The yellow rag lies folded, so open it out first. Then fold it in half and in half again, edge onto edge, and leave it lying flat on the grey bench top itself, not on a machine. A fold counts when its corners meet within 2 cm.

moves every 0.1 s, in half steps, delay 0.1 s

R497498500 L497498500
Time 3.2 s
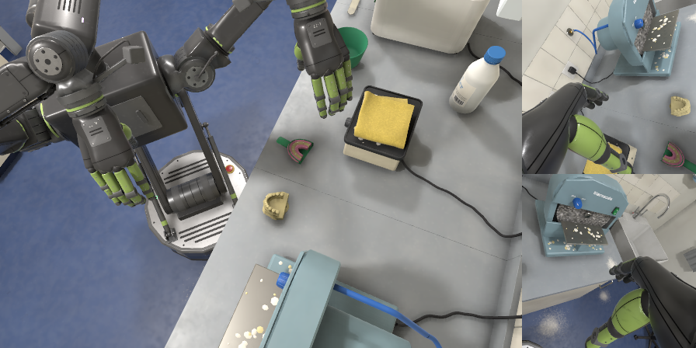C565 R429642319500600500535500406096t515488623i521606624m504606625r487607622l472604602e350616322 L509642359500600500466500594096t515512623i521394624m504394625r487393622l472396602e498640440

hold
L498498499i501500500r500511501l500502501
Li502500500m501500500r500542494l502524507
Li502500500m502500500r502563467l506554496
Lr503550448l507560468
Ll505537455
Ll501510466
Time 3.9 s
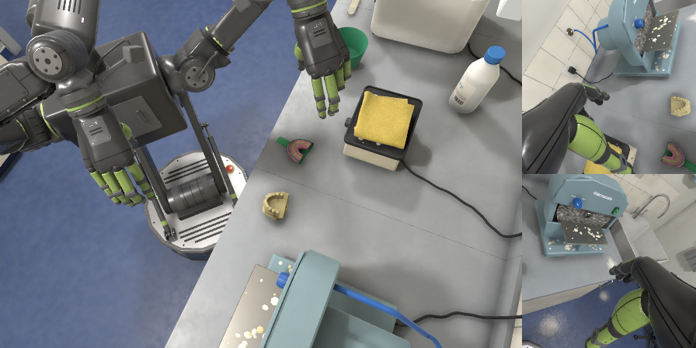C565 R429642319500600500535500406096t515488623i521606624m504606625r487607622l472604602e350616322 L510642359499600500466500594096t515512623i523394624m506394625r490460580l478459585e498640440

Ll500500486
Lt500499500i500501500m500501500r500499495l500499494
L516506508500490500500t500488501i500515501m500512500
L549520522500476500500
R498500499 L570530532500468500500t500486501i501513500m500512500
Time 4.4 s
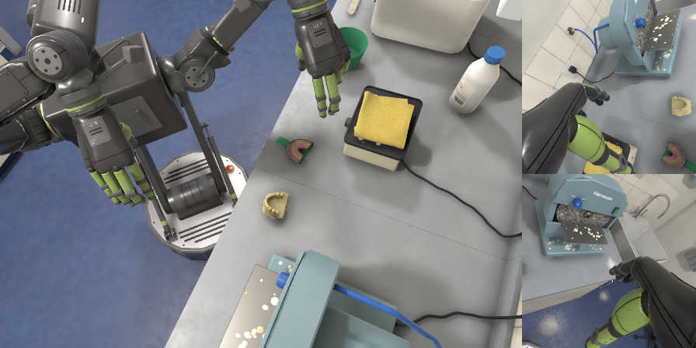C565 R429642319500600500535500406096t515488623i521606624m504606625r487607622l472604602e350616322 L512644360499600500461500592088t515505624i523404626m506401625r490460567l479461560e499643442

L576530534501466498500t500488500i501511500m500512500
L574530533501466498500t500487500i500512500m500512500
L573530531501464498500t500488500i500512500m500512500
L573530531501464498500t500489500i500512500m500512500
L574528533501466498500t500490500i500510500m500512500
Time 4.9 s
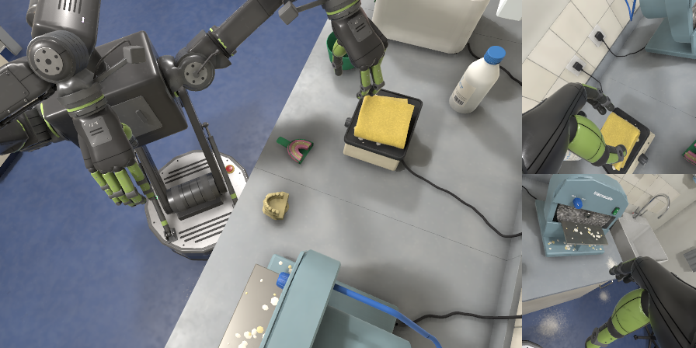C565 R429642319500600500535500406096t515488623i521606624m504606625r487607622l472604602e349616322 L533652369499600500433500575050t515486624i524423625m506420625r490460566l479461560e502652444

L576530534501466498500t500491500i500505500m500507500
L574530533501464498500t500497500i500503500m500505500e502516507
L574530533501464498500t500497500m500503500e500506503
L574528533503464497500t500498499i500503499m500502499
L553520523503474497500t501490498i499506499m500505498r500500498l500500498
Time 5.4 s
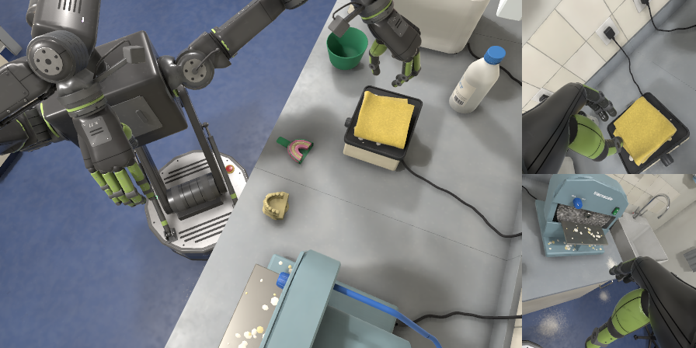C565 R429642319500600500535500406096t515488623i521606624m504606625r487607622l472604602e349616322 L552660377499600500415499552031t515477625i524431625m506430625r490460566l479461560e503656445

L524508509t500497500i500502500m500502500r500500499l500500499
Lt500493499i500503500m500503500r500500498l500500498
Lt499504501i500496501m501498501r500500501l501500501
L497496500498500499500
Ll500500501
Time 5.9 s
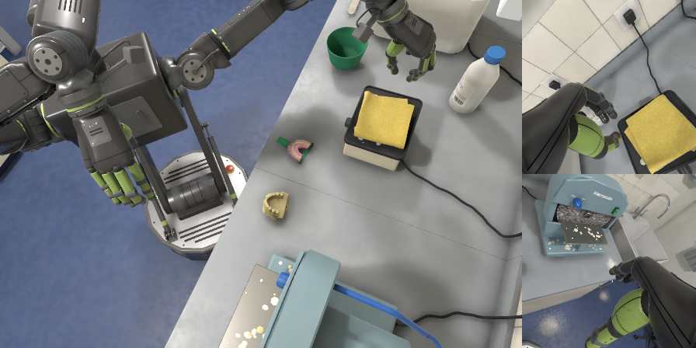C565 R429642319500600500535500406096t515488623i521606624m504606625r487607622l472604602e349616322 L559663381500600500409500542023t515471624i523434625m506433625r490460565l479461559e503656445

L498506499500500500500m500499500
L497532497
L497558497500498500500
L497572497
L498574499
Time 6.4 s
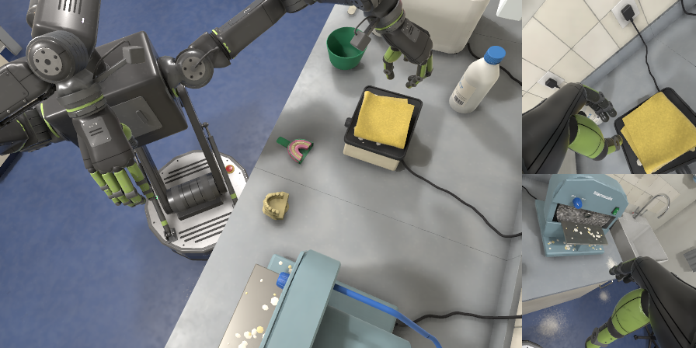C565 R429642319500600500535500406096t515488623i521606624m504606625r487607622l472604602e349616322 L559672381500600500409500541028t515475624i523432626m507432625r490460566l478461559e503661448

L498574499
L497568500501498498500
L497554500
L498538499500500500500
L498532499
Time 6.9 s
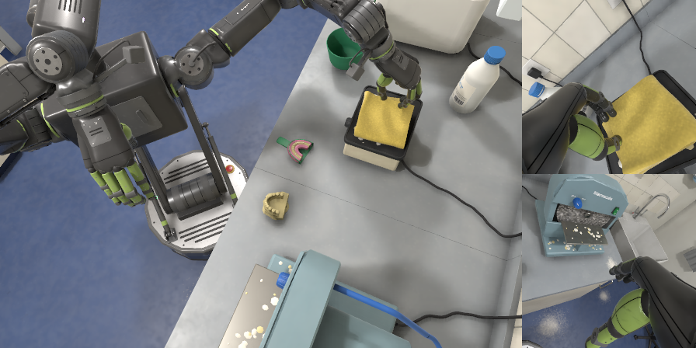C565 R429642319500600500535500406096t515488623i521606624m504606625r487607622l472604602e349616322 L560690381500600500408500540028t515475624i523432626m507432625r490460566l478461559e499662454

L498528499
L497516500
Lt501499500i501502500m500500501
L498508499t500496501i500506500m500504501
hold
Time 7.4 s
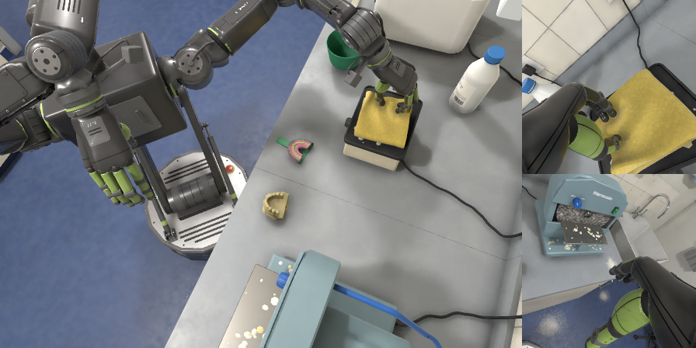C565 R429642319500600500535500406096t515488623i521606624m504606625r487607622l472604602e350616322 L559694381501600500408501540026t515473624i524433626m507432625r490460566l478461559e498662455

Lt500495500i500506500m500505500
Lt500493500i500506500m500505500
Lt501493499i500507499m500505500
Lt501492499i500507499m500505500
Lt500497499i500507499m500506500
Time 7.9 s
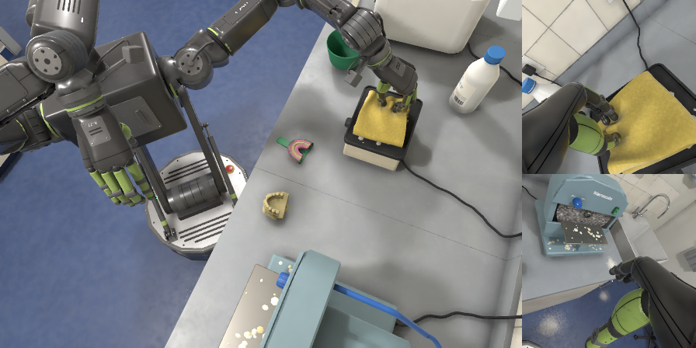C565 R429642319500600500535500406096t515488623i521606624m504606625r487607622l472604602e350616322 L559694381501600499408501540014t515469625i524441626m507439625r490460566l478461559e498662455

Li500506500m500506500
Li500506499m499506499
Li500507499m499507499
Li500503499
Lm500506499
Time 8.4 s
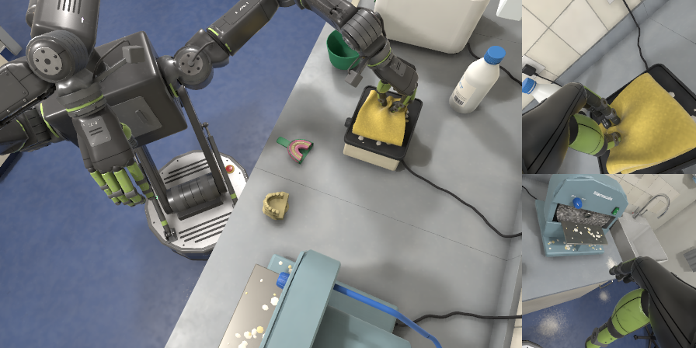C565 R429642319500600500535500406096t515488623i521606624m504606625r487607622l472604602e350616322 L560694381501600499408501540009t515470625i525447626m506446626r490460566l478461559e498662455

Lt501492499i499504499m500502499
Lt501486496i498507498m499505497r500500498l501500498
Lt502479493i497510496m499508495r500500497
Lt502479493i497511496m499509496r500500497l501500497
Lr500500497
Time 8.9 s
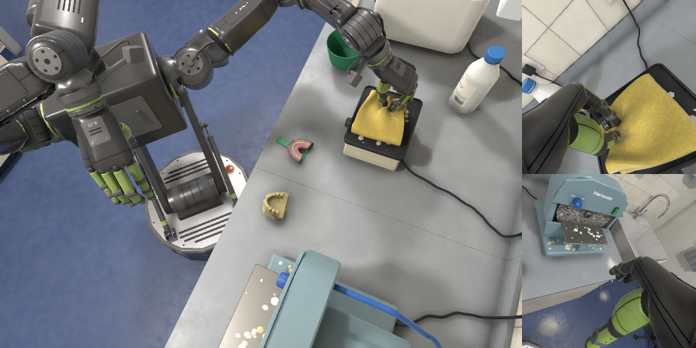C565 R429642319500600500535500406096t515488623i521606624m504606625r487607622l472604602e350616322 L560694381500600500408501540003t515467624i524449625m506448625r490460564l479461558e498662455

Lr500500497l501500498
Lr500500497l500500498
Lr500500497l500500498
Lt502480493l500500498
L497498495r500499497l500499498
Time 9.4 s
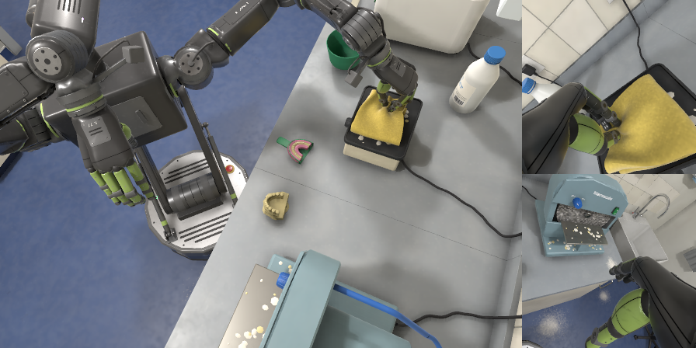C565 R429642319500600500535500406096t515488623i521606624m504606625r487607622l472604602e350616322 L560694381500600500408501540003t515467625i524450625m506449625r491460559l479461554e498662454

L493482489l500499498
L493468486m500508496
L491460485r499499499l500499499
L490456481t502481494
L486456476r499498499l500499499
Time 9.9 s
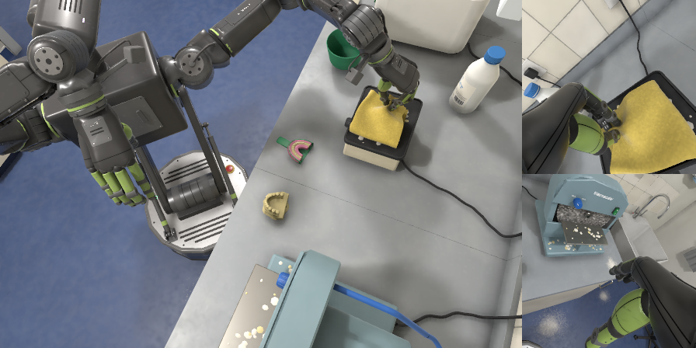C565 R429642319500600500535500406096t515488623i521606624m504606625r487607622l472604602e349616322 L558688378500600500408500540001t515466624i524450625m507449625r490459557l478459552e501662451

L486456473
L487458471m499508496
L489470478t502481493i497510496
L493486489
R497498500 L497494497
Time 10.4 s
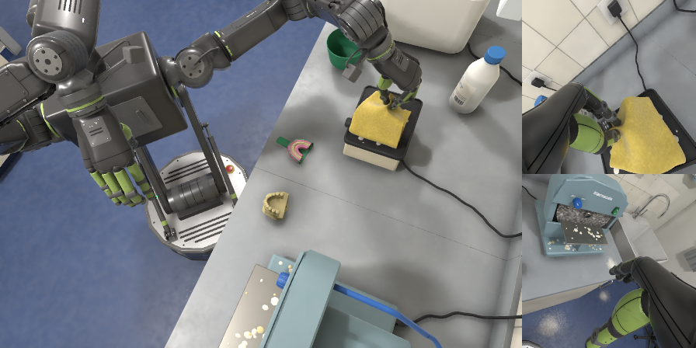C565 R429642319500600500535500406096t515488623i521606624m504606625r487607622l472604602e349616322 L556679372500600500409500540001t515465625i525450626m507449625r490458556l478458551e506665444

hold
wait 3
L496496499
L496494499
hold
hold
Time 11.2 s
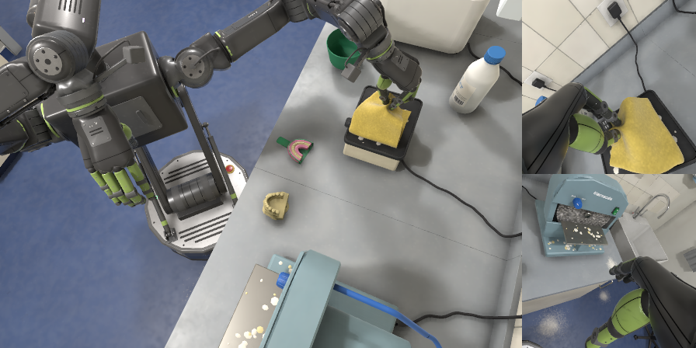C565 R429642319500600500535500406096t515488623i521606624m504606625r487607622l472604602e349616322 L555678372500600500409500540001t515465625i525450626m507449625r490458556l478458551e506665443

L497496497
L495484488
L492470478e518508466
L493468474500498500500e514494467
L493464474e501462480
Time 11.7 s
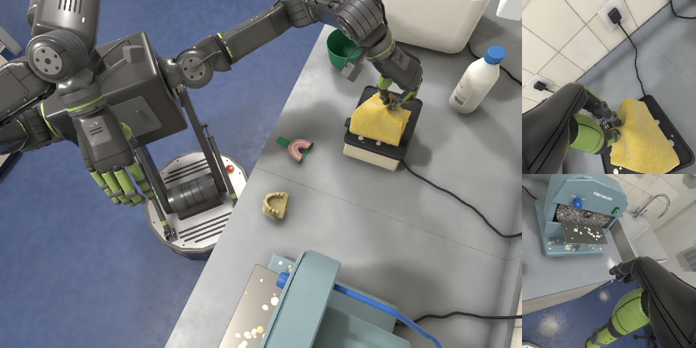C565 R429642319500600500535500406096t515488623i521606624m504606625r487607622l472604602e349616322 L555674369500600500409500540001t515465625i525450626m507449625r490458556l478458551e509666440

L491456470e489428485
L490454465
L491470477
hold
hold
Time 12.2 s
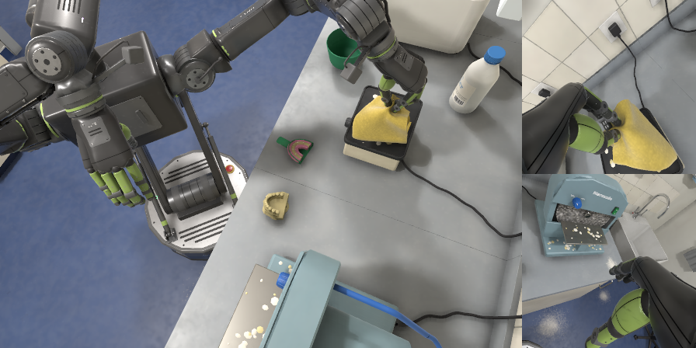C565 R429642319500600500535500406096t515488623i521606624m504606625r487607622l472604602e349616322 L553665362500600501408500540001t515465625i525450626m507449625r490458556l478459551e506652435

L500498500
hold
hold
hold
hold
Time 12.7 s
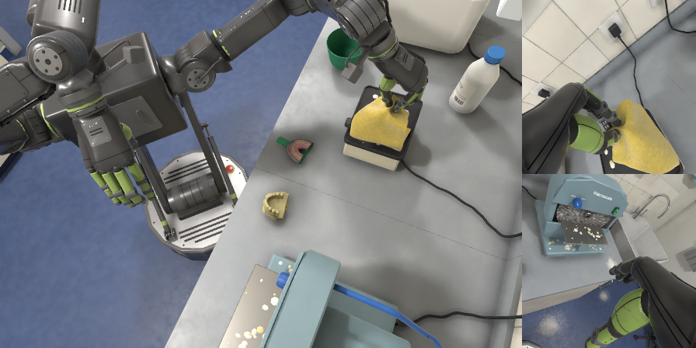C565 R429642319500600500535500406096t515488623i521606624m504606625r487607622l472604602e349616322 L553665362500600500408500540001t515465625i525450626m507449625r490458556l478459551e507652435

hold
L497498503
hold
hold
L497496495
L493490474
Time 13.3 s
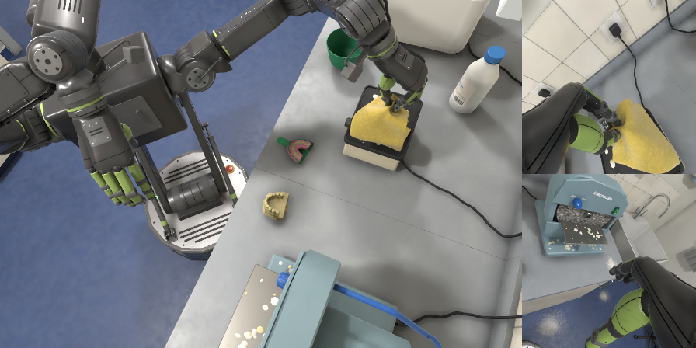C565 R429642319500600500535500406096t515488623i521606624m504606625r487607622l472604602e349616322 L553665362500600500408500540001t515465625i525450626m507449625r490458556l478459551e506652435

L488484451
L484482438
L485482436
L487482437
L487484437
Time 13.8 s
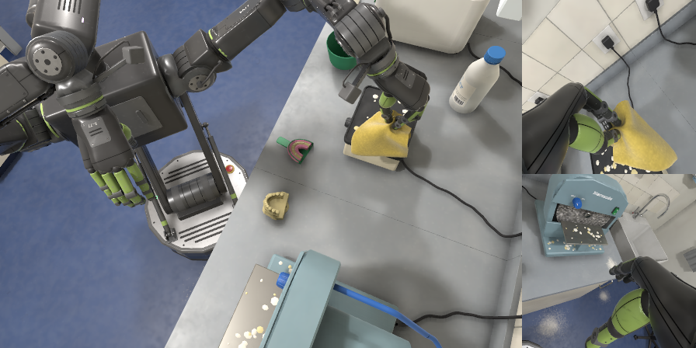C565 R429642319500600500535500406096t515488623i521606624m504606625r487607622l472604602e349616322 L550661346500600501408500540001t515465625i525450626m507449625r490458556l478458551e503638424

L488490430
L490496421
L491500417
L490500414
L491500417
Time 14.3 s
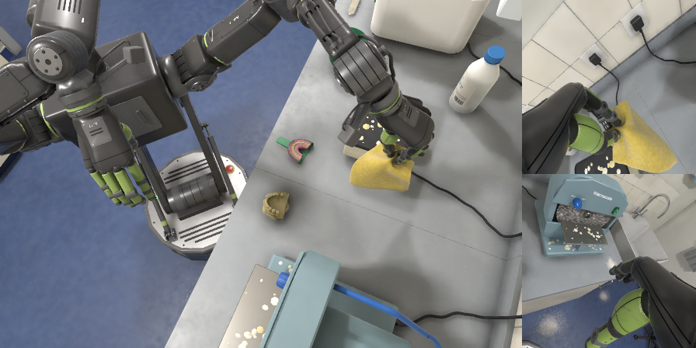C565 R429642319500600500535500406096t515488623i521606624m504606625r487607622l472604602e350616322 L548661327500600501408500540001t515465625i525450626m507449625r490458556l478459551e501631409

L489500419
L489500419
L491500423e489514419
L493498452e497518451
L496498486
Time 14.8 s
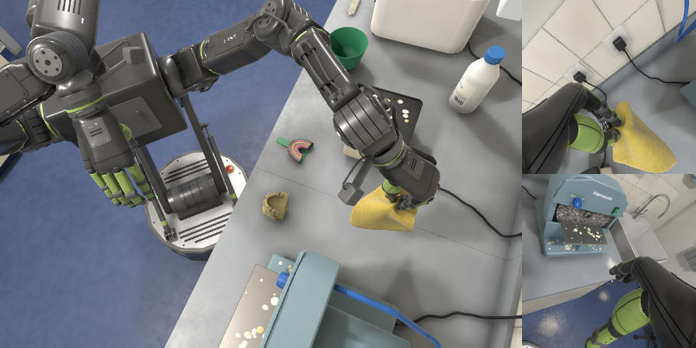C565 R429643318500600500535500406096t515488623i521606624m504606625r487607622l472604602e350616322 L546662304500600501408500540001t515465625i525450626m507449625r490458556l478459551e497631384

hold
hold
hold
hold
hold
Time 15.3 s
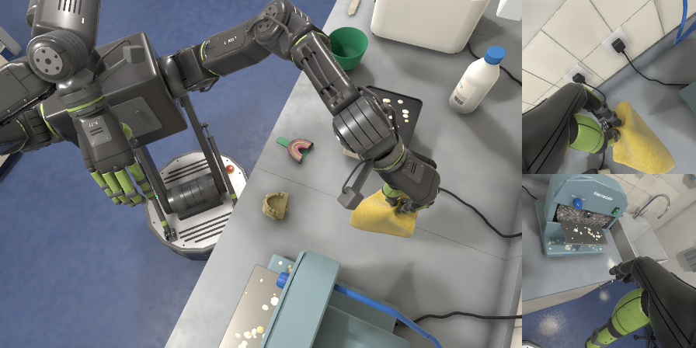C565 R429642319500600500535500406096t515488623i521606624m504606625r487607622l472604602e350616322 L546662305500600500408500540001t515465625i525450626m507449625r490458556l478459551e497631384

hold
hold
hold
hold
hold
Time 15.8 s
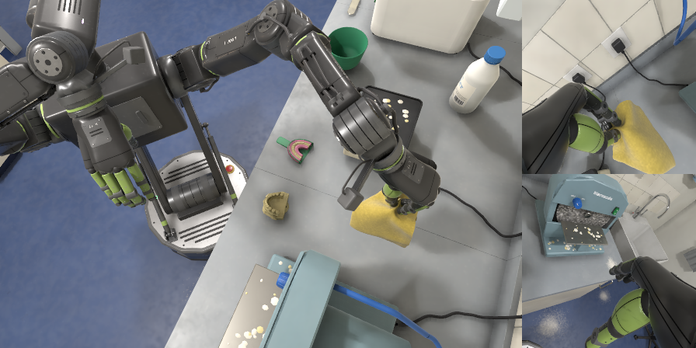C565 R429642319500600500535500406096t515488623i521606624m504606625r487607622l472604602e350616322 L546662305500600500408500540001t515465625i525450626m507449625r490458556l478459551e497631385

hold
hold
hold
hold
hold
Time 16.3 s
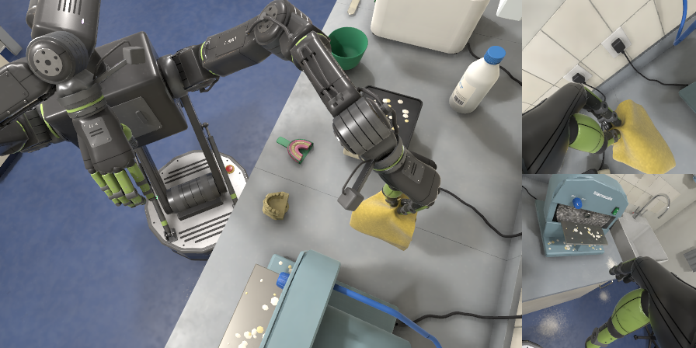C565 R429642319500600500535500406096t515488623i521606624m504606625r487607622l472604602e350616322 L546662305500600500408500540001t515465625i525450626m507449625r490458556l478458551e497631385

hold
hold
hold
hold
hold
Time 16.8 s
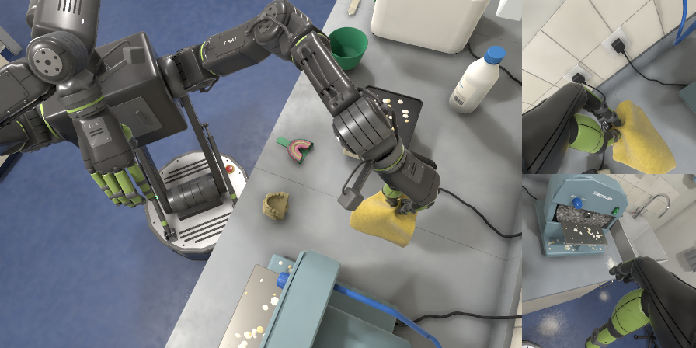C565 R429642319500600500535500406096t515488623i521606624m504606625r487607622l472604602e350616322 L546662305500600500408500540001t515465625i525450626m507449625r490458556l478459551e497631385

L498500499
L501512480
L503524458500502500500
L502530447
L502536450500502500500
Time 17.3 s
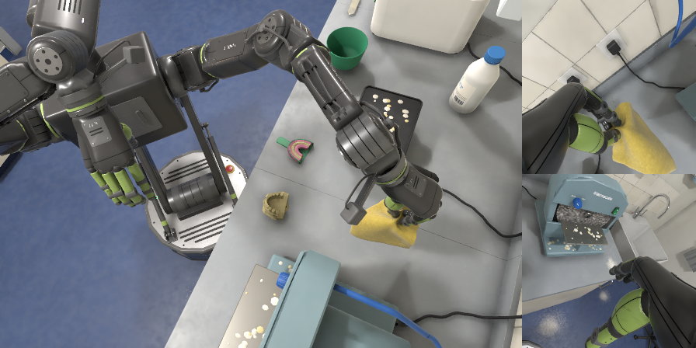C565 R429642319500600500535500406096t515488623i521606624m504606625r487607622l472604602e350616322 L547667297500600501409500541001t515465625i525450626m507449625r490458556l478459551e496634376

L502550476498502499500
L505564507
L510566532
L515562541
L517560545
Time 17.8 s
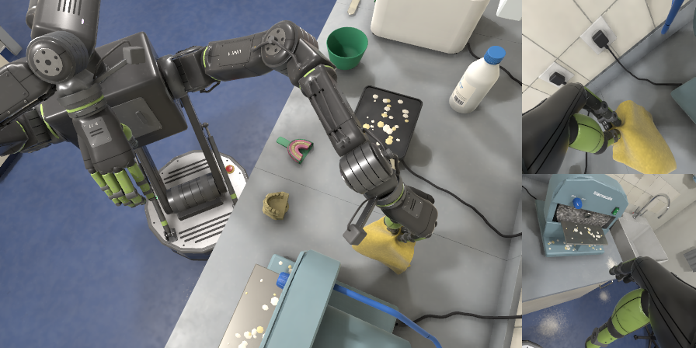C565 R429642319500600500535500406096t515488623i521606624m504606625r487607622l472604602e350616322 L550682297500600500409500541001t516465625i525450626m507449625r490458556l478459551e499638378

L516556544
L516558544
L517558545
L517552548
L519548549
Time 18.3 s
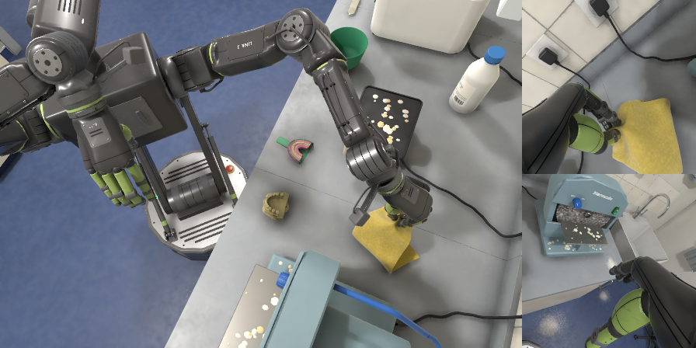C565 R429642319500600500535500406096t515488623i521606624m504606625r487607622l472604602e350616322 L556700310500600500409500541001t516465625i525450626m507449625r490458556l478459551e507644393

L519546549
L519546549
L520546551
L519544549
L516536544
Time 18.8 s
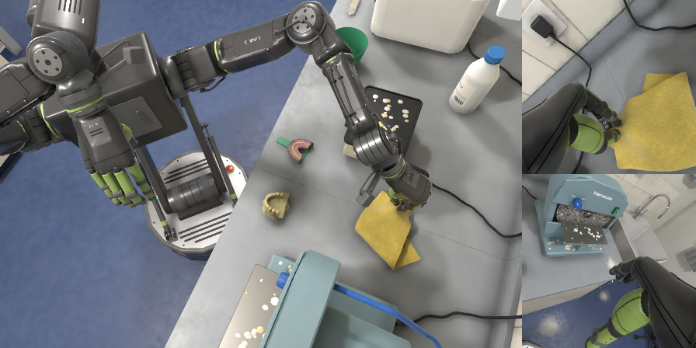C565 R429642319500600500535500406096t515488623i521606624m504606625r487607622l472604602e350616322 L562713324500600500409500541001t516465625i525450626m507449625r490458556l478459551e512651405

L514528537500502500500
L512526536
L512524533
L508514522
L503512513
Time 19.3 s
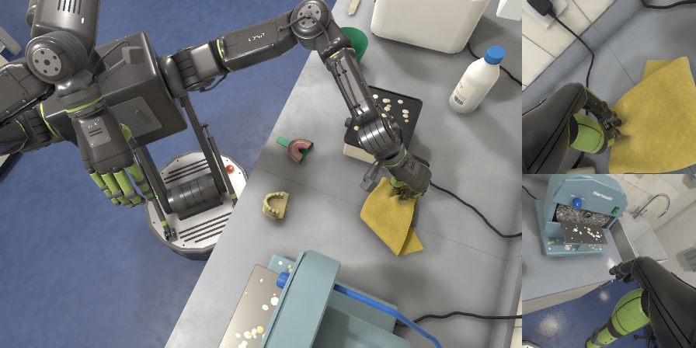C565 R429642319500600500535500406096t515488623i521606624m504606625r487607622l472604602e349616322 L565718331500600499409501542001t516465624i525450626m507449625r490458556l478459551e513656412

hold
hold
L499506494
L500502484
L499498473
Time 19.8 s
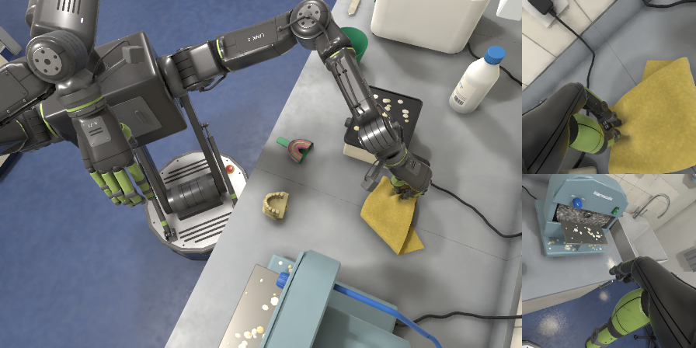C565 R429642319500600500535500406096t515488623i521606624m504606625r487607622l472604602e350616322 L566718330500600500409500542001t515466625i525451625m507449625r490458556l478459551e513655410

L497494472i496508496
L495494481t501489496i498500499m499500498r500500502l500501501
L496496492t500505499i501486501m500485500r500501503l501502506
Lt500517500i501477500m500477500r500502508l501502505
Lt500520501i500479500r500501505
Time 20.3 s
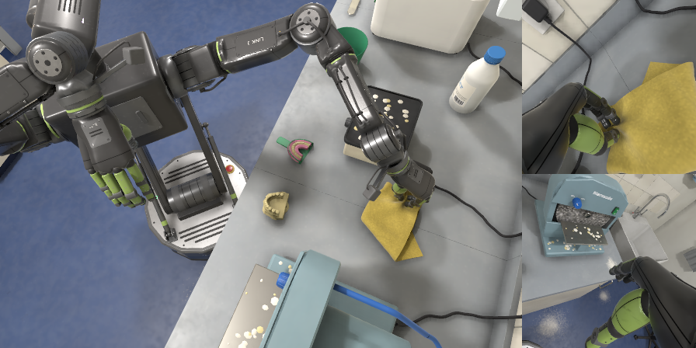C565 R429642319500600500534500406096t515488623i521606624m504606625r487607622l472604602e350616322 L565717326500600500409500542009t515466623i525443626m507441624r490458559l478460554e513654406

Lt500519500i498480498m499484500l500500502
Lt500513500i498486499m499489501r500500502l500500502
L497498500t500509500i498490499m500492501
L497494500r500500502l500500502
L499478502t501498500i500497500m500497500r500500502
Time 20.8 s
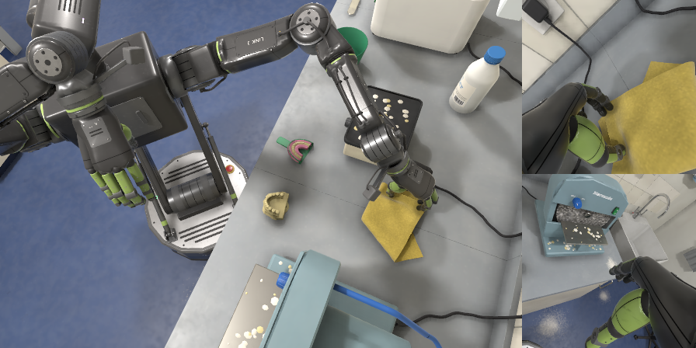C565 R429642319500600500535500406096t515488623i521606624m504606625r487607622l472604602e350616322 L565717326500600500409500542057t515490624i522417624m506419625r490459565l478461558e513654406

L499462502t501486499i501505501m500504499r500501500l501500500
L497452500t501479498i501509501m500508499r500500497l501499497
L496450502m500508499
L497442513t499501501i501503500m500503501r500500502l500500502
L500434526t499504502i501504500m500503501l500501503
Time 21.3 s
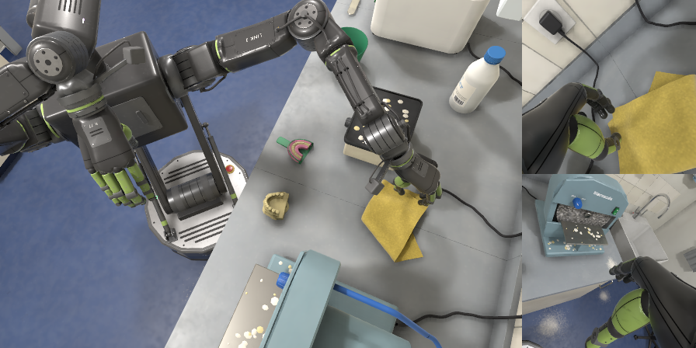C565 R429642319500600500535500406096t515488623i521606624m504606625r487607622l472604602e350616322 L565707326500600500409500542031t516471623i523424625m506426624r490459563l479460556e512651407

L499428530i500504500m500504500
L499428530i500504500m500505500
L499428530t500498500i500501500m500501500
L497434529t501491498i500503499m500503499r500500498l500500499
L498458519t500501500i500502500m500501500r501500500l501500500
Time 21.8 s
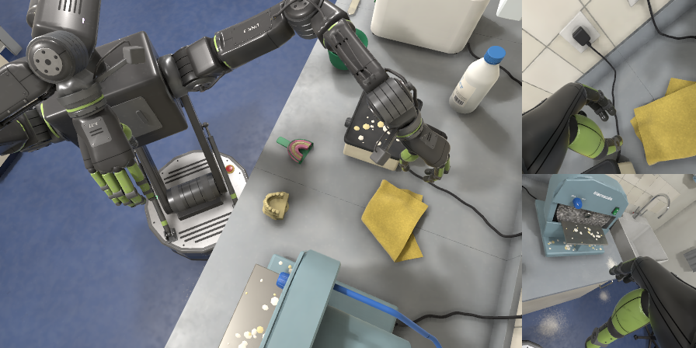C565 R429642319500600500535500406096t515488623i521606624m504606625r487607622l472604602e350616322 L566689334500600500409500542031t515475625i524429625m506430625r490460566l479461559e510648413

Lt500503500r500500501
Lr500500501l500500501
L497498500500498500500
L497496500
hold
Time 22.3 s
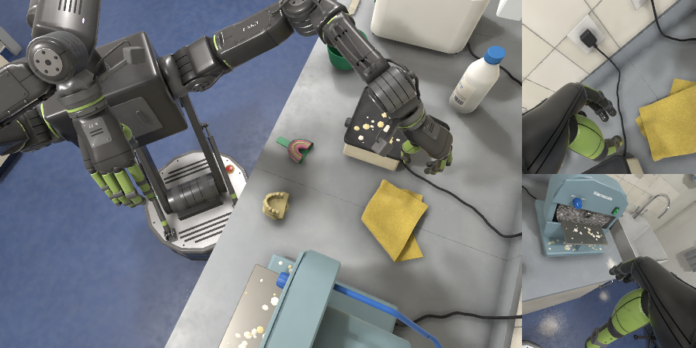C565 R429642319500600500535500406096t515488623i521606624m504606625r487607622l472604602e350616322 L566685336500600500409500541030t515476624i524430625m506431625r490460566l478461560e510647415

L496502499
L495532493500506500500
L496566489500510500500
L496582486500510500500
L496582486500510500500
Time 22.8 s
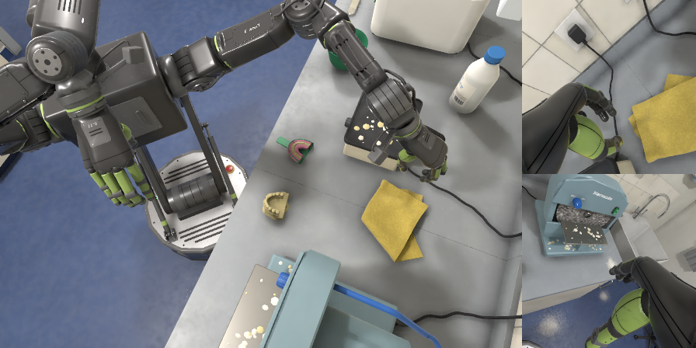C565 R429642319500600500535500406096t515488623i521606624m504606625r487607622l472604602e350616322 L566697333500600500411500546030t515476624i524430625m506431625r490460566l478461560e511651415

L493582486500512500500
L493578486498510499500
L495560493498506499500
L497542497
L497534500
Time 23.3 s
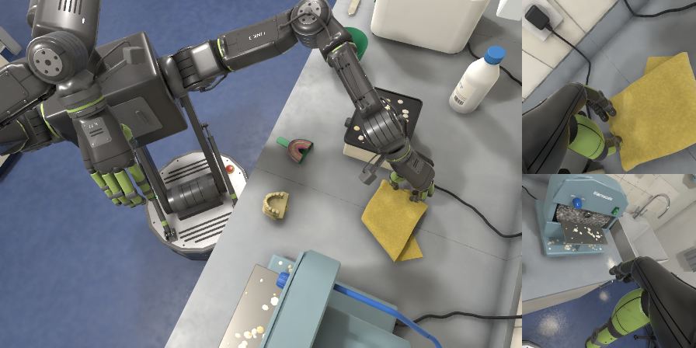C565 R429642319500600500535500406096t515488623i521606624m504606625r487607622l472604602e349616322 L565715330500600500415500552030t515476624i524430625m506431625r490460566l478461560e513656413

L496532502500500500500
L497518503
hold
hold
Li500500501
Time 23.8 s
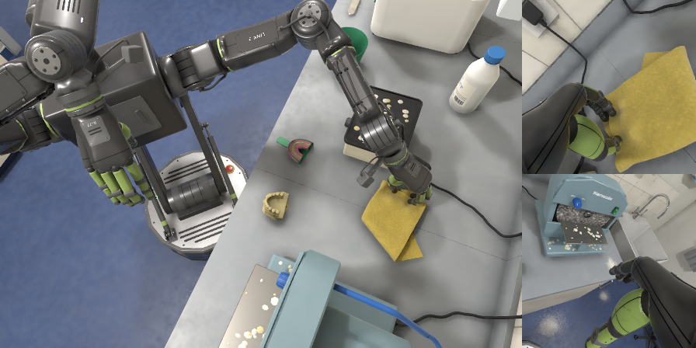C565 R429642319500600500535500406096t515488623i521606624m504606625r487607622l472604602e350616322 L565719330501600499415501552030t515475624i523431625m506431625r490460566l478461560e514657413

L497512503
L499498504i501499501
L499484507
L501486508
L501494511
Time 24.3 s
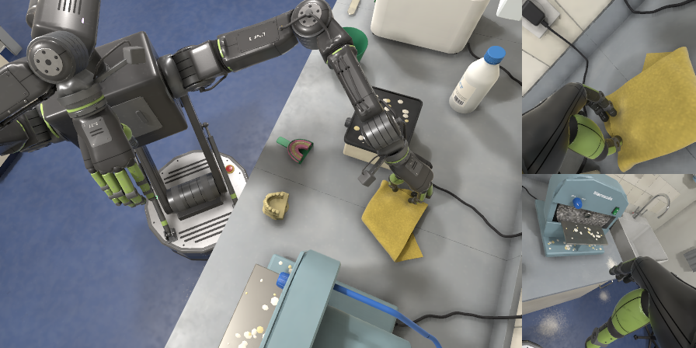C565 R430642319500600500535500406096t515488623i521606624m504606625r487607622l472604602e350616322 L565717331500600500415500552030t515476624i524431626m506431625r490460566l478461560e513657414

L500508510
L498516506i499499500
L496514502
L497510503
hold
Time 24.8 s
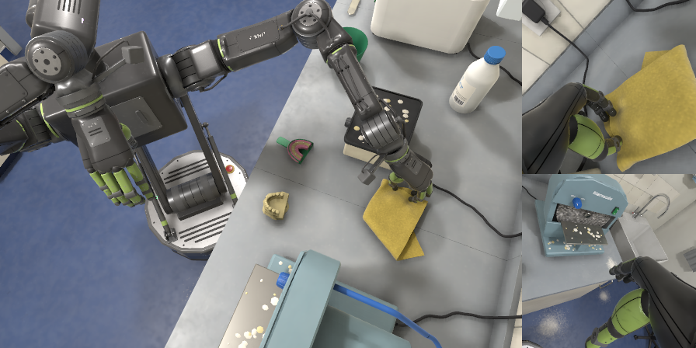C565 R429642319500600500535500406096t515488623i521606624m504606625r487607622l472604602e350616322 L566718332501600499415501552030t515475624i524430625m506431625r490460566l478461560e514658414

hold
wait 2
L497500503
L499492502t500496500i500505500m500505500
hold
L497496500t500496500i500506500m500505500
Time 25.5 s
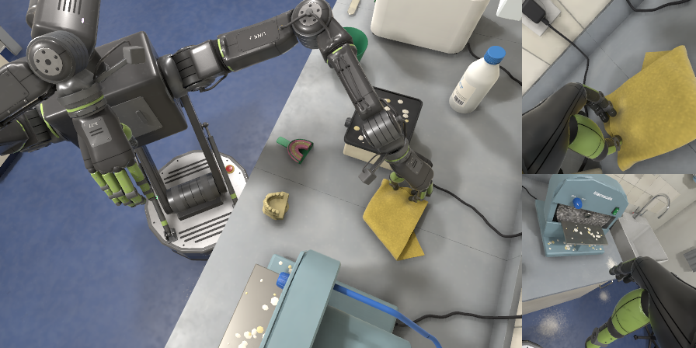C565 R429642319500600500535500406096t515488623i521606624m504606625r487607622l472604602e350616322 L566718332500600500415500552024t515473624i524433626m506435625r490460566l478461560e514658414

Lt500496500i500505500m500504500
L496496502t500496500
Lt500499500i500502500m500501500
Lt501493499i499505499m500503499r500500499l501500499
Lt501487496i499508497m500507497r500500497l501500497
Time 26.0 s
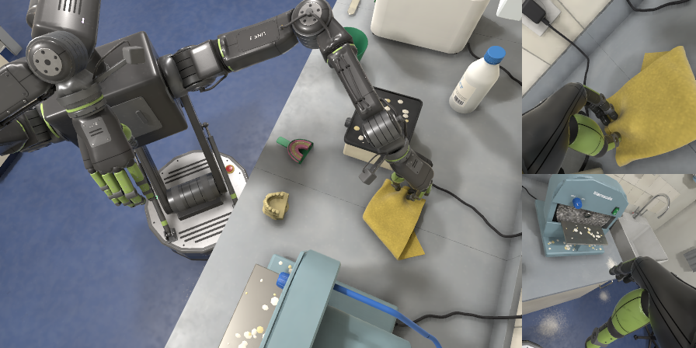C565 R429642319500600500535500406096t515488623i521606624m504606625r487607622l472604602e349616322 L566718332500600500415500552016t515469624i524438626m506439625r490460566l479461560e514658414

Lt501485495i499509497m500508497
Lt501491497i499506498m500505499r500500497l501500497
Lt500495499i499505499m500502500r500500497l501500497
Lt500497499i499504499m500500501r500500497
Lt500498499r500500497l500500498
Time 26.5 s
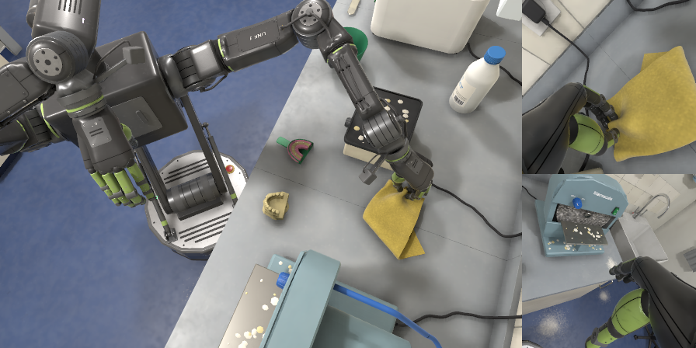C565 R429642319500600500535500406096t515488623i521606624m504606625r487607622l472604602e349616322 L566718332500600500415500552007t516464623i523440625m506444624r490460562l480461555e513658414

Li500504499r500499498l500499499
Lt501491498i499506499m500503499l500499499
Lt501486496i499509498m500505498r500499498l500499499
Ll500499498
Lt501486496i499510497m499505498r499499498
Lm499505498
L497498500t501486495r499499499l500499499
Lt501485495i498510497m500506498r500499499
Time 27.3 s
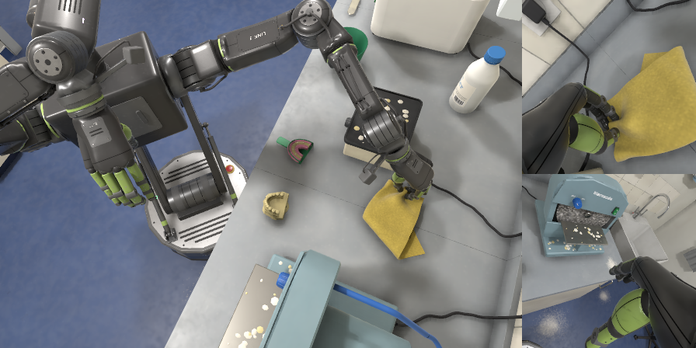C565 R429642319500600500535500406096t515488623i521606624m504606625r487607622l472604602e349616322 L566718332500600500415500552005t516463624i525442626m506446624r490458557l478459551e513658414

L496494499
L494478495r500499499
L490462487t501484494i497511496
L488452483m500506497
L487448481
L482448472
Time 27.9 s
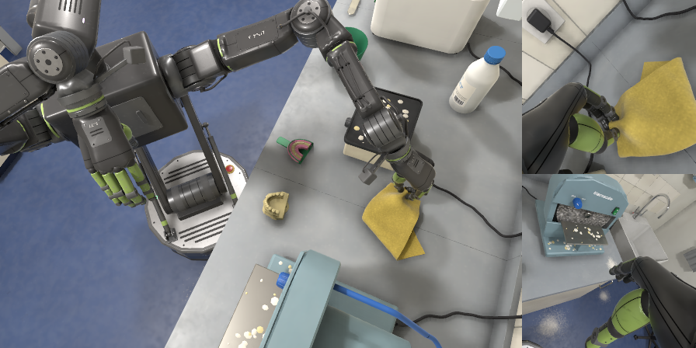C565 R429642319500600500535500406096t515488623i521606624m504606625r487607622l472604602e349616322 L564710329500600500415500552004t516463624i524442626m506447624r490457556l478458551e512653412

L477446462
L470446457
L472448459
L482466475
hold
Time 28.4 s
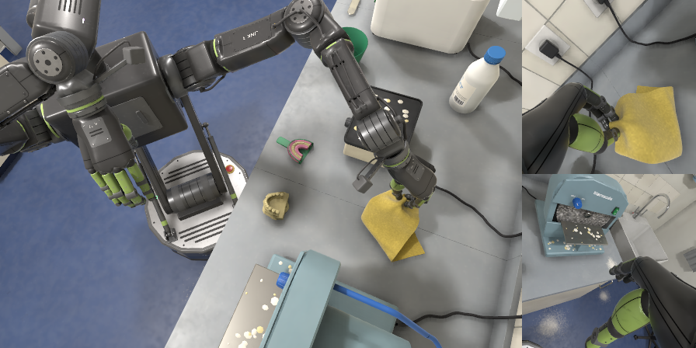C565 R429642319500600500535500406096t515488623i521606624m504606625r487607622l472604602e350616322 L558697319500600500415500553004t516463624i523442626m506447624r490457556l478458551e509645403

hold
hold
hold
hold
hold
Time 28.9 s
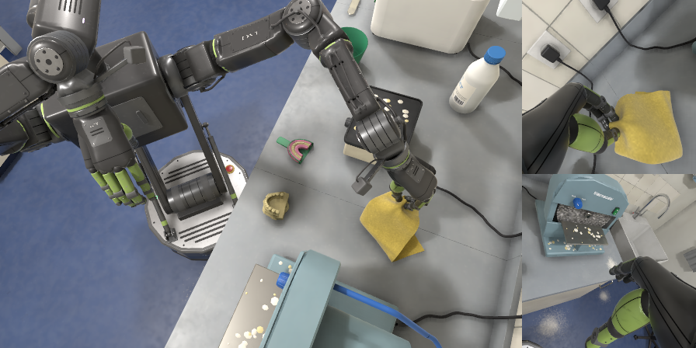C565 R429642319500600500535500406096t515488623i521606624m504606625r487607622l472604602e350616322 L558697319500600500415500552004t516463624i523442626m506447624r490457556l478458551e509645403

hold
hold
hold
hold
hold
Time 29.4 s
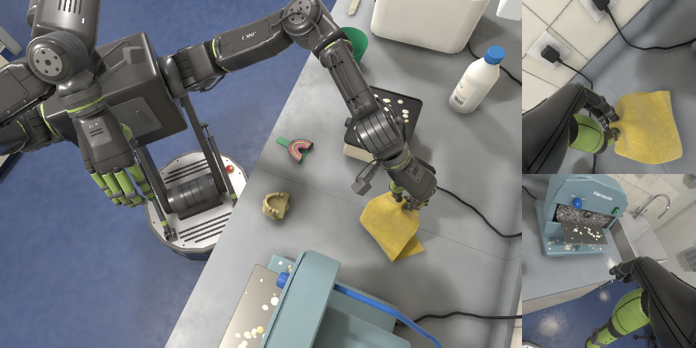C565 R429642319500600500535500406096t515488623i521606624m504606625r487607622l472604602e350616322 L558697318500600500415500552004t516463624i523442626m506447624r490457556l478458551e509645403

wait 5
R503518497495488493500t500510501i500490501m500489500r500489500l500492504
R511540493492474488500t500512501i500488501m500488500r500488500l500491505
R512548492491470485500t500514501i500487500m500488500r500489500
R512546492491470485500t500512500i500489500m500488500r500488500l501493503 L496496499
R512546492489470485500t500512500i500488500m500488500r500488500l501491503
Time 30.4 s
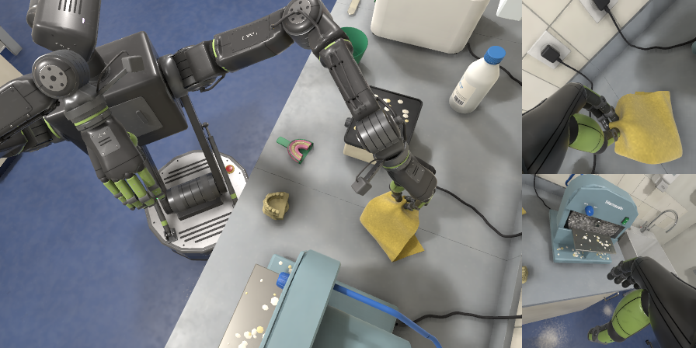C565 R432651317509599495550491414075t515502625i521591625m504593625r488594622l472596607e344622314 L558697318500600500415500552004t516463624i523442626m506447624r490457556l478458551e509645403

R512546492489470485500t500512500i500488500m500488500r500488500l500490502
R512546492491470485500t500511500i500488500m500488500r500488500l500487501
R512548492491470485500t500510500i500495500m500490500r500490500l500489500
R512548492489470485500t500502500i500495500m500495500r500495500l500496500
R512548492489470485500t500502500m500497500r500497500l500497500
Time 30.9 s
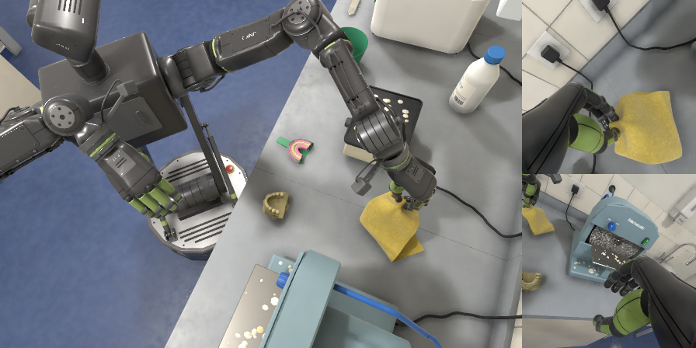C565 R437664314524597490570476433041t515519625i521575625m504574625r488575622l473577610e338634303 L558697318500600500415500552004t516463624i523442626m506447624r490457556l478458551e509645403

R513548490491470485500t500502500r500499500l500498500
R513546490491470485500t501511498i500494499m500496499
R512546492490470487500t500503500i500498500m500499500e480552473
R512548492490470487500t500499500i500501500m500501500e481552476
R513546490491472485500
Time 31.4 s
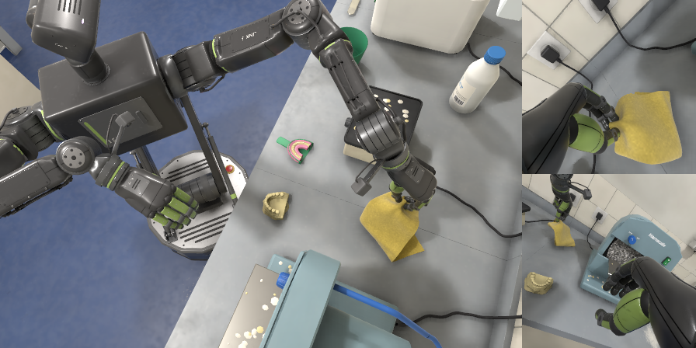C565 R442677312539592490582461458031t515525624i521570625m504571625r488573622l472576610e332648295 L558697318500600500415500552004t516463624i523442626m506447624r490457556l478458551e509645403

R513548490490470484500
R512548489490470484500
R513546487491470485500
R515548489490470487500
R513544490490472487500
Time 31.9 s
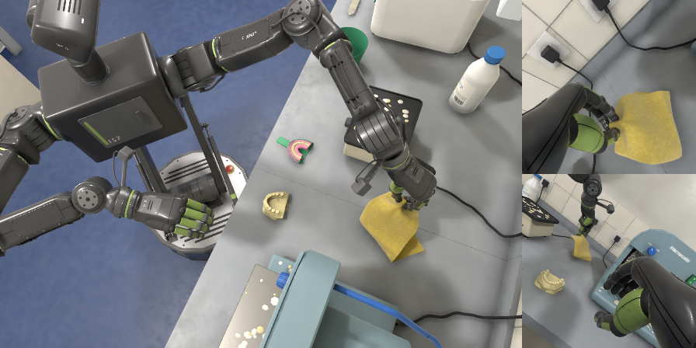C565 R447691309553585495584447486036t515521624i521572625m504573625r488573622l472575610e328665291 L558697318500600500415500552004t516463624i523442626m506447624r490457556l478458551e509645403

R505526494495484491500
hold
hold
R497498503500500500500
R499498502
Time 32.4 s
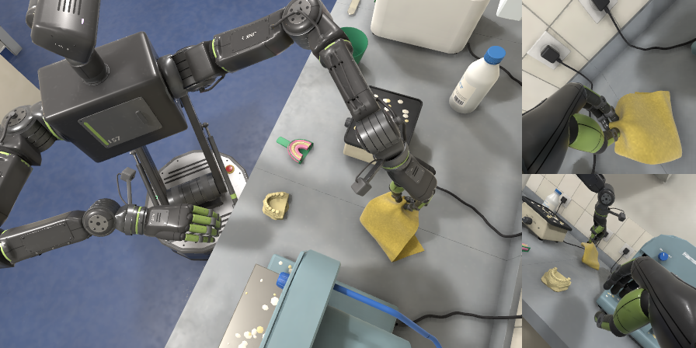C565 R449696308557582498582443496036t515521624i521572625m504573625r488573622l472575610e328668290 L558697318500600500415500552004t516463624i523442626m506447624r490457556l478458551e509645403

hold
hold
hold
hold
L507518511
L519540518
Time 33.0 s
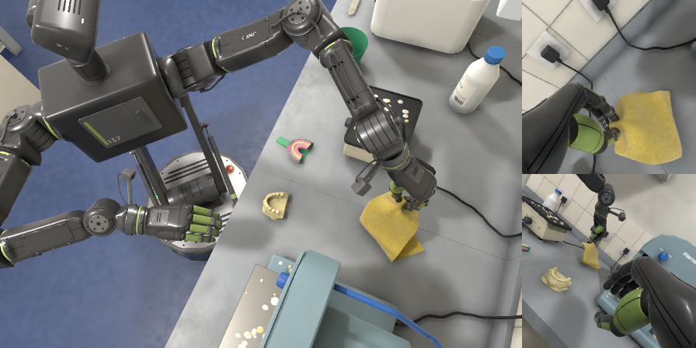C565 R449696308557582498582443496036t515521624i521572625m504573625r488573622l472575610e328668290 L558697318500600500415500552004t516463624i523442626m506447624r490457556l478458551e509645403

L525552523
L523548522
L517544517
L514540511
L512538510
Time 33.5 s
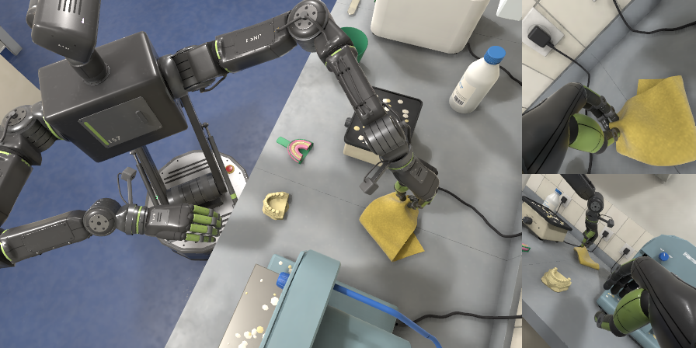C565 R449696308557582498582443496036t515521624i521572625m504573625r488573622l472575610e328668290 L564710323500600500415500552004t516463624i523442626m506447624r490457556l478458551e512652406

L512536510m499505497
L506522508t500493497i499504498m500498499r500501502l500501501
Lt499508500i500491500m500486501r500501504l500501503
Lt499519501i500487500m501478502r500502508l501503506
Lt499521501i500484499m500480501l501502507
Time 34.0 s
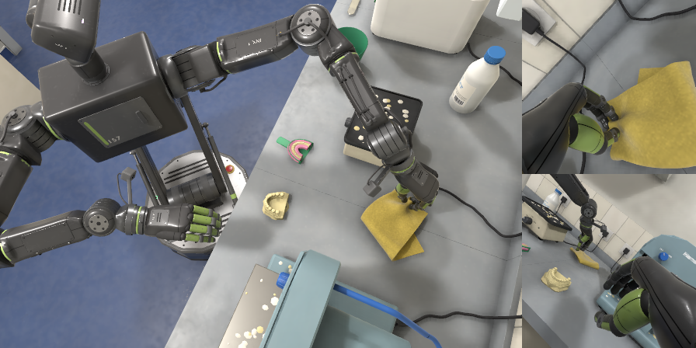C565 R449696308557582498582443496036t515521624i521572625m504573625r488573622l472575610e328668290 L567717325500600500415500552008t516464623i523439626m506442624r490458558l478459552e513654406

Lt500518500i500484499m500488500r500501505
Lt500511500i500487499m500496500l500500502
Lt500502500i500491499l500500501
L497494500t500498500i500496500r500500501
L497482500t500495500
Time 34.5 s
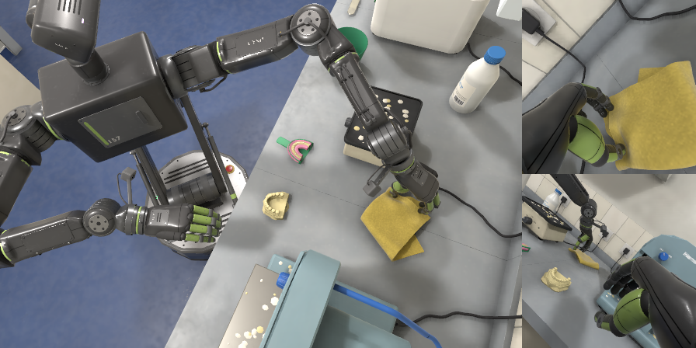C565 R449696308557582498582443496036t515521624i521572625m504573625r488573622l472575610e328668290 L567717325500600500415500552052t515487624i523417624m506422625r490460566l479461559e513654406

L497468500t500491500i500504501m500503500r500500499l500500499
L497460500t501487498i500508500m500506498r500500497l501500498
L496458505t501489498i500508500l501500497
L492454516t500499500i500504500m500504500r500500501l500500501
L487450528t499502502i500504501
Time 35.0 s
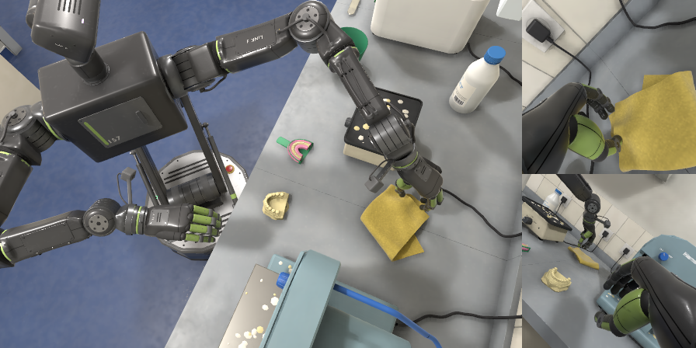C565 R449696308557582498582443496036t515521624i521572625m504573625r488573622l472575610e328668290 L567709325500600500415500552032t516473623i523424625m506428624r490460563l479461557e512652408

L486446535t499502501i500504500m500502501
L488450534i500505500m500503500r500500501
L491468521i500501500m500499500
Lt501493499i500503500m500502500r500500499l501500499
L497496500t500500501m500501500r500500501l501500500
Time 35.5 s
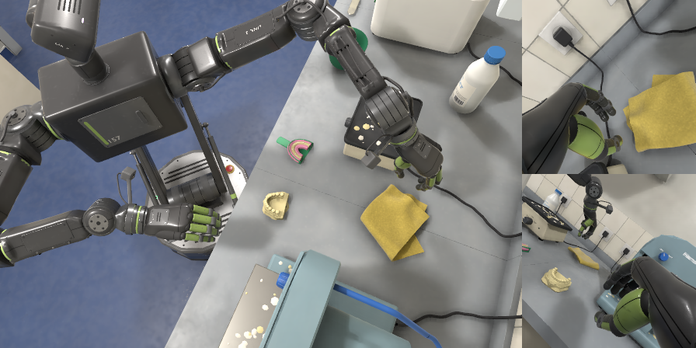C565 R449696308557582498582443496036t515521624i521572625m504573625r488573622l472575610e328668290 L564698332500600500415500553030t515475624i523429625m506431625r490460566l478461559e512652415

Lt500496500m500503500r500500499
Lt500502500i501500500m500499500r500500501
Lt500502500i500501500m500500501
L497496503
L497496503
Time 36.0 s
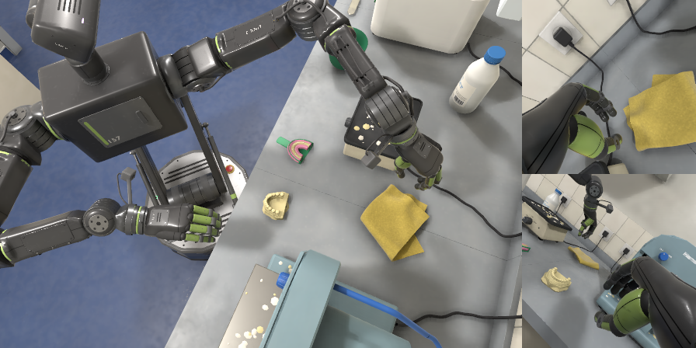C565 R449696308557582498582443496036t515521624i521572625m504573625r488573622l472575610e328668290 L564698332500600500415500552028t515474624i524432625m506432626r490460566l479461559e512652415

hold
hold
L487510503507506495500
L476526504515512489500
L473532504517514486500
L473530504516514487500
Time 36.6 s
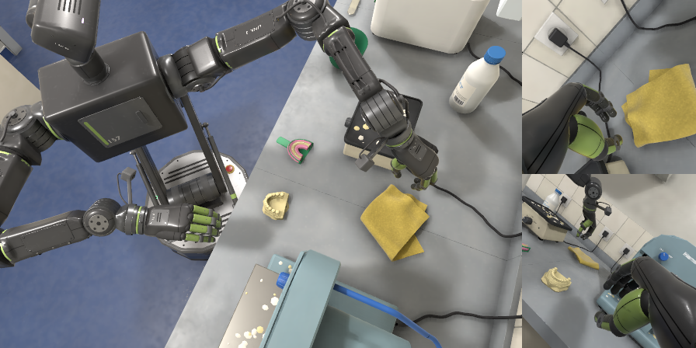C565 R449696308557582498582443496036t515521624i521572625m504573625r488573622l472575610e328668290 L562702333506600507418501557028t515474624i523432625m506432626r490460566l479461559e512652416

L473530504517514488500
L476532504517512488500
L485530503511508493500
L492528501
L496528502500500500500
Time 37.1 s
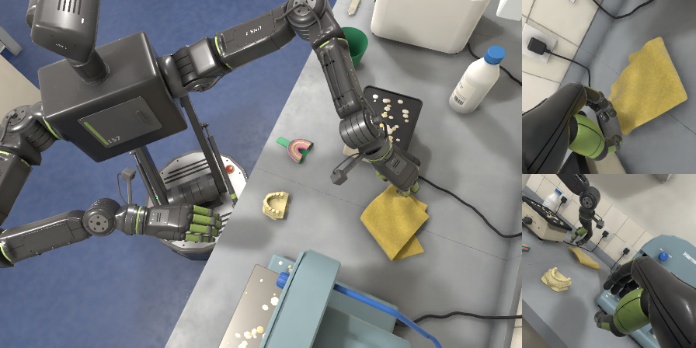C565 R449696308557582498582443496036t515521624i521572625m504573625r488573622l472575610e328668290 L557710334516597519424500565028t515474624i523432625m506432626r490460566l479461559e512652415

L497528503
L499526502
L497524500
L496516502
hold
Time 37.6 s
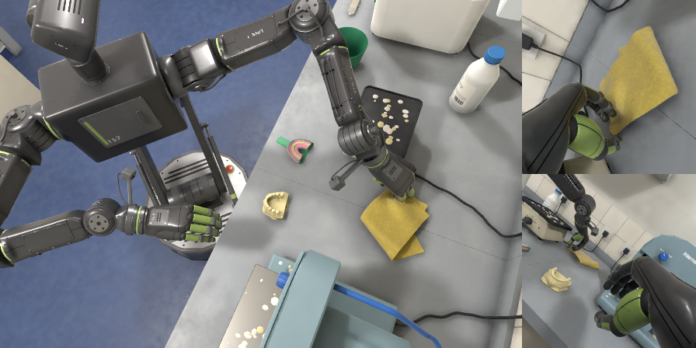C565 R449696308557582498582443496036t515521624i521572625m504573625r488573622l472575610e328668290 L557718334516597519424500565028t515474624i523432625m506432626r490460566l479461559e512654414

L497502503500500500500
hold
Li501500500
L496500502i501500501
L494498501t500495500i501503501m500506500
Li500504500
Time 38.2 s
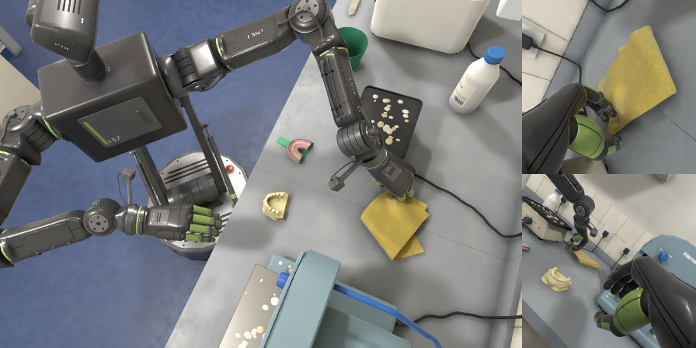C565 R449696308557582498582443496036t515521624i521572625m504573625r488573622l472575610e328668290 L557718334516597518424501565027t515474624i524433625m506432626r490460566l479461559e512654414

Li500506500m500506500
Lt500496500i500506500m500506500
Lt500496500i500505500m500506499
Lt500496500i500506499m500506499
Lt500496500i500506500m500506500
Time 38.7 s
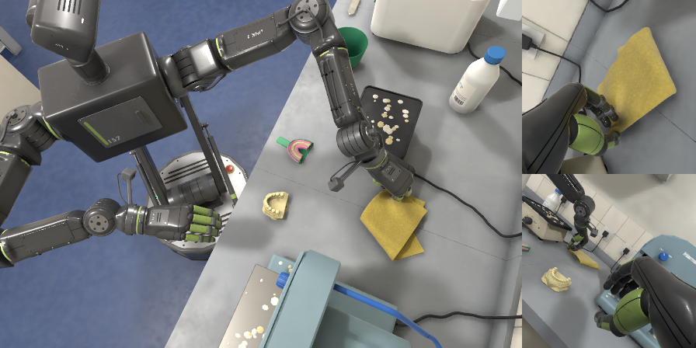C565 R449696308557582498582443496036t515521624i521572625m504573625r488573622l472575610e328668290 L557718334516597518424500565011t515467624i524441626m506443625r490460566l479461559e512654414

Lt500496500i500505500m500505500
Lt500495500i500506500m500505500
Lt500495500i500507499m500506500
Lt500494500i500507499m500506500
Lt500493499i499507498
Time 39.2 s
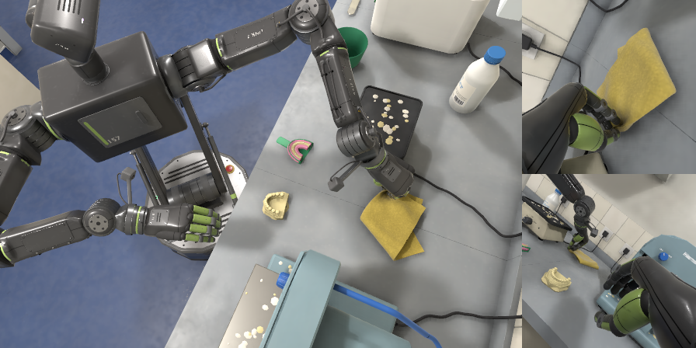C565 R449696308557582498582443496036t515521624i521572625m504573625r488573622l472575610e328668290 L557718334516597518424500565000t515464626i525448626m507450627r490460566l479461559e512654414

Lt501489497m499506497r500500499
Lt501482494i497508497m498509495r500500497l500500498
Lt502476491i496510496m498512493
Lr500500497l501500497
L499498502t502478492r500500497
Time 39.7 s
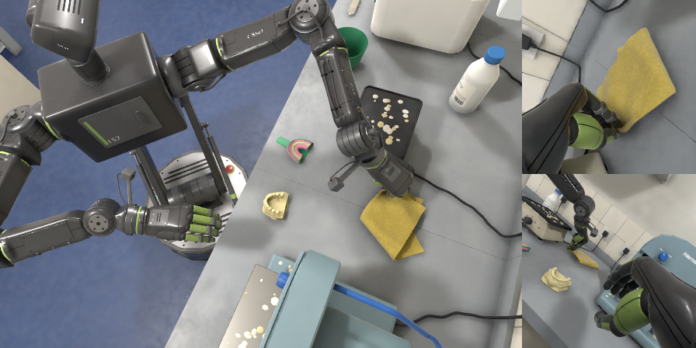C565 R449696308557582498582443496036t515521624i521572625m504573625r488573622l472575610e328668290 L557718334516597518424500565000t514463625i523450626m505453626r490460563l479461557e512654414

Lr500500497l501499497
Lr500500497
L499494502r500500497l500500498
L498478499495500503500r500499497l500500498
L498460496490500510500
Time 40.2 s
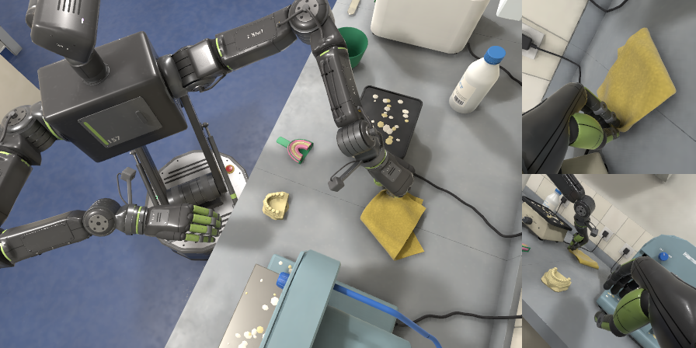C565 R449696308557582498582443496036t515521624i521572625m504573625r488573622l472575610e328668290 L557717334515597517424500565000t514462625i523449626m505453626r490460559l479461553e512654414

L498450496487500510500l500499498
L497448495487500510500r499499498
L491448485488496511500i498511496l500499499
L489446478488492511500r500499499l500499499
L488446474488490508500r500498499
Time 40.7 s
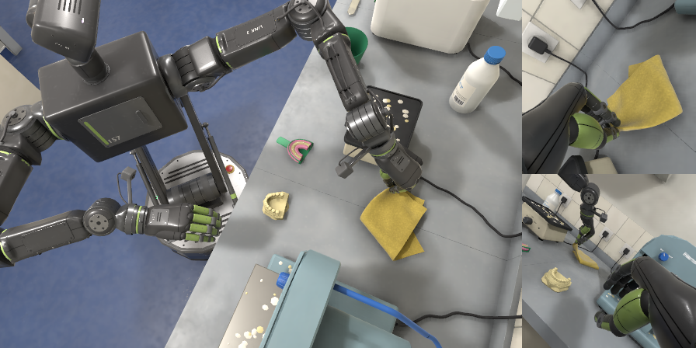C565 R449696308557582498582443496036t515521624i521572625m504573625r488573622l472575610e328668290 L556704330504600506422500563000t515462625i525450626m505453625r490459556l479459551e512652416

L488450477488490508500l500499500
L490466487t502479492
hold
hold
hold
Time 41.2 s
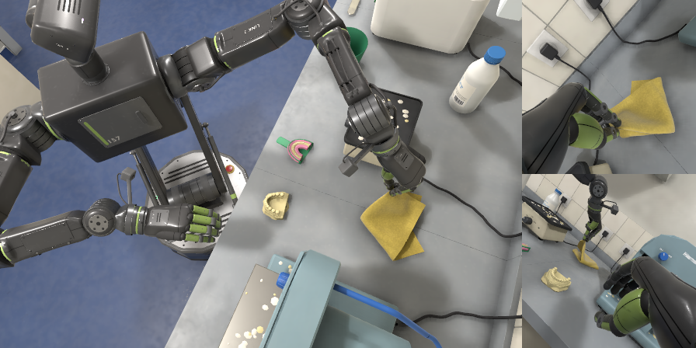C565 R449696308557582498582443496036t515521624i521572625m504573625r488573622l472575610e328668290 L554697326500600501420500560000t515462625i525451625m505453625r490457556l478458551e511649414

hold
hold
L496498499
hold
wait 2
L496478489498498499500
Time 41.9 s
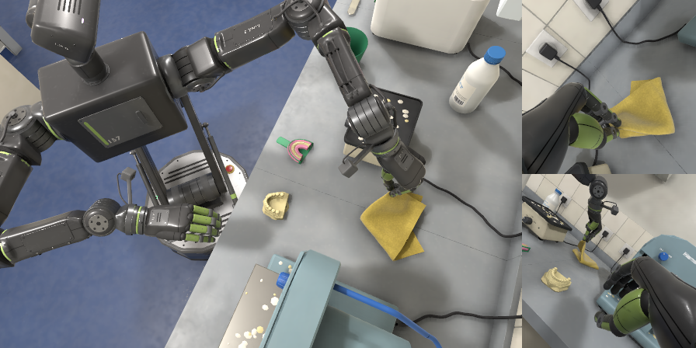C565 R449696308557582498582443496036t515521624i521572625m504573625r488573622l472575610e328668290 L554697326500600501420500560000t515462625i525451625m505453625r490457556l478458551e511649414

L493458476497496497500
L491448470497496497500
L491450470498496499500
L493452468498494499500
L494450469498494496500
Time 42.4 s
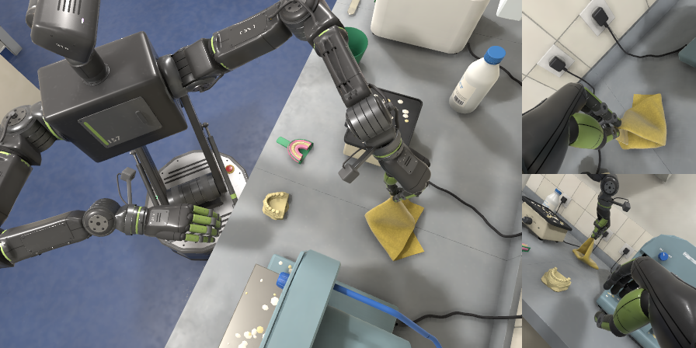C565 R449696308557582498582443496036t515521624i521572625m504573625r488573622l472575610e328668290 L553687319502600499418502557000t515462625i525451625m505453625r490457556l478458551e508643408

L496446463497496495500
L502444457495496493500
L503444453495496493500
L504444451496496492500
L503442453496494492500
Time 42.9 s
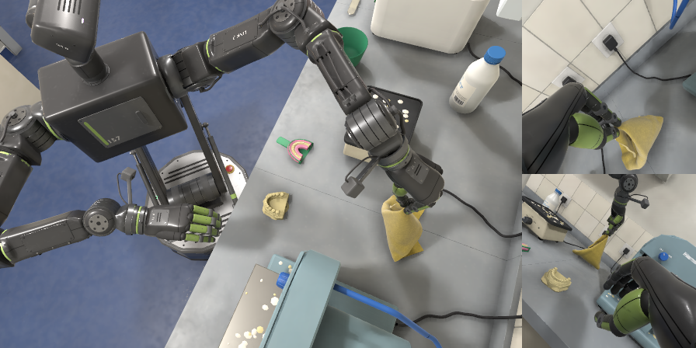C565 R449696308557582498582443496036t515521624i521572625m504573625r488573622l472575610e328668290 L554672306507600496415508553000t515462625i525451625m505453625r490457556l478458551e502635392

L504444454495494493500
L508446455495496493500
L512452461495498493500
L509464471497498495500
L504476483498498496500
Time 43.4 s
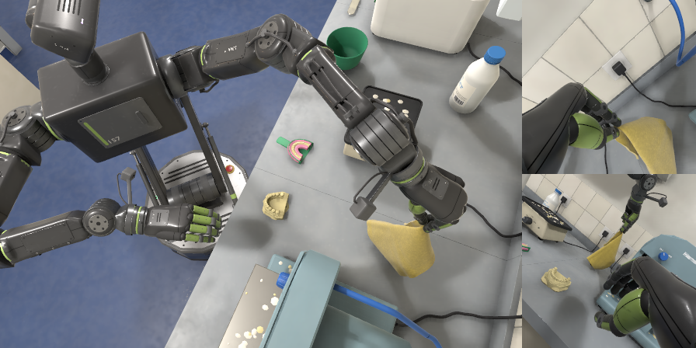C565 R449696308557582498582443496036t515521624i521572625m504573625r488573622l472575610e328668290 L556660295512599493414514550000t515462625i525451625m505453625r490457556l478458551e497634379

L503482487498500496500
L502482488498500496500e496516473
L497478485498500496500e500526469
L499480486498500496500e505534465
L504490495498498499500e506532471
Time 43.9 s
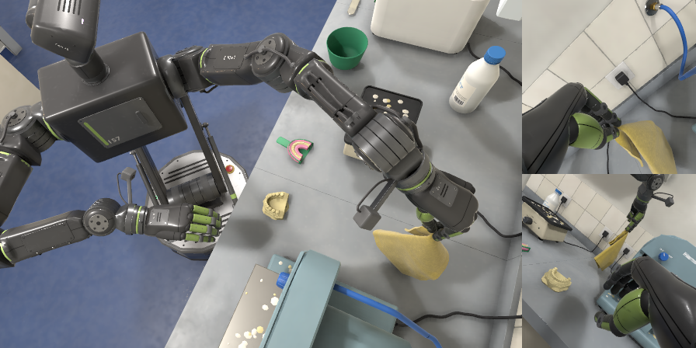C565 R449696308557582498582443496036t515521624i521572625m504573625r488573622l472575610e328668290 L557654289516598491415518550000t515461625i525451625m505453625r490457556l478458551e495639369

hold
L500498503
L496496502
hold
hold
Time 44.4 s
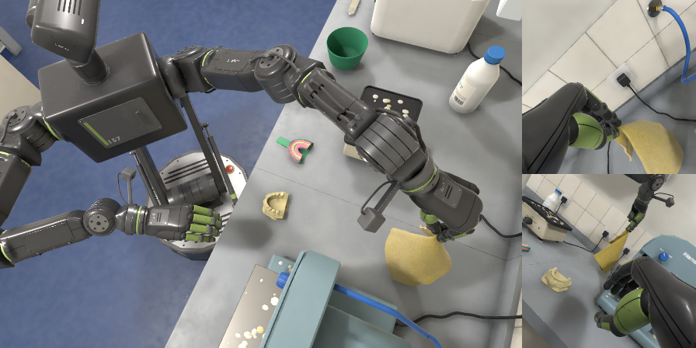C565 R449696308557582498582443496036t515521624i521572625m504573625r488573622l472575610e328668290 L558655289515598491414518549000t515461625i525451625m505453625r490457556l478458551e495642367

hold
hold
hold
hold
hold
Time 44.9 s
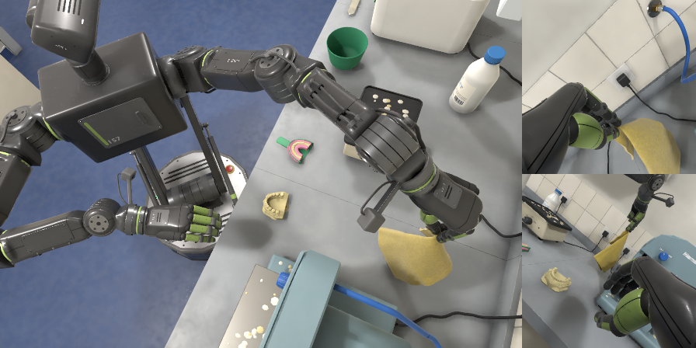C565 R449696308557582498582443496036t515521624i521572625m504573625r488573622l472575610e328668290 L559655289515598491414518549000t515461625i525451625m505453625r490457556l478458551e495642367

hold
hold
hold
hold
hold
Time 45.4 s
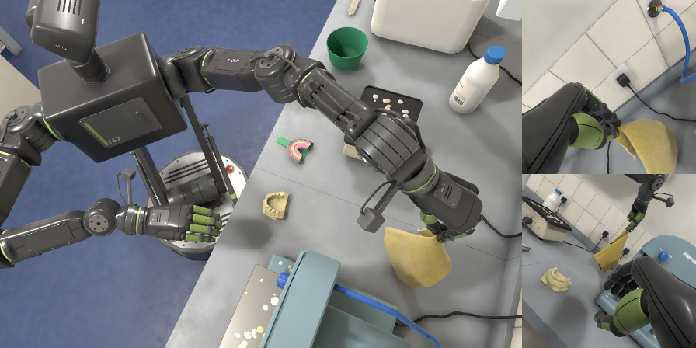C565 R449696308557582498582443496036t515521624i521572625m504573625r488573622l472575610e328668290 L558655289515598491414518549000t515461625i525451625m505453625r490457556l478458551e495641367

hold
hold
hold
hold
hold
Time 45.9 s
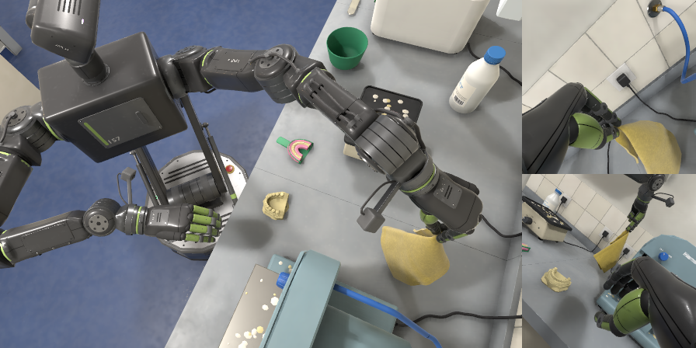C565 R449696308557582498582443496036t515521624i521572625m504573625r488573622l472575610e328668290 L558655289515598491414518549000t515461625i525451625m505453625r490457556l478458551e495641367

hold
hold
hold
hold
hold
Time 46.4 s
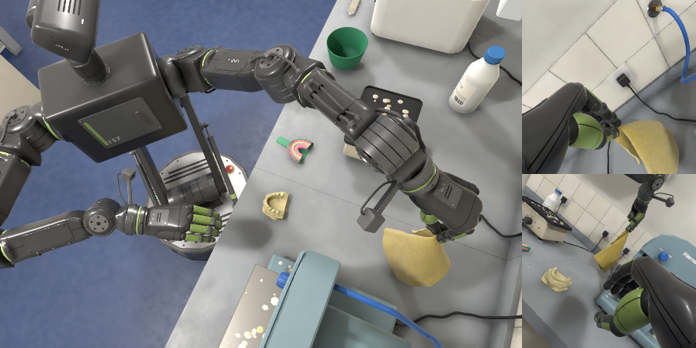C565 R449696308557582498582443496036t515521624i521572625m504573625r488573622l472575610e328668290 L558655289515598491414518549000t515461625i525451625m505453625r490457556l478458551e495641367

hold
hold
hold
hold
hold
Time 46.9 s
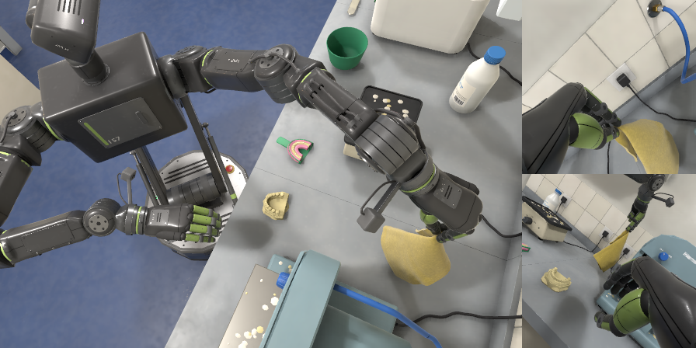C565 R449696308557582498582443496036t515521624i521572625m504573625r488573622l472575610e328668290 L558655289515598491414518549000t515461625i525451625m505453625r490457556l478458551e495641367

hold
hold
hold
hold
hold
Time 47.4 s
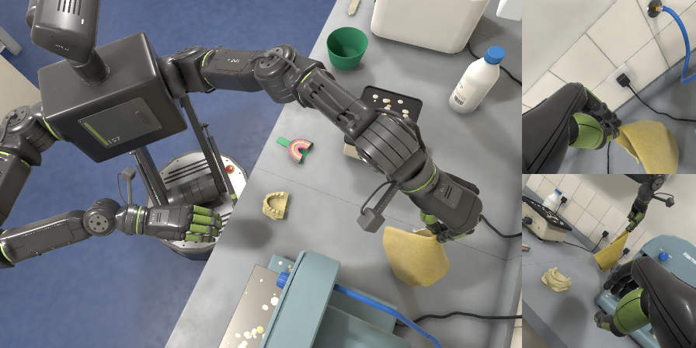C565 R449696308557582498582443496036t515521624i521572625m504573625r488573622l472575610e328668290 L558655289515598491414518549000t515461625i525451625m505453625r490457556l478458551e495641367

hold
hold
hold
hold
hold
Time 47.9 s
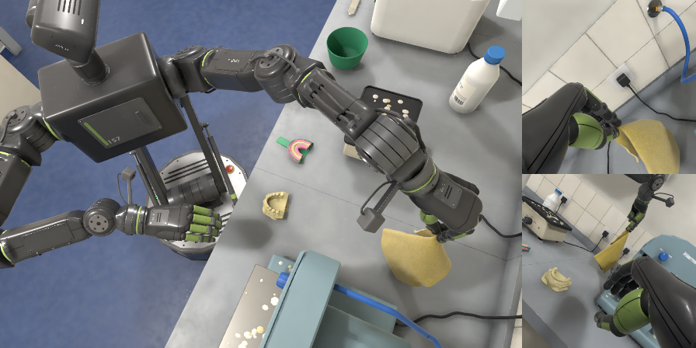C565 R449696308557582498582443496036t515521624i521572625m504573625r488573622l472575610e328668290 L558655289515598491414518549000t515461625i525451625m505453625r490457556l478458551e495641367

hold
hold
hold
hold
hold
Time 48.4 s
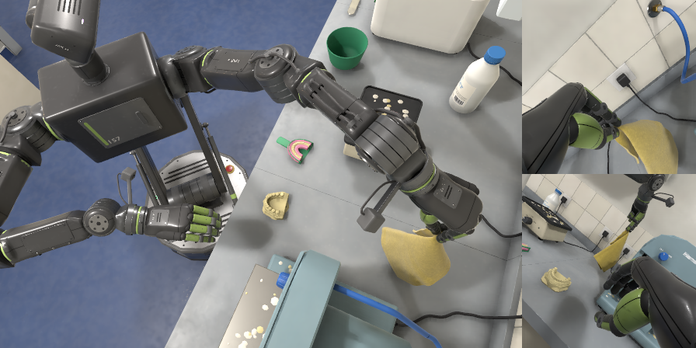C565 R449696308557582498582443496036t515521624i521572625m504573625r488573622l472575610e328668290 L558655289515598491414518549000t515461625i525451625m505453625r490457556l478458551e495641367

hold
hold
hold
hold
L500520510
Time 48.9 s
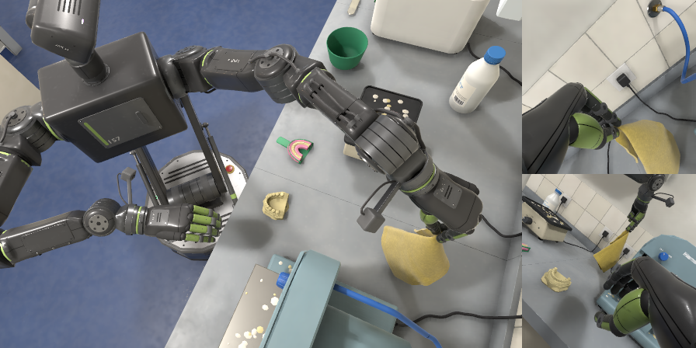C565 R449696308557582498582443496036t515521624i521572625m504573625r488573622l472575610e328668290 L558655289515598491414518549000t515461625i525451625m505453625r490457556l478458551e495641367

L503542521
L511544537
L515534551
L515530557
L515528557
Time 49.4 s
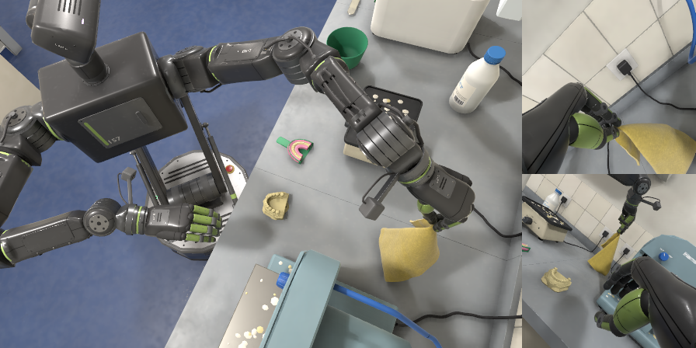C565 R449696308557582498582443496036t515521624i521572625m504573625r488573622l472575610e328668290 L562666300516598491414518548000t515462625i525451625m505453625r490457556l478458551e506645384

L514528555
L514530555
L514538553502500501500
L513548547502500504500
L511554546
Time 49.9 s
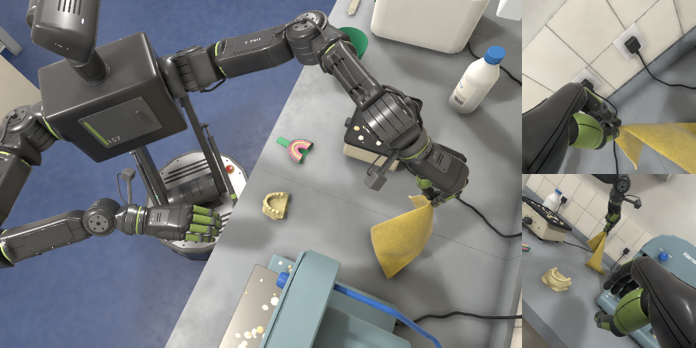C565 R449696308557582498582443496036t515521624i521572625m504573625r488573622l472575610e328668290 L567676313514599492414517549000t515462625i525451625m505453625r490457556l478458551e512652399

L511552546502500504500
L511550546
L508548543502500501500
L504530527502500501500
L500508510
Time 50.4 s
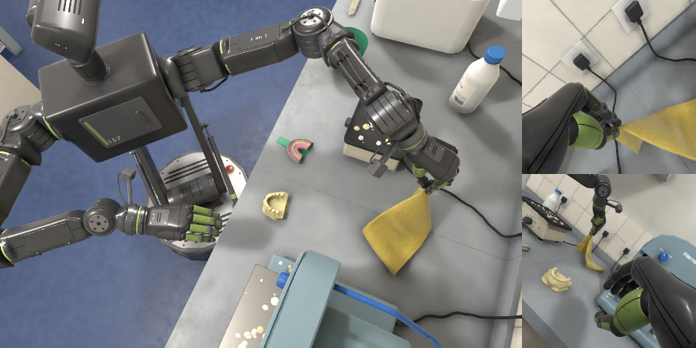C565 R449696308557582498582443496036t515521624i521572625m504573625r488573622l472575610e328668290 L570690324512599493414514549000t515462625i525451625m505453625r490457556l478458551e514660410

hold
hold
hold
hold
hold
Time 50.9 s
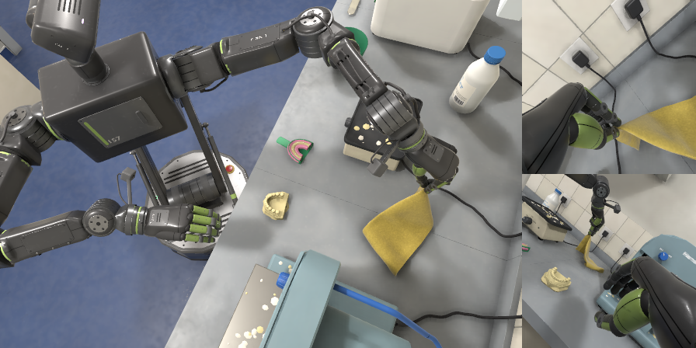C565 R449696308557582498582443496036t515521624i521572625m504573625r488573622l472575610e328668290 L570690324512599493414514549000t515462625i525451625m505453625r490457556l478458551e514660410

hold
hold
hold
hold
L482472488
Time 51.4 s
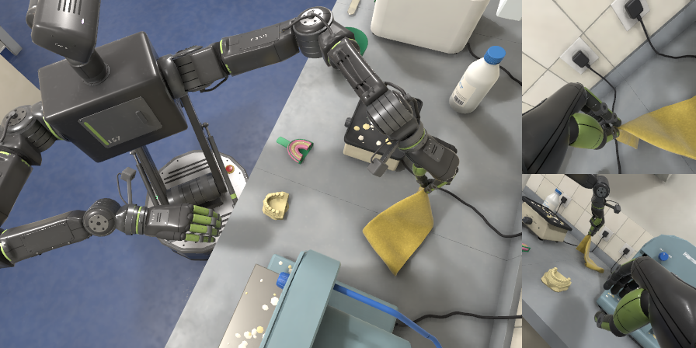C565 R449696308557582498582443496036t515521624i521572625m504573625r488573622l472575610e328668290 L570690324512599493414514549000t515462625i525451625m505453625r490457556l478458551e514660410

L468448473e496482473
L458436466502500501500
L460440467
L461438465
L461442468
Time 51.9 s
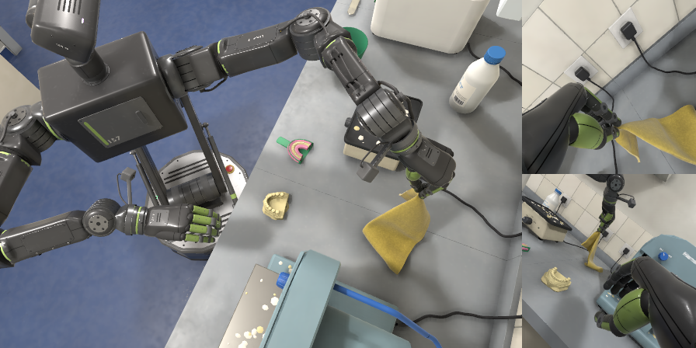C565 R449696308557582498582443496036t515521624i521572625m504573625r488573622l472575610e328668290 L561675315511599494414513549000t515462625i525451625m505453625r490457556l478458551e512652401

L455448463500500503500
L451454459
L448458457502500501500
L449458455502500504500
L448458457
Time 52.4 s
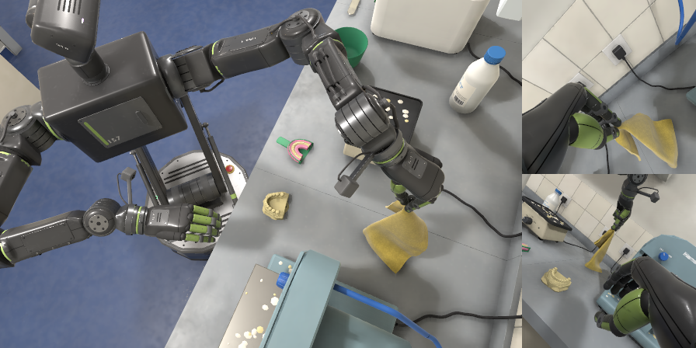C565 R449696308557582498582443496036t515521624i521572625m504573625r488573622l472575610e328668290 L550665305509599495414511549000t515462625i525451625m505453625r490457556l478458551e508645393

L448460457502500501500
L451470462502500501500
L456482469
L460488473500500503500
L464490475
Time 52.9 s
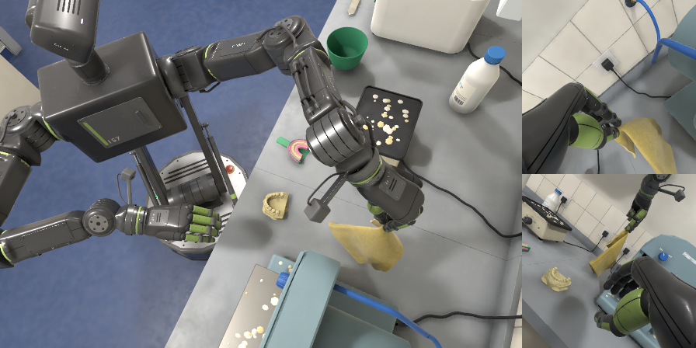C565 R449696308557582498582443496036t515521624i521572625m504573625r488573622l472575610e328668290 L537657295507600496413508549000t515462625i525451625m505453625r490457556l478458551e501638381

L479502485
L502514501
L530518517
L549516525500500500500
L557516529
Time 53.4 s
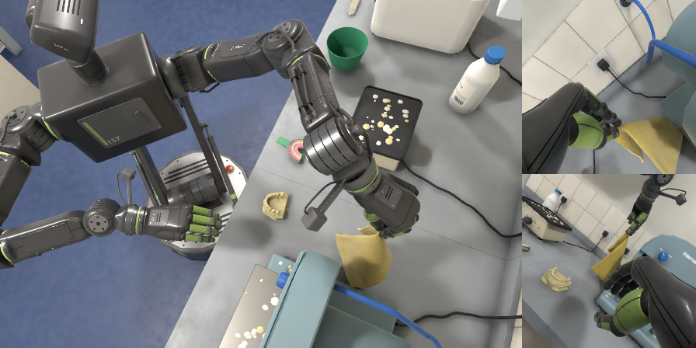C565 R449696308557582498582443496036t515521624i521572625m504573625r488573622l472575610e328668290 L540661295506600497413507549000t515462625i525451625m505453625r490457556l478458551e501639380

L554516529e520524514
L554524532500500497500
L556532533497500495500
L559536533495500493500
L556538533496500492500
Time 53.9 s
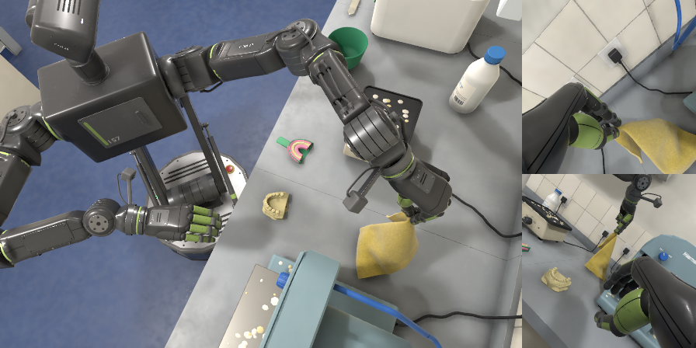C565 R449696308557582498582443496036t515521624i521572625m504573625r488573622l472575610e328668290 L556669303509599495413510549000t515462625i525451625m505453625r490457556l478458551e507646387

L548544529
L541550526498500496500
L539554525
L538554523497500497500
L538554523497500497500e510520519
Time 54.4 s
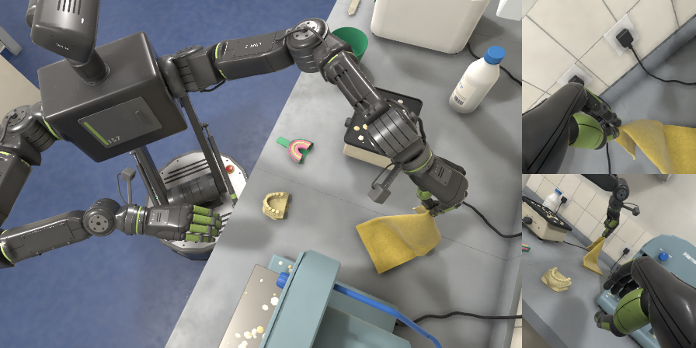C565 R449696308557582498582443496036t515521624i521572625m504573625r488573622l472575610e328668290 L569683309512599493414514549000t515462625i525451625m505453625r490457556l478458551e512654394

L535550524498500496500e507514516
L519528515e504506508
L503506505e502502501
hold
hold
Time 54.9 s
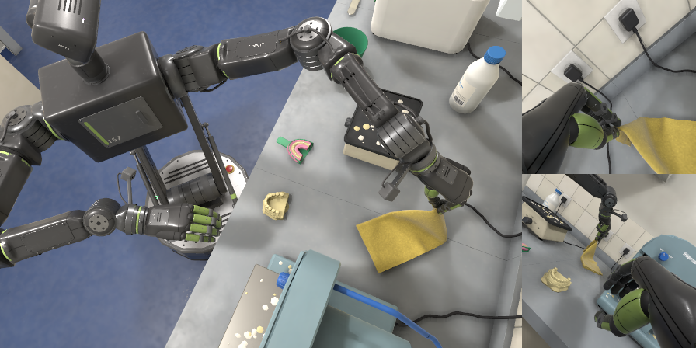C565 R449696308557582498582443496036t515521624i521572625m504573625r488573622l472575610e328668290 L574690312514599492414516549000t515462625i525451625m505453625r490457556l478458551e513655397

hold
hold
hold
hold
hold
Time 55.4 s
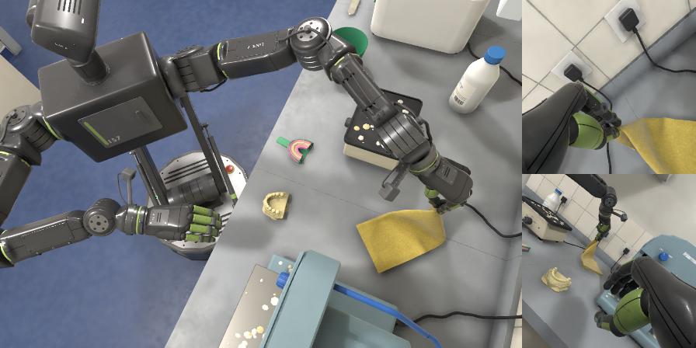C565 R449696308557582498582443496036t515521624i521572625m504573625r488573622l472575610e328668290 L574690312514599492414516549000t515462625i525451625m505453625r490457556l478458551e513655397

hold
hold
hold
hold
hold
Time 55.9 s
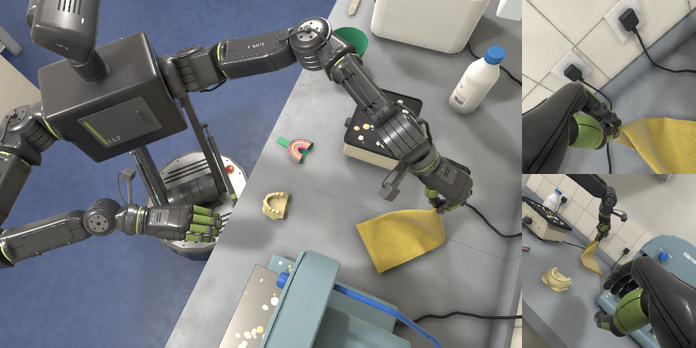C565 R449696308557582498582443496036t515521624i521572625m504573625r488573622l472575610e328668290 L574690312514599492414516549000t515462625i525451625m505453625r490457556l478458551e513655397

hold
hold
hold
L492502516503500500500
L489508532506500499500
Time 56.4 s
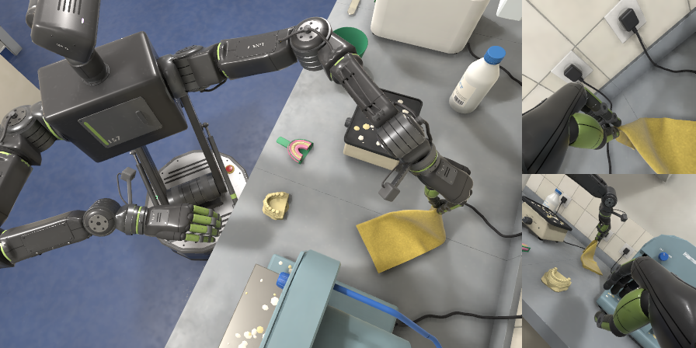C565 R449696308557582498582443496036t515521624i521572625m504573625r488573622l472575610e328668290 L574691313514599493414515549000t515462625i525451625m505453625r490457556l478458551e513655398

L489512538507498498500
L488514537507498498500
L485518537511500499500
L484522536514500499500
L482526534515500497500
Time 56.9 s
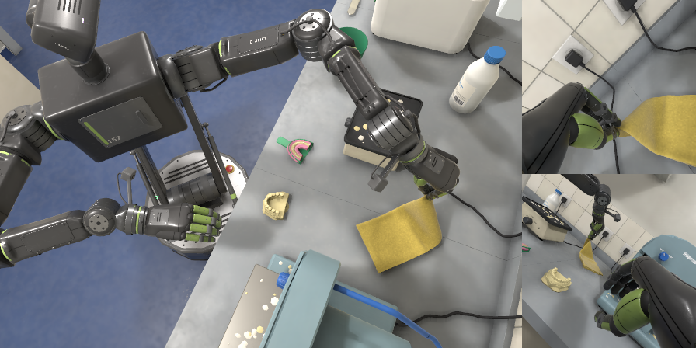C565 R449696308557582498582443496036t515521624i521572625m504573625r488573622l472575610e328668290 L571696323515599502414512549000t515462625i525451625m505453625r490457556l478458551e514658406

L482526534514502496500
L482536534515502497500
L483546533518502500500
L484550529520504501500
L486550527518504500500
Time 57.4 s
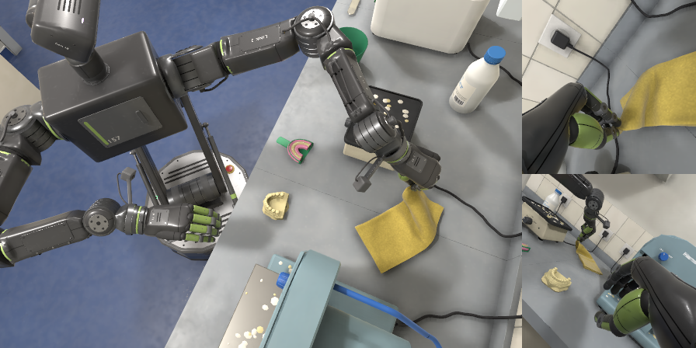C565 R449696308557582498582443496036t515521624i521572625m504573625r488573622l472575610e328668290 L567707333518597517415506553000t515461625i525451625m505453625r490457556l478458551e515661411

L490540518513502500500
L494528508509502502500
L497522503506502502500
L499520502506502502500
L499512502504502501500
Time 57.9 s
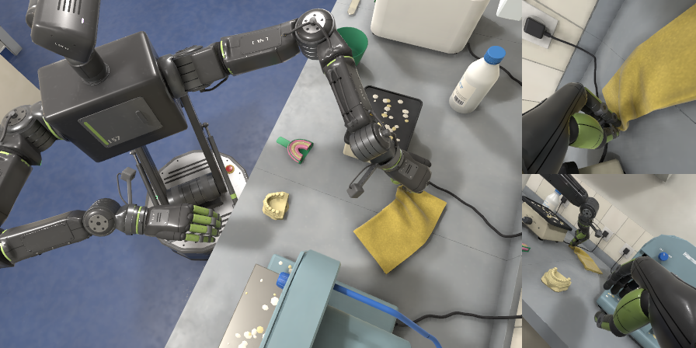C565 R449696308557582498582443496036t515521624i521572625m504573625r488573622l472575610e328668290 L566716335517595525416500555000t515461625i525451625m505453625r490457556l478458551e515662410

hold
hold
hold
hold
L482498500498498499500
L467498502498494499500
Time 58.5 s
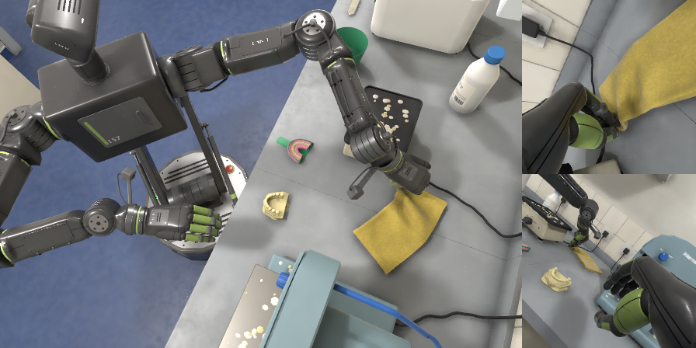C565 R449696308557582498582443496036t515521624i521572625m504573625r488573622l472575610e328668290 L565717335517595526416500555000t515461625i525451625m505453625r490457556l478458551e515663410

L463500504500492500500
L463500504500492500500e502508501
L459500500499490502500
L457500498497488503500
L456498497496486502500
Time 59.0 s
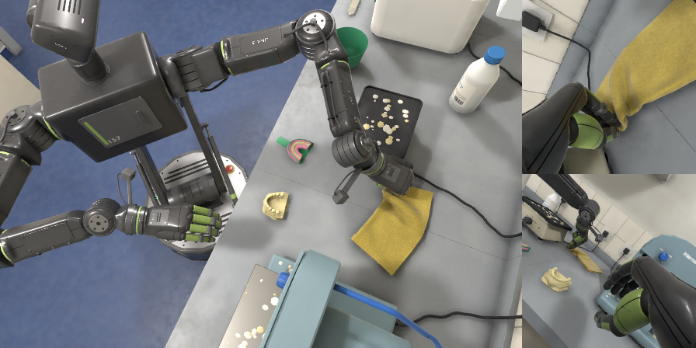C565 R449696308557582498582443496036t515521624i521572625m504573625r488573622l472575610e328668290 L556718335514595526412500548000t515461625i525451625m505453625r490457556l478458551e515663411

L457498498496486502500
L473496501
L489496501
hold
hold
L511496515504508498500
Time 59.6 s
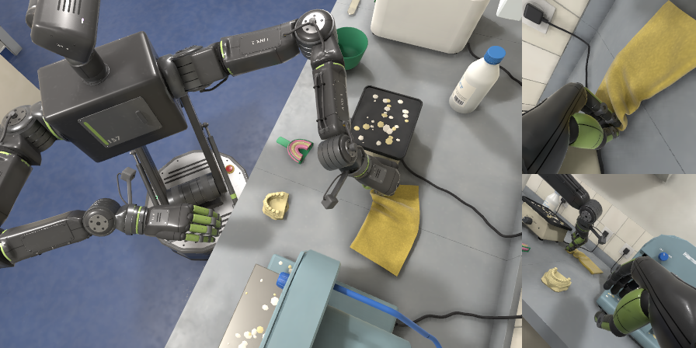C565 R449696308557582498582443496036t515521624i521572625m504573625r488573622l472575610e328668290 L549718335512596525409500542000t514461625i525451625m505453625r490457556l478458551e515662410

L524494528505514497500
L519496521504510498500t502488495i498502499m501501497r500501502l500501501
L505496509t501503498i500490501m502487500r500501504l501502505
Lt500514499i500482500m501482500r500503507
Lt500517501i499487499m501484500r500502507l501501507
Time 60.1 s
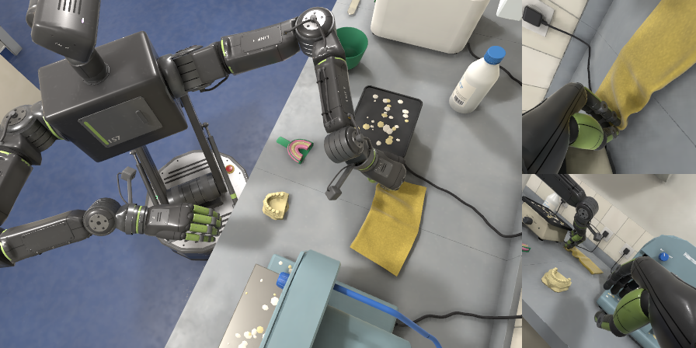C565 R449696308557582498582443496036t515521624i521572625m504573625r488573622l472575610e328668290 L553717339514595527412500548000t515461623i524446626m506446625r490458559l479460554e515664414

L497498500t500512501i499488499m500488500r500501505l500501505
Lr500500502l500501503
Lt500501500r500500502l500500501
Lr500500501
hold
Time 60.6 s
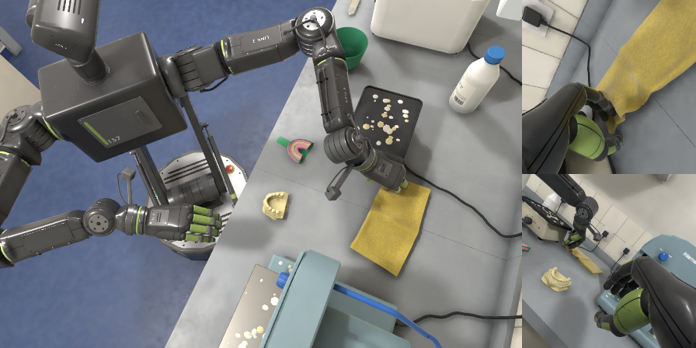C565 R449696308557582498582443496036t515521624i521572625m504573625r488573622l472575610e328668290 L553718339514595527412500548031t515476624i523431625m506430625r490460566l479461560e515664414

L497494500
L497476500497500500500
L497458497493498502500
L495450496491496505500
L497446495491498505500
L508432484488498505500
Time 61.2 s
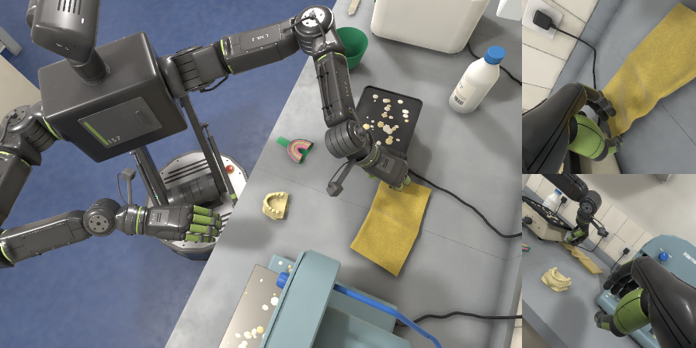C565 R449696308557582498582443496036t515521624i521572625m504573625r488573622l472575610e328668290 L553711338512596524411500547031t515476624i523431625m506430625r490460566l479461560e515663415

L520420472484496507500
L525412466481494510500
L524412468481494510500
L524412468480496509500e493472468
L521418471481496508500e493476468
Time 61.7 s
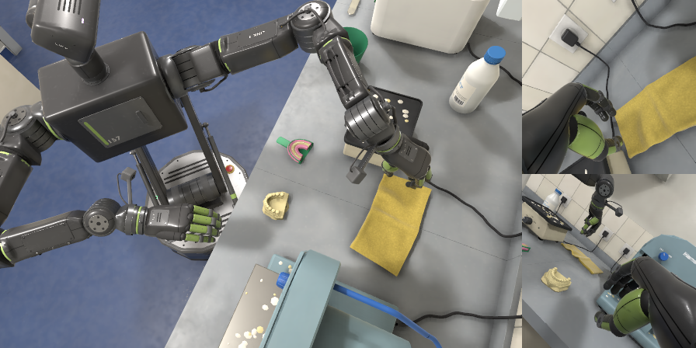C565 R449696308557582498582443496036t515521624i521572625m504573625r488573622l472575610e328668290 L558688329503600507410499543031t515476624i523431625m506430625r490460566l479461560e513654408

L514450483489496504500
L504480495
L497496500498500499500
hold
L500504503t500501500i500499500
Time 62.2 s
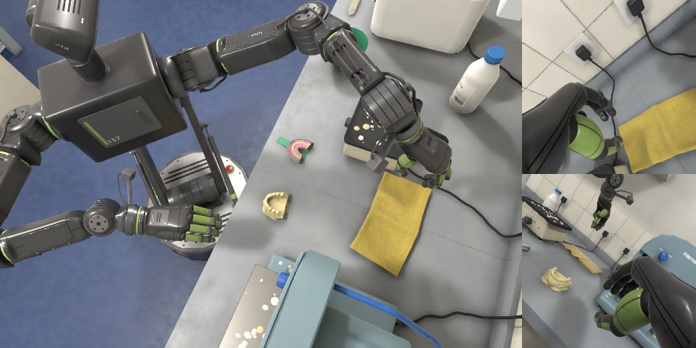C565 R449696308557582498582443496036t515521624i521572625m504573625r488573622l472575610e328668290 L561680325500600500409500541031t515476624i523431625m506430625r490460566l479461560e512652405

L514536501502500501500
L528572500502500504500
L537590499502500507500
L537590499503500505500
L534588500502500504500
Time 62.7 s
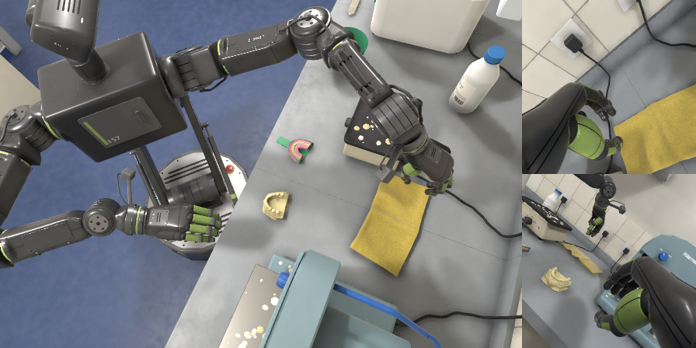C565 R449696308557582498582443496036t515521624i521572625m504573625r488573622l472575610e328668290 L568696325496600502409496541032t515477624i523430625m506430625r490460566l479461560e514657403

L531584500502500504500e501516477
L520566501e498504480
L506546502e500502490
L496534502e500500497
L496532502e499500494
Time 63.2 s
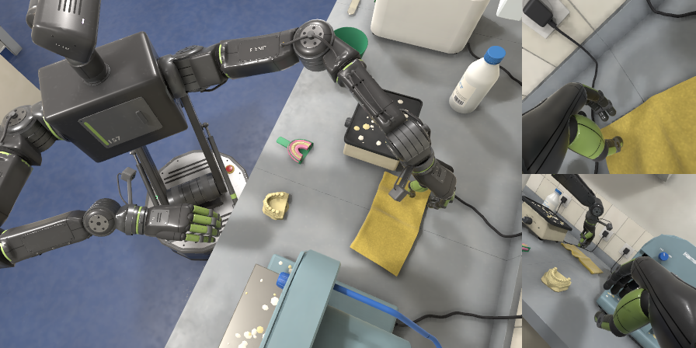C565 R449696308557582498582443496036t515521624i521572625m504573625r488573622l472575610e328668290 L574715325494600503409493541032t515477624i523430625m506430625r490460566l479461560e514659399

L497518500
hold
L496498502
hold
hold
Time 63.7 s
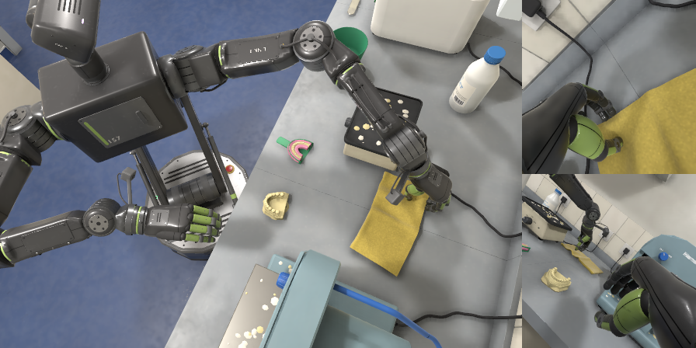C565 R449696308557582498582443496036t515521624i521572625m504573625r488573622l472575610e328668290 L573719325494600503409493541032t515477624i523430625m506430625r490460566l479461560e514659399

L499496502t500495500i500503500m500504500
hold
Lt500495500i500503500m500504500
Lt500495500i500503500m500504500
Lt500495500i500503501m500504501
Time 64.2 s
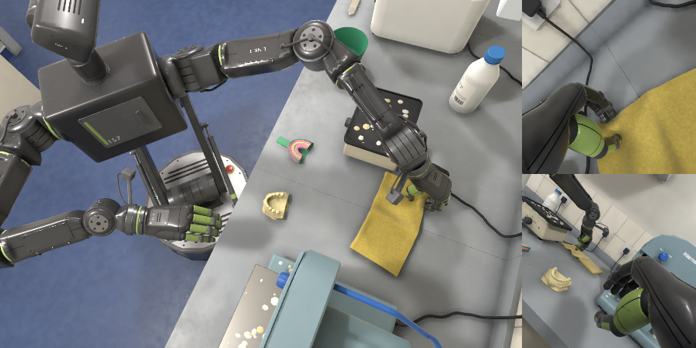C565 R449696308557582498582443496036t515521624i521572625m504573625r488573622l472575610e328668290 L574718325494600503409493541024t515472625i523433625m506434625r490460566l479461560e514659399

Li500504500m500504500
Lt500495500i500505500m500505500
Lt500495500i500506500m500506500
Lt500494500m500505500
Lt500494500i500505500m500506500
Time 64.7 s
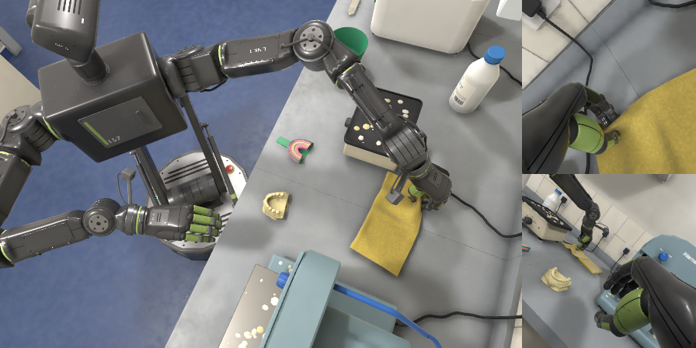C565 R449696308557582498582443496036t515521624i521572625m504573625r488573622l472575610e328668290 L573718325494600503409493541011t515466625i524439626m506441626r490460566l479461560e514659399

Lt500493499i500506499m500506499
Lt500492499i500507499m500507499
Lt500496499i500507500m500507499
Lm500508499
Li499508499m500503498
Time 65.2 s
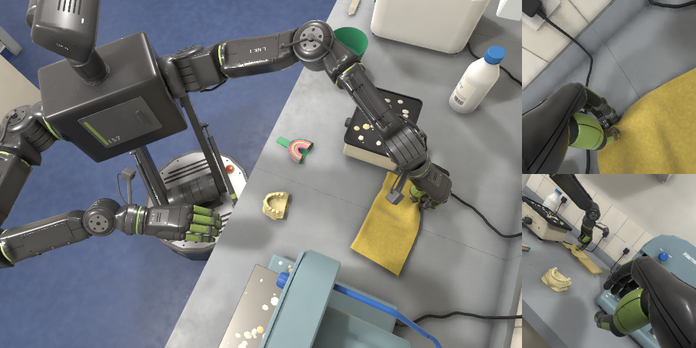C565 R449696308557582498582443496036t515521624i521572625m504573625r488573622l472575610e328668290 L574718325494600503409493541004t515465626i525446627m507446627r490460566l479461560e514659399

Lt500491498i499505498m499505497
Lt501484495i498507497m499508495r500500498l500500498
Lt502477492i497508496m499511494r500500497
Lt502476491i497508496m499512494r500500497l501500497
Lr500500497
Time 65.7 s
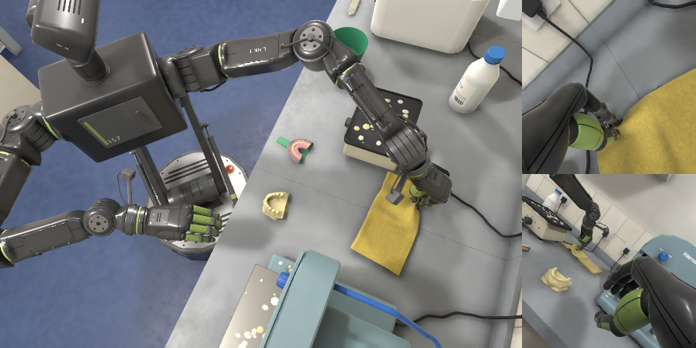C565 R449696308557582498582443496036t515521624i521572625m504573625r488573622l472575610e328668290 L573718325494600503409493541001t515464626i523450626m508448626r490460563l479461558e514659399

Lr500500497l501499497
Lr500500497
Lr500500497l500500498
L496496502r500499497l500500498
L493486502l500500498
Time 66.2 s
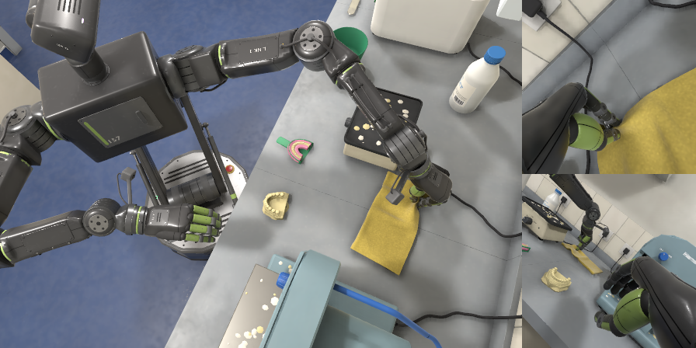C565 R449696308557582498582443496036t515521624i521572625m504573625r488573622l472575610e328668290 L573718325494600503409493541000t515465626i523450626m509449626r490460559l479460554e514659399

L491476505r500499498l500499498
L489468507t502476491i498509496
L488466505r499499499l500499499
L479466506498500499500r499499499l500499499
L474464510498500496500
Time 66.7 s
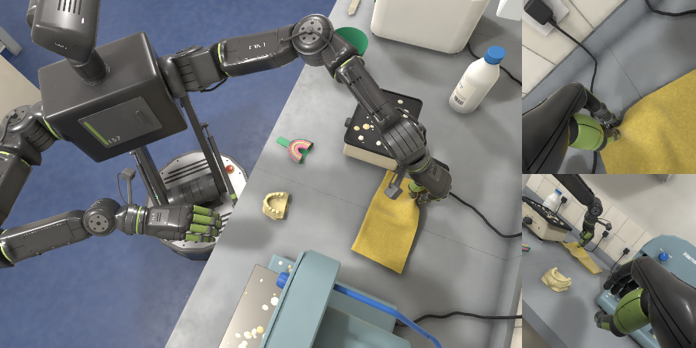C565 R449696308557582498582443496036t515521624i521572625m504573625r488573622l472575610e328668290 L571711326494600503409494541000t515465626i523450625m509449626r490458557l478459552e513657402

L473462511r500499499
L475464511498500496500r500498499
L482476506
hold
hold
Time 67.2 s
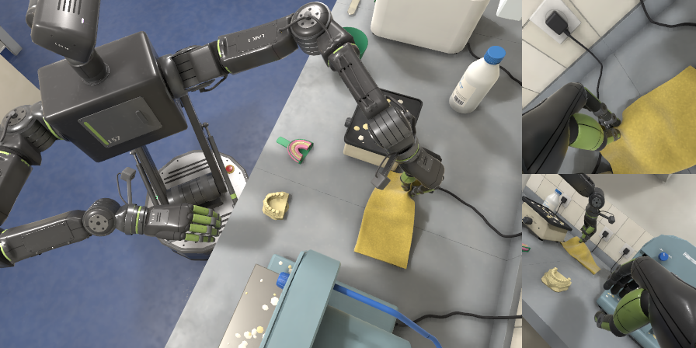C565 R449696308557582498582443496036t515521624i521572625m504573625r488573622l472575610e328668290 L566705328497600501409497541000t515465626i523450626m509449626r490457556l478458551e513655408

hold
hold
L508510496
L519524490
L523532485
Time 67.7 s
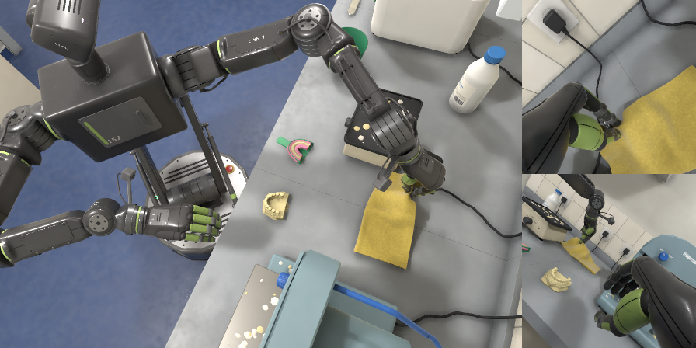C565 R449696308557582498582443496036t515521624i521572625m504573625r488573622l472575610e328668290 L568708327497600502409496541000t515465626i523450625m509449626r490457556l478458551e513656405

L521532487
L516526490500502497500
L511520493498502496500
L507520495497500495500
L507520495t502476492i499506498m497510495
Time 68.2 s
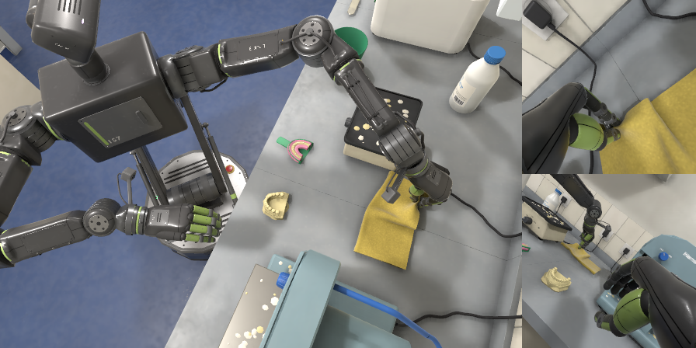C565 R449696308557582498582443496036t515521624i521572625m504573625r488573622l472575610e328668290 L573716323499600501409499542000t515465626i523450626m509449626r490457556l478458551e514658400

L503512497t501484495i500500499m497504497r500501502l500500501
L498500499498500499500t500500498i500490500m499492499r500502505l501502505
Lt500512499i500482500m499484499r500504507
L497496503t500515499i499486498m499484499r500502507l501502506
Li500487499m499487500
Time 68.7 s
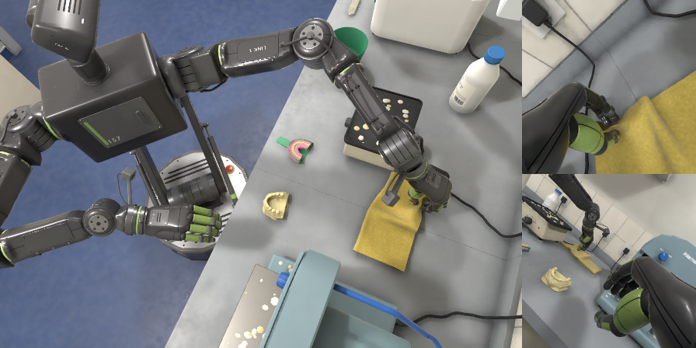C565 R449696308557582498582443496036t515521624i521572625m504573625r488573622l472575610e328668290 L574717323500600500409500542018t515470625i524437626m507437625r490460562l479460556e514658400

Lt500505500i500494500m499495500r500499503l500500502
Lt500501500l500500501
L497494500r500500501l500500501
L496480499
L495462496
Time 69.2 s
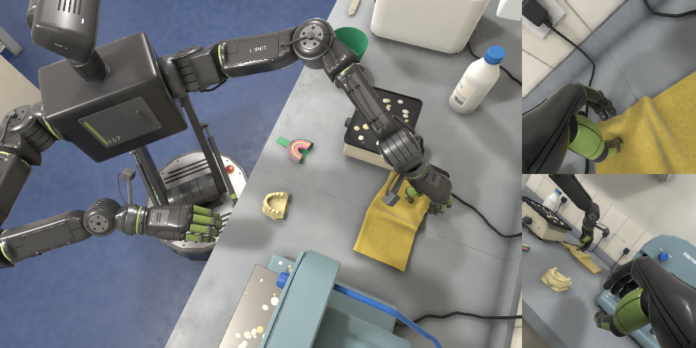C565 R449696308557582498582443496036t515521624i521572625m504573625r488573622l472575610e328668290 L574716323500600500409500542034t515478624i524429625m506429625r490460566l479461559e514658400

L495454496
L494454492
L476454472501504498500
L458454450501510498500
L450456441500512500500
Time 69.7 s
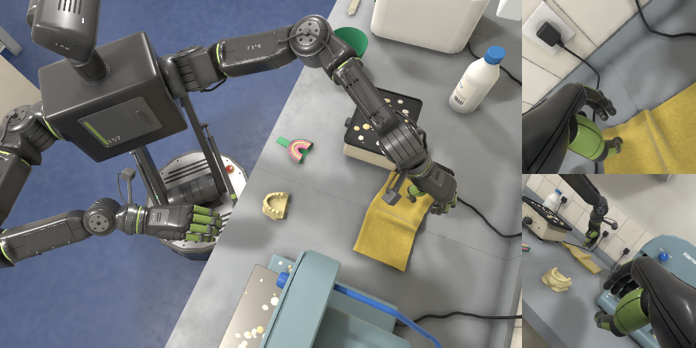C565 R449696308557582498582443496036t515521624i521572625m504573625r488573622l472575610e328668290 L570705316500600500411500545034t515478624i524429625m506429625r490460566l479461560e512653396

L452456439500510500500
L452454442500510500500
L454458446500510500500
L470472467
hold
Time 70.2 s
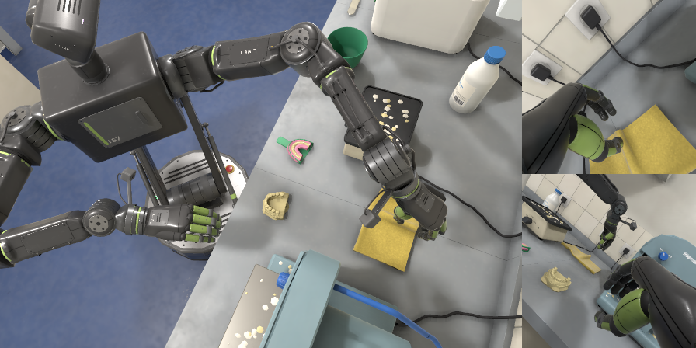C565 R449696308557582498582443496036t515521624i521572625m504573625r488573622l472575610e328668290 L559695302500600501415500552034t515478624i524429625m506429625r490460566l479461560e508648387

hold
L499498502
L497502497t500496500i500504500m500504500
L497528482498494499500t500495499i500503499m500502499
L498556465498488499500t500497500i500503500m500503500
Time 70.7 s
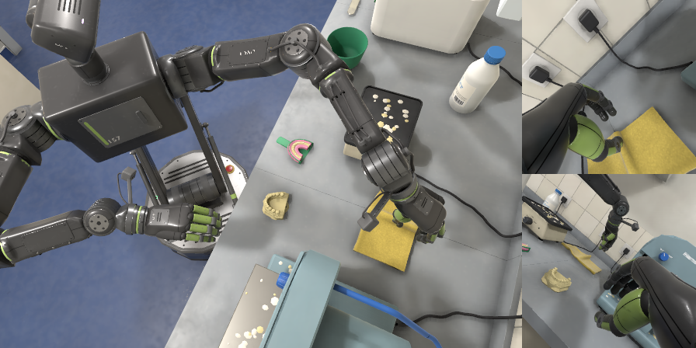C565 R449696308557582498582443496036t515521624i521572625m504573625r488573622l472575610e328668290 L559696301500600500414500551030t515476624i524431625m506431625r490460566l479461560e507648385

L499572457500484500500t500496499i499503499
L499570460500484500500t500500501i500501501
L499552476t500496499i500502499m500502499r500500499l500500499
L498536493t500502500i500499500m501500500r500500501l501500500
L497528503t500501500i500499500r500500501
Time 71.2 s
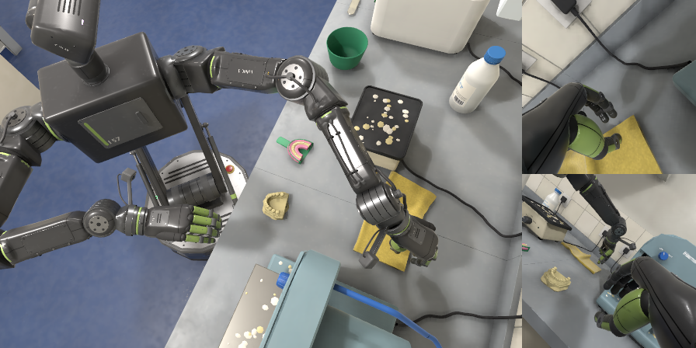C565 R449696307557582498582443496036t515521624i521572625m504573625r488573622l472575610e328668290 L559714292500600500409500542023t515471624i524434625m506433625r490460566l479461559e505655372

L496526505m500499501
L497516503
hold
L497498500
hold
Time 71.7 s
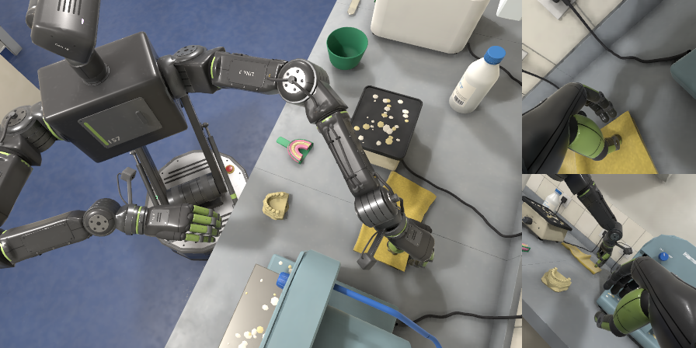C565 R449696308557582498582443496036t515521624i521572625m504573625r488573622l472575610e328668290 L559718292500600500409500542026t515474624i524433625m506432626r490460567l479461560e505657372

Lt500496500i500504500m500506500
hold
Lt500496500i500505500m500505499
Lt500496500i500504500
Lt500496499i500502499m500503499r500500499
Lt501489497i499505498m500506498r500500497l500500498
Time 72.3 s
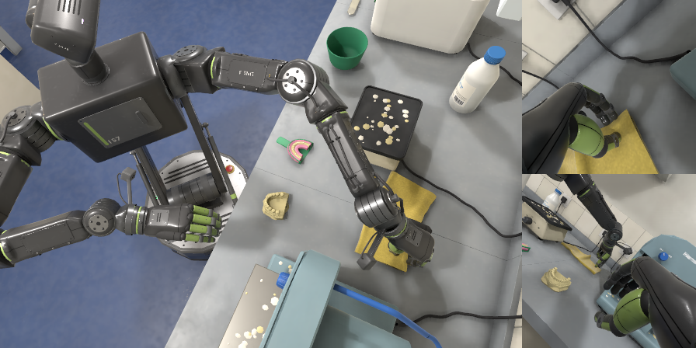C565 R449696308557582498582443496036t515521624i521572625m504573625r488573622l472575610e328668290 L559718292500600500409500542015t515469624i524439625m506439625r490460567l479461560e505657372

Lt502484495i499507498m500509497l500500497
Lt501487496r500500497
Lr500500497l501500497
Lt500497499m500503500r500500497
Lt500499500i500501500m500502500r500500497l500500498
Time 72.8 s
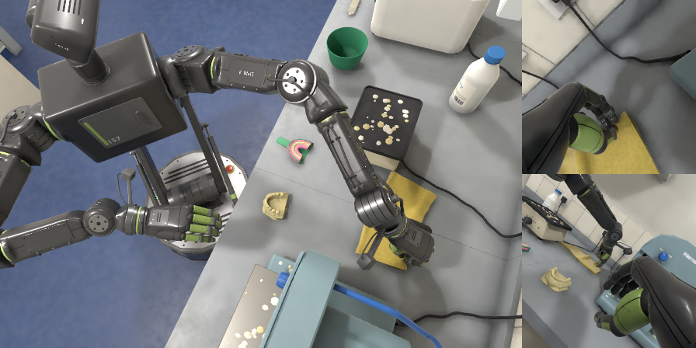C565 R449696308557582498582443496036t515521624i521572625m504573625r488573622l472575610e328668290 L559718292500600500409500542000t516459622i523444624m506445623r490460563l479461556e505657372

Lt499503501i500499501m500501501r500500497l500500498
L497500503t499503501r500499498l500499498
L497502503t499501501l500499500
Lt500495499i500503499m499503499r499498500l500499500
Lt501488496i499507498m499506497r499498499
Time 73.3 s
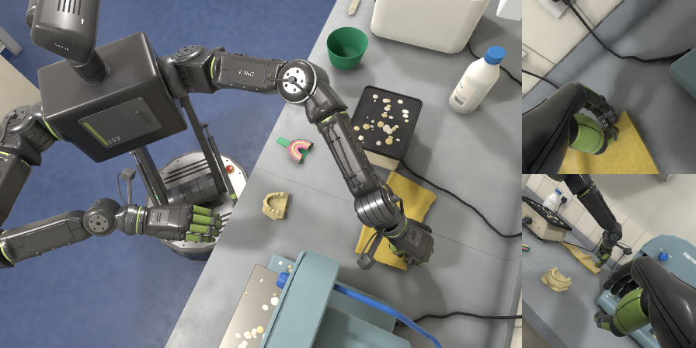C565 R449696308557582498582443496036t515521624i521572625m504573625r488573622l472575610e328668290 L559719292500600500409500542002t516461623i523443625m507445624r491460559l479460553e506657372

L497498500t501488496m499507497l500499499
Lr500499498l500499498
Li500504499r500499498
Lt500492497m500506497r500499498
hold
Lm500506497
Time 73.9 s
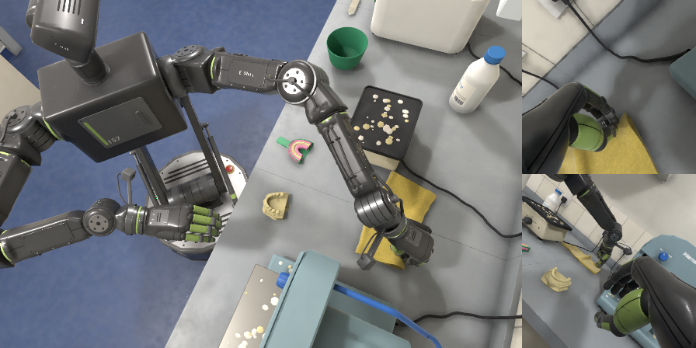C565 R449696308557582498582443496036t515521624i521572625m504573625r488573622l472575610e328668290 L559719292500600500409500542000t517456622i524447624m506448624r490457556l478459551e505657372

L496494502
L492476504
L488456505t500492497i499505498m500506497
L482454506500502500500t501492497
L479462506500506500500
L478468508500510500500m500504498
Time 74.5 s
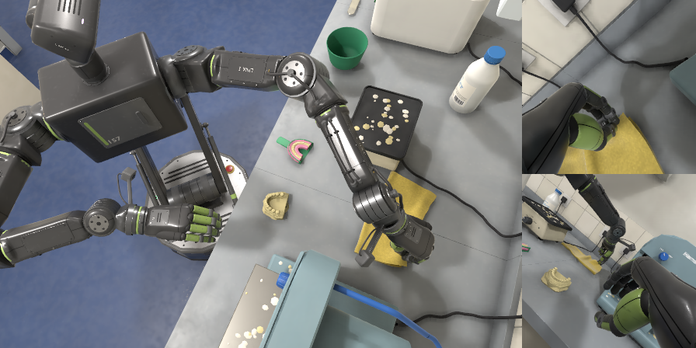C565 R449696308557582498582443496036t515521624i521572625m504573625r488573622l472575610e328668290 L556712293500600500410500543000t516454621i524447624m506450623r490457556l478459551e505652375

L479472506500510500500
L486482504
hold
hold
hold
L486480517
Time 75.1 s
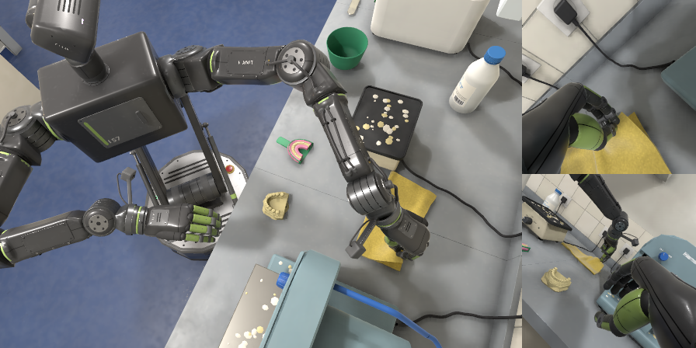C565 R449696308557582498582443496036t515521624i521572625m504573625r488573622l472575610e328668290 L553707294500600500412500548000t516454622i524447624m506450623r490457556l478459551e506650378

L475464534500498500500
L470456543
L470460545500498500500
L468466554498498499500e512492564
L462476565498498496500
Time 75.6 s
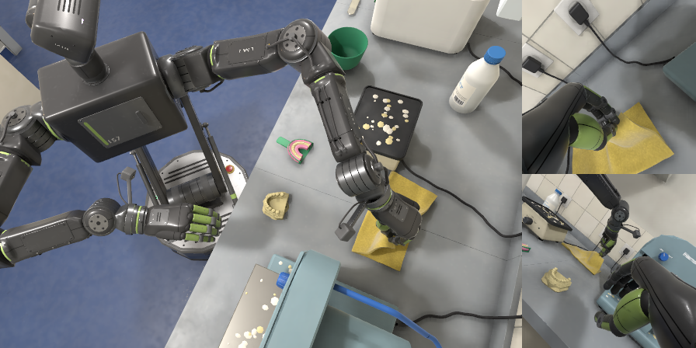C565 R449696308557582498582443496036t515521624i521572625m504573625r488573622l472575610e328668290 L548700302500600500411500546000t516454622i524447624m507450623r490457556l478459551e507645388

L460480571497498495500
L456482570497498495500
L448502560498496493500
L441522550498496490500
L437532544496496489500
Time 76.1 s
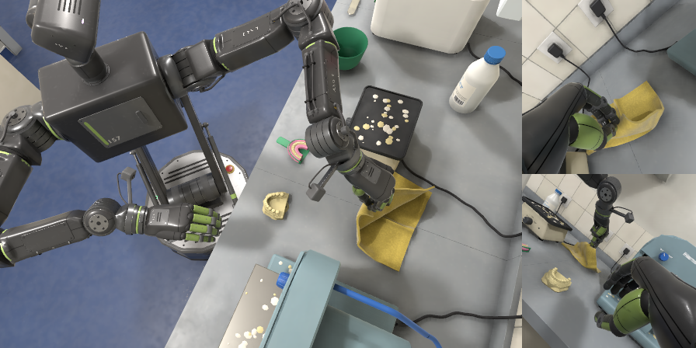C565 R449696308557582498582443496036t515521624i521572625m504573625r488573622l472575610e328668290 L536697321507600496410508544000t516454622i524447624m507450623r490457556l478459551e511648412

L438532540495496491500
L447528521495500493500
L453526500498506496500
L455526489499510494500
L455524486499510494500
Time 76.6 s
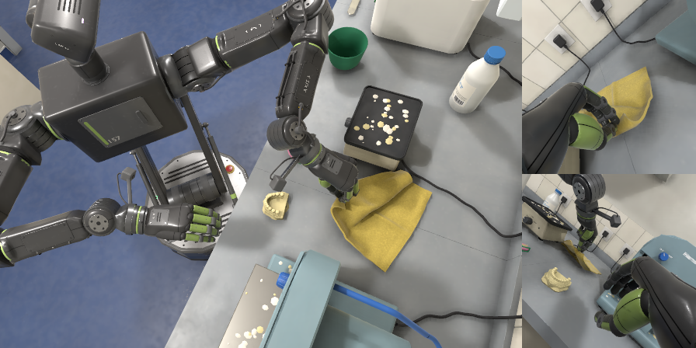C565 R449696308557582498582443496036t515521624i521572625m504573625r488573622l472575610e328668290 L523705326514599493411516543000t516454621i524447624m507450623r490457556l478459551e512652415

L456522487498510496500
L459522487495510496500
L464518475495510496500
L469516462498512496500
L472514456500512497500
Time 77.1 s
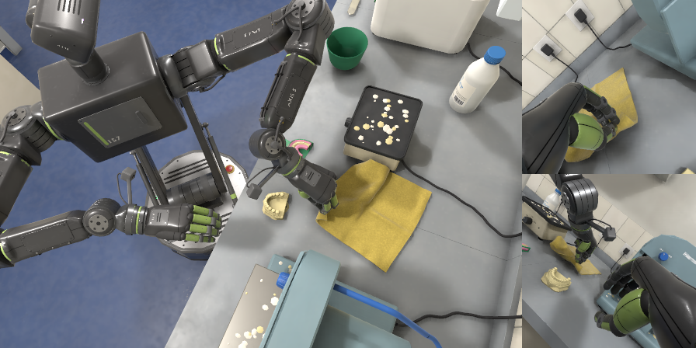C565 R449696308557582498582443496036t515521624i521572625m504573625r488573622l472575610e328668290 L513712321518598489416521551000t516454621i524447624m507450623r490457556l478459551e511649408

L472512456498514499500
L472512459497514497500
L474512463497512497500
L483506476
L494500492
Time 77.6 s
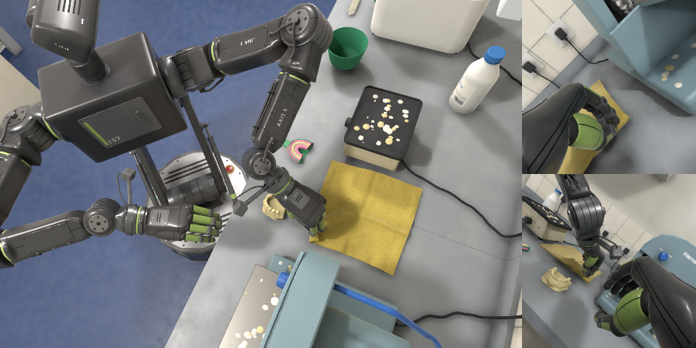C565 R449696308557582498582443496036t515521624i521572625m504573625r488573622l472575610e328668290 L506716308519597486424524560000t516454621i524447624m506450623r490457556l478459551e508645394

hold
hold
hold
hold
Lt500499499i499501499m500499500r500501501l500500501
Lt499510502i500493501m500490502r500504504l501502503
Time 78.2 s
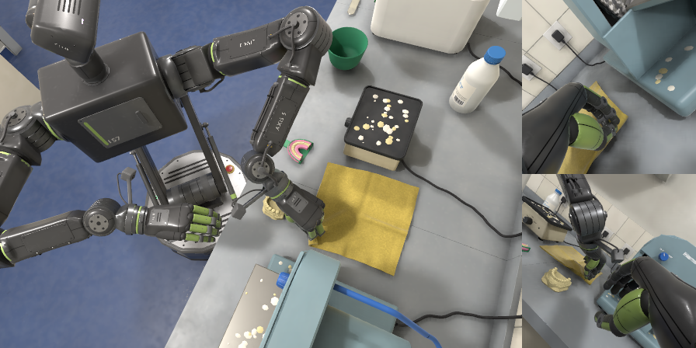C565 R449696308557582498582443496036t515521624i521572625m504573625r488573622l472575610e328668290 L506716308519597485424524560000t516454621i524447624m506450623r490457556l478459552e508645394

Lt499518503i501488501m500483502r500502508l501502507
Lt499518503i501489501r500501507
Li500492500
Lm500497500r500500502l500500502
Lr500500502
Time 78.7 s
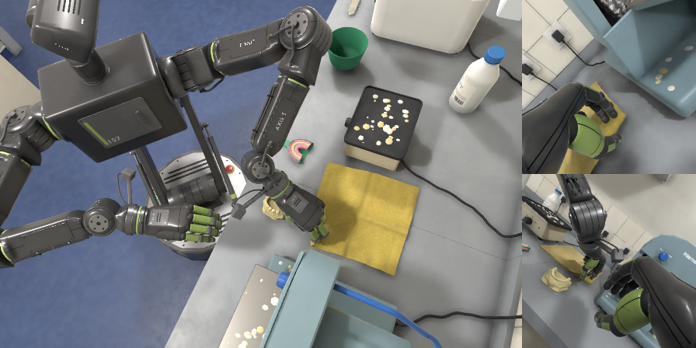C565 R449696308557582498582443496036t515521624i521572625m504573625r488573622l472575610e328668290 L506716308519597485424524560024t515473625i524434625m506434625r490460565l479461558e508645394

L496494502r500500501
L491482505503496503500
L486468507503494505500
L484460507505492507500
L488456511506490508500e493484505
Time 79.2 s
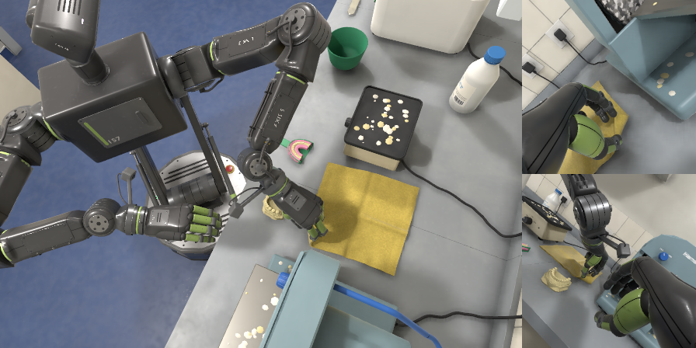C565 R449696308557582498582443496036t515521624i521572625m504573625r488573622l472575610e328668290 L504712309517598487421521558026t515474625i524433625m507433625r490460566l479461559e507643395

L502438517508484512500e495484519
L518422525512478517500
L524412530512478520500
L523416529510478519500
L510446519507486511500
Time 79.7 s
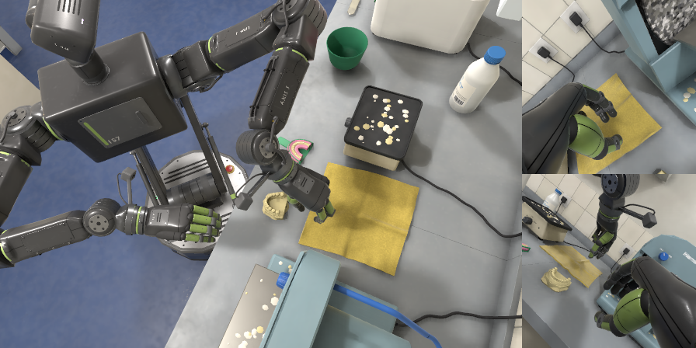C565 R449696308557582498582443496036t515521624i521572625m504573625r488573622l472575610e328668290 L507692316502600498410502543027t515474625i524433625m507433625r490460566l479461559e505637402

hold
hold
hold
L499498502500500500500
hold
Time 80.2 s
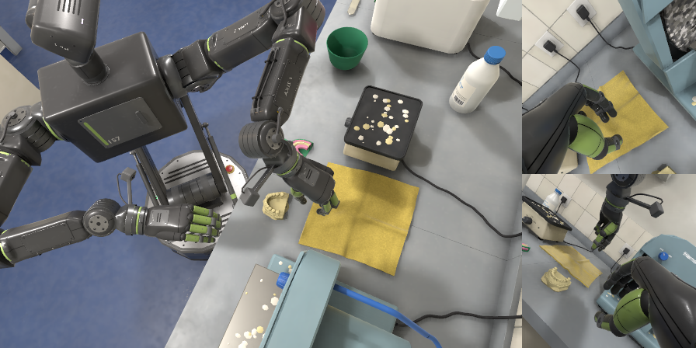C565 R449696308557582498582443496036t515521624i521572625m504573625r488573622l472575610e328668290 L507690317500600500409500542027t515474625i524433625m507433625r490460566l479461559e504636402

L498520493500498500500t500499500
L495562481500496500500
L494592469500494500500
L494600466500494500500
L495584475500494500500e504524449
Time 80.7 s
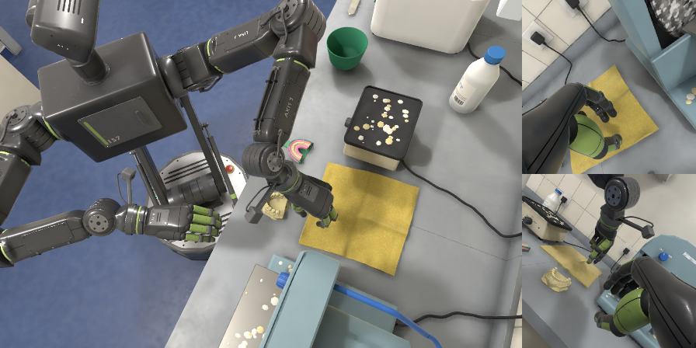C565 R449696308557582498582443496036t515521624i521572625m504573625r488573622l472575610e328668290 L507707311500600501407500538026t515473625i524433625m507433625r490460566l479461559e504639392

L495558491
L496536499
L497532503
L497524503
hold
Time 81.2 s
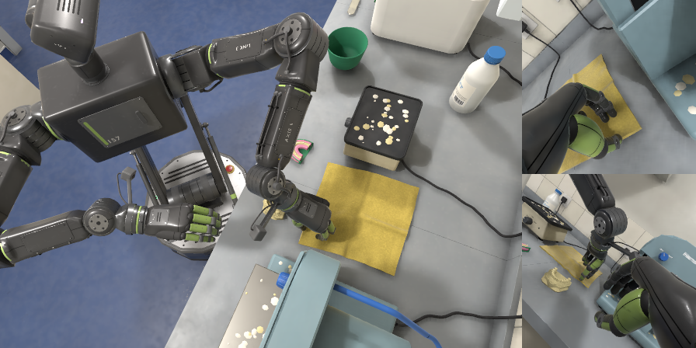C565 R449696308557582498582443496036t515521624i521572625m504573625r488573622l472575610e328668290 L507719310500600501407500536026t515473625i524433625m507433625r490460566l479461559e506643387

hold
hold
Lt500494500i500504501m500504501
hold
Li500505500m500505500
Lt500495500i500507500m500506500
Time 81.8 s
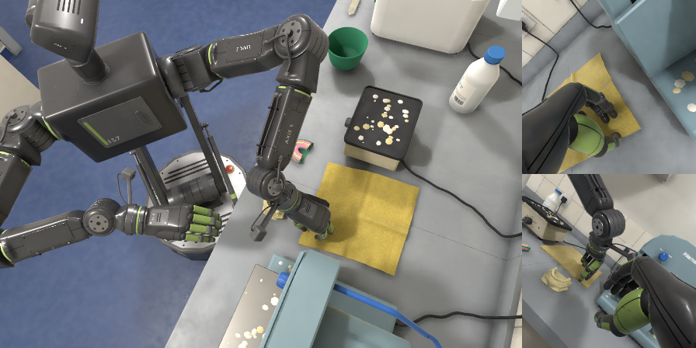C565 R449696308557582498582443496036t515521624i521572625m504573625r488573622l472575610e328668290 L507719309500600500407500537018t515468625i524436626m507436626r490460566l479461559e506643387

Lt500495500i500507500m500506500
Lt500495500i500506500m500506500
Lt500495499i499507499m500506499
Lt500495499i500507499m500506499
Lt500495500i500506500m500506500
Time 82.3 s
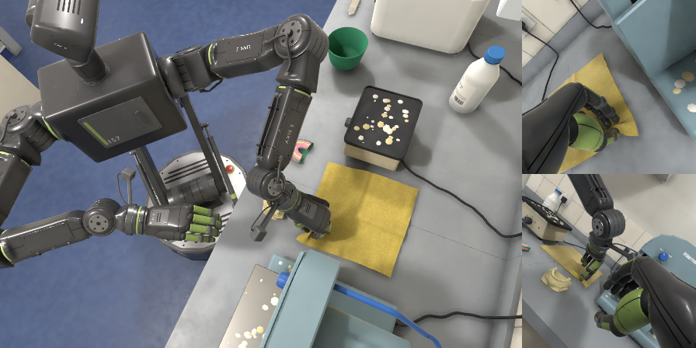C565 R449696308557582498582443496036t515521624i521572625m504573625r488573622l472575610e328668290 L507719309500600500407500536002t515462625i524445626m507445626r490460566l479461559e506643387

Li500506499m500506500
Lt500493499i499506498m500507499
Lt500492498i498504499m499504498
Lt501485495i497507498m499507496r500500498l500500498
Lt502478492i497510496m498510494r500500497
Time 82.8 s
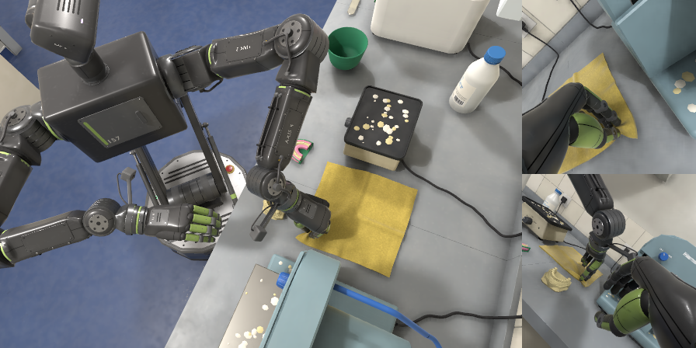C565 R449696308557582498582443496036t515521624i521572625m504573625r488573622l472575610e328668290 L507719309500600500407500537000t515463626i524449626m507447627r490460566l479461559e506643387

Lt502477491i497511496m499511494r500500497l501500497
Li497510496r500500497
Lr500500497l501499498
Lr500500497l501499498
Lr500500497l500500498
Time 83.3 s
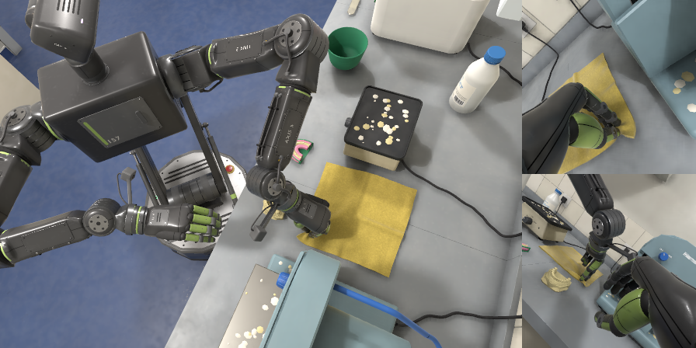C565 R449696308557582498582443496036t515521624i521572625m504573625r488573622l472575610e328668290 L507719309500600500407500537000t516462626i525450626m508448626r490460561l479460555e506643387

L502492501l500500498
L506478502r500499497l500500498
L510466503l500499498
L510464503
L519462508r500499499l500499499
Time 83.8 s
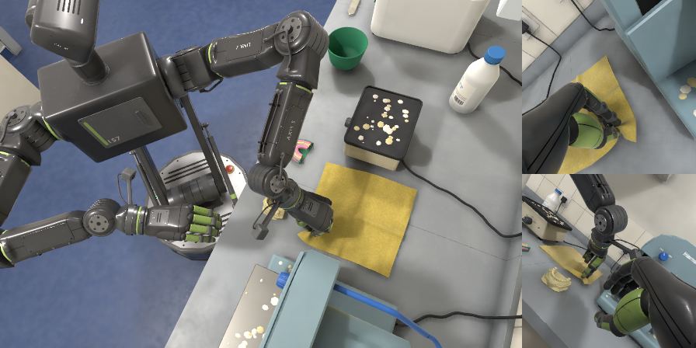C565 R449696308557582498582443496036t515521624i521572625m504573625r488573622l472575610e328668290 L509715310500600500407499537000t516462626i525450626m508448626r490459557l479459552e506642390

L534456515l500499499
L546454523r499499499
L551454524r499499499
L539462519
L515480510
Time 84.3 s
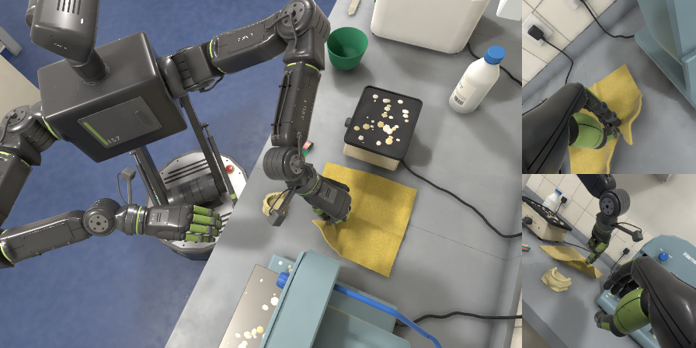C565 R449696308557582498582443496036t515521624i521572625m504573625r488573622l472575610e328668290 L520704314499600500407499537000t516462626i525450626m508448626r490458556l478458551e507642400

Lr500499500
hold
L497498500
hold
hold
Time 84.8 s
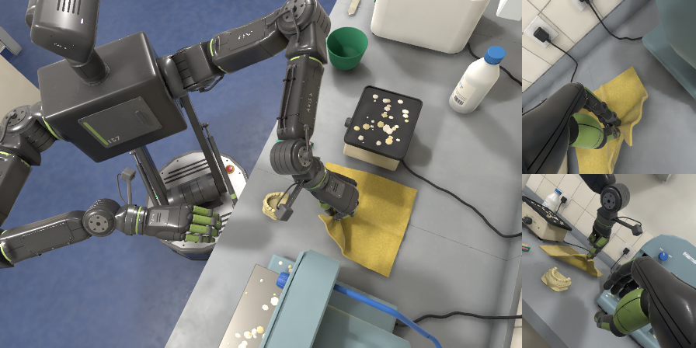C565 R449696308557582498582443496036t515521624i521572625m504573625r488573622l472575610e328668290 L521703315500600500407500537000t516462626i525450626m508448626r490457556l478458551e507642400

hold
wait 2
L522486505502504501500
L548474508503506505500
L559470510504506508500
L556472507504508508500
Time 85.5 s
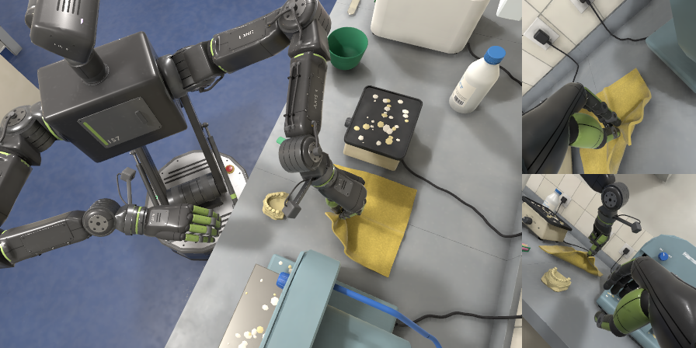C565 R449696308557582498582443496036t515521624i521572625m504573625r488573622l472575610e328668290 L527700316497600502408496539000t516462626i525450626m508448626r490457556l478458551e508643402

L552482496504512508500
L548494483504516508500
L547500474505518507500
L544500474503516505500
L527502470503512505500
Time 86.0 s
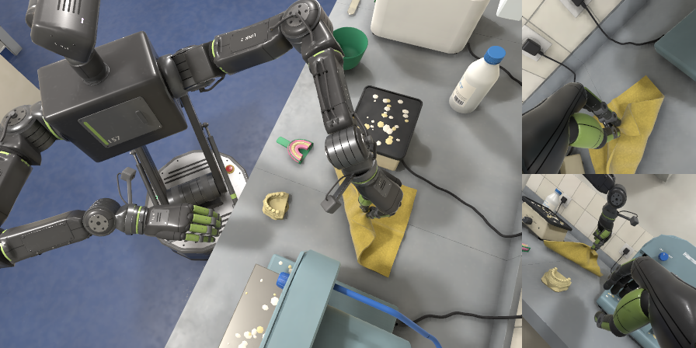C565 R449696308557582498582443496036t515521624i521572625m504573625r488573622l472575610e328668290 L542697312489599507415487551000t516462626i525450626m508448626r490457556l478458551e509645396

L508506465502508504500m497510495
L496506461502504501500
L496506463502504501500
L498504477
L498500493
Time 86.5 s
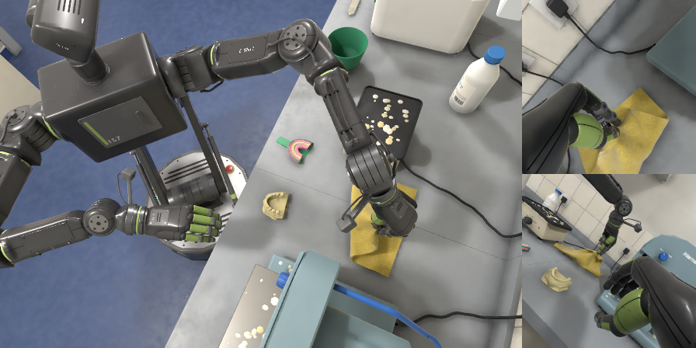C565 R449696308557582498582443496036t515521624i521572625m504573625r488573622l472575610e328668290 L544699302486599510419483556000t516462625i525450626m506450626r490457556l478458551e507647385

hold
hold
hold
hold
L506498487500502500500
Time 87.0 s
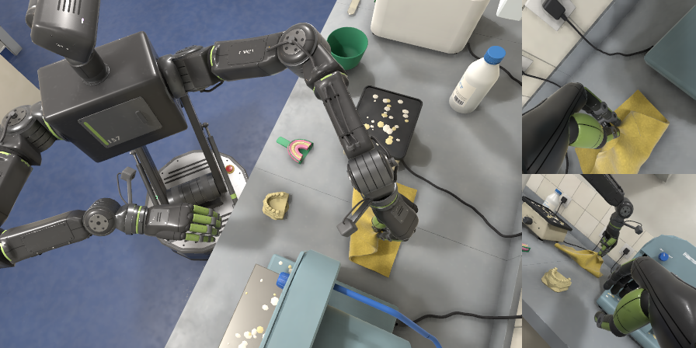C565 R449696308557582498582443496036t515521624i521572625m504573625r488573622l472575610e328668290 L544699302486599510419483556000t516462625i525450626m506450626r490457556l478458551e507647385

L516500471500504500500
L518502466500504500500
L518502468500504500500
L510498482
L501498496
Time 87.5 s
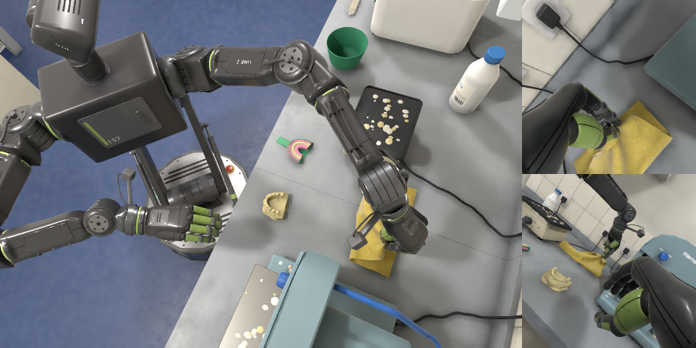C565 R449696307557582498582443496036t515521624i521572625m504573625r488573622l472575610e328668290 L549700295486598511421482559000t516462625i525450626m506450626r490457556l478458551e504650374

hold
hold
hold
hold
hold
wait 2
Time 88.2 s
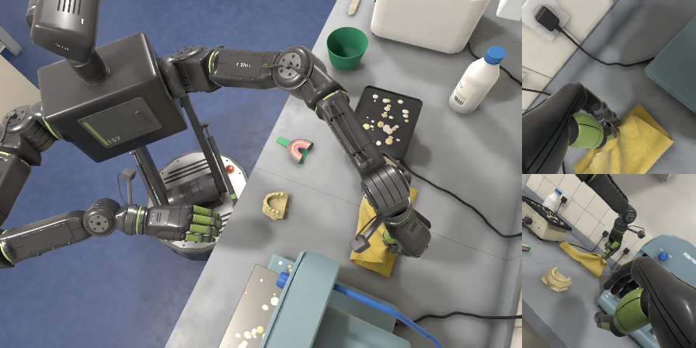C565 R449696308557582498582443496036t515521624i521572625m504573625r488573622l472575610e328668290 L549700294486599510421483559000t516462625i525450626m506450626r490457556l478458551e504650374

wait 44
L491512498502494501500
L485526496503488503500
L481534495503486503500
L483534496502488504500
L486532499502488504500
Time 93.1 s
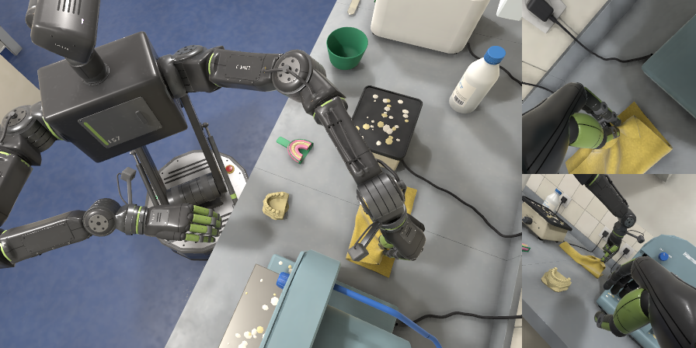C565 R449696308557582498582443496036t515521624i521572625m504573625r488573622l472575610e328668290 L546706293483598511417480552000t516462625i525450626m506450626r490457556l478458551e503652372

L490530500502488501500
L493528499502488501500
L493526502500488503500
L496516502
hold
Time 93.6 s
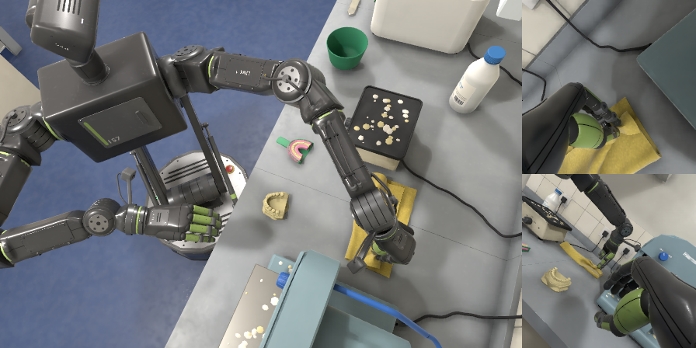C565 R449696308557582498582443496036t515521624i521572625m504573625r488573622l472575610e328668290 L544715293479597510412477542000t515462625i525450626m506450626r490457556l478458551e503654370

hold
L496496502
hold
L490496502
L486496501
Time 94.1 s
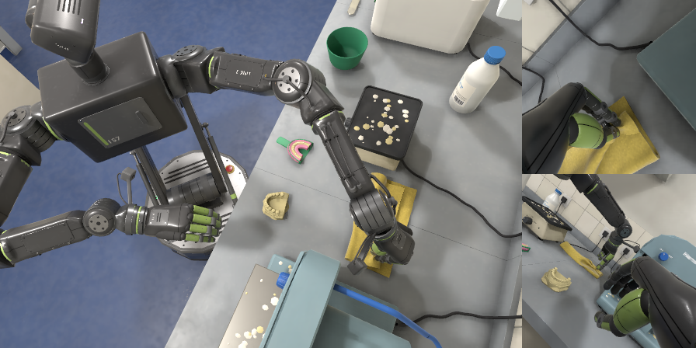C565 R449696308557582498582443496036t515521624i521572625m504573625r488573622l472575610e328668290 L544715293479597510412477542000t515462625i525450626m506450626r490457556l478458551e503654370

L489494501
hold
hold
hold
L500498500t501481493i497508497m500506496
L501498498t500492496i499497500m501498498r500502504l501501503
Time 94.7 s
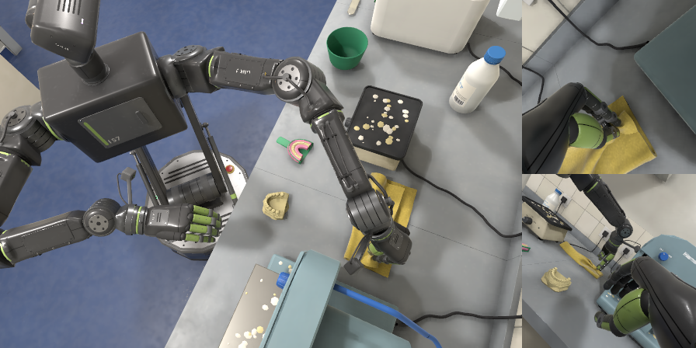C565 R449696308557582498582443496036t515521624i521572625m504573625r488573622l472575610e328668290 L543715293479597510412477542000t515461625i525450626m506450625r490457556l478458551e503654370

L503498497t500505499i500489500m501488500r500504506l501502507
L504496498t499511499i500487500m500486500r500501505l500502505
Lt499513500i500485500m500487501r500500503
Lt500508500i499494499m500494500r500500502l500500502
Lt500502500m500499500r500500502
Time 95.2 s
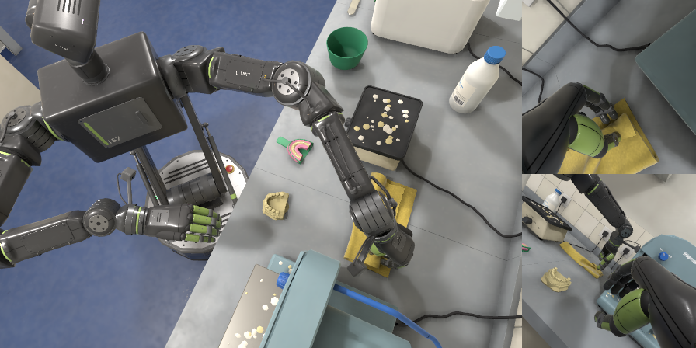C565 R449696308557582498582443496036t515521624i521572625m504573625r488573622l472575610e328668290 L544715292479597510412477542024t515472624i524433626m506433625r490460563l478461557e503654369

L499496502r500500502
L507490498r500500502l501500501
L516486493r500500502
L519484492
L519480492500500497500e478500467
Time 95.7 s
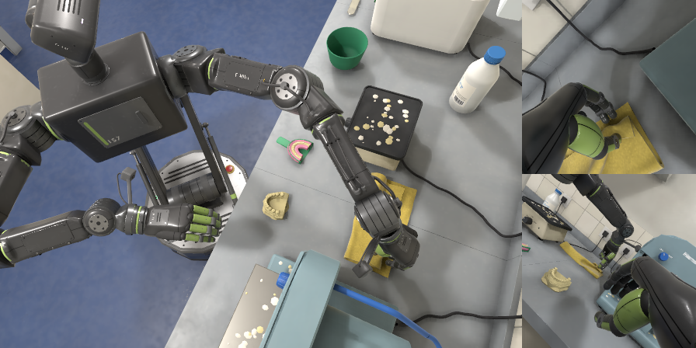C565 R449696308557582498582443496036t515521624i521572625m504573625r488573622l472575610e328668290 L547713291479597510412477542022t515472624i523435625m506434625r490460566l479461559e502655367

L514470501498498493500e483478489
L508454509495498488500
L507450516491498485500
L508452522491498485500t500503500i500497500m500497500
L511452543495498488500
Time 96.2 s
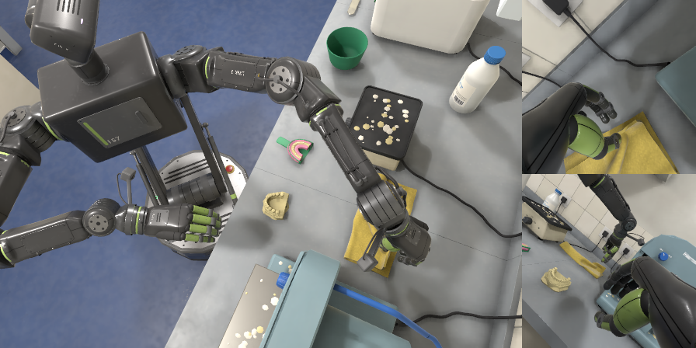C565 R449696308557582498582443496036t515521624i521572625m504573625r488573622l472575610e328668290 L551703293489599505410488541024t515472624i523434625m506434625r490460566l479460559e501647370

L514452568496500492500m500498500
L515450582497500495500
L514450587498500493500
L515452585498500493500
L514452584498500496500
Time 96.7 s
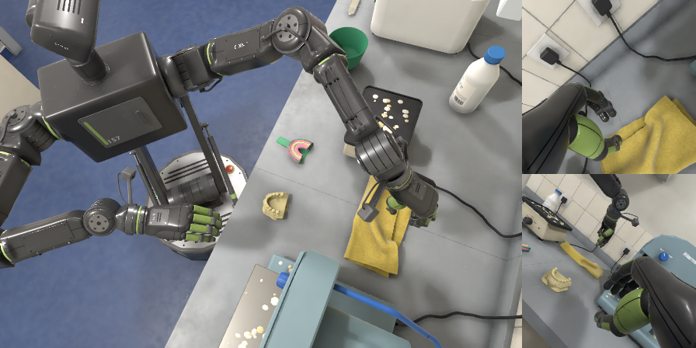C565 R449696308557582498582443496036t515521624i521572625m504573625r488573622l472575610e328668290 L556691314497600501409496541028t515475624i523432625m506432625r490460566l479461559e505639394

L514452584499500494500
L513454578499500494500
L507470548500500497500
L502488517
hold
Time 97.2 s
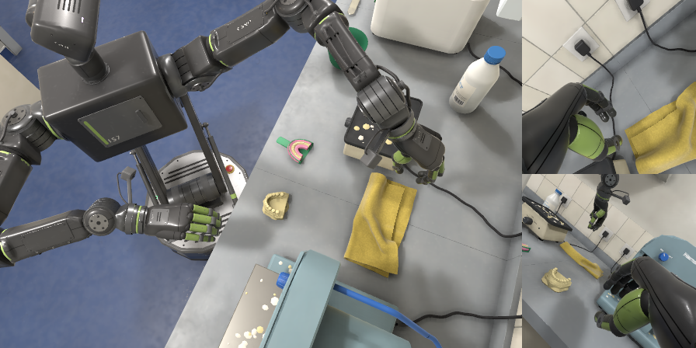C565 R449696308557582498582443496036t515521624i521572625m504573625r488573622l472575610e328668290 L560682329500600500409500541028t515475624i523432625m506432625r490460566l479460559e506639409

hold
L497534500i500498500
L497570500t501495499i500501500m500502499
L497588500t500499500m500501500
L497584497t501495499m500502499r500500499
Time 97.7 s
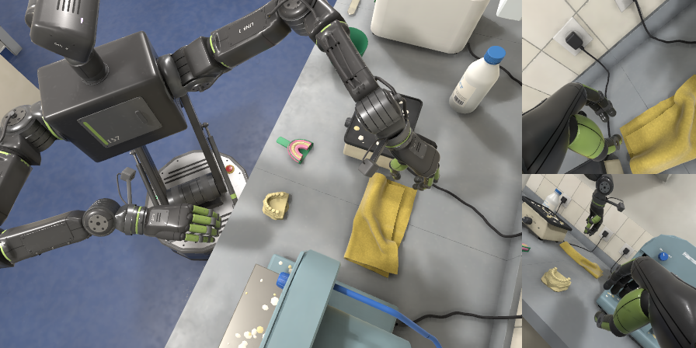C565 R449696308557582498582443496036t515521624i521572625m504573625r488573622l472575610e328668290 L560695328500600501409500541025t515472624i523432625m506433625r490460566l479460559e508643410

L497586497t501490498i500504499m500505499r500500497l500500498e509522495
L497582497498502499500t501486497i500505499m500507498e509520492
L497562500t499505501i500498501m500498501r500500501l500500501
L496542502i500497501
L497530503
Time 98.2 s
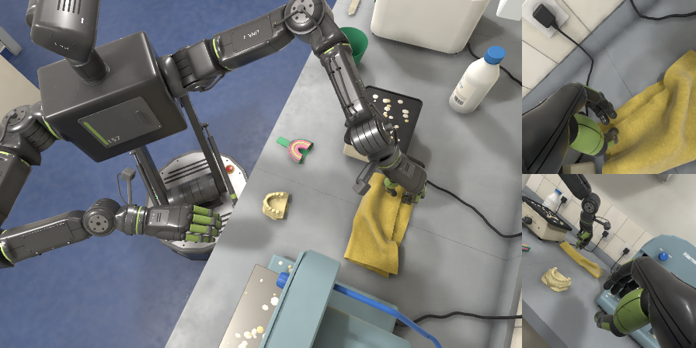C565 R449696308557582498582443496036t515521624i521572625m504573625r488573622l472575610e328668290 L560714328500600500409500542021t515469623i523433625m506434625r490460565l479461559e511648408

L497526503t500504501r500500501
L497516500
hold
hold
hold
L497496503t500495500i500504500m500505500
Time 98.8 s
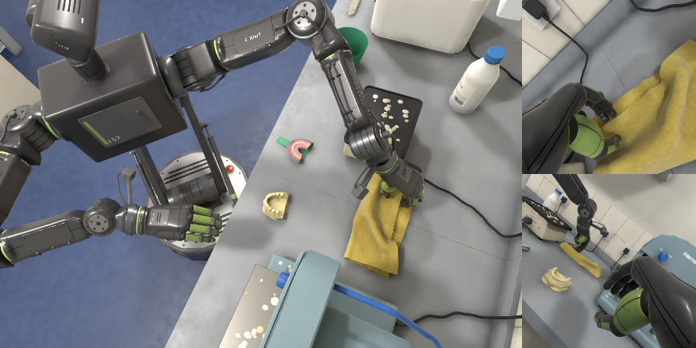C565 R449696308557582498582443496036t515521624i521572625m504573625r488573622l472575610e328668290 L560718328500600500409500542026t515473624i523432625m506433625r490460566l479460560e511649408

hold
Lt500495500i500504500m500505500
Lt501500500i501500500m500501500
Lt501493498i500503499m500503499r500500499l500500499
Lt501487496i499506498m500506497r500500497l500500497
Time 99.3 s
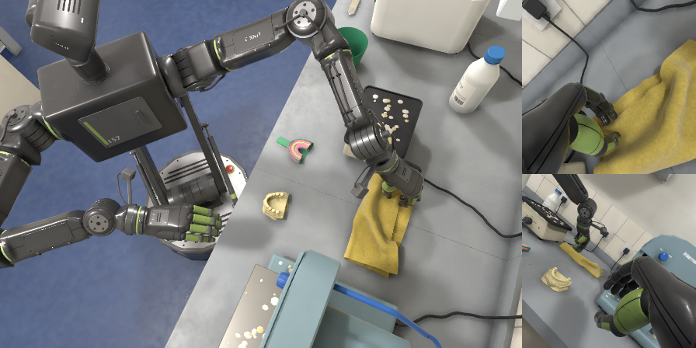C565 R449696308557582498582443496036t515521624i521572625m504573625r488573622l472575610e328668290 L560718328500600500409500542016t515468624i524437625m506438625r490460566l479460559e511649408

Lt502483495i499508498m499508497
Lt501488496r500500497l501499497
Lr500500497l501499498
Lt500494498l501499498
Lt500497499i500502500m500502500r500500497l500500498
Lt500499500i500501500m500501500l500500498
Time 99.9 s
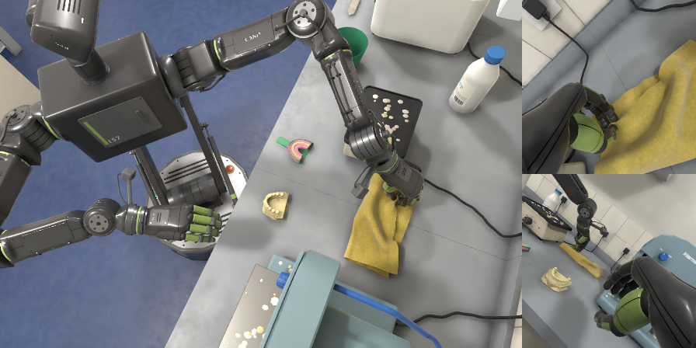C565 R449696308557582498582443496036t515521624i521572625m504573625r488573622l472575610e328668290 L560718328500600500409500542001t516458622i523442624m506443623r490460561l479459555e511649408

Lt500501501i500500501m501500501r500499497l500500498
Lt500502501l500499498
L497498500t499503501i500499500m500499501r500498500l500500501
L497500500r500499502
L497500500t500498500i500502500m500502500r500500503l500501503
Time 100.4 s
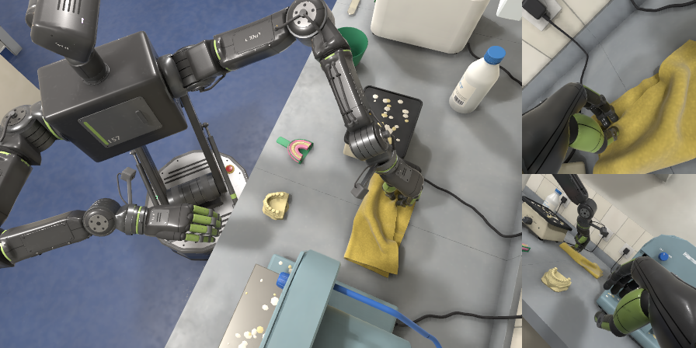C565 R449696308557582498582443496036t515521624i521572625m504573625r488573622l472575610e328668290 L560719328500600500409500542005t515462623i523441625m506443625r490458559l478459554e511649408

Lt501491497i499505499m500505498r500500501l500500501
Lt501487495i499507498m500507497r500500499l500500499
Lt501487495i499506498r500499497l501499498
Ll501499498
Lr499499498l500499498
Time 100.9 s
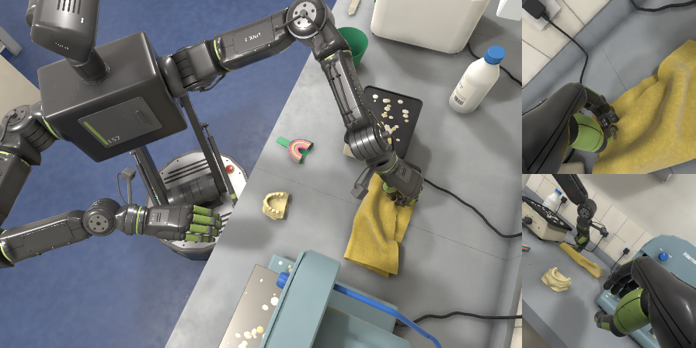C565 R449696308557582498582443496036t515521624i521572625m504573625r488573622l472575610e328668290 L560719328500600500409500542000t516459623i523444625m506445624r490458557l479458552e511649408

Li499506498m499506498r499499498
Ll500500499
Ll500500499
Lm500506497
L499492502
L500480503
L502470501
L502468501i499506498
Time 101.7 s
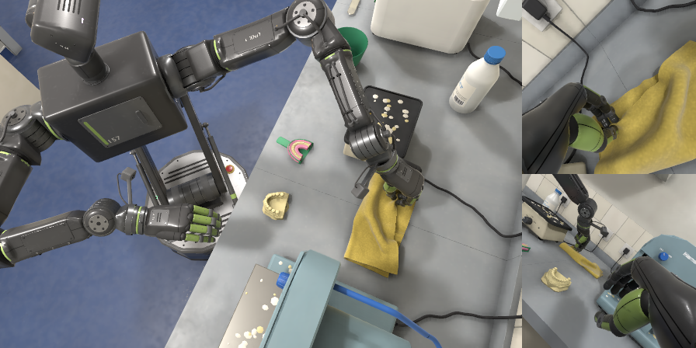C565 R449696308557582498582443496036t515521624i521572625m504573625r488573622l472575610e328668290 L560717328500600500409500542000t516459623i523444625m506445624r490457556l478458551e511649408

L507476498
L518488494
L518498494
hold
hold
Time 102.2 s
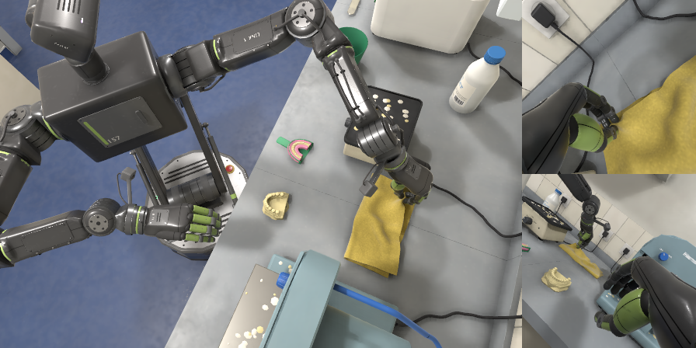C565 R449696308557582498582443496036t515521624i521572625m504573625r488573622l472575610e328668290 L564713327500600500409500542000t516459623i524444625m506445624r490457556l478458551e511648406

hold
L497496503
hold
hold
L500506500
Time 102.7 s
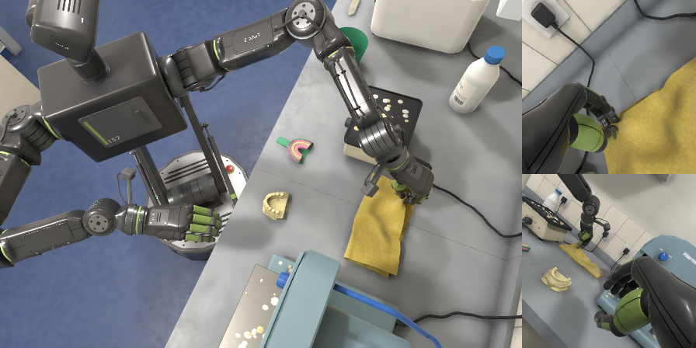C565 R449696308557582498582443496036t515521624i521572625m504573625r488573622l472575610e328668290 L564713327500600500409500542000t516459623i524444625m506445624r490457556l478458551e511648406

L504514498
L504516498
L501512498
L500504500
hold
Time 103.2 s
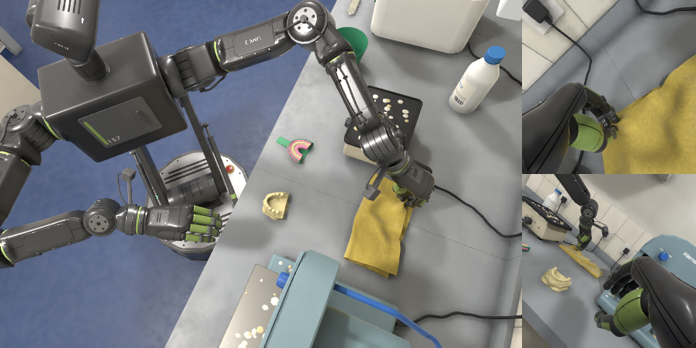C565 R449696308557582498582443496036t515521624i521572625m504573625r488573622l472575610e328668290 L565717326500600500409500542000t516459623i524444625m506445624r490457556l478458551e511650404

L496498502
L496498502
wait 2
L499496502t501494498i499502499m500501499r500501502l500501501
L500496500t500506500i500494500m500493500r501504504l501501503
L501496498t499514502i500490501m500488501r500502508l501503506
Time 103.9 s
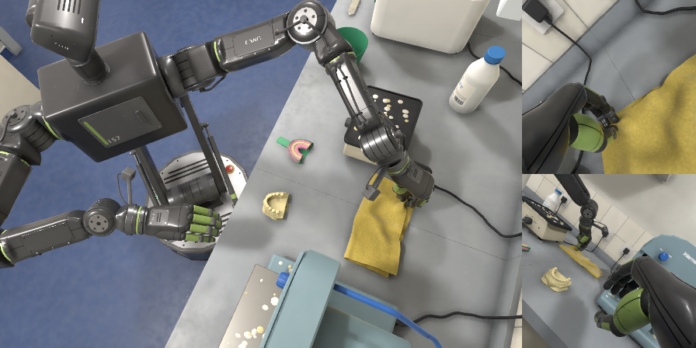C565 R449696308557582498582443496036t515521624i521572625m504573625r488573622l472575610e328668290 L566717326500600500409500542000t516459623i523443625m506444624r490458557l478459552e511650404

L501496498t499515502i500489501m500488501r500501507l501502507
Li500494501m500494501
L500496500t500504500r500500502
L502496501t500501500r500500501
L503492500r500500501
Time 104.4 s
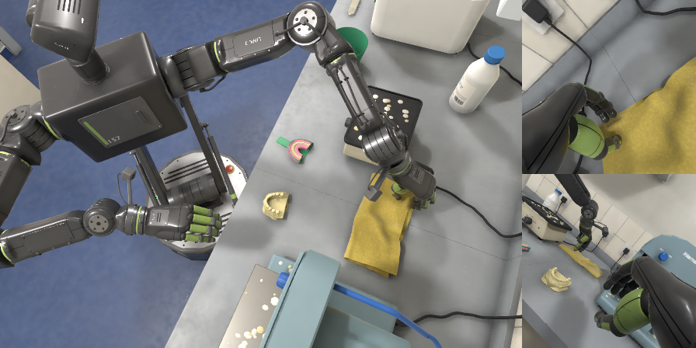C565 R449696308557582498582443496036t515521624i521572625m504573625r488573622l472575610e328668290 L566717326500600500409500542026t515474624i523433626m506433625r490460565l479461559e511650404

L500474497
L497452495
L487442487500504500500
L481442479500510500500
L478444477501514498500
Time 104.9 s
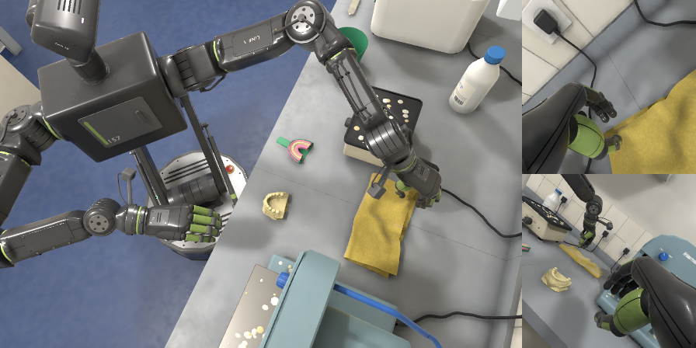C565 R449696308557582498582443496036t515521624i521572625m504573625r488573622l472575610e328668290 L566709324500600500410500543027t515474624i523433626m506433625r490460566l479461559e510648403

L475446474500516500500
L471458466500516500500
L466470459500518500500
L463474454500520500500
L466474456500520500500
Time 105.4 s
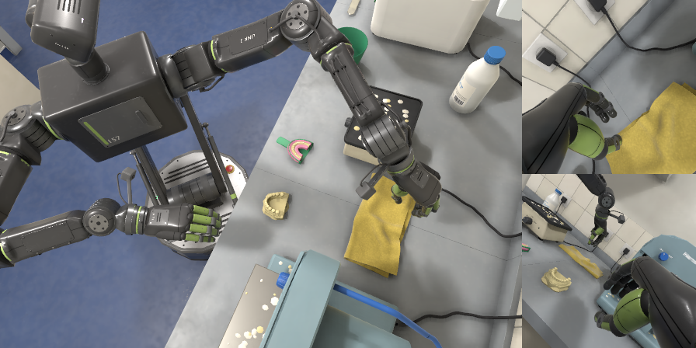C565 R449696308557582498582443496036t515521624i521572625m504573625r488573622l472575610e328668290 L558697314500600500418500558027t515474624i523433626m506433625r490460566l479461559e508643398

L478484474500512500500
hold
hold
hold
hold
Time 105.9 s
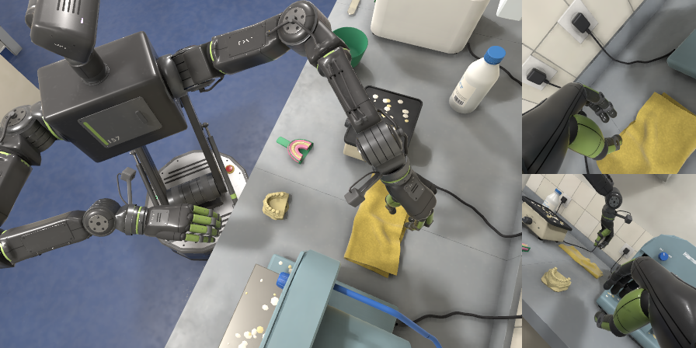C565 R449696308557582498582443496036t515521624i521572625m504573625r488573622l472575610e328668290 L555695309500600500423500563027t515474624i523433626m506433625r490460566l479461559e507643396

hold
L495510478502502501500
L493522455
L491530446503500503500
L492530447503498503500
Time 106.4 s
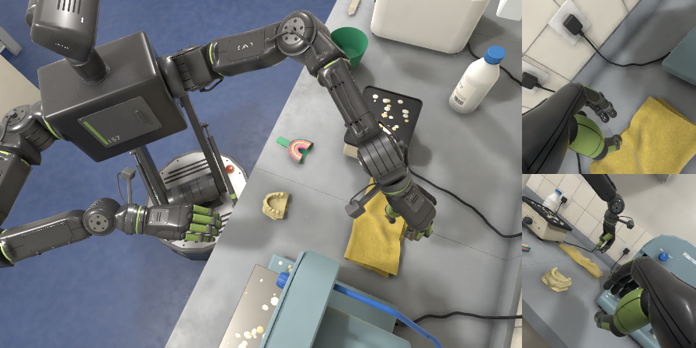C565 R449696308557582498582443496036t515521624i521572625m504573625r488573622l472575610e328668290 L554699301498600502423498564027t515474624i523433626m506433625r490460566l479461559e506644387

L493534452503500503500
L493538458500500503500
L493542461
L494540464500500500500
L492524478
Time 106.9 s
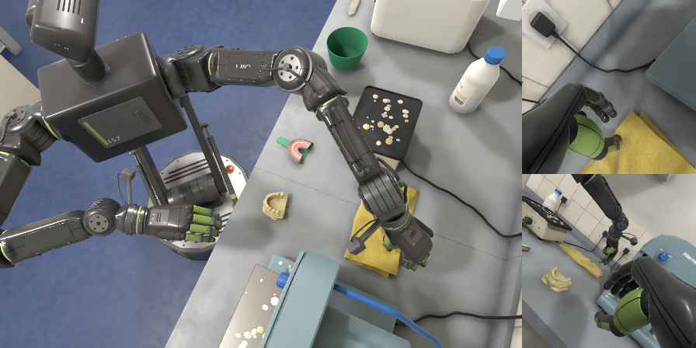C565 R449696308557582498582443496036t515521624i521572625m504573625r488573622l472575610e328668290 L553711289496600503423495564027t515474624i523433626m506433625r490460566l479461559e504651372

L495504493
hold
hold
hold
hold
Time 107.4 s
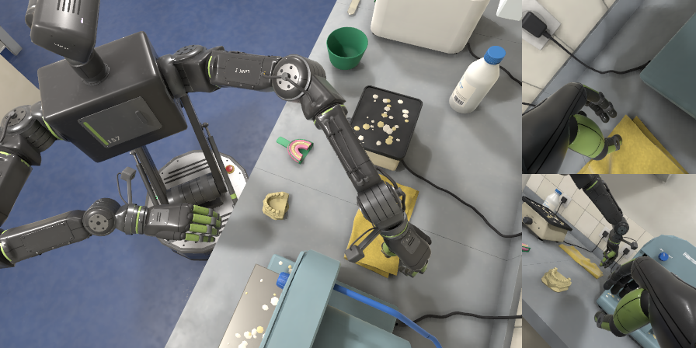C565 R449696308557582498582443496036t515521624i521572625m504573625r488573622l472575610e328668290 L553711288496600503423495564027t515474624i523433626m506433625r490460566l479461559e503652371

L500514500
L500530500
L499530502
L499522502
L497510503
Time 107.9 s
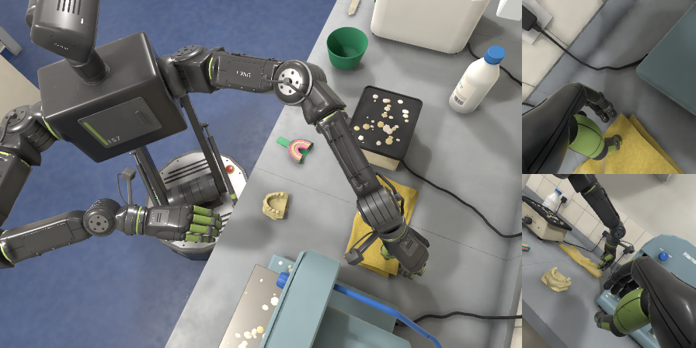C565 R449696308557582498582443496036t515521624i521572625m504573625r488573622l472575610e328668290 L553718288496600503423495564027t515474624i523433626m506433625r490460566l479461559e504655370

hold
hold
L497498500t500495500i500506500m500505500
L497498500
Lt500495500m500505500
Lt500496499i500503499m500502499
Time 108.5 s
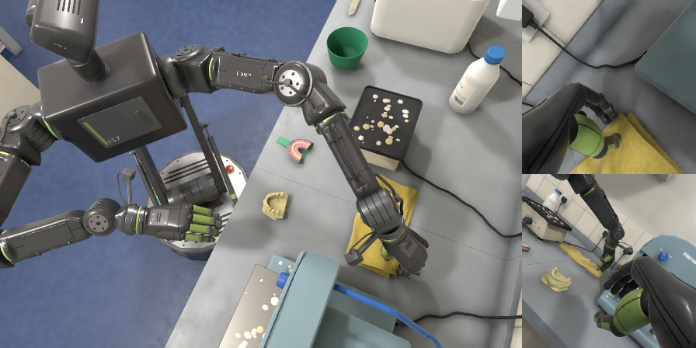C565 R449696308557582498582443496036t515521624i521572625m504573625r488573622l472575610e328668290 L553718288496600503423495564018t515470625i523438626m506437626r490460566l479461559e504655370

Lt501490497i500506498m500505498r500500498l500499499
Lt502485495i499509497m500507497r500500497l501500497
Lr500500497l501499497
Lt501493498i499503499r500500497
Lt500496499m500501500r500500497l501500498
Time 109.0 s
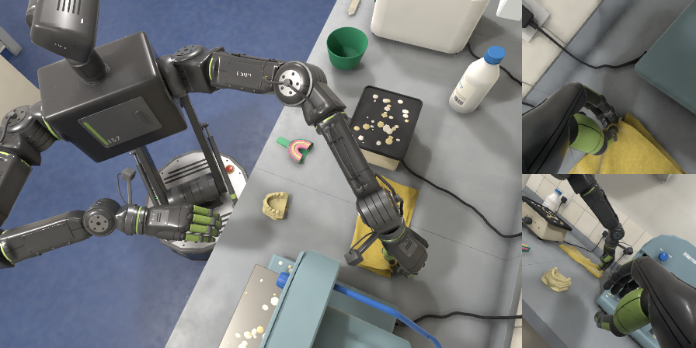C565 R449696308557582498582443496036t515521624i521572625m504573625r488573622l472575610e328668290 L553718288496600503423495564002t516460622i523444624m506444623r490460562l479460556e504655370

Lt500498500i500502500r500500497l500500498
Lt500500501i500501500m500500501r500500497l500500498
Li500502500l500499498
Lt500494498i499505499m499503499r500499498
L497494503t501488496i499508498m499506498l500499499
Lr500499498l500499499
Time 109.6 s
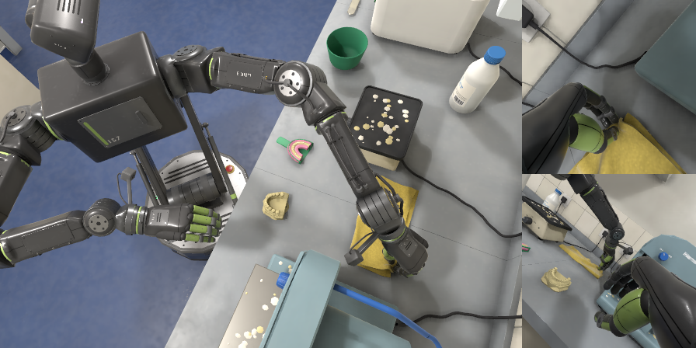C565 R449696308557582498582443496036t515521624i521572625m504573625r488573622l472575610e328668290 L553718288496600503423495564001t516460623i523444625m506444624r490459558l479459553e504655370

Lm500505498l500499499
L497496500t501488495i499508497m500505497r500499499l500499499
Lt501487495m500505498r500499499
Ll500500499
Lm500505498r499499499
L496496502
L492484501498502499500
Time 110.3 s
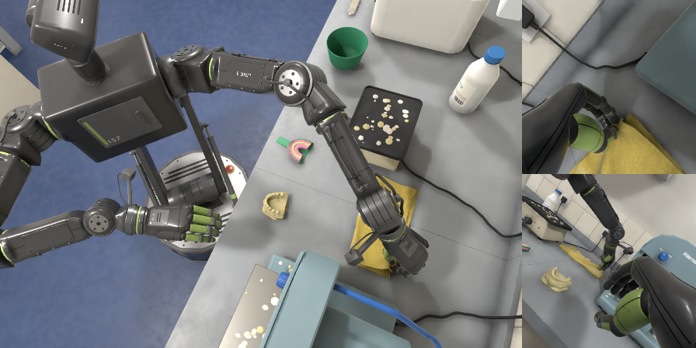C565 R449696308557582498582443496036t515521624i521572625m504573625r488573622l472575610e328668290 L553718288496600503423495564000t516460623i524445625m506446624r490458556l478458551e504655370

L486472501497504497500
L480470502497508495500
L476476501495512493500
L482484500
hold
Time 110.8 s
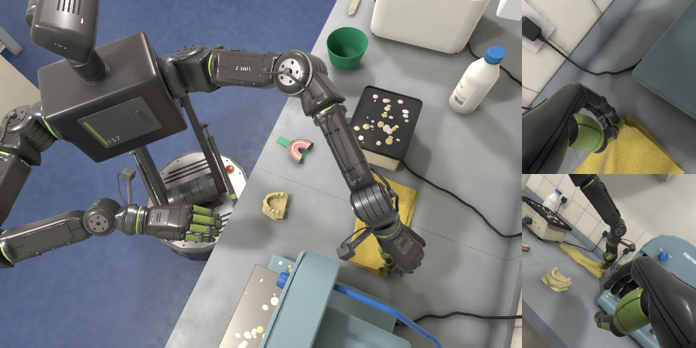C565 R449696308557582498582443496036t515521624i521572625m504573625r488573622l472575610e328668290 L549713287500600500427500569000t517460623i524445625m506446624r489457556l478458551e504650375

hold
hold
L506508499503498503500
L511518499503494505500
L508522499503492505500
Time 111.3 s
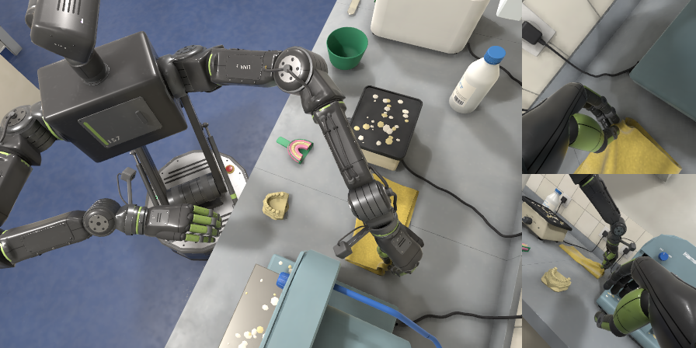C565 R449696308557582498582443496036t515521624i521572625m504573625r488573622l472575610e328668290 L550713287499600501427499568000t517460623i524445625m506446624r489457556l478458551e504651374

L503514500503494503500
L502506501t500492497i498505498m500502499r500501502l500501501
Lt499501500i499499500m500497501r500501504l501501503
L497496503500500500500t499507501i500495500m500493501r500500506l501502507
Lt499508501i500494500m500493501r500501505l501501504
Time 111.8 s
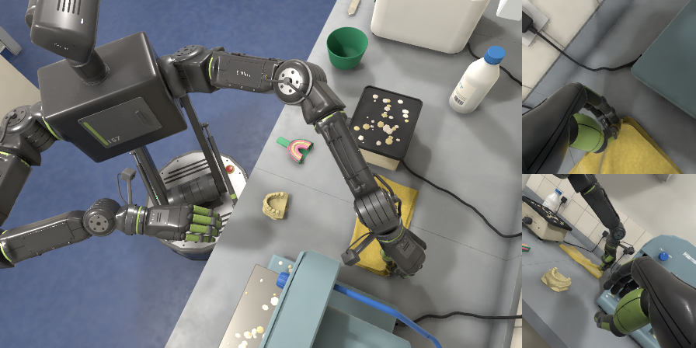C565 R449696308557582498582443496036t515521624i521572625m504573625r488573622l472575610e328668290 L552717287496600503424495565002t516461623i524444625m506444624r490458559l478459553e504654371

Lm500495501r500500502
Lm500499501r500500502l500500502
Lt500500501r500500502
hold
Lt500499500r500500502l500500501
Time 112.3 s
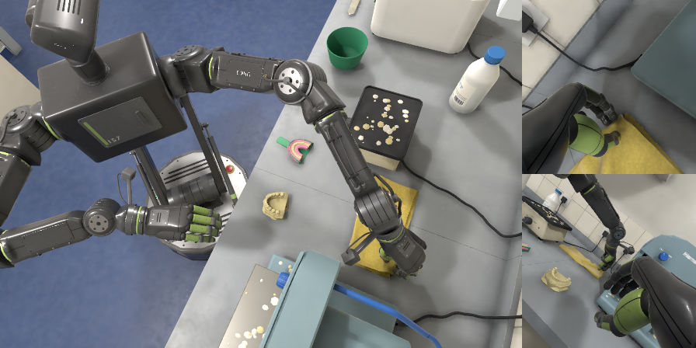C565 R449696308557582498582443496036t515521624i521572625m504573625r488573622l472575610e328668290 L552717287496600503424495565015t515468625i524438625m506439626r490459564l478460558e504654371

Lr500501501
Lr500501501l501500501
L497494500497500495500r500501501
L497490500494500492500
L496490502494500495500
hold
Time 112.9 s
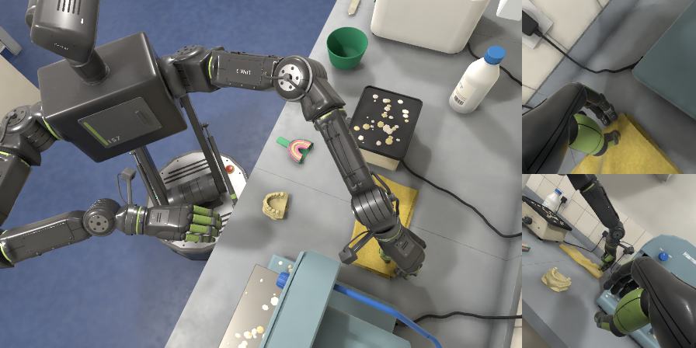C565 R449696308557582498582443496036t515521624i521572625m504573625r488573622l472575610e328668290 L552716287500600500424500565014t515467624i524438625m506439626r490460566l479460559e504652373

hold
hold
L493476502503514497500t500509500i500492500m500492499
L487458503503528497500
L485460503503534497500
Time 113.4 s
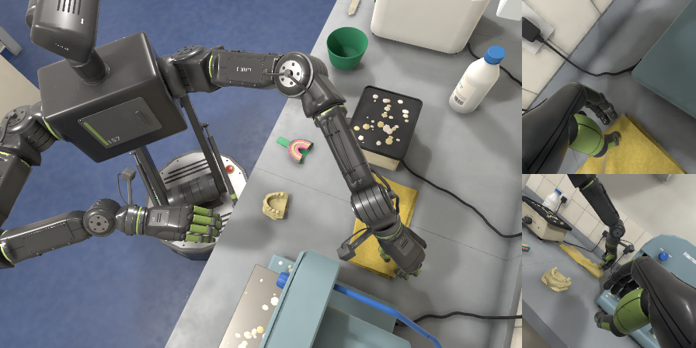C565 R449696308557582498582443496036t515521624i521572625m504573625r488573622l472575610e328668290 L551712287501600501431500572026t515473624i524433625m506433625r490460566l479460559e505651375

L485478503503534497500
L485488503503536497500
L485490503504536498500
L483488502504536498500
L482488503503536497500
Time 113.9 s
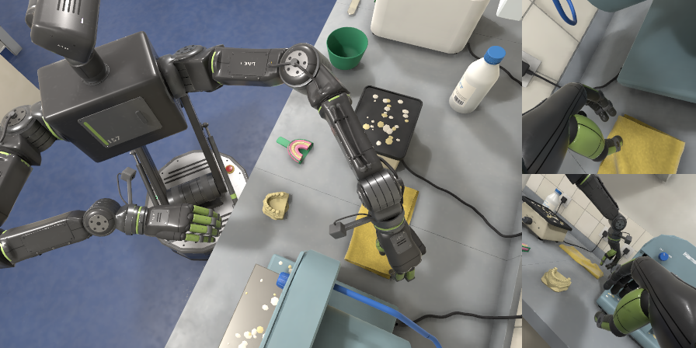C565 R449696308557582498582443496036t515521624i521572625m504573625r488573622l472575610e328668290 L547708287504600503459499591030t515476624i524431625m506431625r490460566l479460559e507653379

L483488504501536498500
L483488504501536498500
L485494503503534497500
L483502502501532496500
L483506502501530496500e498504496
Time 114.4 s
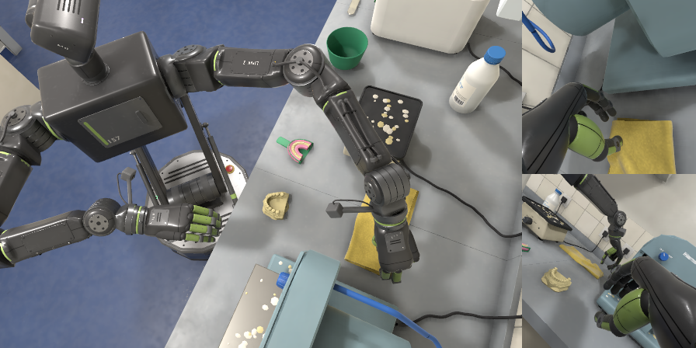C565 R449696308557582498582443496036t515521624i521572625m504573625r488573622l472575610e328668290 L544707288508600502490498600030t515476624i524431625m506431625r490460566l479460559e509657380

L485504503501530496500
L483502502499532494500
L485506503501532496500
L485506503501532496500
L483506502501532496500e496504489
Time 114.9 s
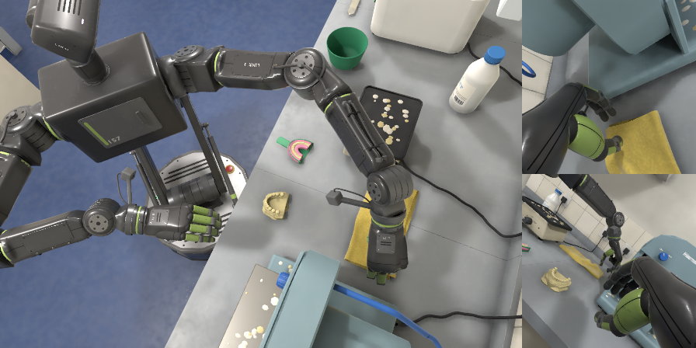C565 R449696308557582498582443496036t515521624i521572625m504573625r488573622l472575610e328668290 L540710288513599500520498598030t515476624i524431625m506431625r490460566l479460559e509659379

L483504502501530496500e495500488
L483502502501528496500e495502488
L489500504500518497500
hold
hold
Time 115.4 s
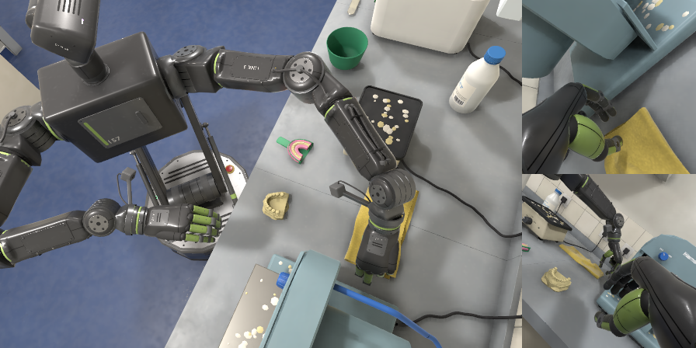C565 R449696308557582498582443496036t515521624i521572625m504573625r488573622l472575610e328668290 L538711288516599497538497592030t515476624i524431625m506431625r490460566l479460559e509659378

L499498502
hold
L497500500
L496516502502498504500
L497534503503496505500
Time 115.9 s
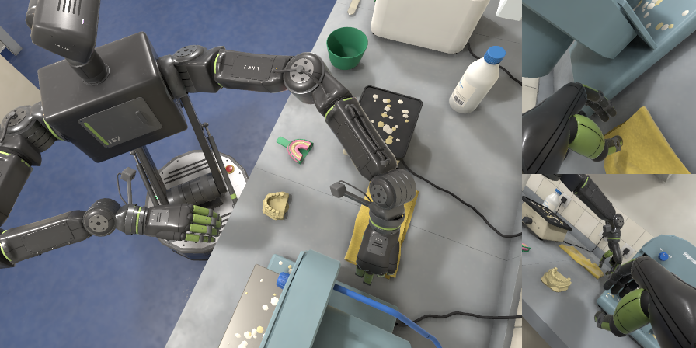C565 R449696308557582498582443496036t515521624i521572625m504573625r488573622l472575610e328668290 L538712288515599498538497593030t515476624i524431625m506431625r490460566l479460559e508660377

L499536502502498504500
L497528500
L497514503
hold
L497498503
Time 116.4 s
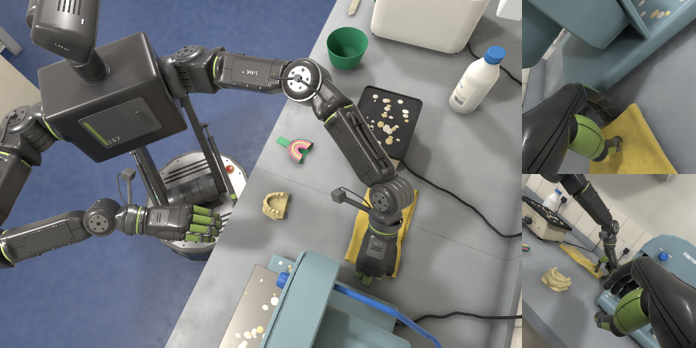C565 R449696308557582498582443496036t515521624i521572625m504573625r488573622l472575610e328668290 L538719288513599498537497593030t515476624i524431625m506431625r490460566l479460559e508660375

Lt500495500i500504500m500504500
hold
Li500504500m500504500
Lt501495500i500504500m500504500
Li500504500m500504500
Lt501495500i500504500m500504500
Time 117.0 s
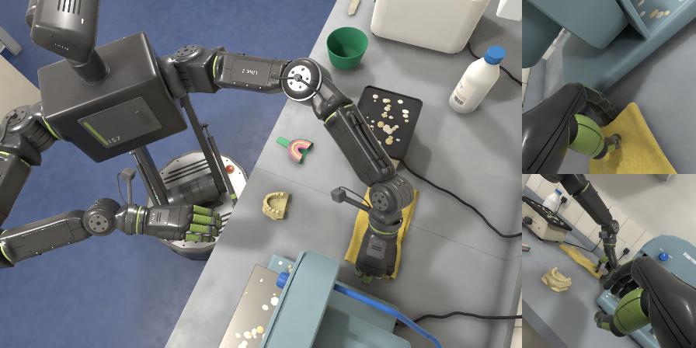C565 R449696308557582498582443496036t515521624i521572625m504573625r488573622l472575610e328668290 L538719288513599499537497593021t514472624i524435625m506436625r490460566l479460559e508660375

Lt500495500i500504500m500504500
Lt500494500i500504500m500504500
Lt500494499i500504500m500505500
Lt501493499i500505500m500505500
Lt501493499i500505500m500505500
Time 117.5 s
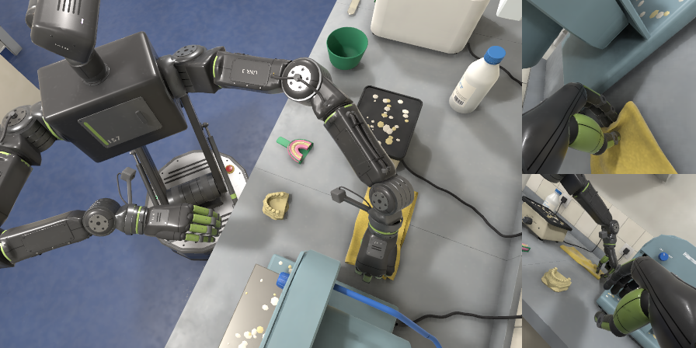C565 R449696308557582498582443496036t515521624i521572625m504573625r488573622l472575610e328668290 L538719288513599499537497593010t514467625i524442625m506443625r490460566l479460559e508660375

Li500505500m500505500
Lt501499500i500506500m500506500
Li500506499m500506499
Li499507498m500507499
Lt501490497i498504498m499504497r500500499
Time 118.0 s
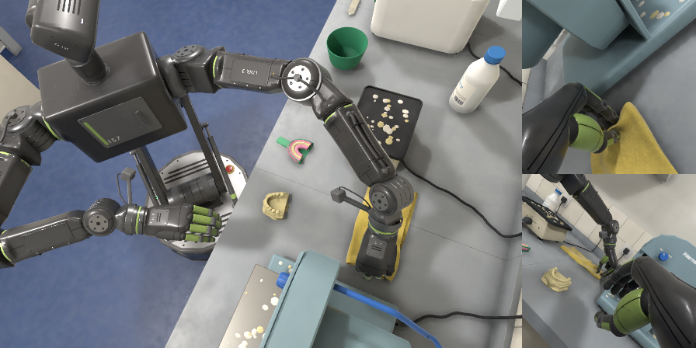C565 R449696308557582498582443496036t515521624i521572625m504573625r488573622l472575610e328668290 L538719288513599498537497593003t514466625i525449626m507448626r490460566l479460559e508660375

Lt502483495i498506498m499506496r500500497l500500498
Lt503477492i497509496m499508494
L499500502m499509495r500500497l501500497
Lr500500497
Lt503480493l501499498
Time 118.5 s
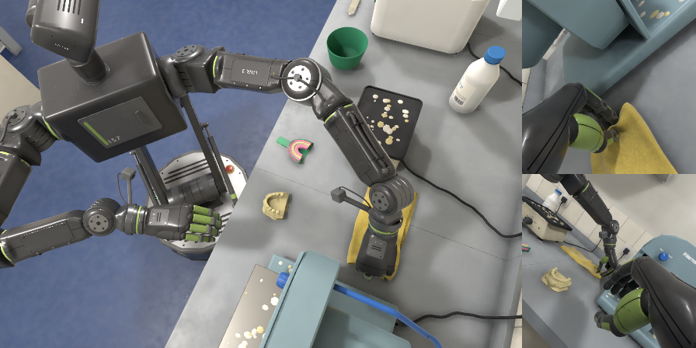C565 R449696308557582498582443496036t515521624i521572625m504573625r488573622l472575610e328668290 L538719288513599499537497593000t514464625i524449625m506449625r490460562l479460556e508660375

Lr500500497l500500498
Ll500500498
L499496502r500499497l500500498
L499484504r500499497l500499498e495488496
L501466508l500499498e496482502
L504452517496502502500r500499498l500499498
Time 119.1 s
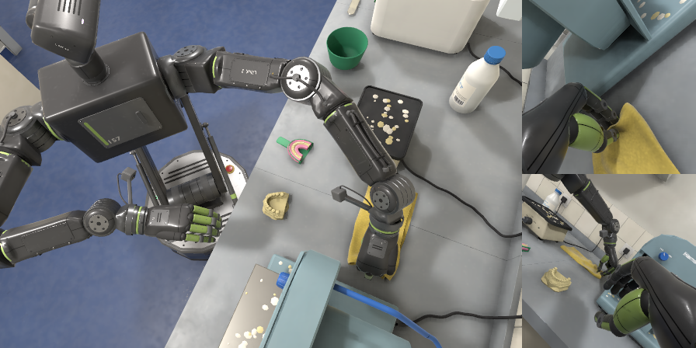C565 R449696308557582498582443496036t515521624i521572625m504573625r488573622l472575610e328668290 L538716289513599499537497593000t514464625i524449625m506449625r490459557l478459552e507657375

L505448525493502502500
L505466519496502502500r500499499l500499499
L498486509r500498499
hold
hold
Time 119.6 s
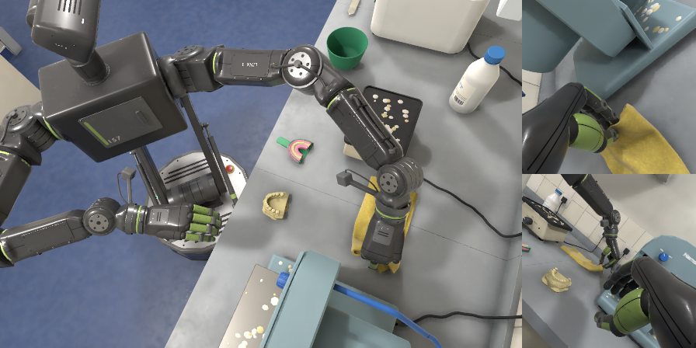C565 R449696308557582498582443496036t515521624i521572625m504573625r488573622l472575610e328668290 L539709292511599495538500592000t514464625i524449625m506449625r490457556l478458551e508655379

hold
hold
L507474524
L516456544
L520454558
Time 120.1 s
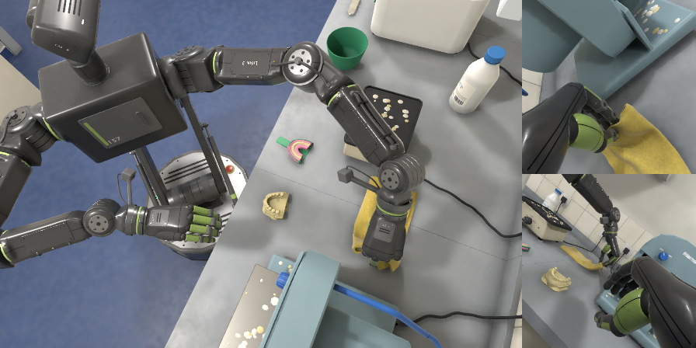C565 R449696308557582498582443496036t515521624i521572625m504573625r488573622l472575610e328668290 L541705296511599495538500592000t514464625i524449625m506449625r490457556l478458551e509654384

L520464561
L523478566
L522490565
L514496543
hold
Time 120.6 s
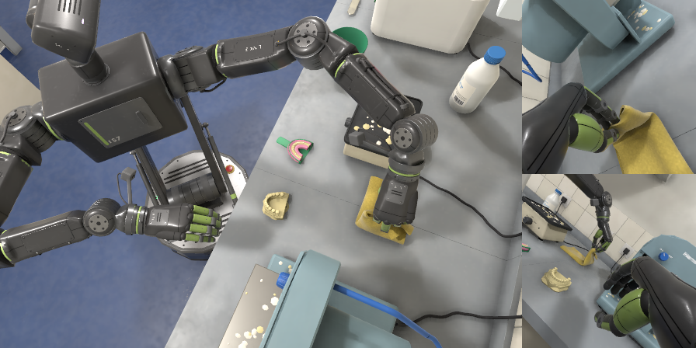C565 R449696308557582498582443496036t515521624i521572625m504573625r488573622l472575610e328668290 L547700312511599495538500592000t514464625i524449625m506449625r490457556l478458551e512653396

hold
hold
hold
hold
hold
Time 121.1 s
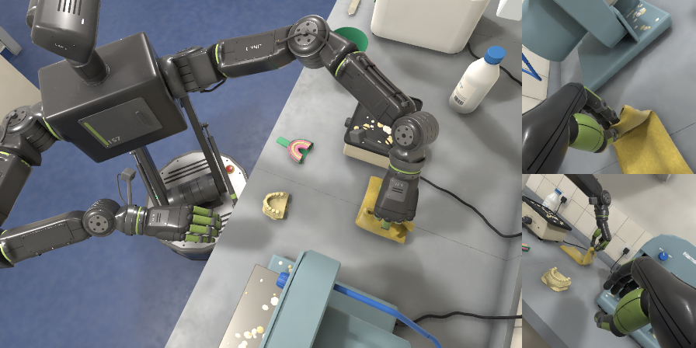C565 R449696308557582498582443496036t515521624i521572625m504573625r488573622l472575610e328668290 L547700311511599496538500592000t514464625i524449625m506449625r490457556l478458551e512653396

hold
hold
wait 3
L510506526495488503500
L522518549489476507500
L525530557487472510500
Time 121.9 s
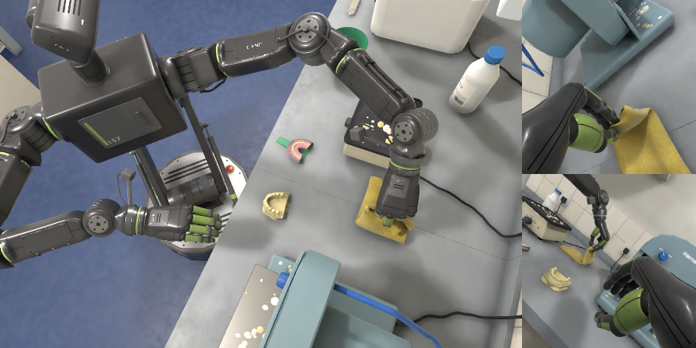C565 R449696307557582498582443496036t515521624i521572625m504573625r488573622l472575610e328668290 L550702316509599493530504595000t514464625i524449625m506449625r490457556l478458551e513655404

L520534551488476508500
L513532534491486505500
L506524521495494503500
L503522515497498503500
L503520515497500503500
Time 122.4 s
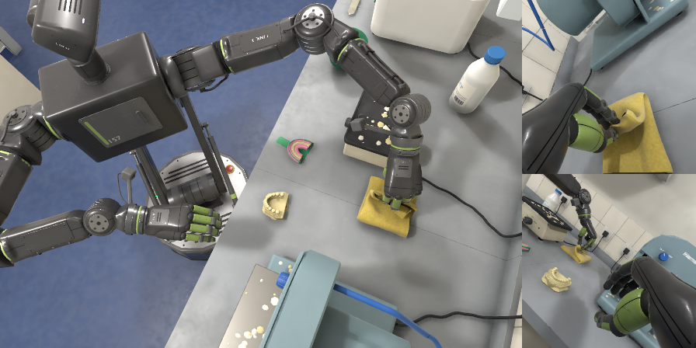C565 R449696308557582498582443496036t515521624i521572625m504573625r488573622l472575610e328668290 L554710325505599486518512598000t513464625i524449625m506449625r490457556l478458551e515663415

hold
L499500504
hold
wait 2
L501498508508498499500
L501498514517496498500
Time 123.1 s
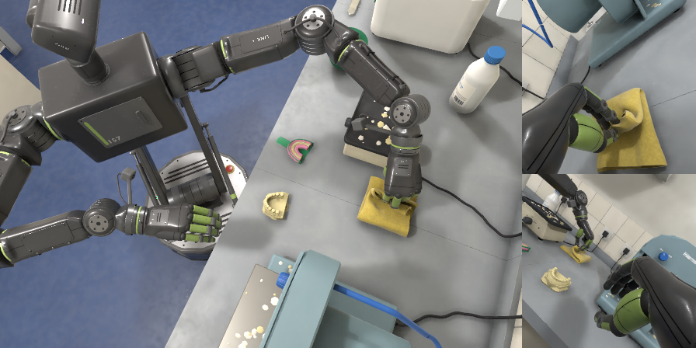C565 R449696308557582498582443496036t515521624i521572625m504573625r488573622l472575610e328668290 L554712326504599486518513597000t513464625i524449625m506449625r490457556l478458551e515664416

L501498514523496498500
L501498514523496498500
L500500510514498499500
hold
L499498504
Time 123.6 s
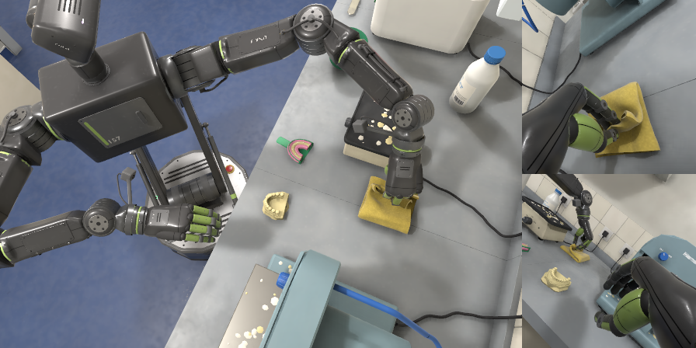C565 R449696308557582498582443496036t515521624i521572625m504573625r488573622l472575610e328668290 L555713329506600502515497599000t513464625i524450625m506449625r490457556l478458551e514660411

hold
hold
L497496500
hold
L496496502501500498500t503483494i498506497m500507496r499500501l500501501
L497496503504500498500t502493497i499498499m501498498r499500503l501502502
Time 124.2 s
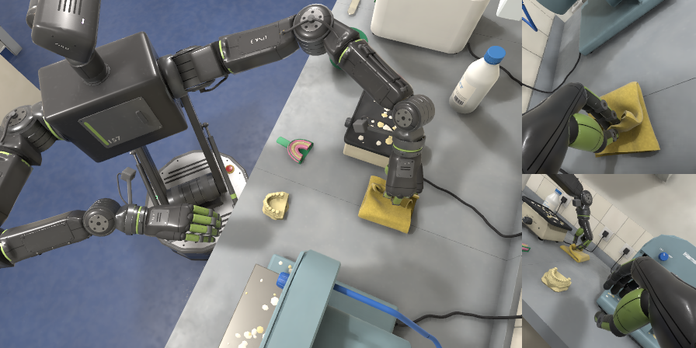C565 R449696308557582498582443496036t515521624i521572625m504573625r488573622l472575610e328668290 L556713329506600502515497599000t513464625i524450625m506449625r490457556l478458551e514660411

L498498506506500499500t502504499i500487501m501489499r500502507l500501505
L499498507t502509500i500489500m500486500r500502508l501501505
L498498506504500498500t501511501i500488500m500488501
L498496506504500498500t500506501i500494500m500494501r500501503l500500502
L498496506506500499500i500497500m500499500r500500502l500500502
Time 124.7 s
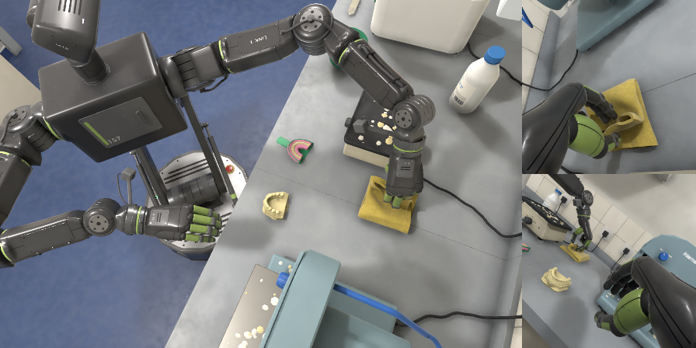C565 R449696308557582498582443496036t515521624i521572625m504573625r488573622l472575610e328668290 L556713331507600507515493599023t515472624i523435625m506434625r490459564l479460557e514659411

L498496506506500499500r500500501
L498488506r500500501
L498474509e497486500
L498466509l501501501
L497464503
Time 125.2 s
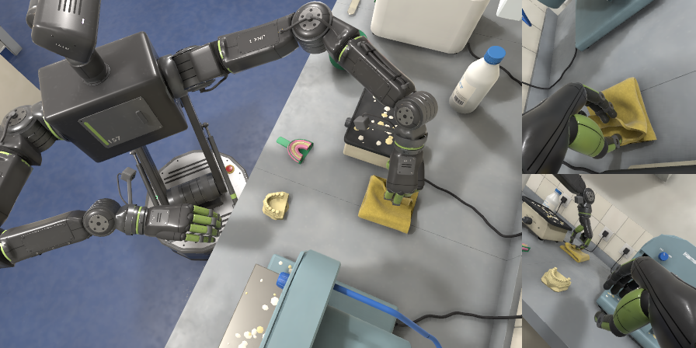C565 R449696308557582498582443496036t515521624i521572625m504573625r488573622l472575610e328668290 L556710333507599509515490598024t515473625i524434625m506434625r490460566l478460559e514657410

L497466500
L496464499
L491456495497496500500
L482440488494488501500
L482446488494488501500
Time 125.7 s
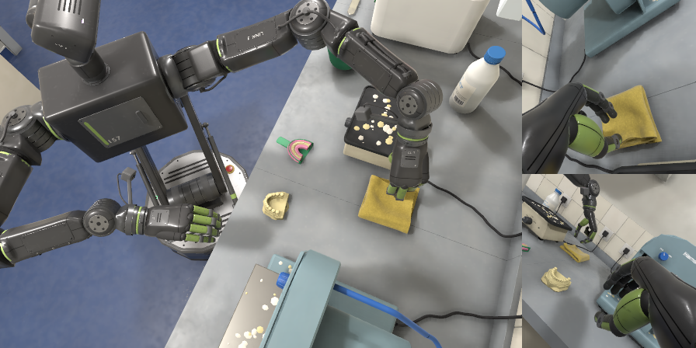C565 R449696308557582498582443496036t515521624i521572625m504573625r488573622l472575610e328668290 L555700332506599508513491599024t515473625i524434625m506434625r490460566l479461559e513653410

L489470494
L496494499500498500500
L497498500
hold
hold
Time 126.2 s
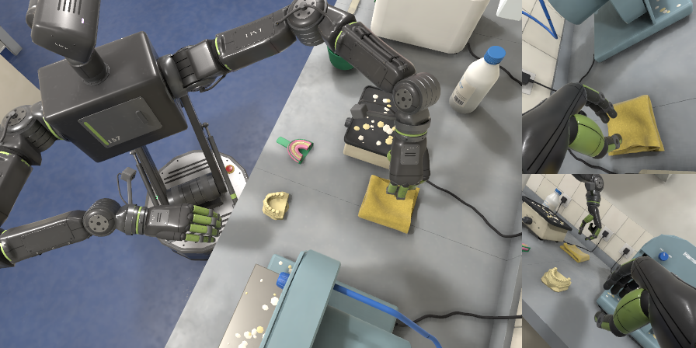C565 R449696308557582498582443496036t515521624i521572625m504573625r488573622l472575610e328668290 L554695330506600507508493599024t515473625i524434625m506434625r490460566l479461559e512651411

L506504492497510497500t500512500i500488500m500488500
L517512483495522496500t500523499i500478500m500477500
L522516479495526496500t500521500i500480500
L522518479495526496500
L521524481494524498500t500504500
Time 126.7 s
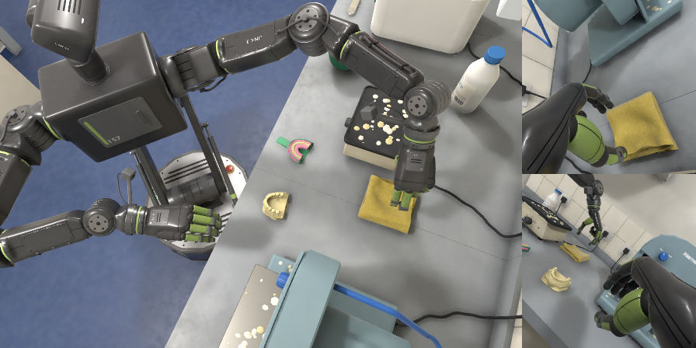C565 R449696308557582498582443496036t515521624i521572625m504573625r488573622l472575610e328668290 L558698325509600502525496597068t515495625i524412625m506412625r490460566l479461559e512653402

L521530484494524498500
L520534485493524496500
L518532484494522498500
L510518490497512497500
hold
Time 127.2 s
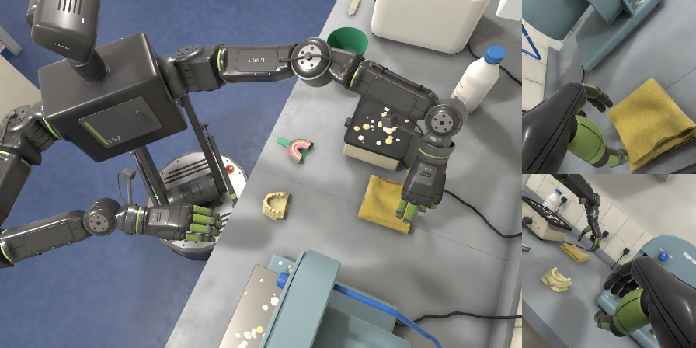C565 R449696308557582498582443496036t515521624i521572625m504573625r488573622l472575610e328668290 L564707320511599495543500590069t515495625i524411625m506411625r490460566l479461559e512662387

hold
L496496505
hold
hold
L496522502
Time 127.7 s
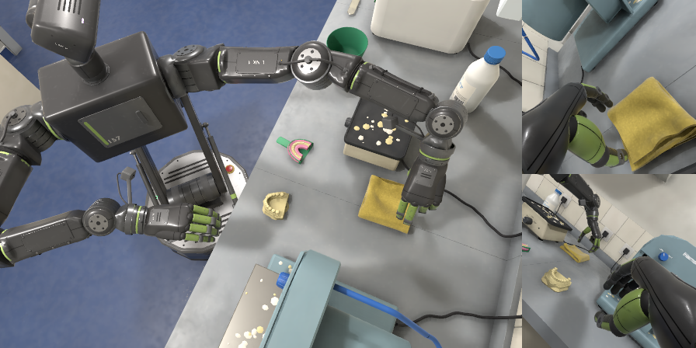C565 R449696308557582498582443496036t515521624i521572625m504573625r488573622l472575610e328668290 L564707321511599495543500590069t515495625i524411625m506411625r490460566l479461559e512662387

L496544502
L496542502
L496524502
L496516502
L496516502
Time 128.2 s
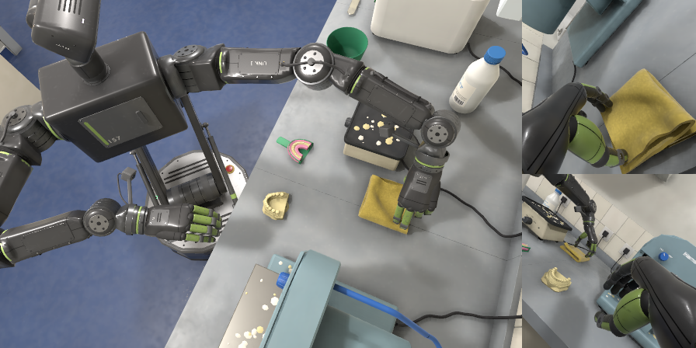C565 R449696308557582498582443496036t515521624i521572625m504573625r488573622l472575610e328668290 L564716320511599495543500590070t515495625i524411625m506411625r490460566l479461559e513664389

hold
L497506503
Li501499500
hold
L497502503m500499501
L497488503
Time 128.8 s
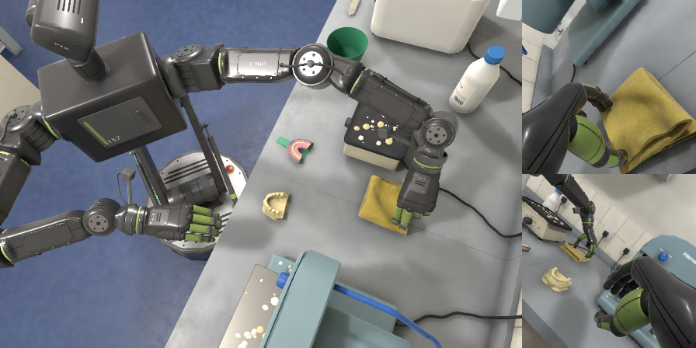C565 R449696308557582498582443496036t515521624i521572625m504573625r488573622l472575610e328668290 L564716320511599494543501590070t515495624i523411625m506411625r490460566l479461559e513664389

L497470503t501501500
L496452502
L496444502
L496460502m500501500
L496484502
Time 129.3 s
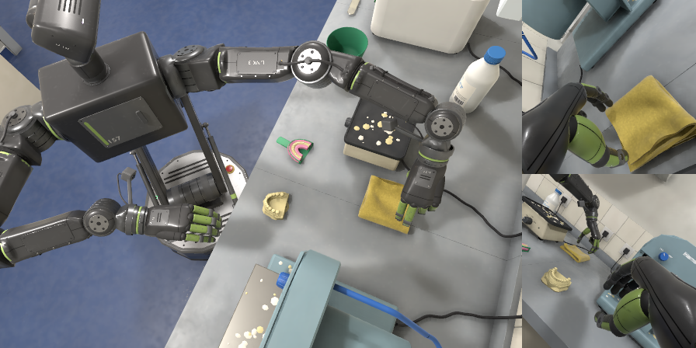C565 R449696308557582498582443496036t515521624i521572625m504573625r488573622l472575610e328668290 L564707320511599495543500590071t515496624i524410625m506410626r490460566l479461559e512661388

Lt499500500
hold
L494494501t500506500i500494500m500494500
L489476501500492500500t500516499i500484499m500483500
L483456504499486502500e502478538
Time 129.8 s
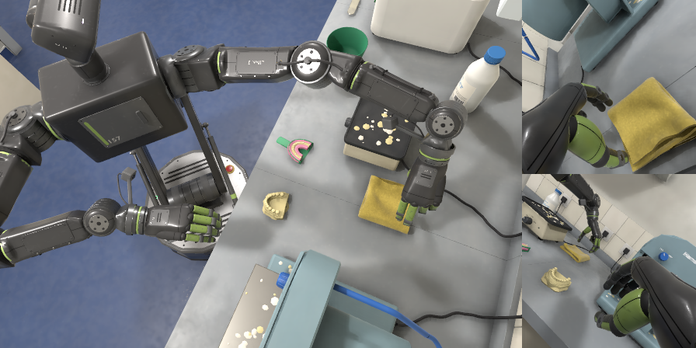C565 R449696308557582498582443496036t515521624i521572625m504573625r488573622l472575610e328668290 L564705320511599495541500591086t515503625i524402626m506403626r490460566l479461559e512659389

L481446508500482503500m500490499
L478446508500480503500
L471446510500478503500
L464444515500476503500
L461442519500474503500
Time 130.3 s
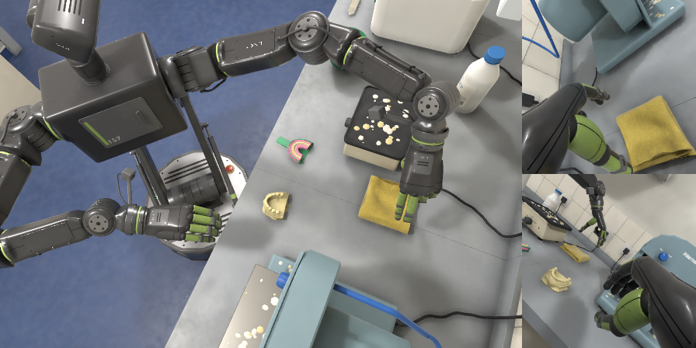C565 R449696308557582498582443496036t515521624i521572625m504573625r488573622l472575610e328668290 L558693323509600497525500597096t515512623i524394624m506393625r490460566l479461559e512653399

L459442518500474503500
L459444518500474503500
L457444521500474503500
L443444531499470504500
L427444541499466504500
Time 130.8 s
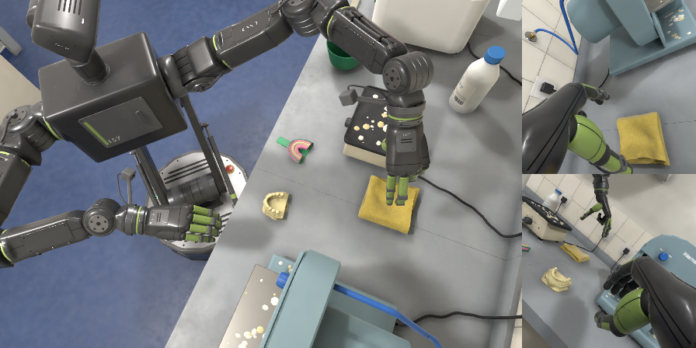C565 R449696308557582498582443496036t515521624i521572625m504573625r488573622l472575610e328668290 L546677329507600500497501600096t515512623i524394624m506393625r490460566l479461559e509646418

L418446546499464507500
L417444548499462507500e475482562
L418444546499462507500e470476555
L422448544499466507500e469474547
L451468527499478504500
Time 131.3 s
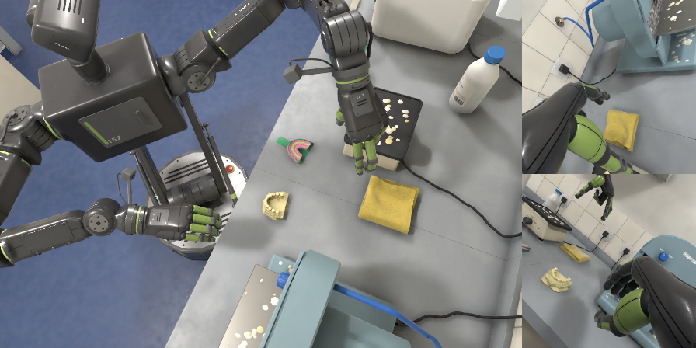C565 R449696308557582498582443496036t515521624i521572625m504573625r488573622l472575610e328668290 L524664342501600500464501593096t515512623i524394624m506393625r490460566l479461559e502642434

hold
L499498502
hold
hold
hold
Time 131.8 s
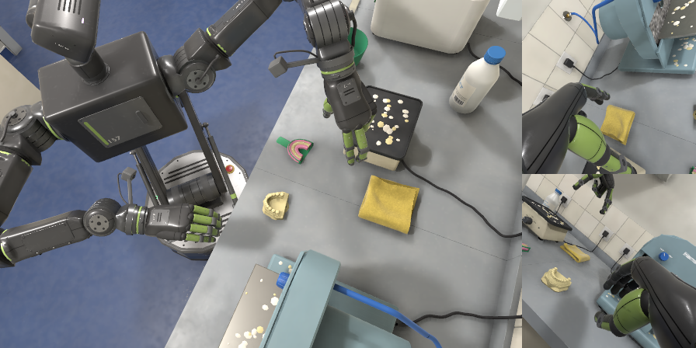C565 R449696308557582498582443496036t515521624i521572625m504573625r488573622l472575610e328668290 L523662343500600500460500592096t515512623i524394624m506393625r490460566l479461559e501641435

hold
hold
hold
hold
hold
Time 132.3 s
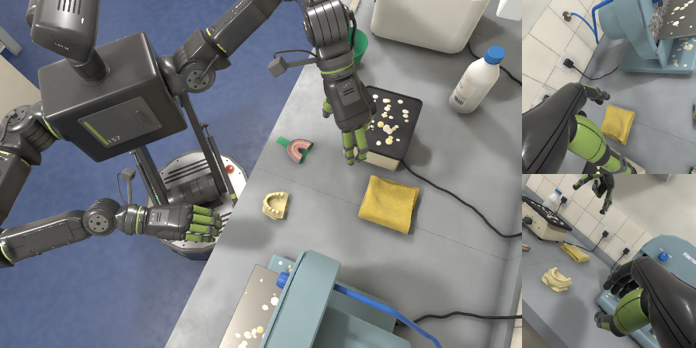C565 R449696308557582498582443496036t515521624i521572625m504573625r488573622l472575610e328668290 L523662343500600500460500592096t515512623i524394624m506393625r490460566l479461559e501641435

hold
hold
hold
hold
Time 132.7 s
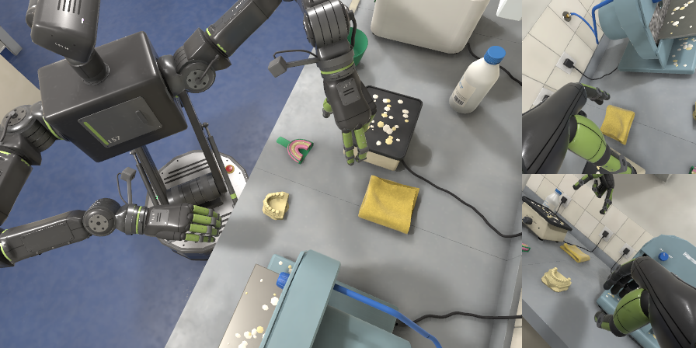C565 R449696308557582498582443496036t515521624i521572625m504573625r488573622l472575610e328668290 L522662343500600500460500592096t515512623i524394624m506393625r490460566l479461559e501641435

hold
hold
hold
hold
hold
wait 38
done
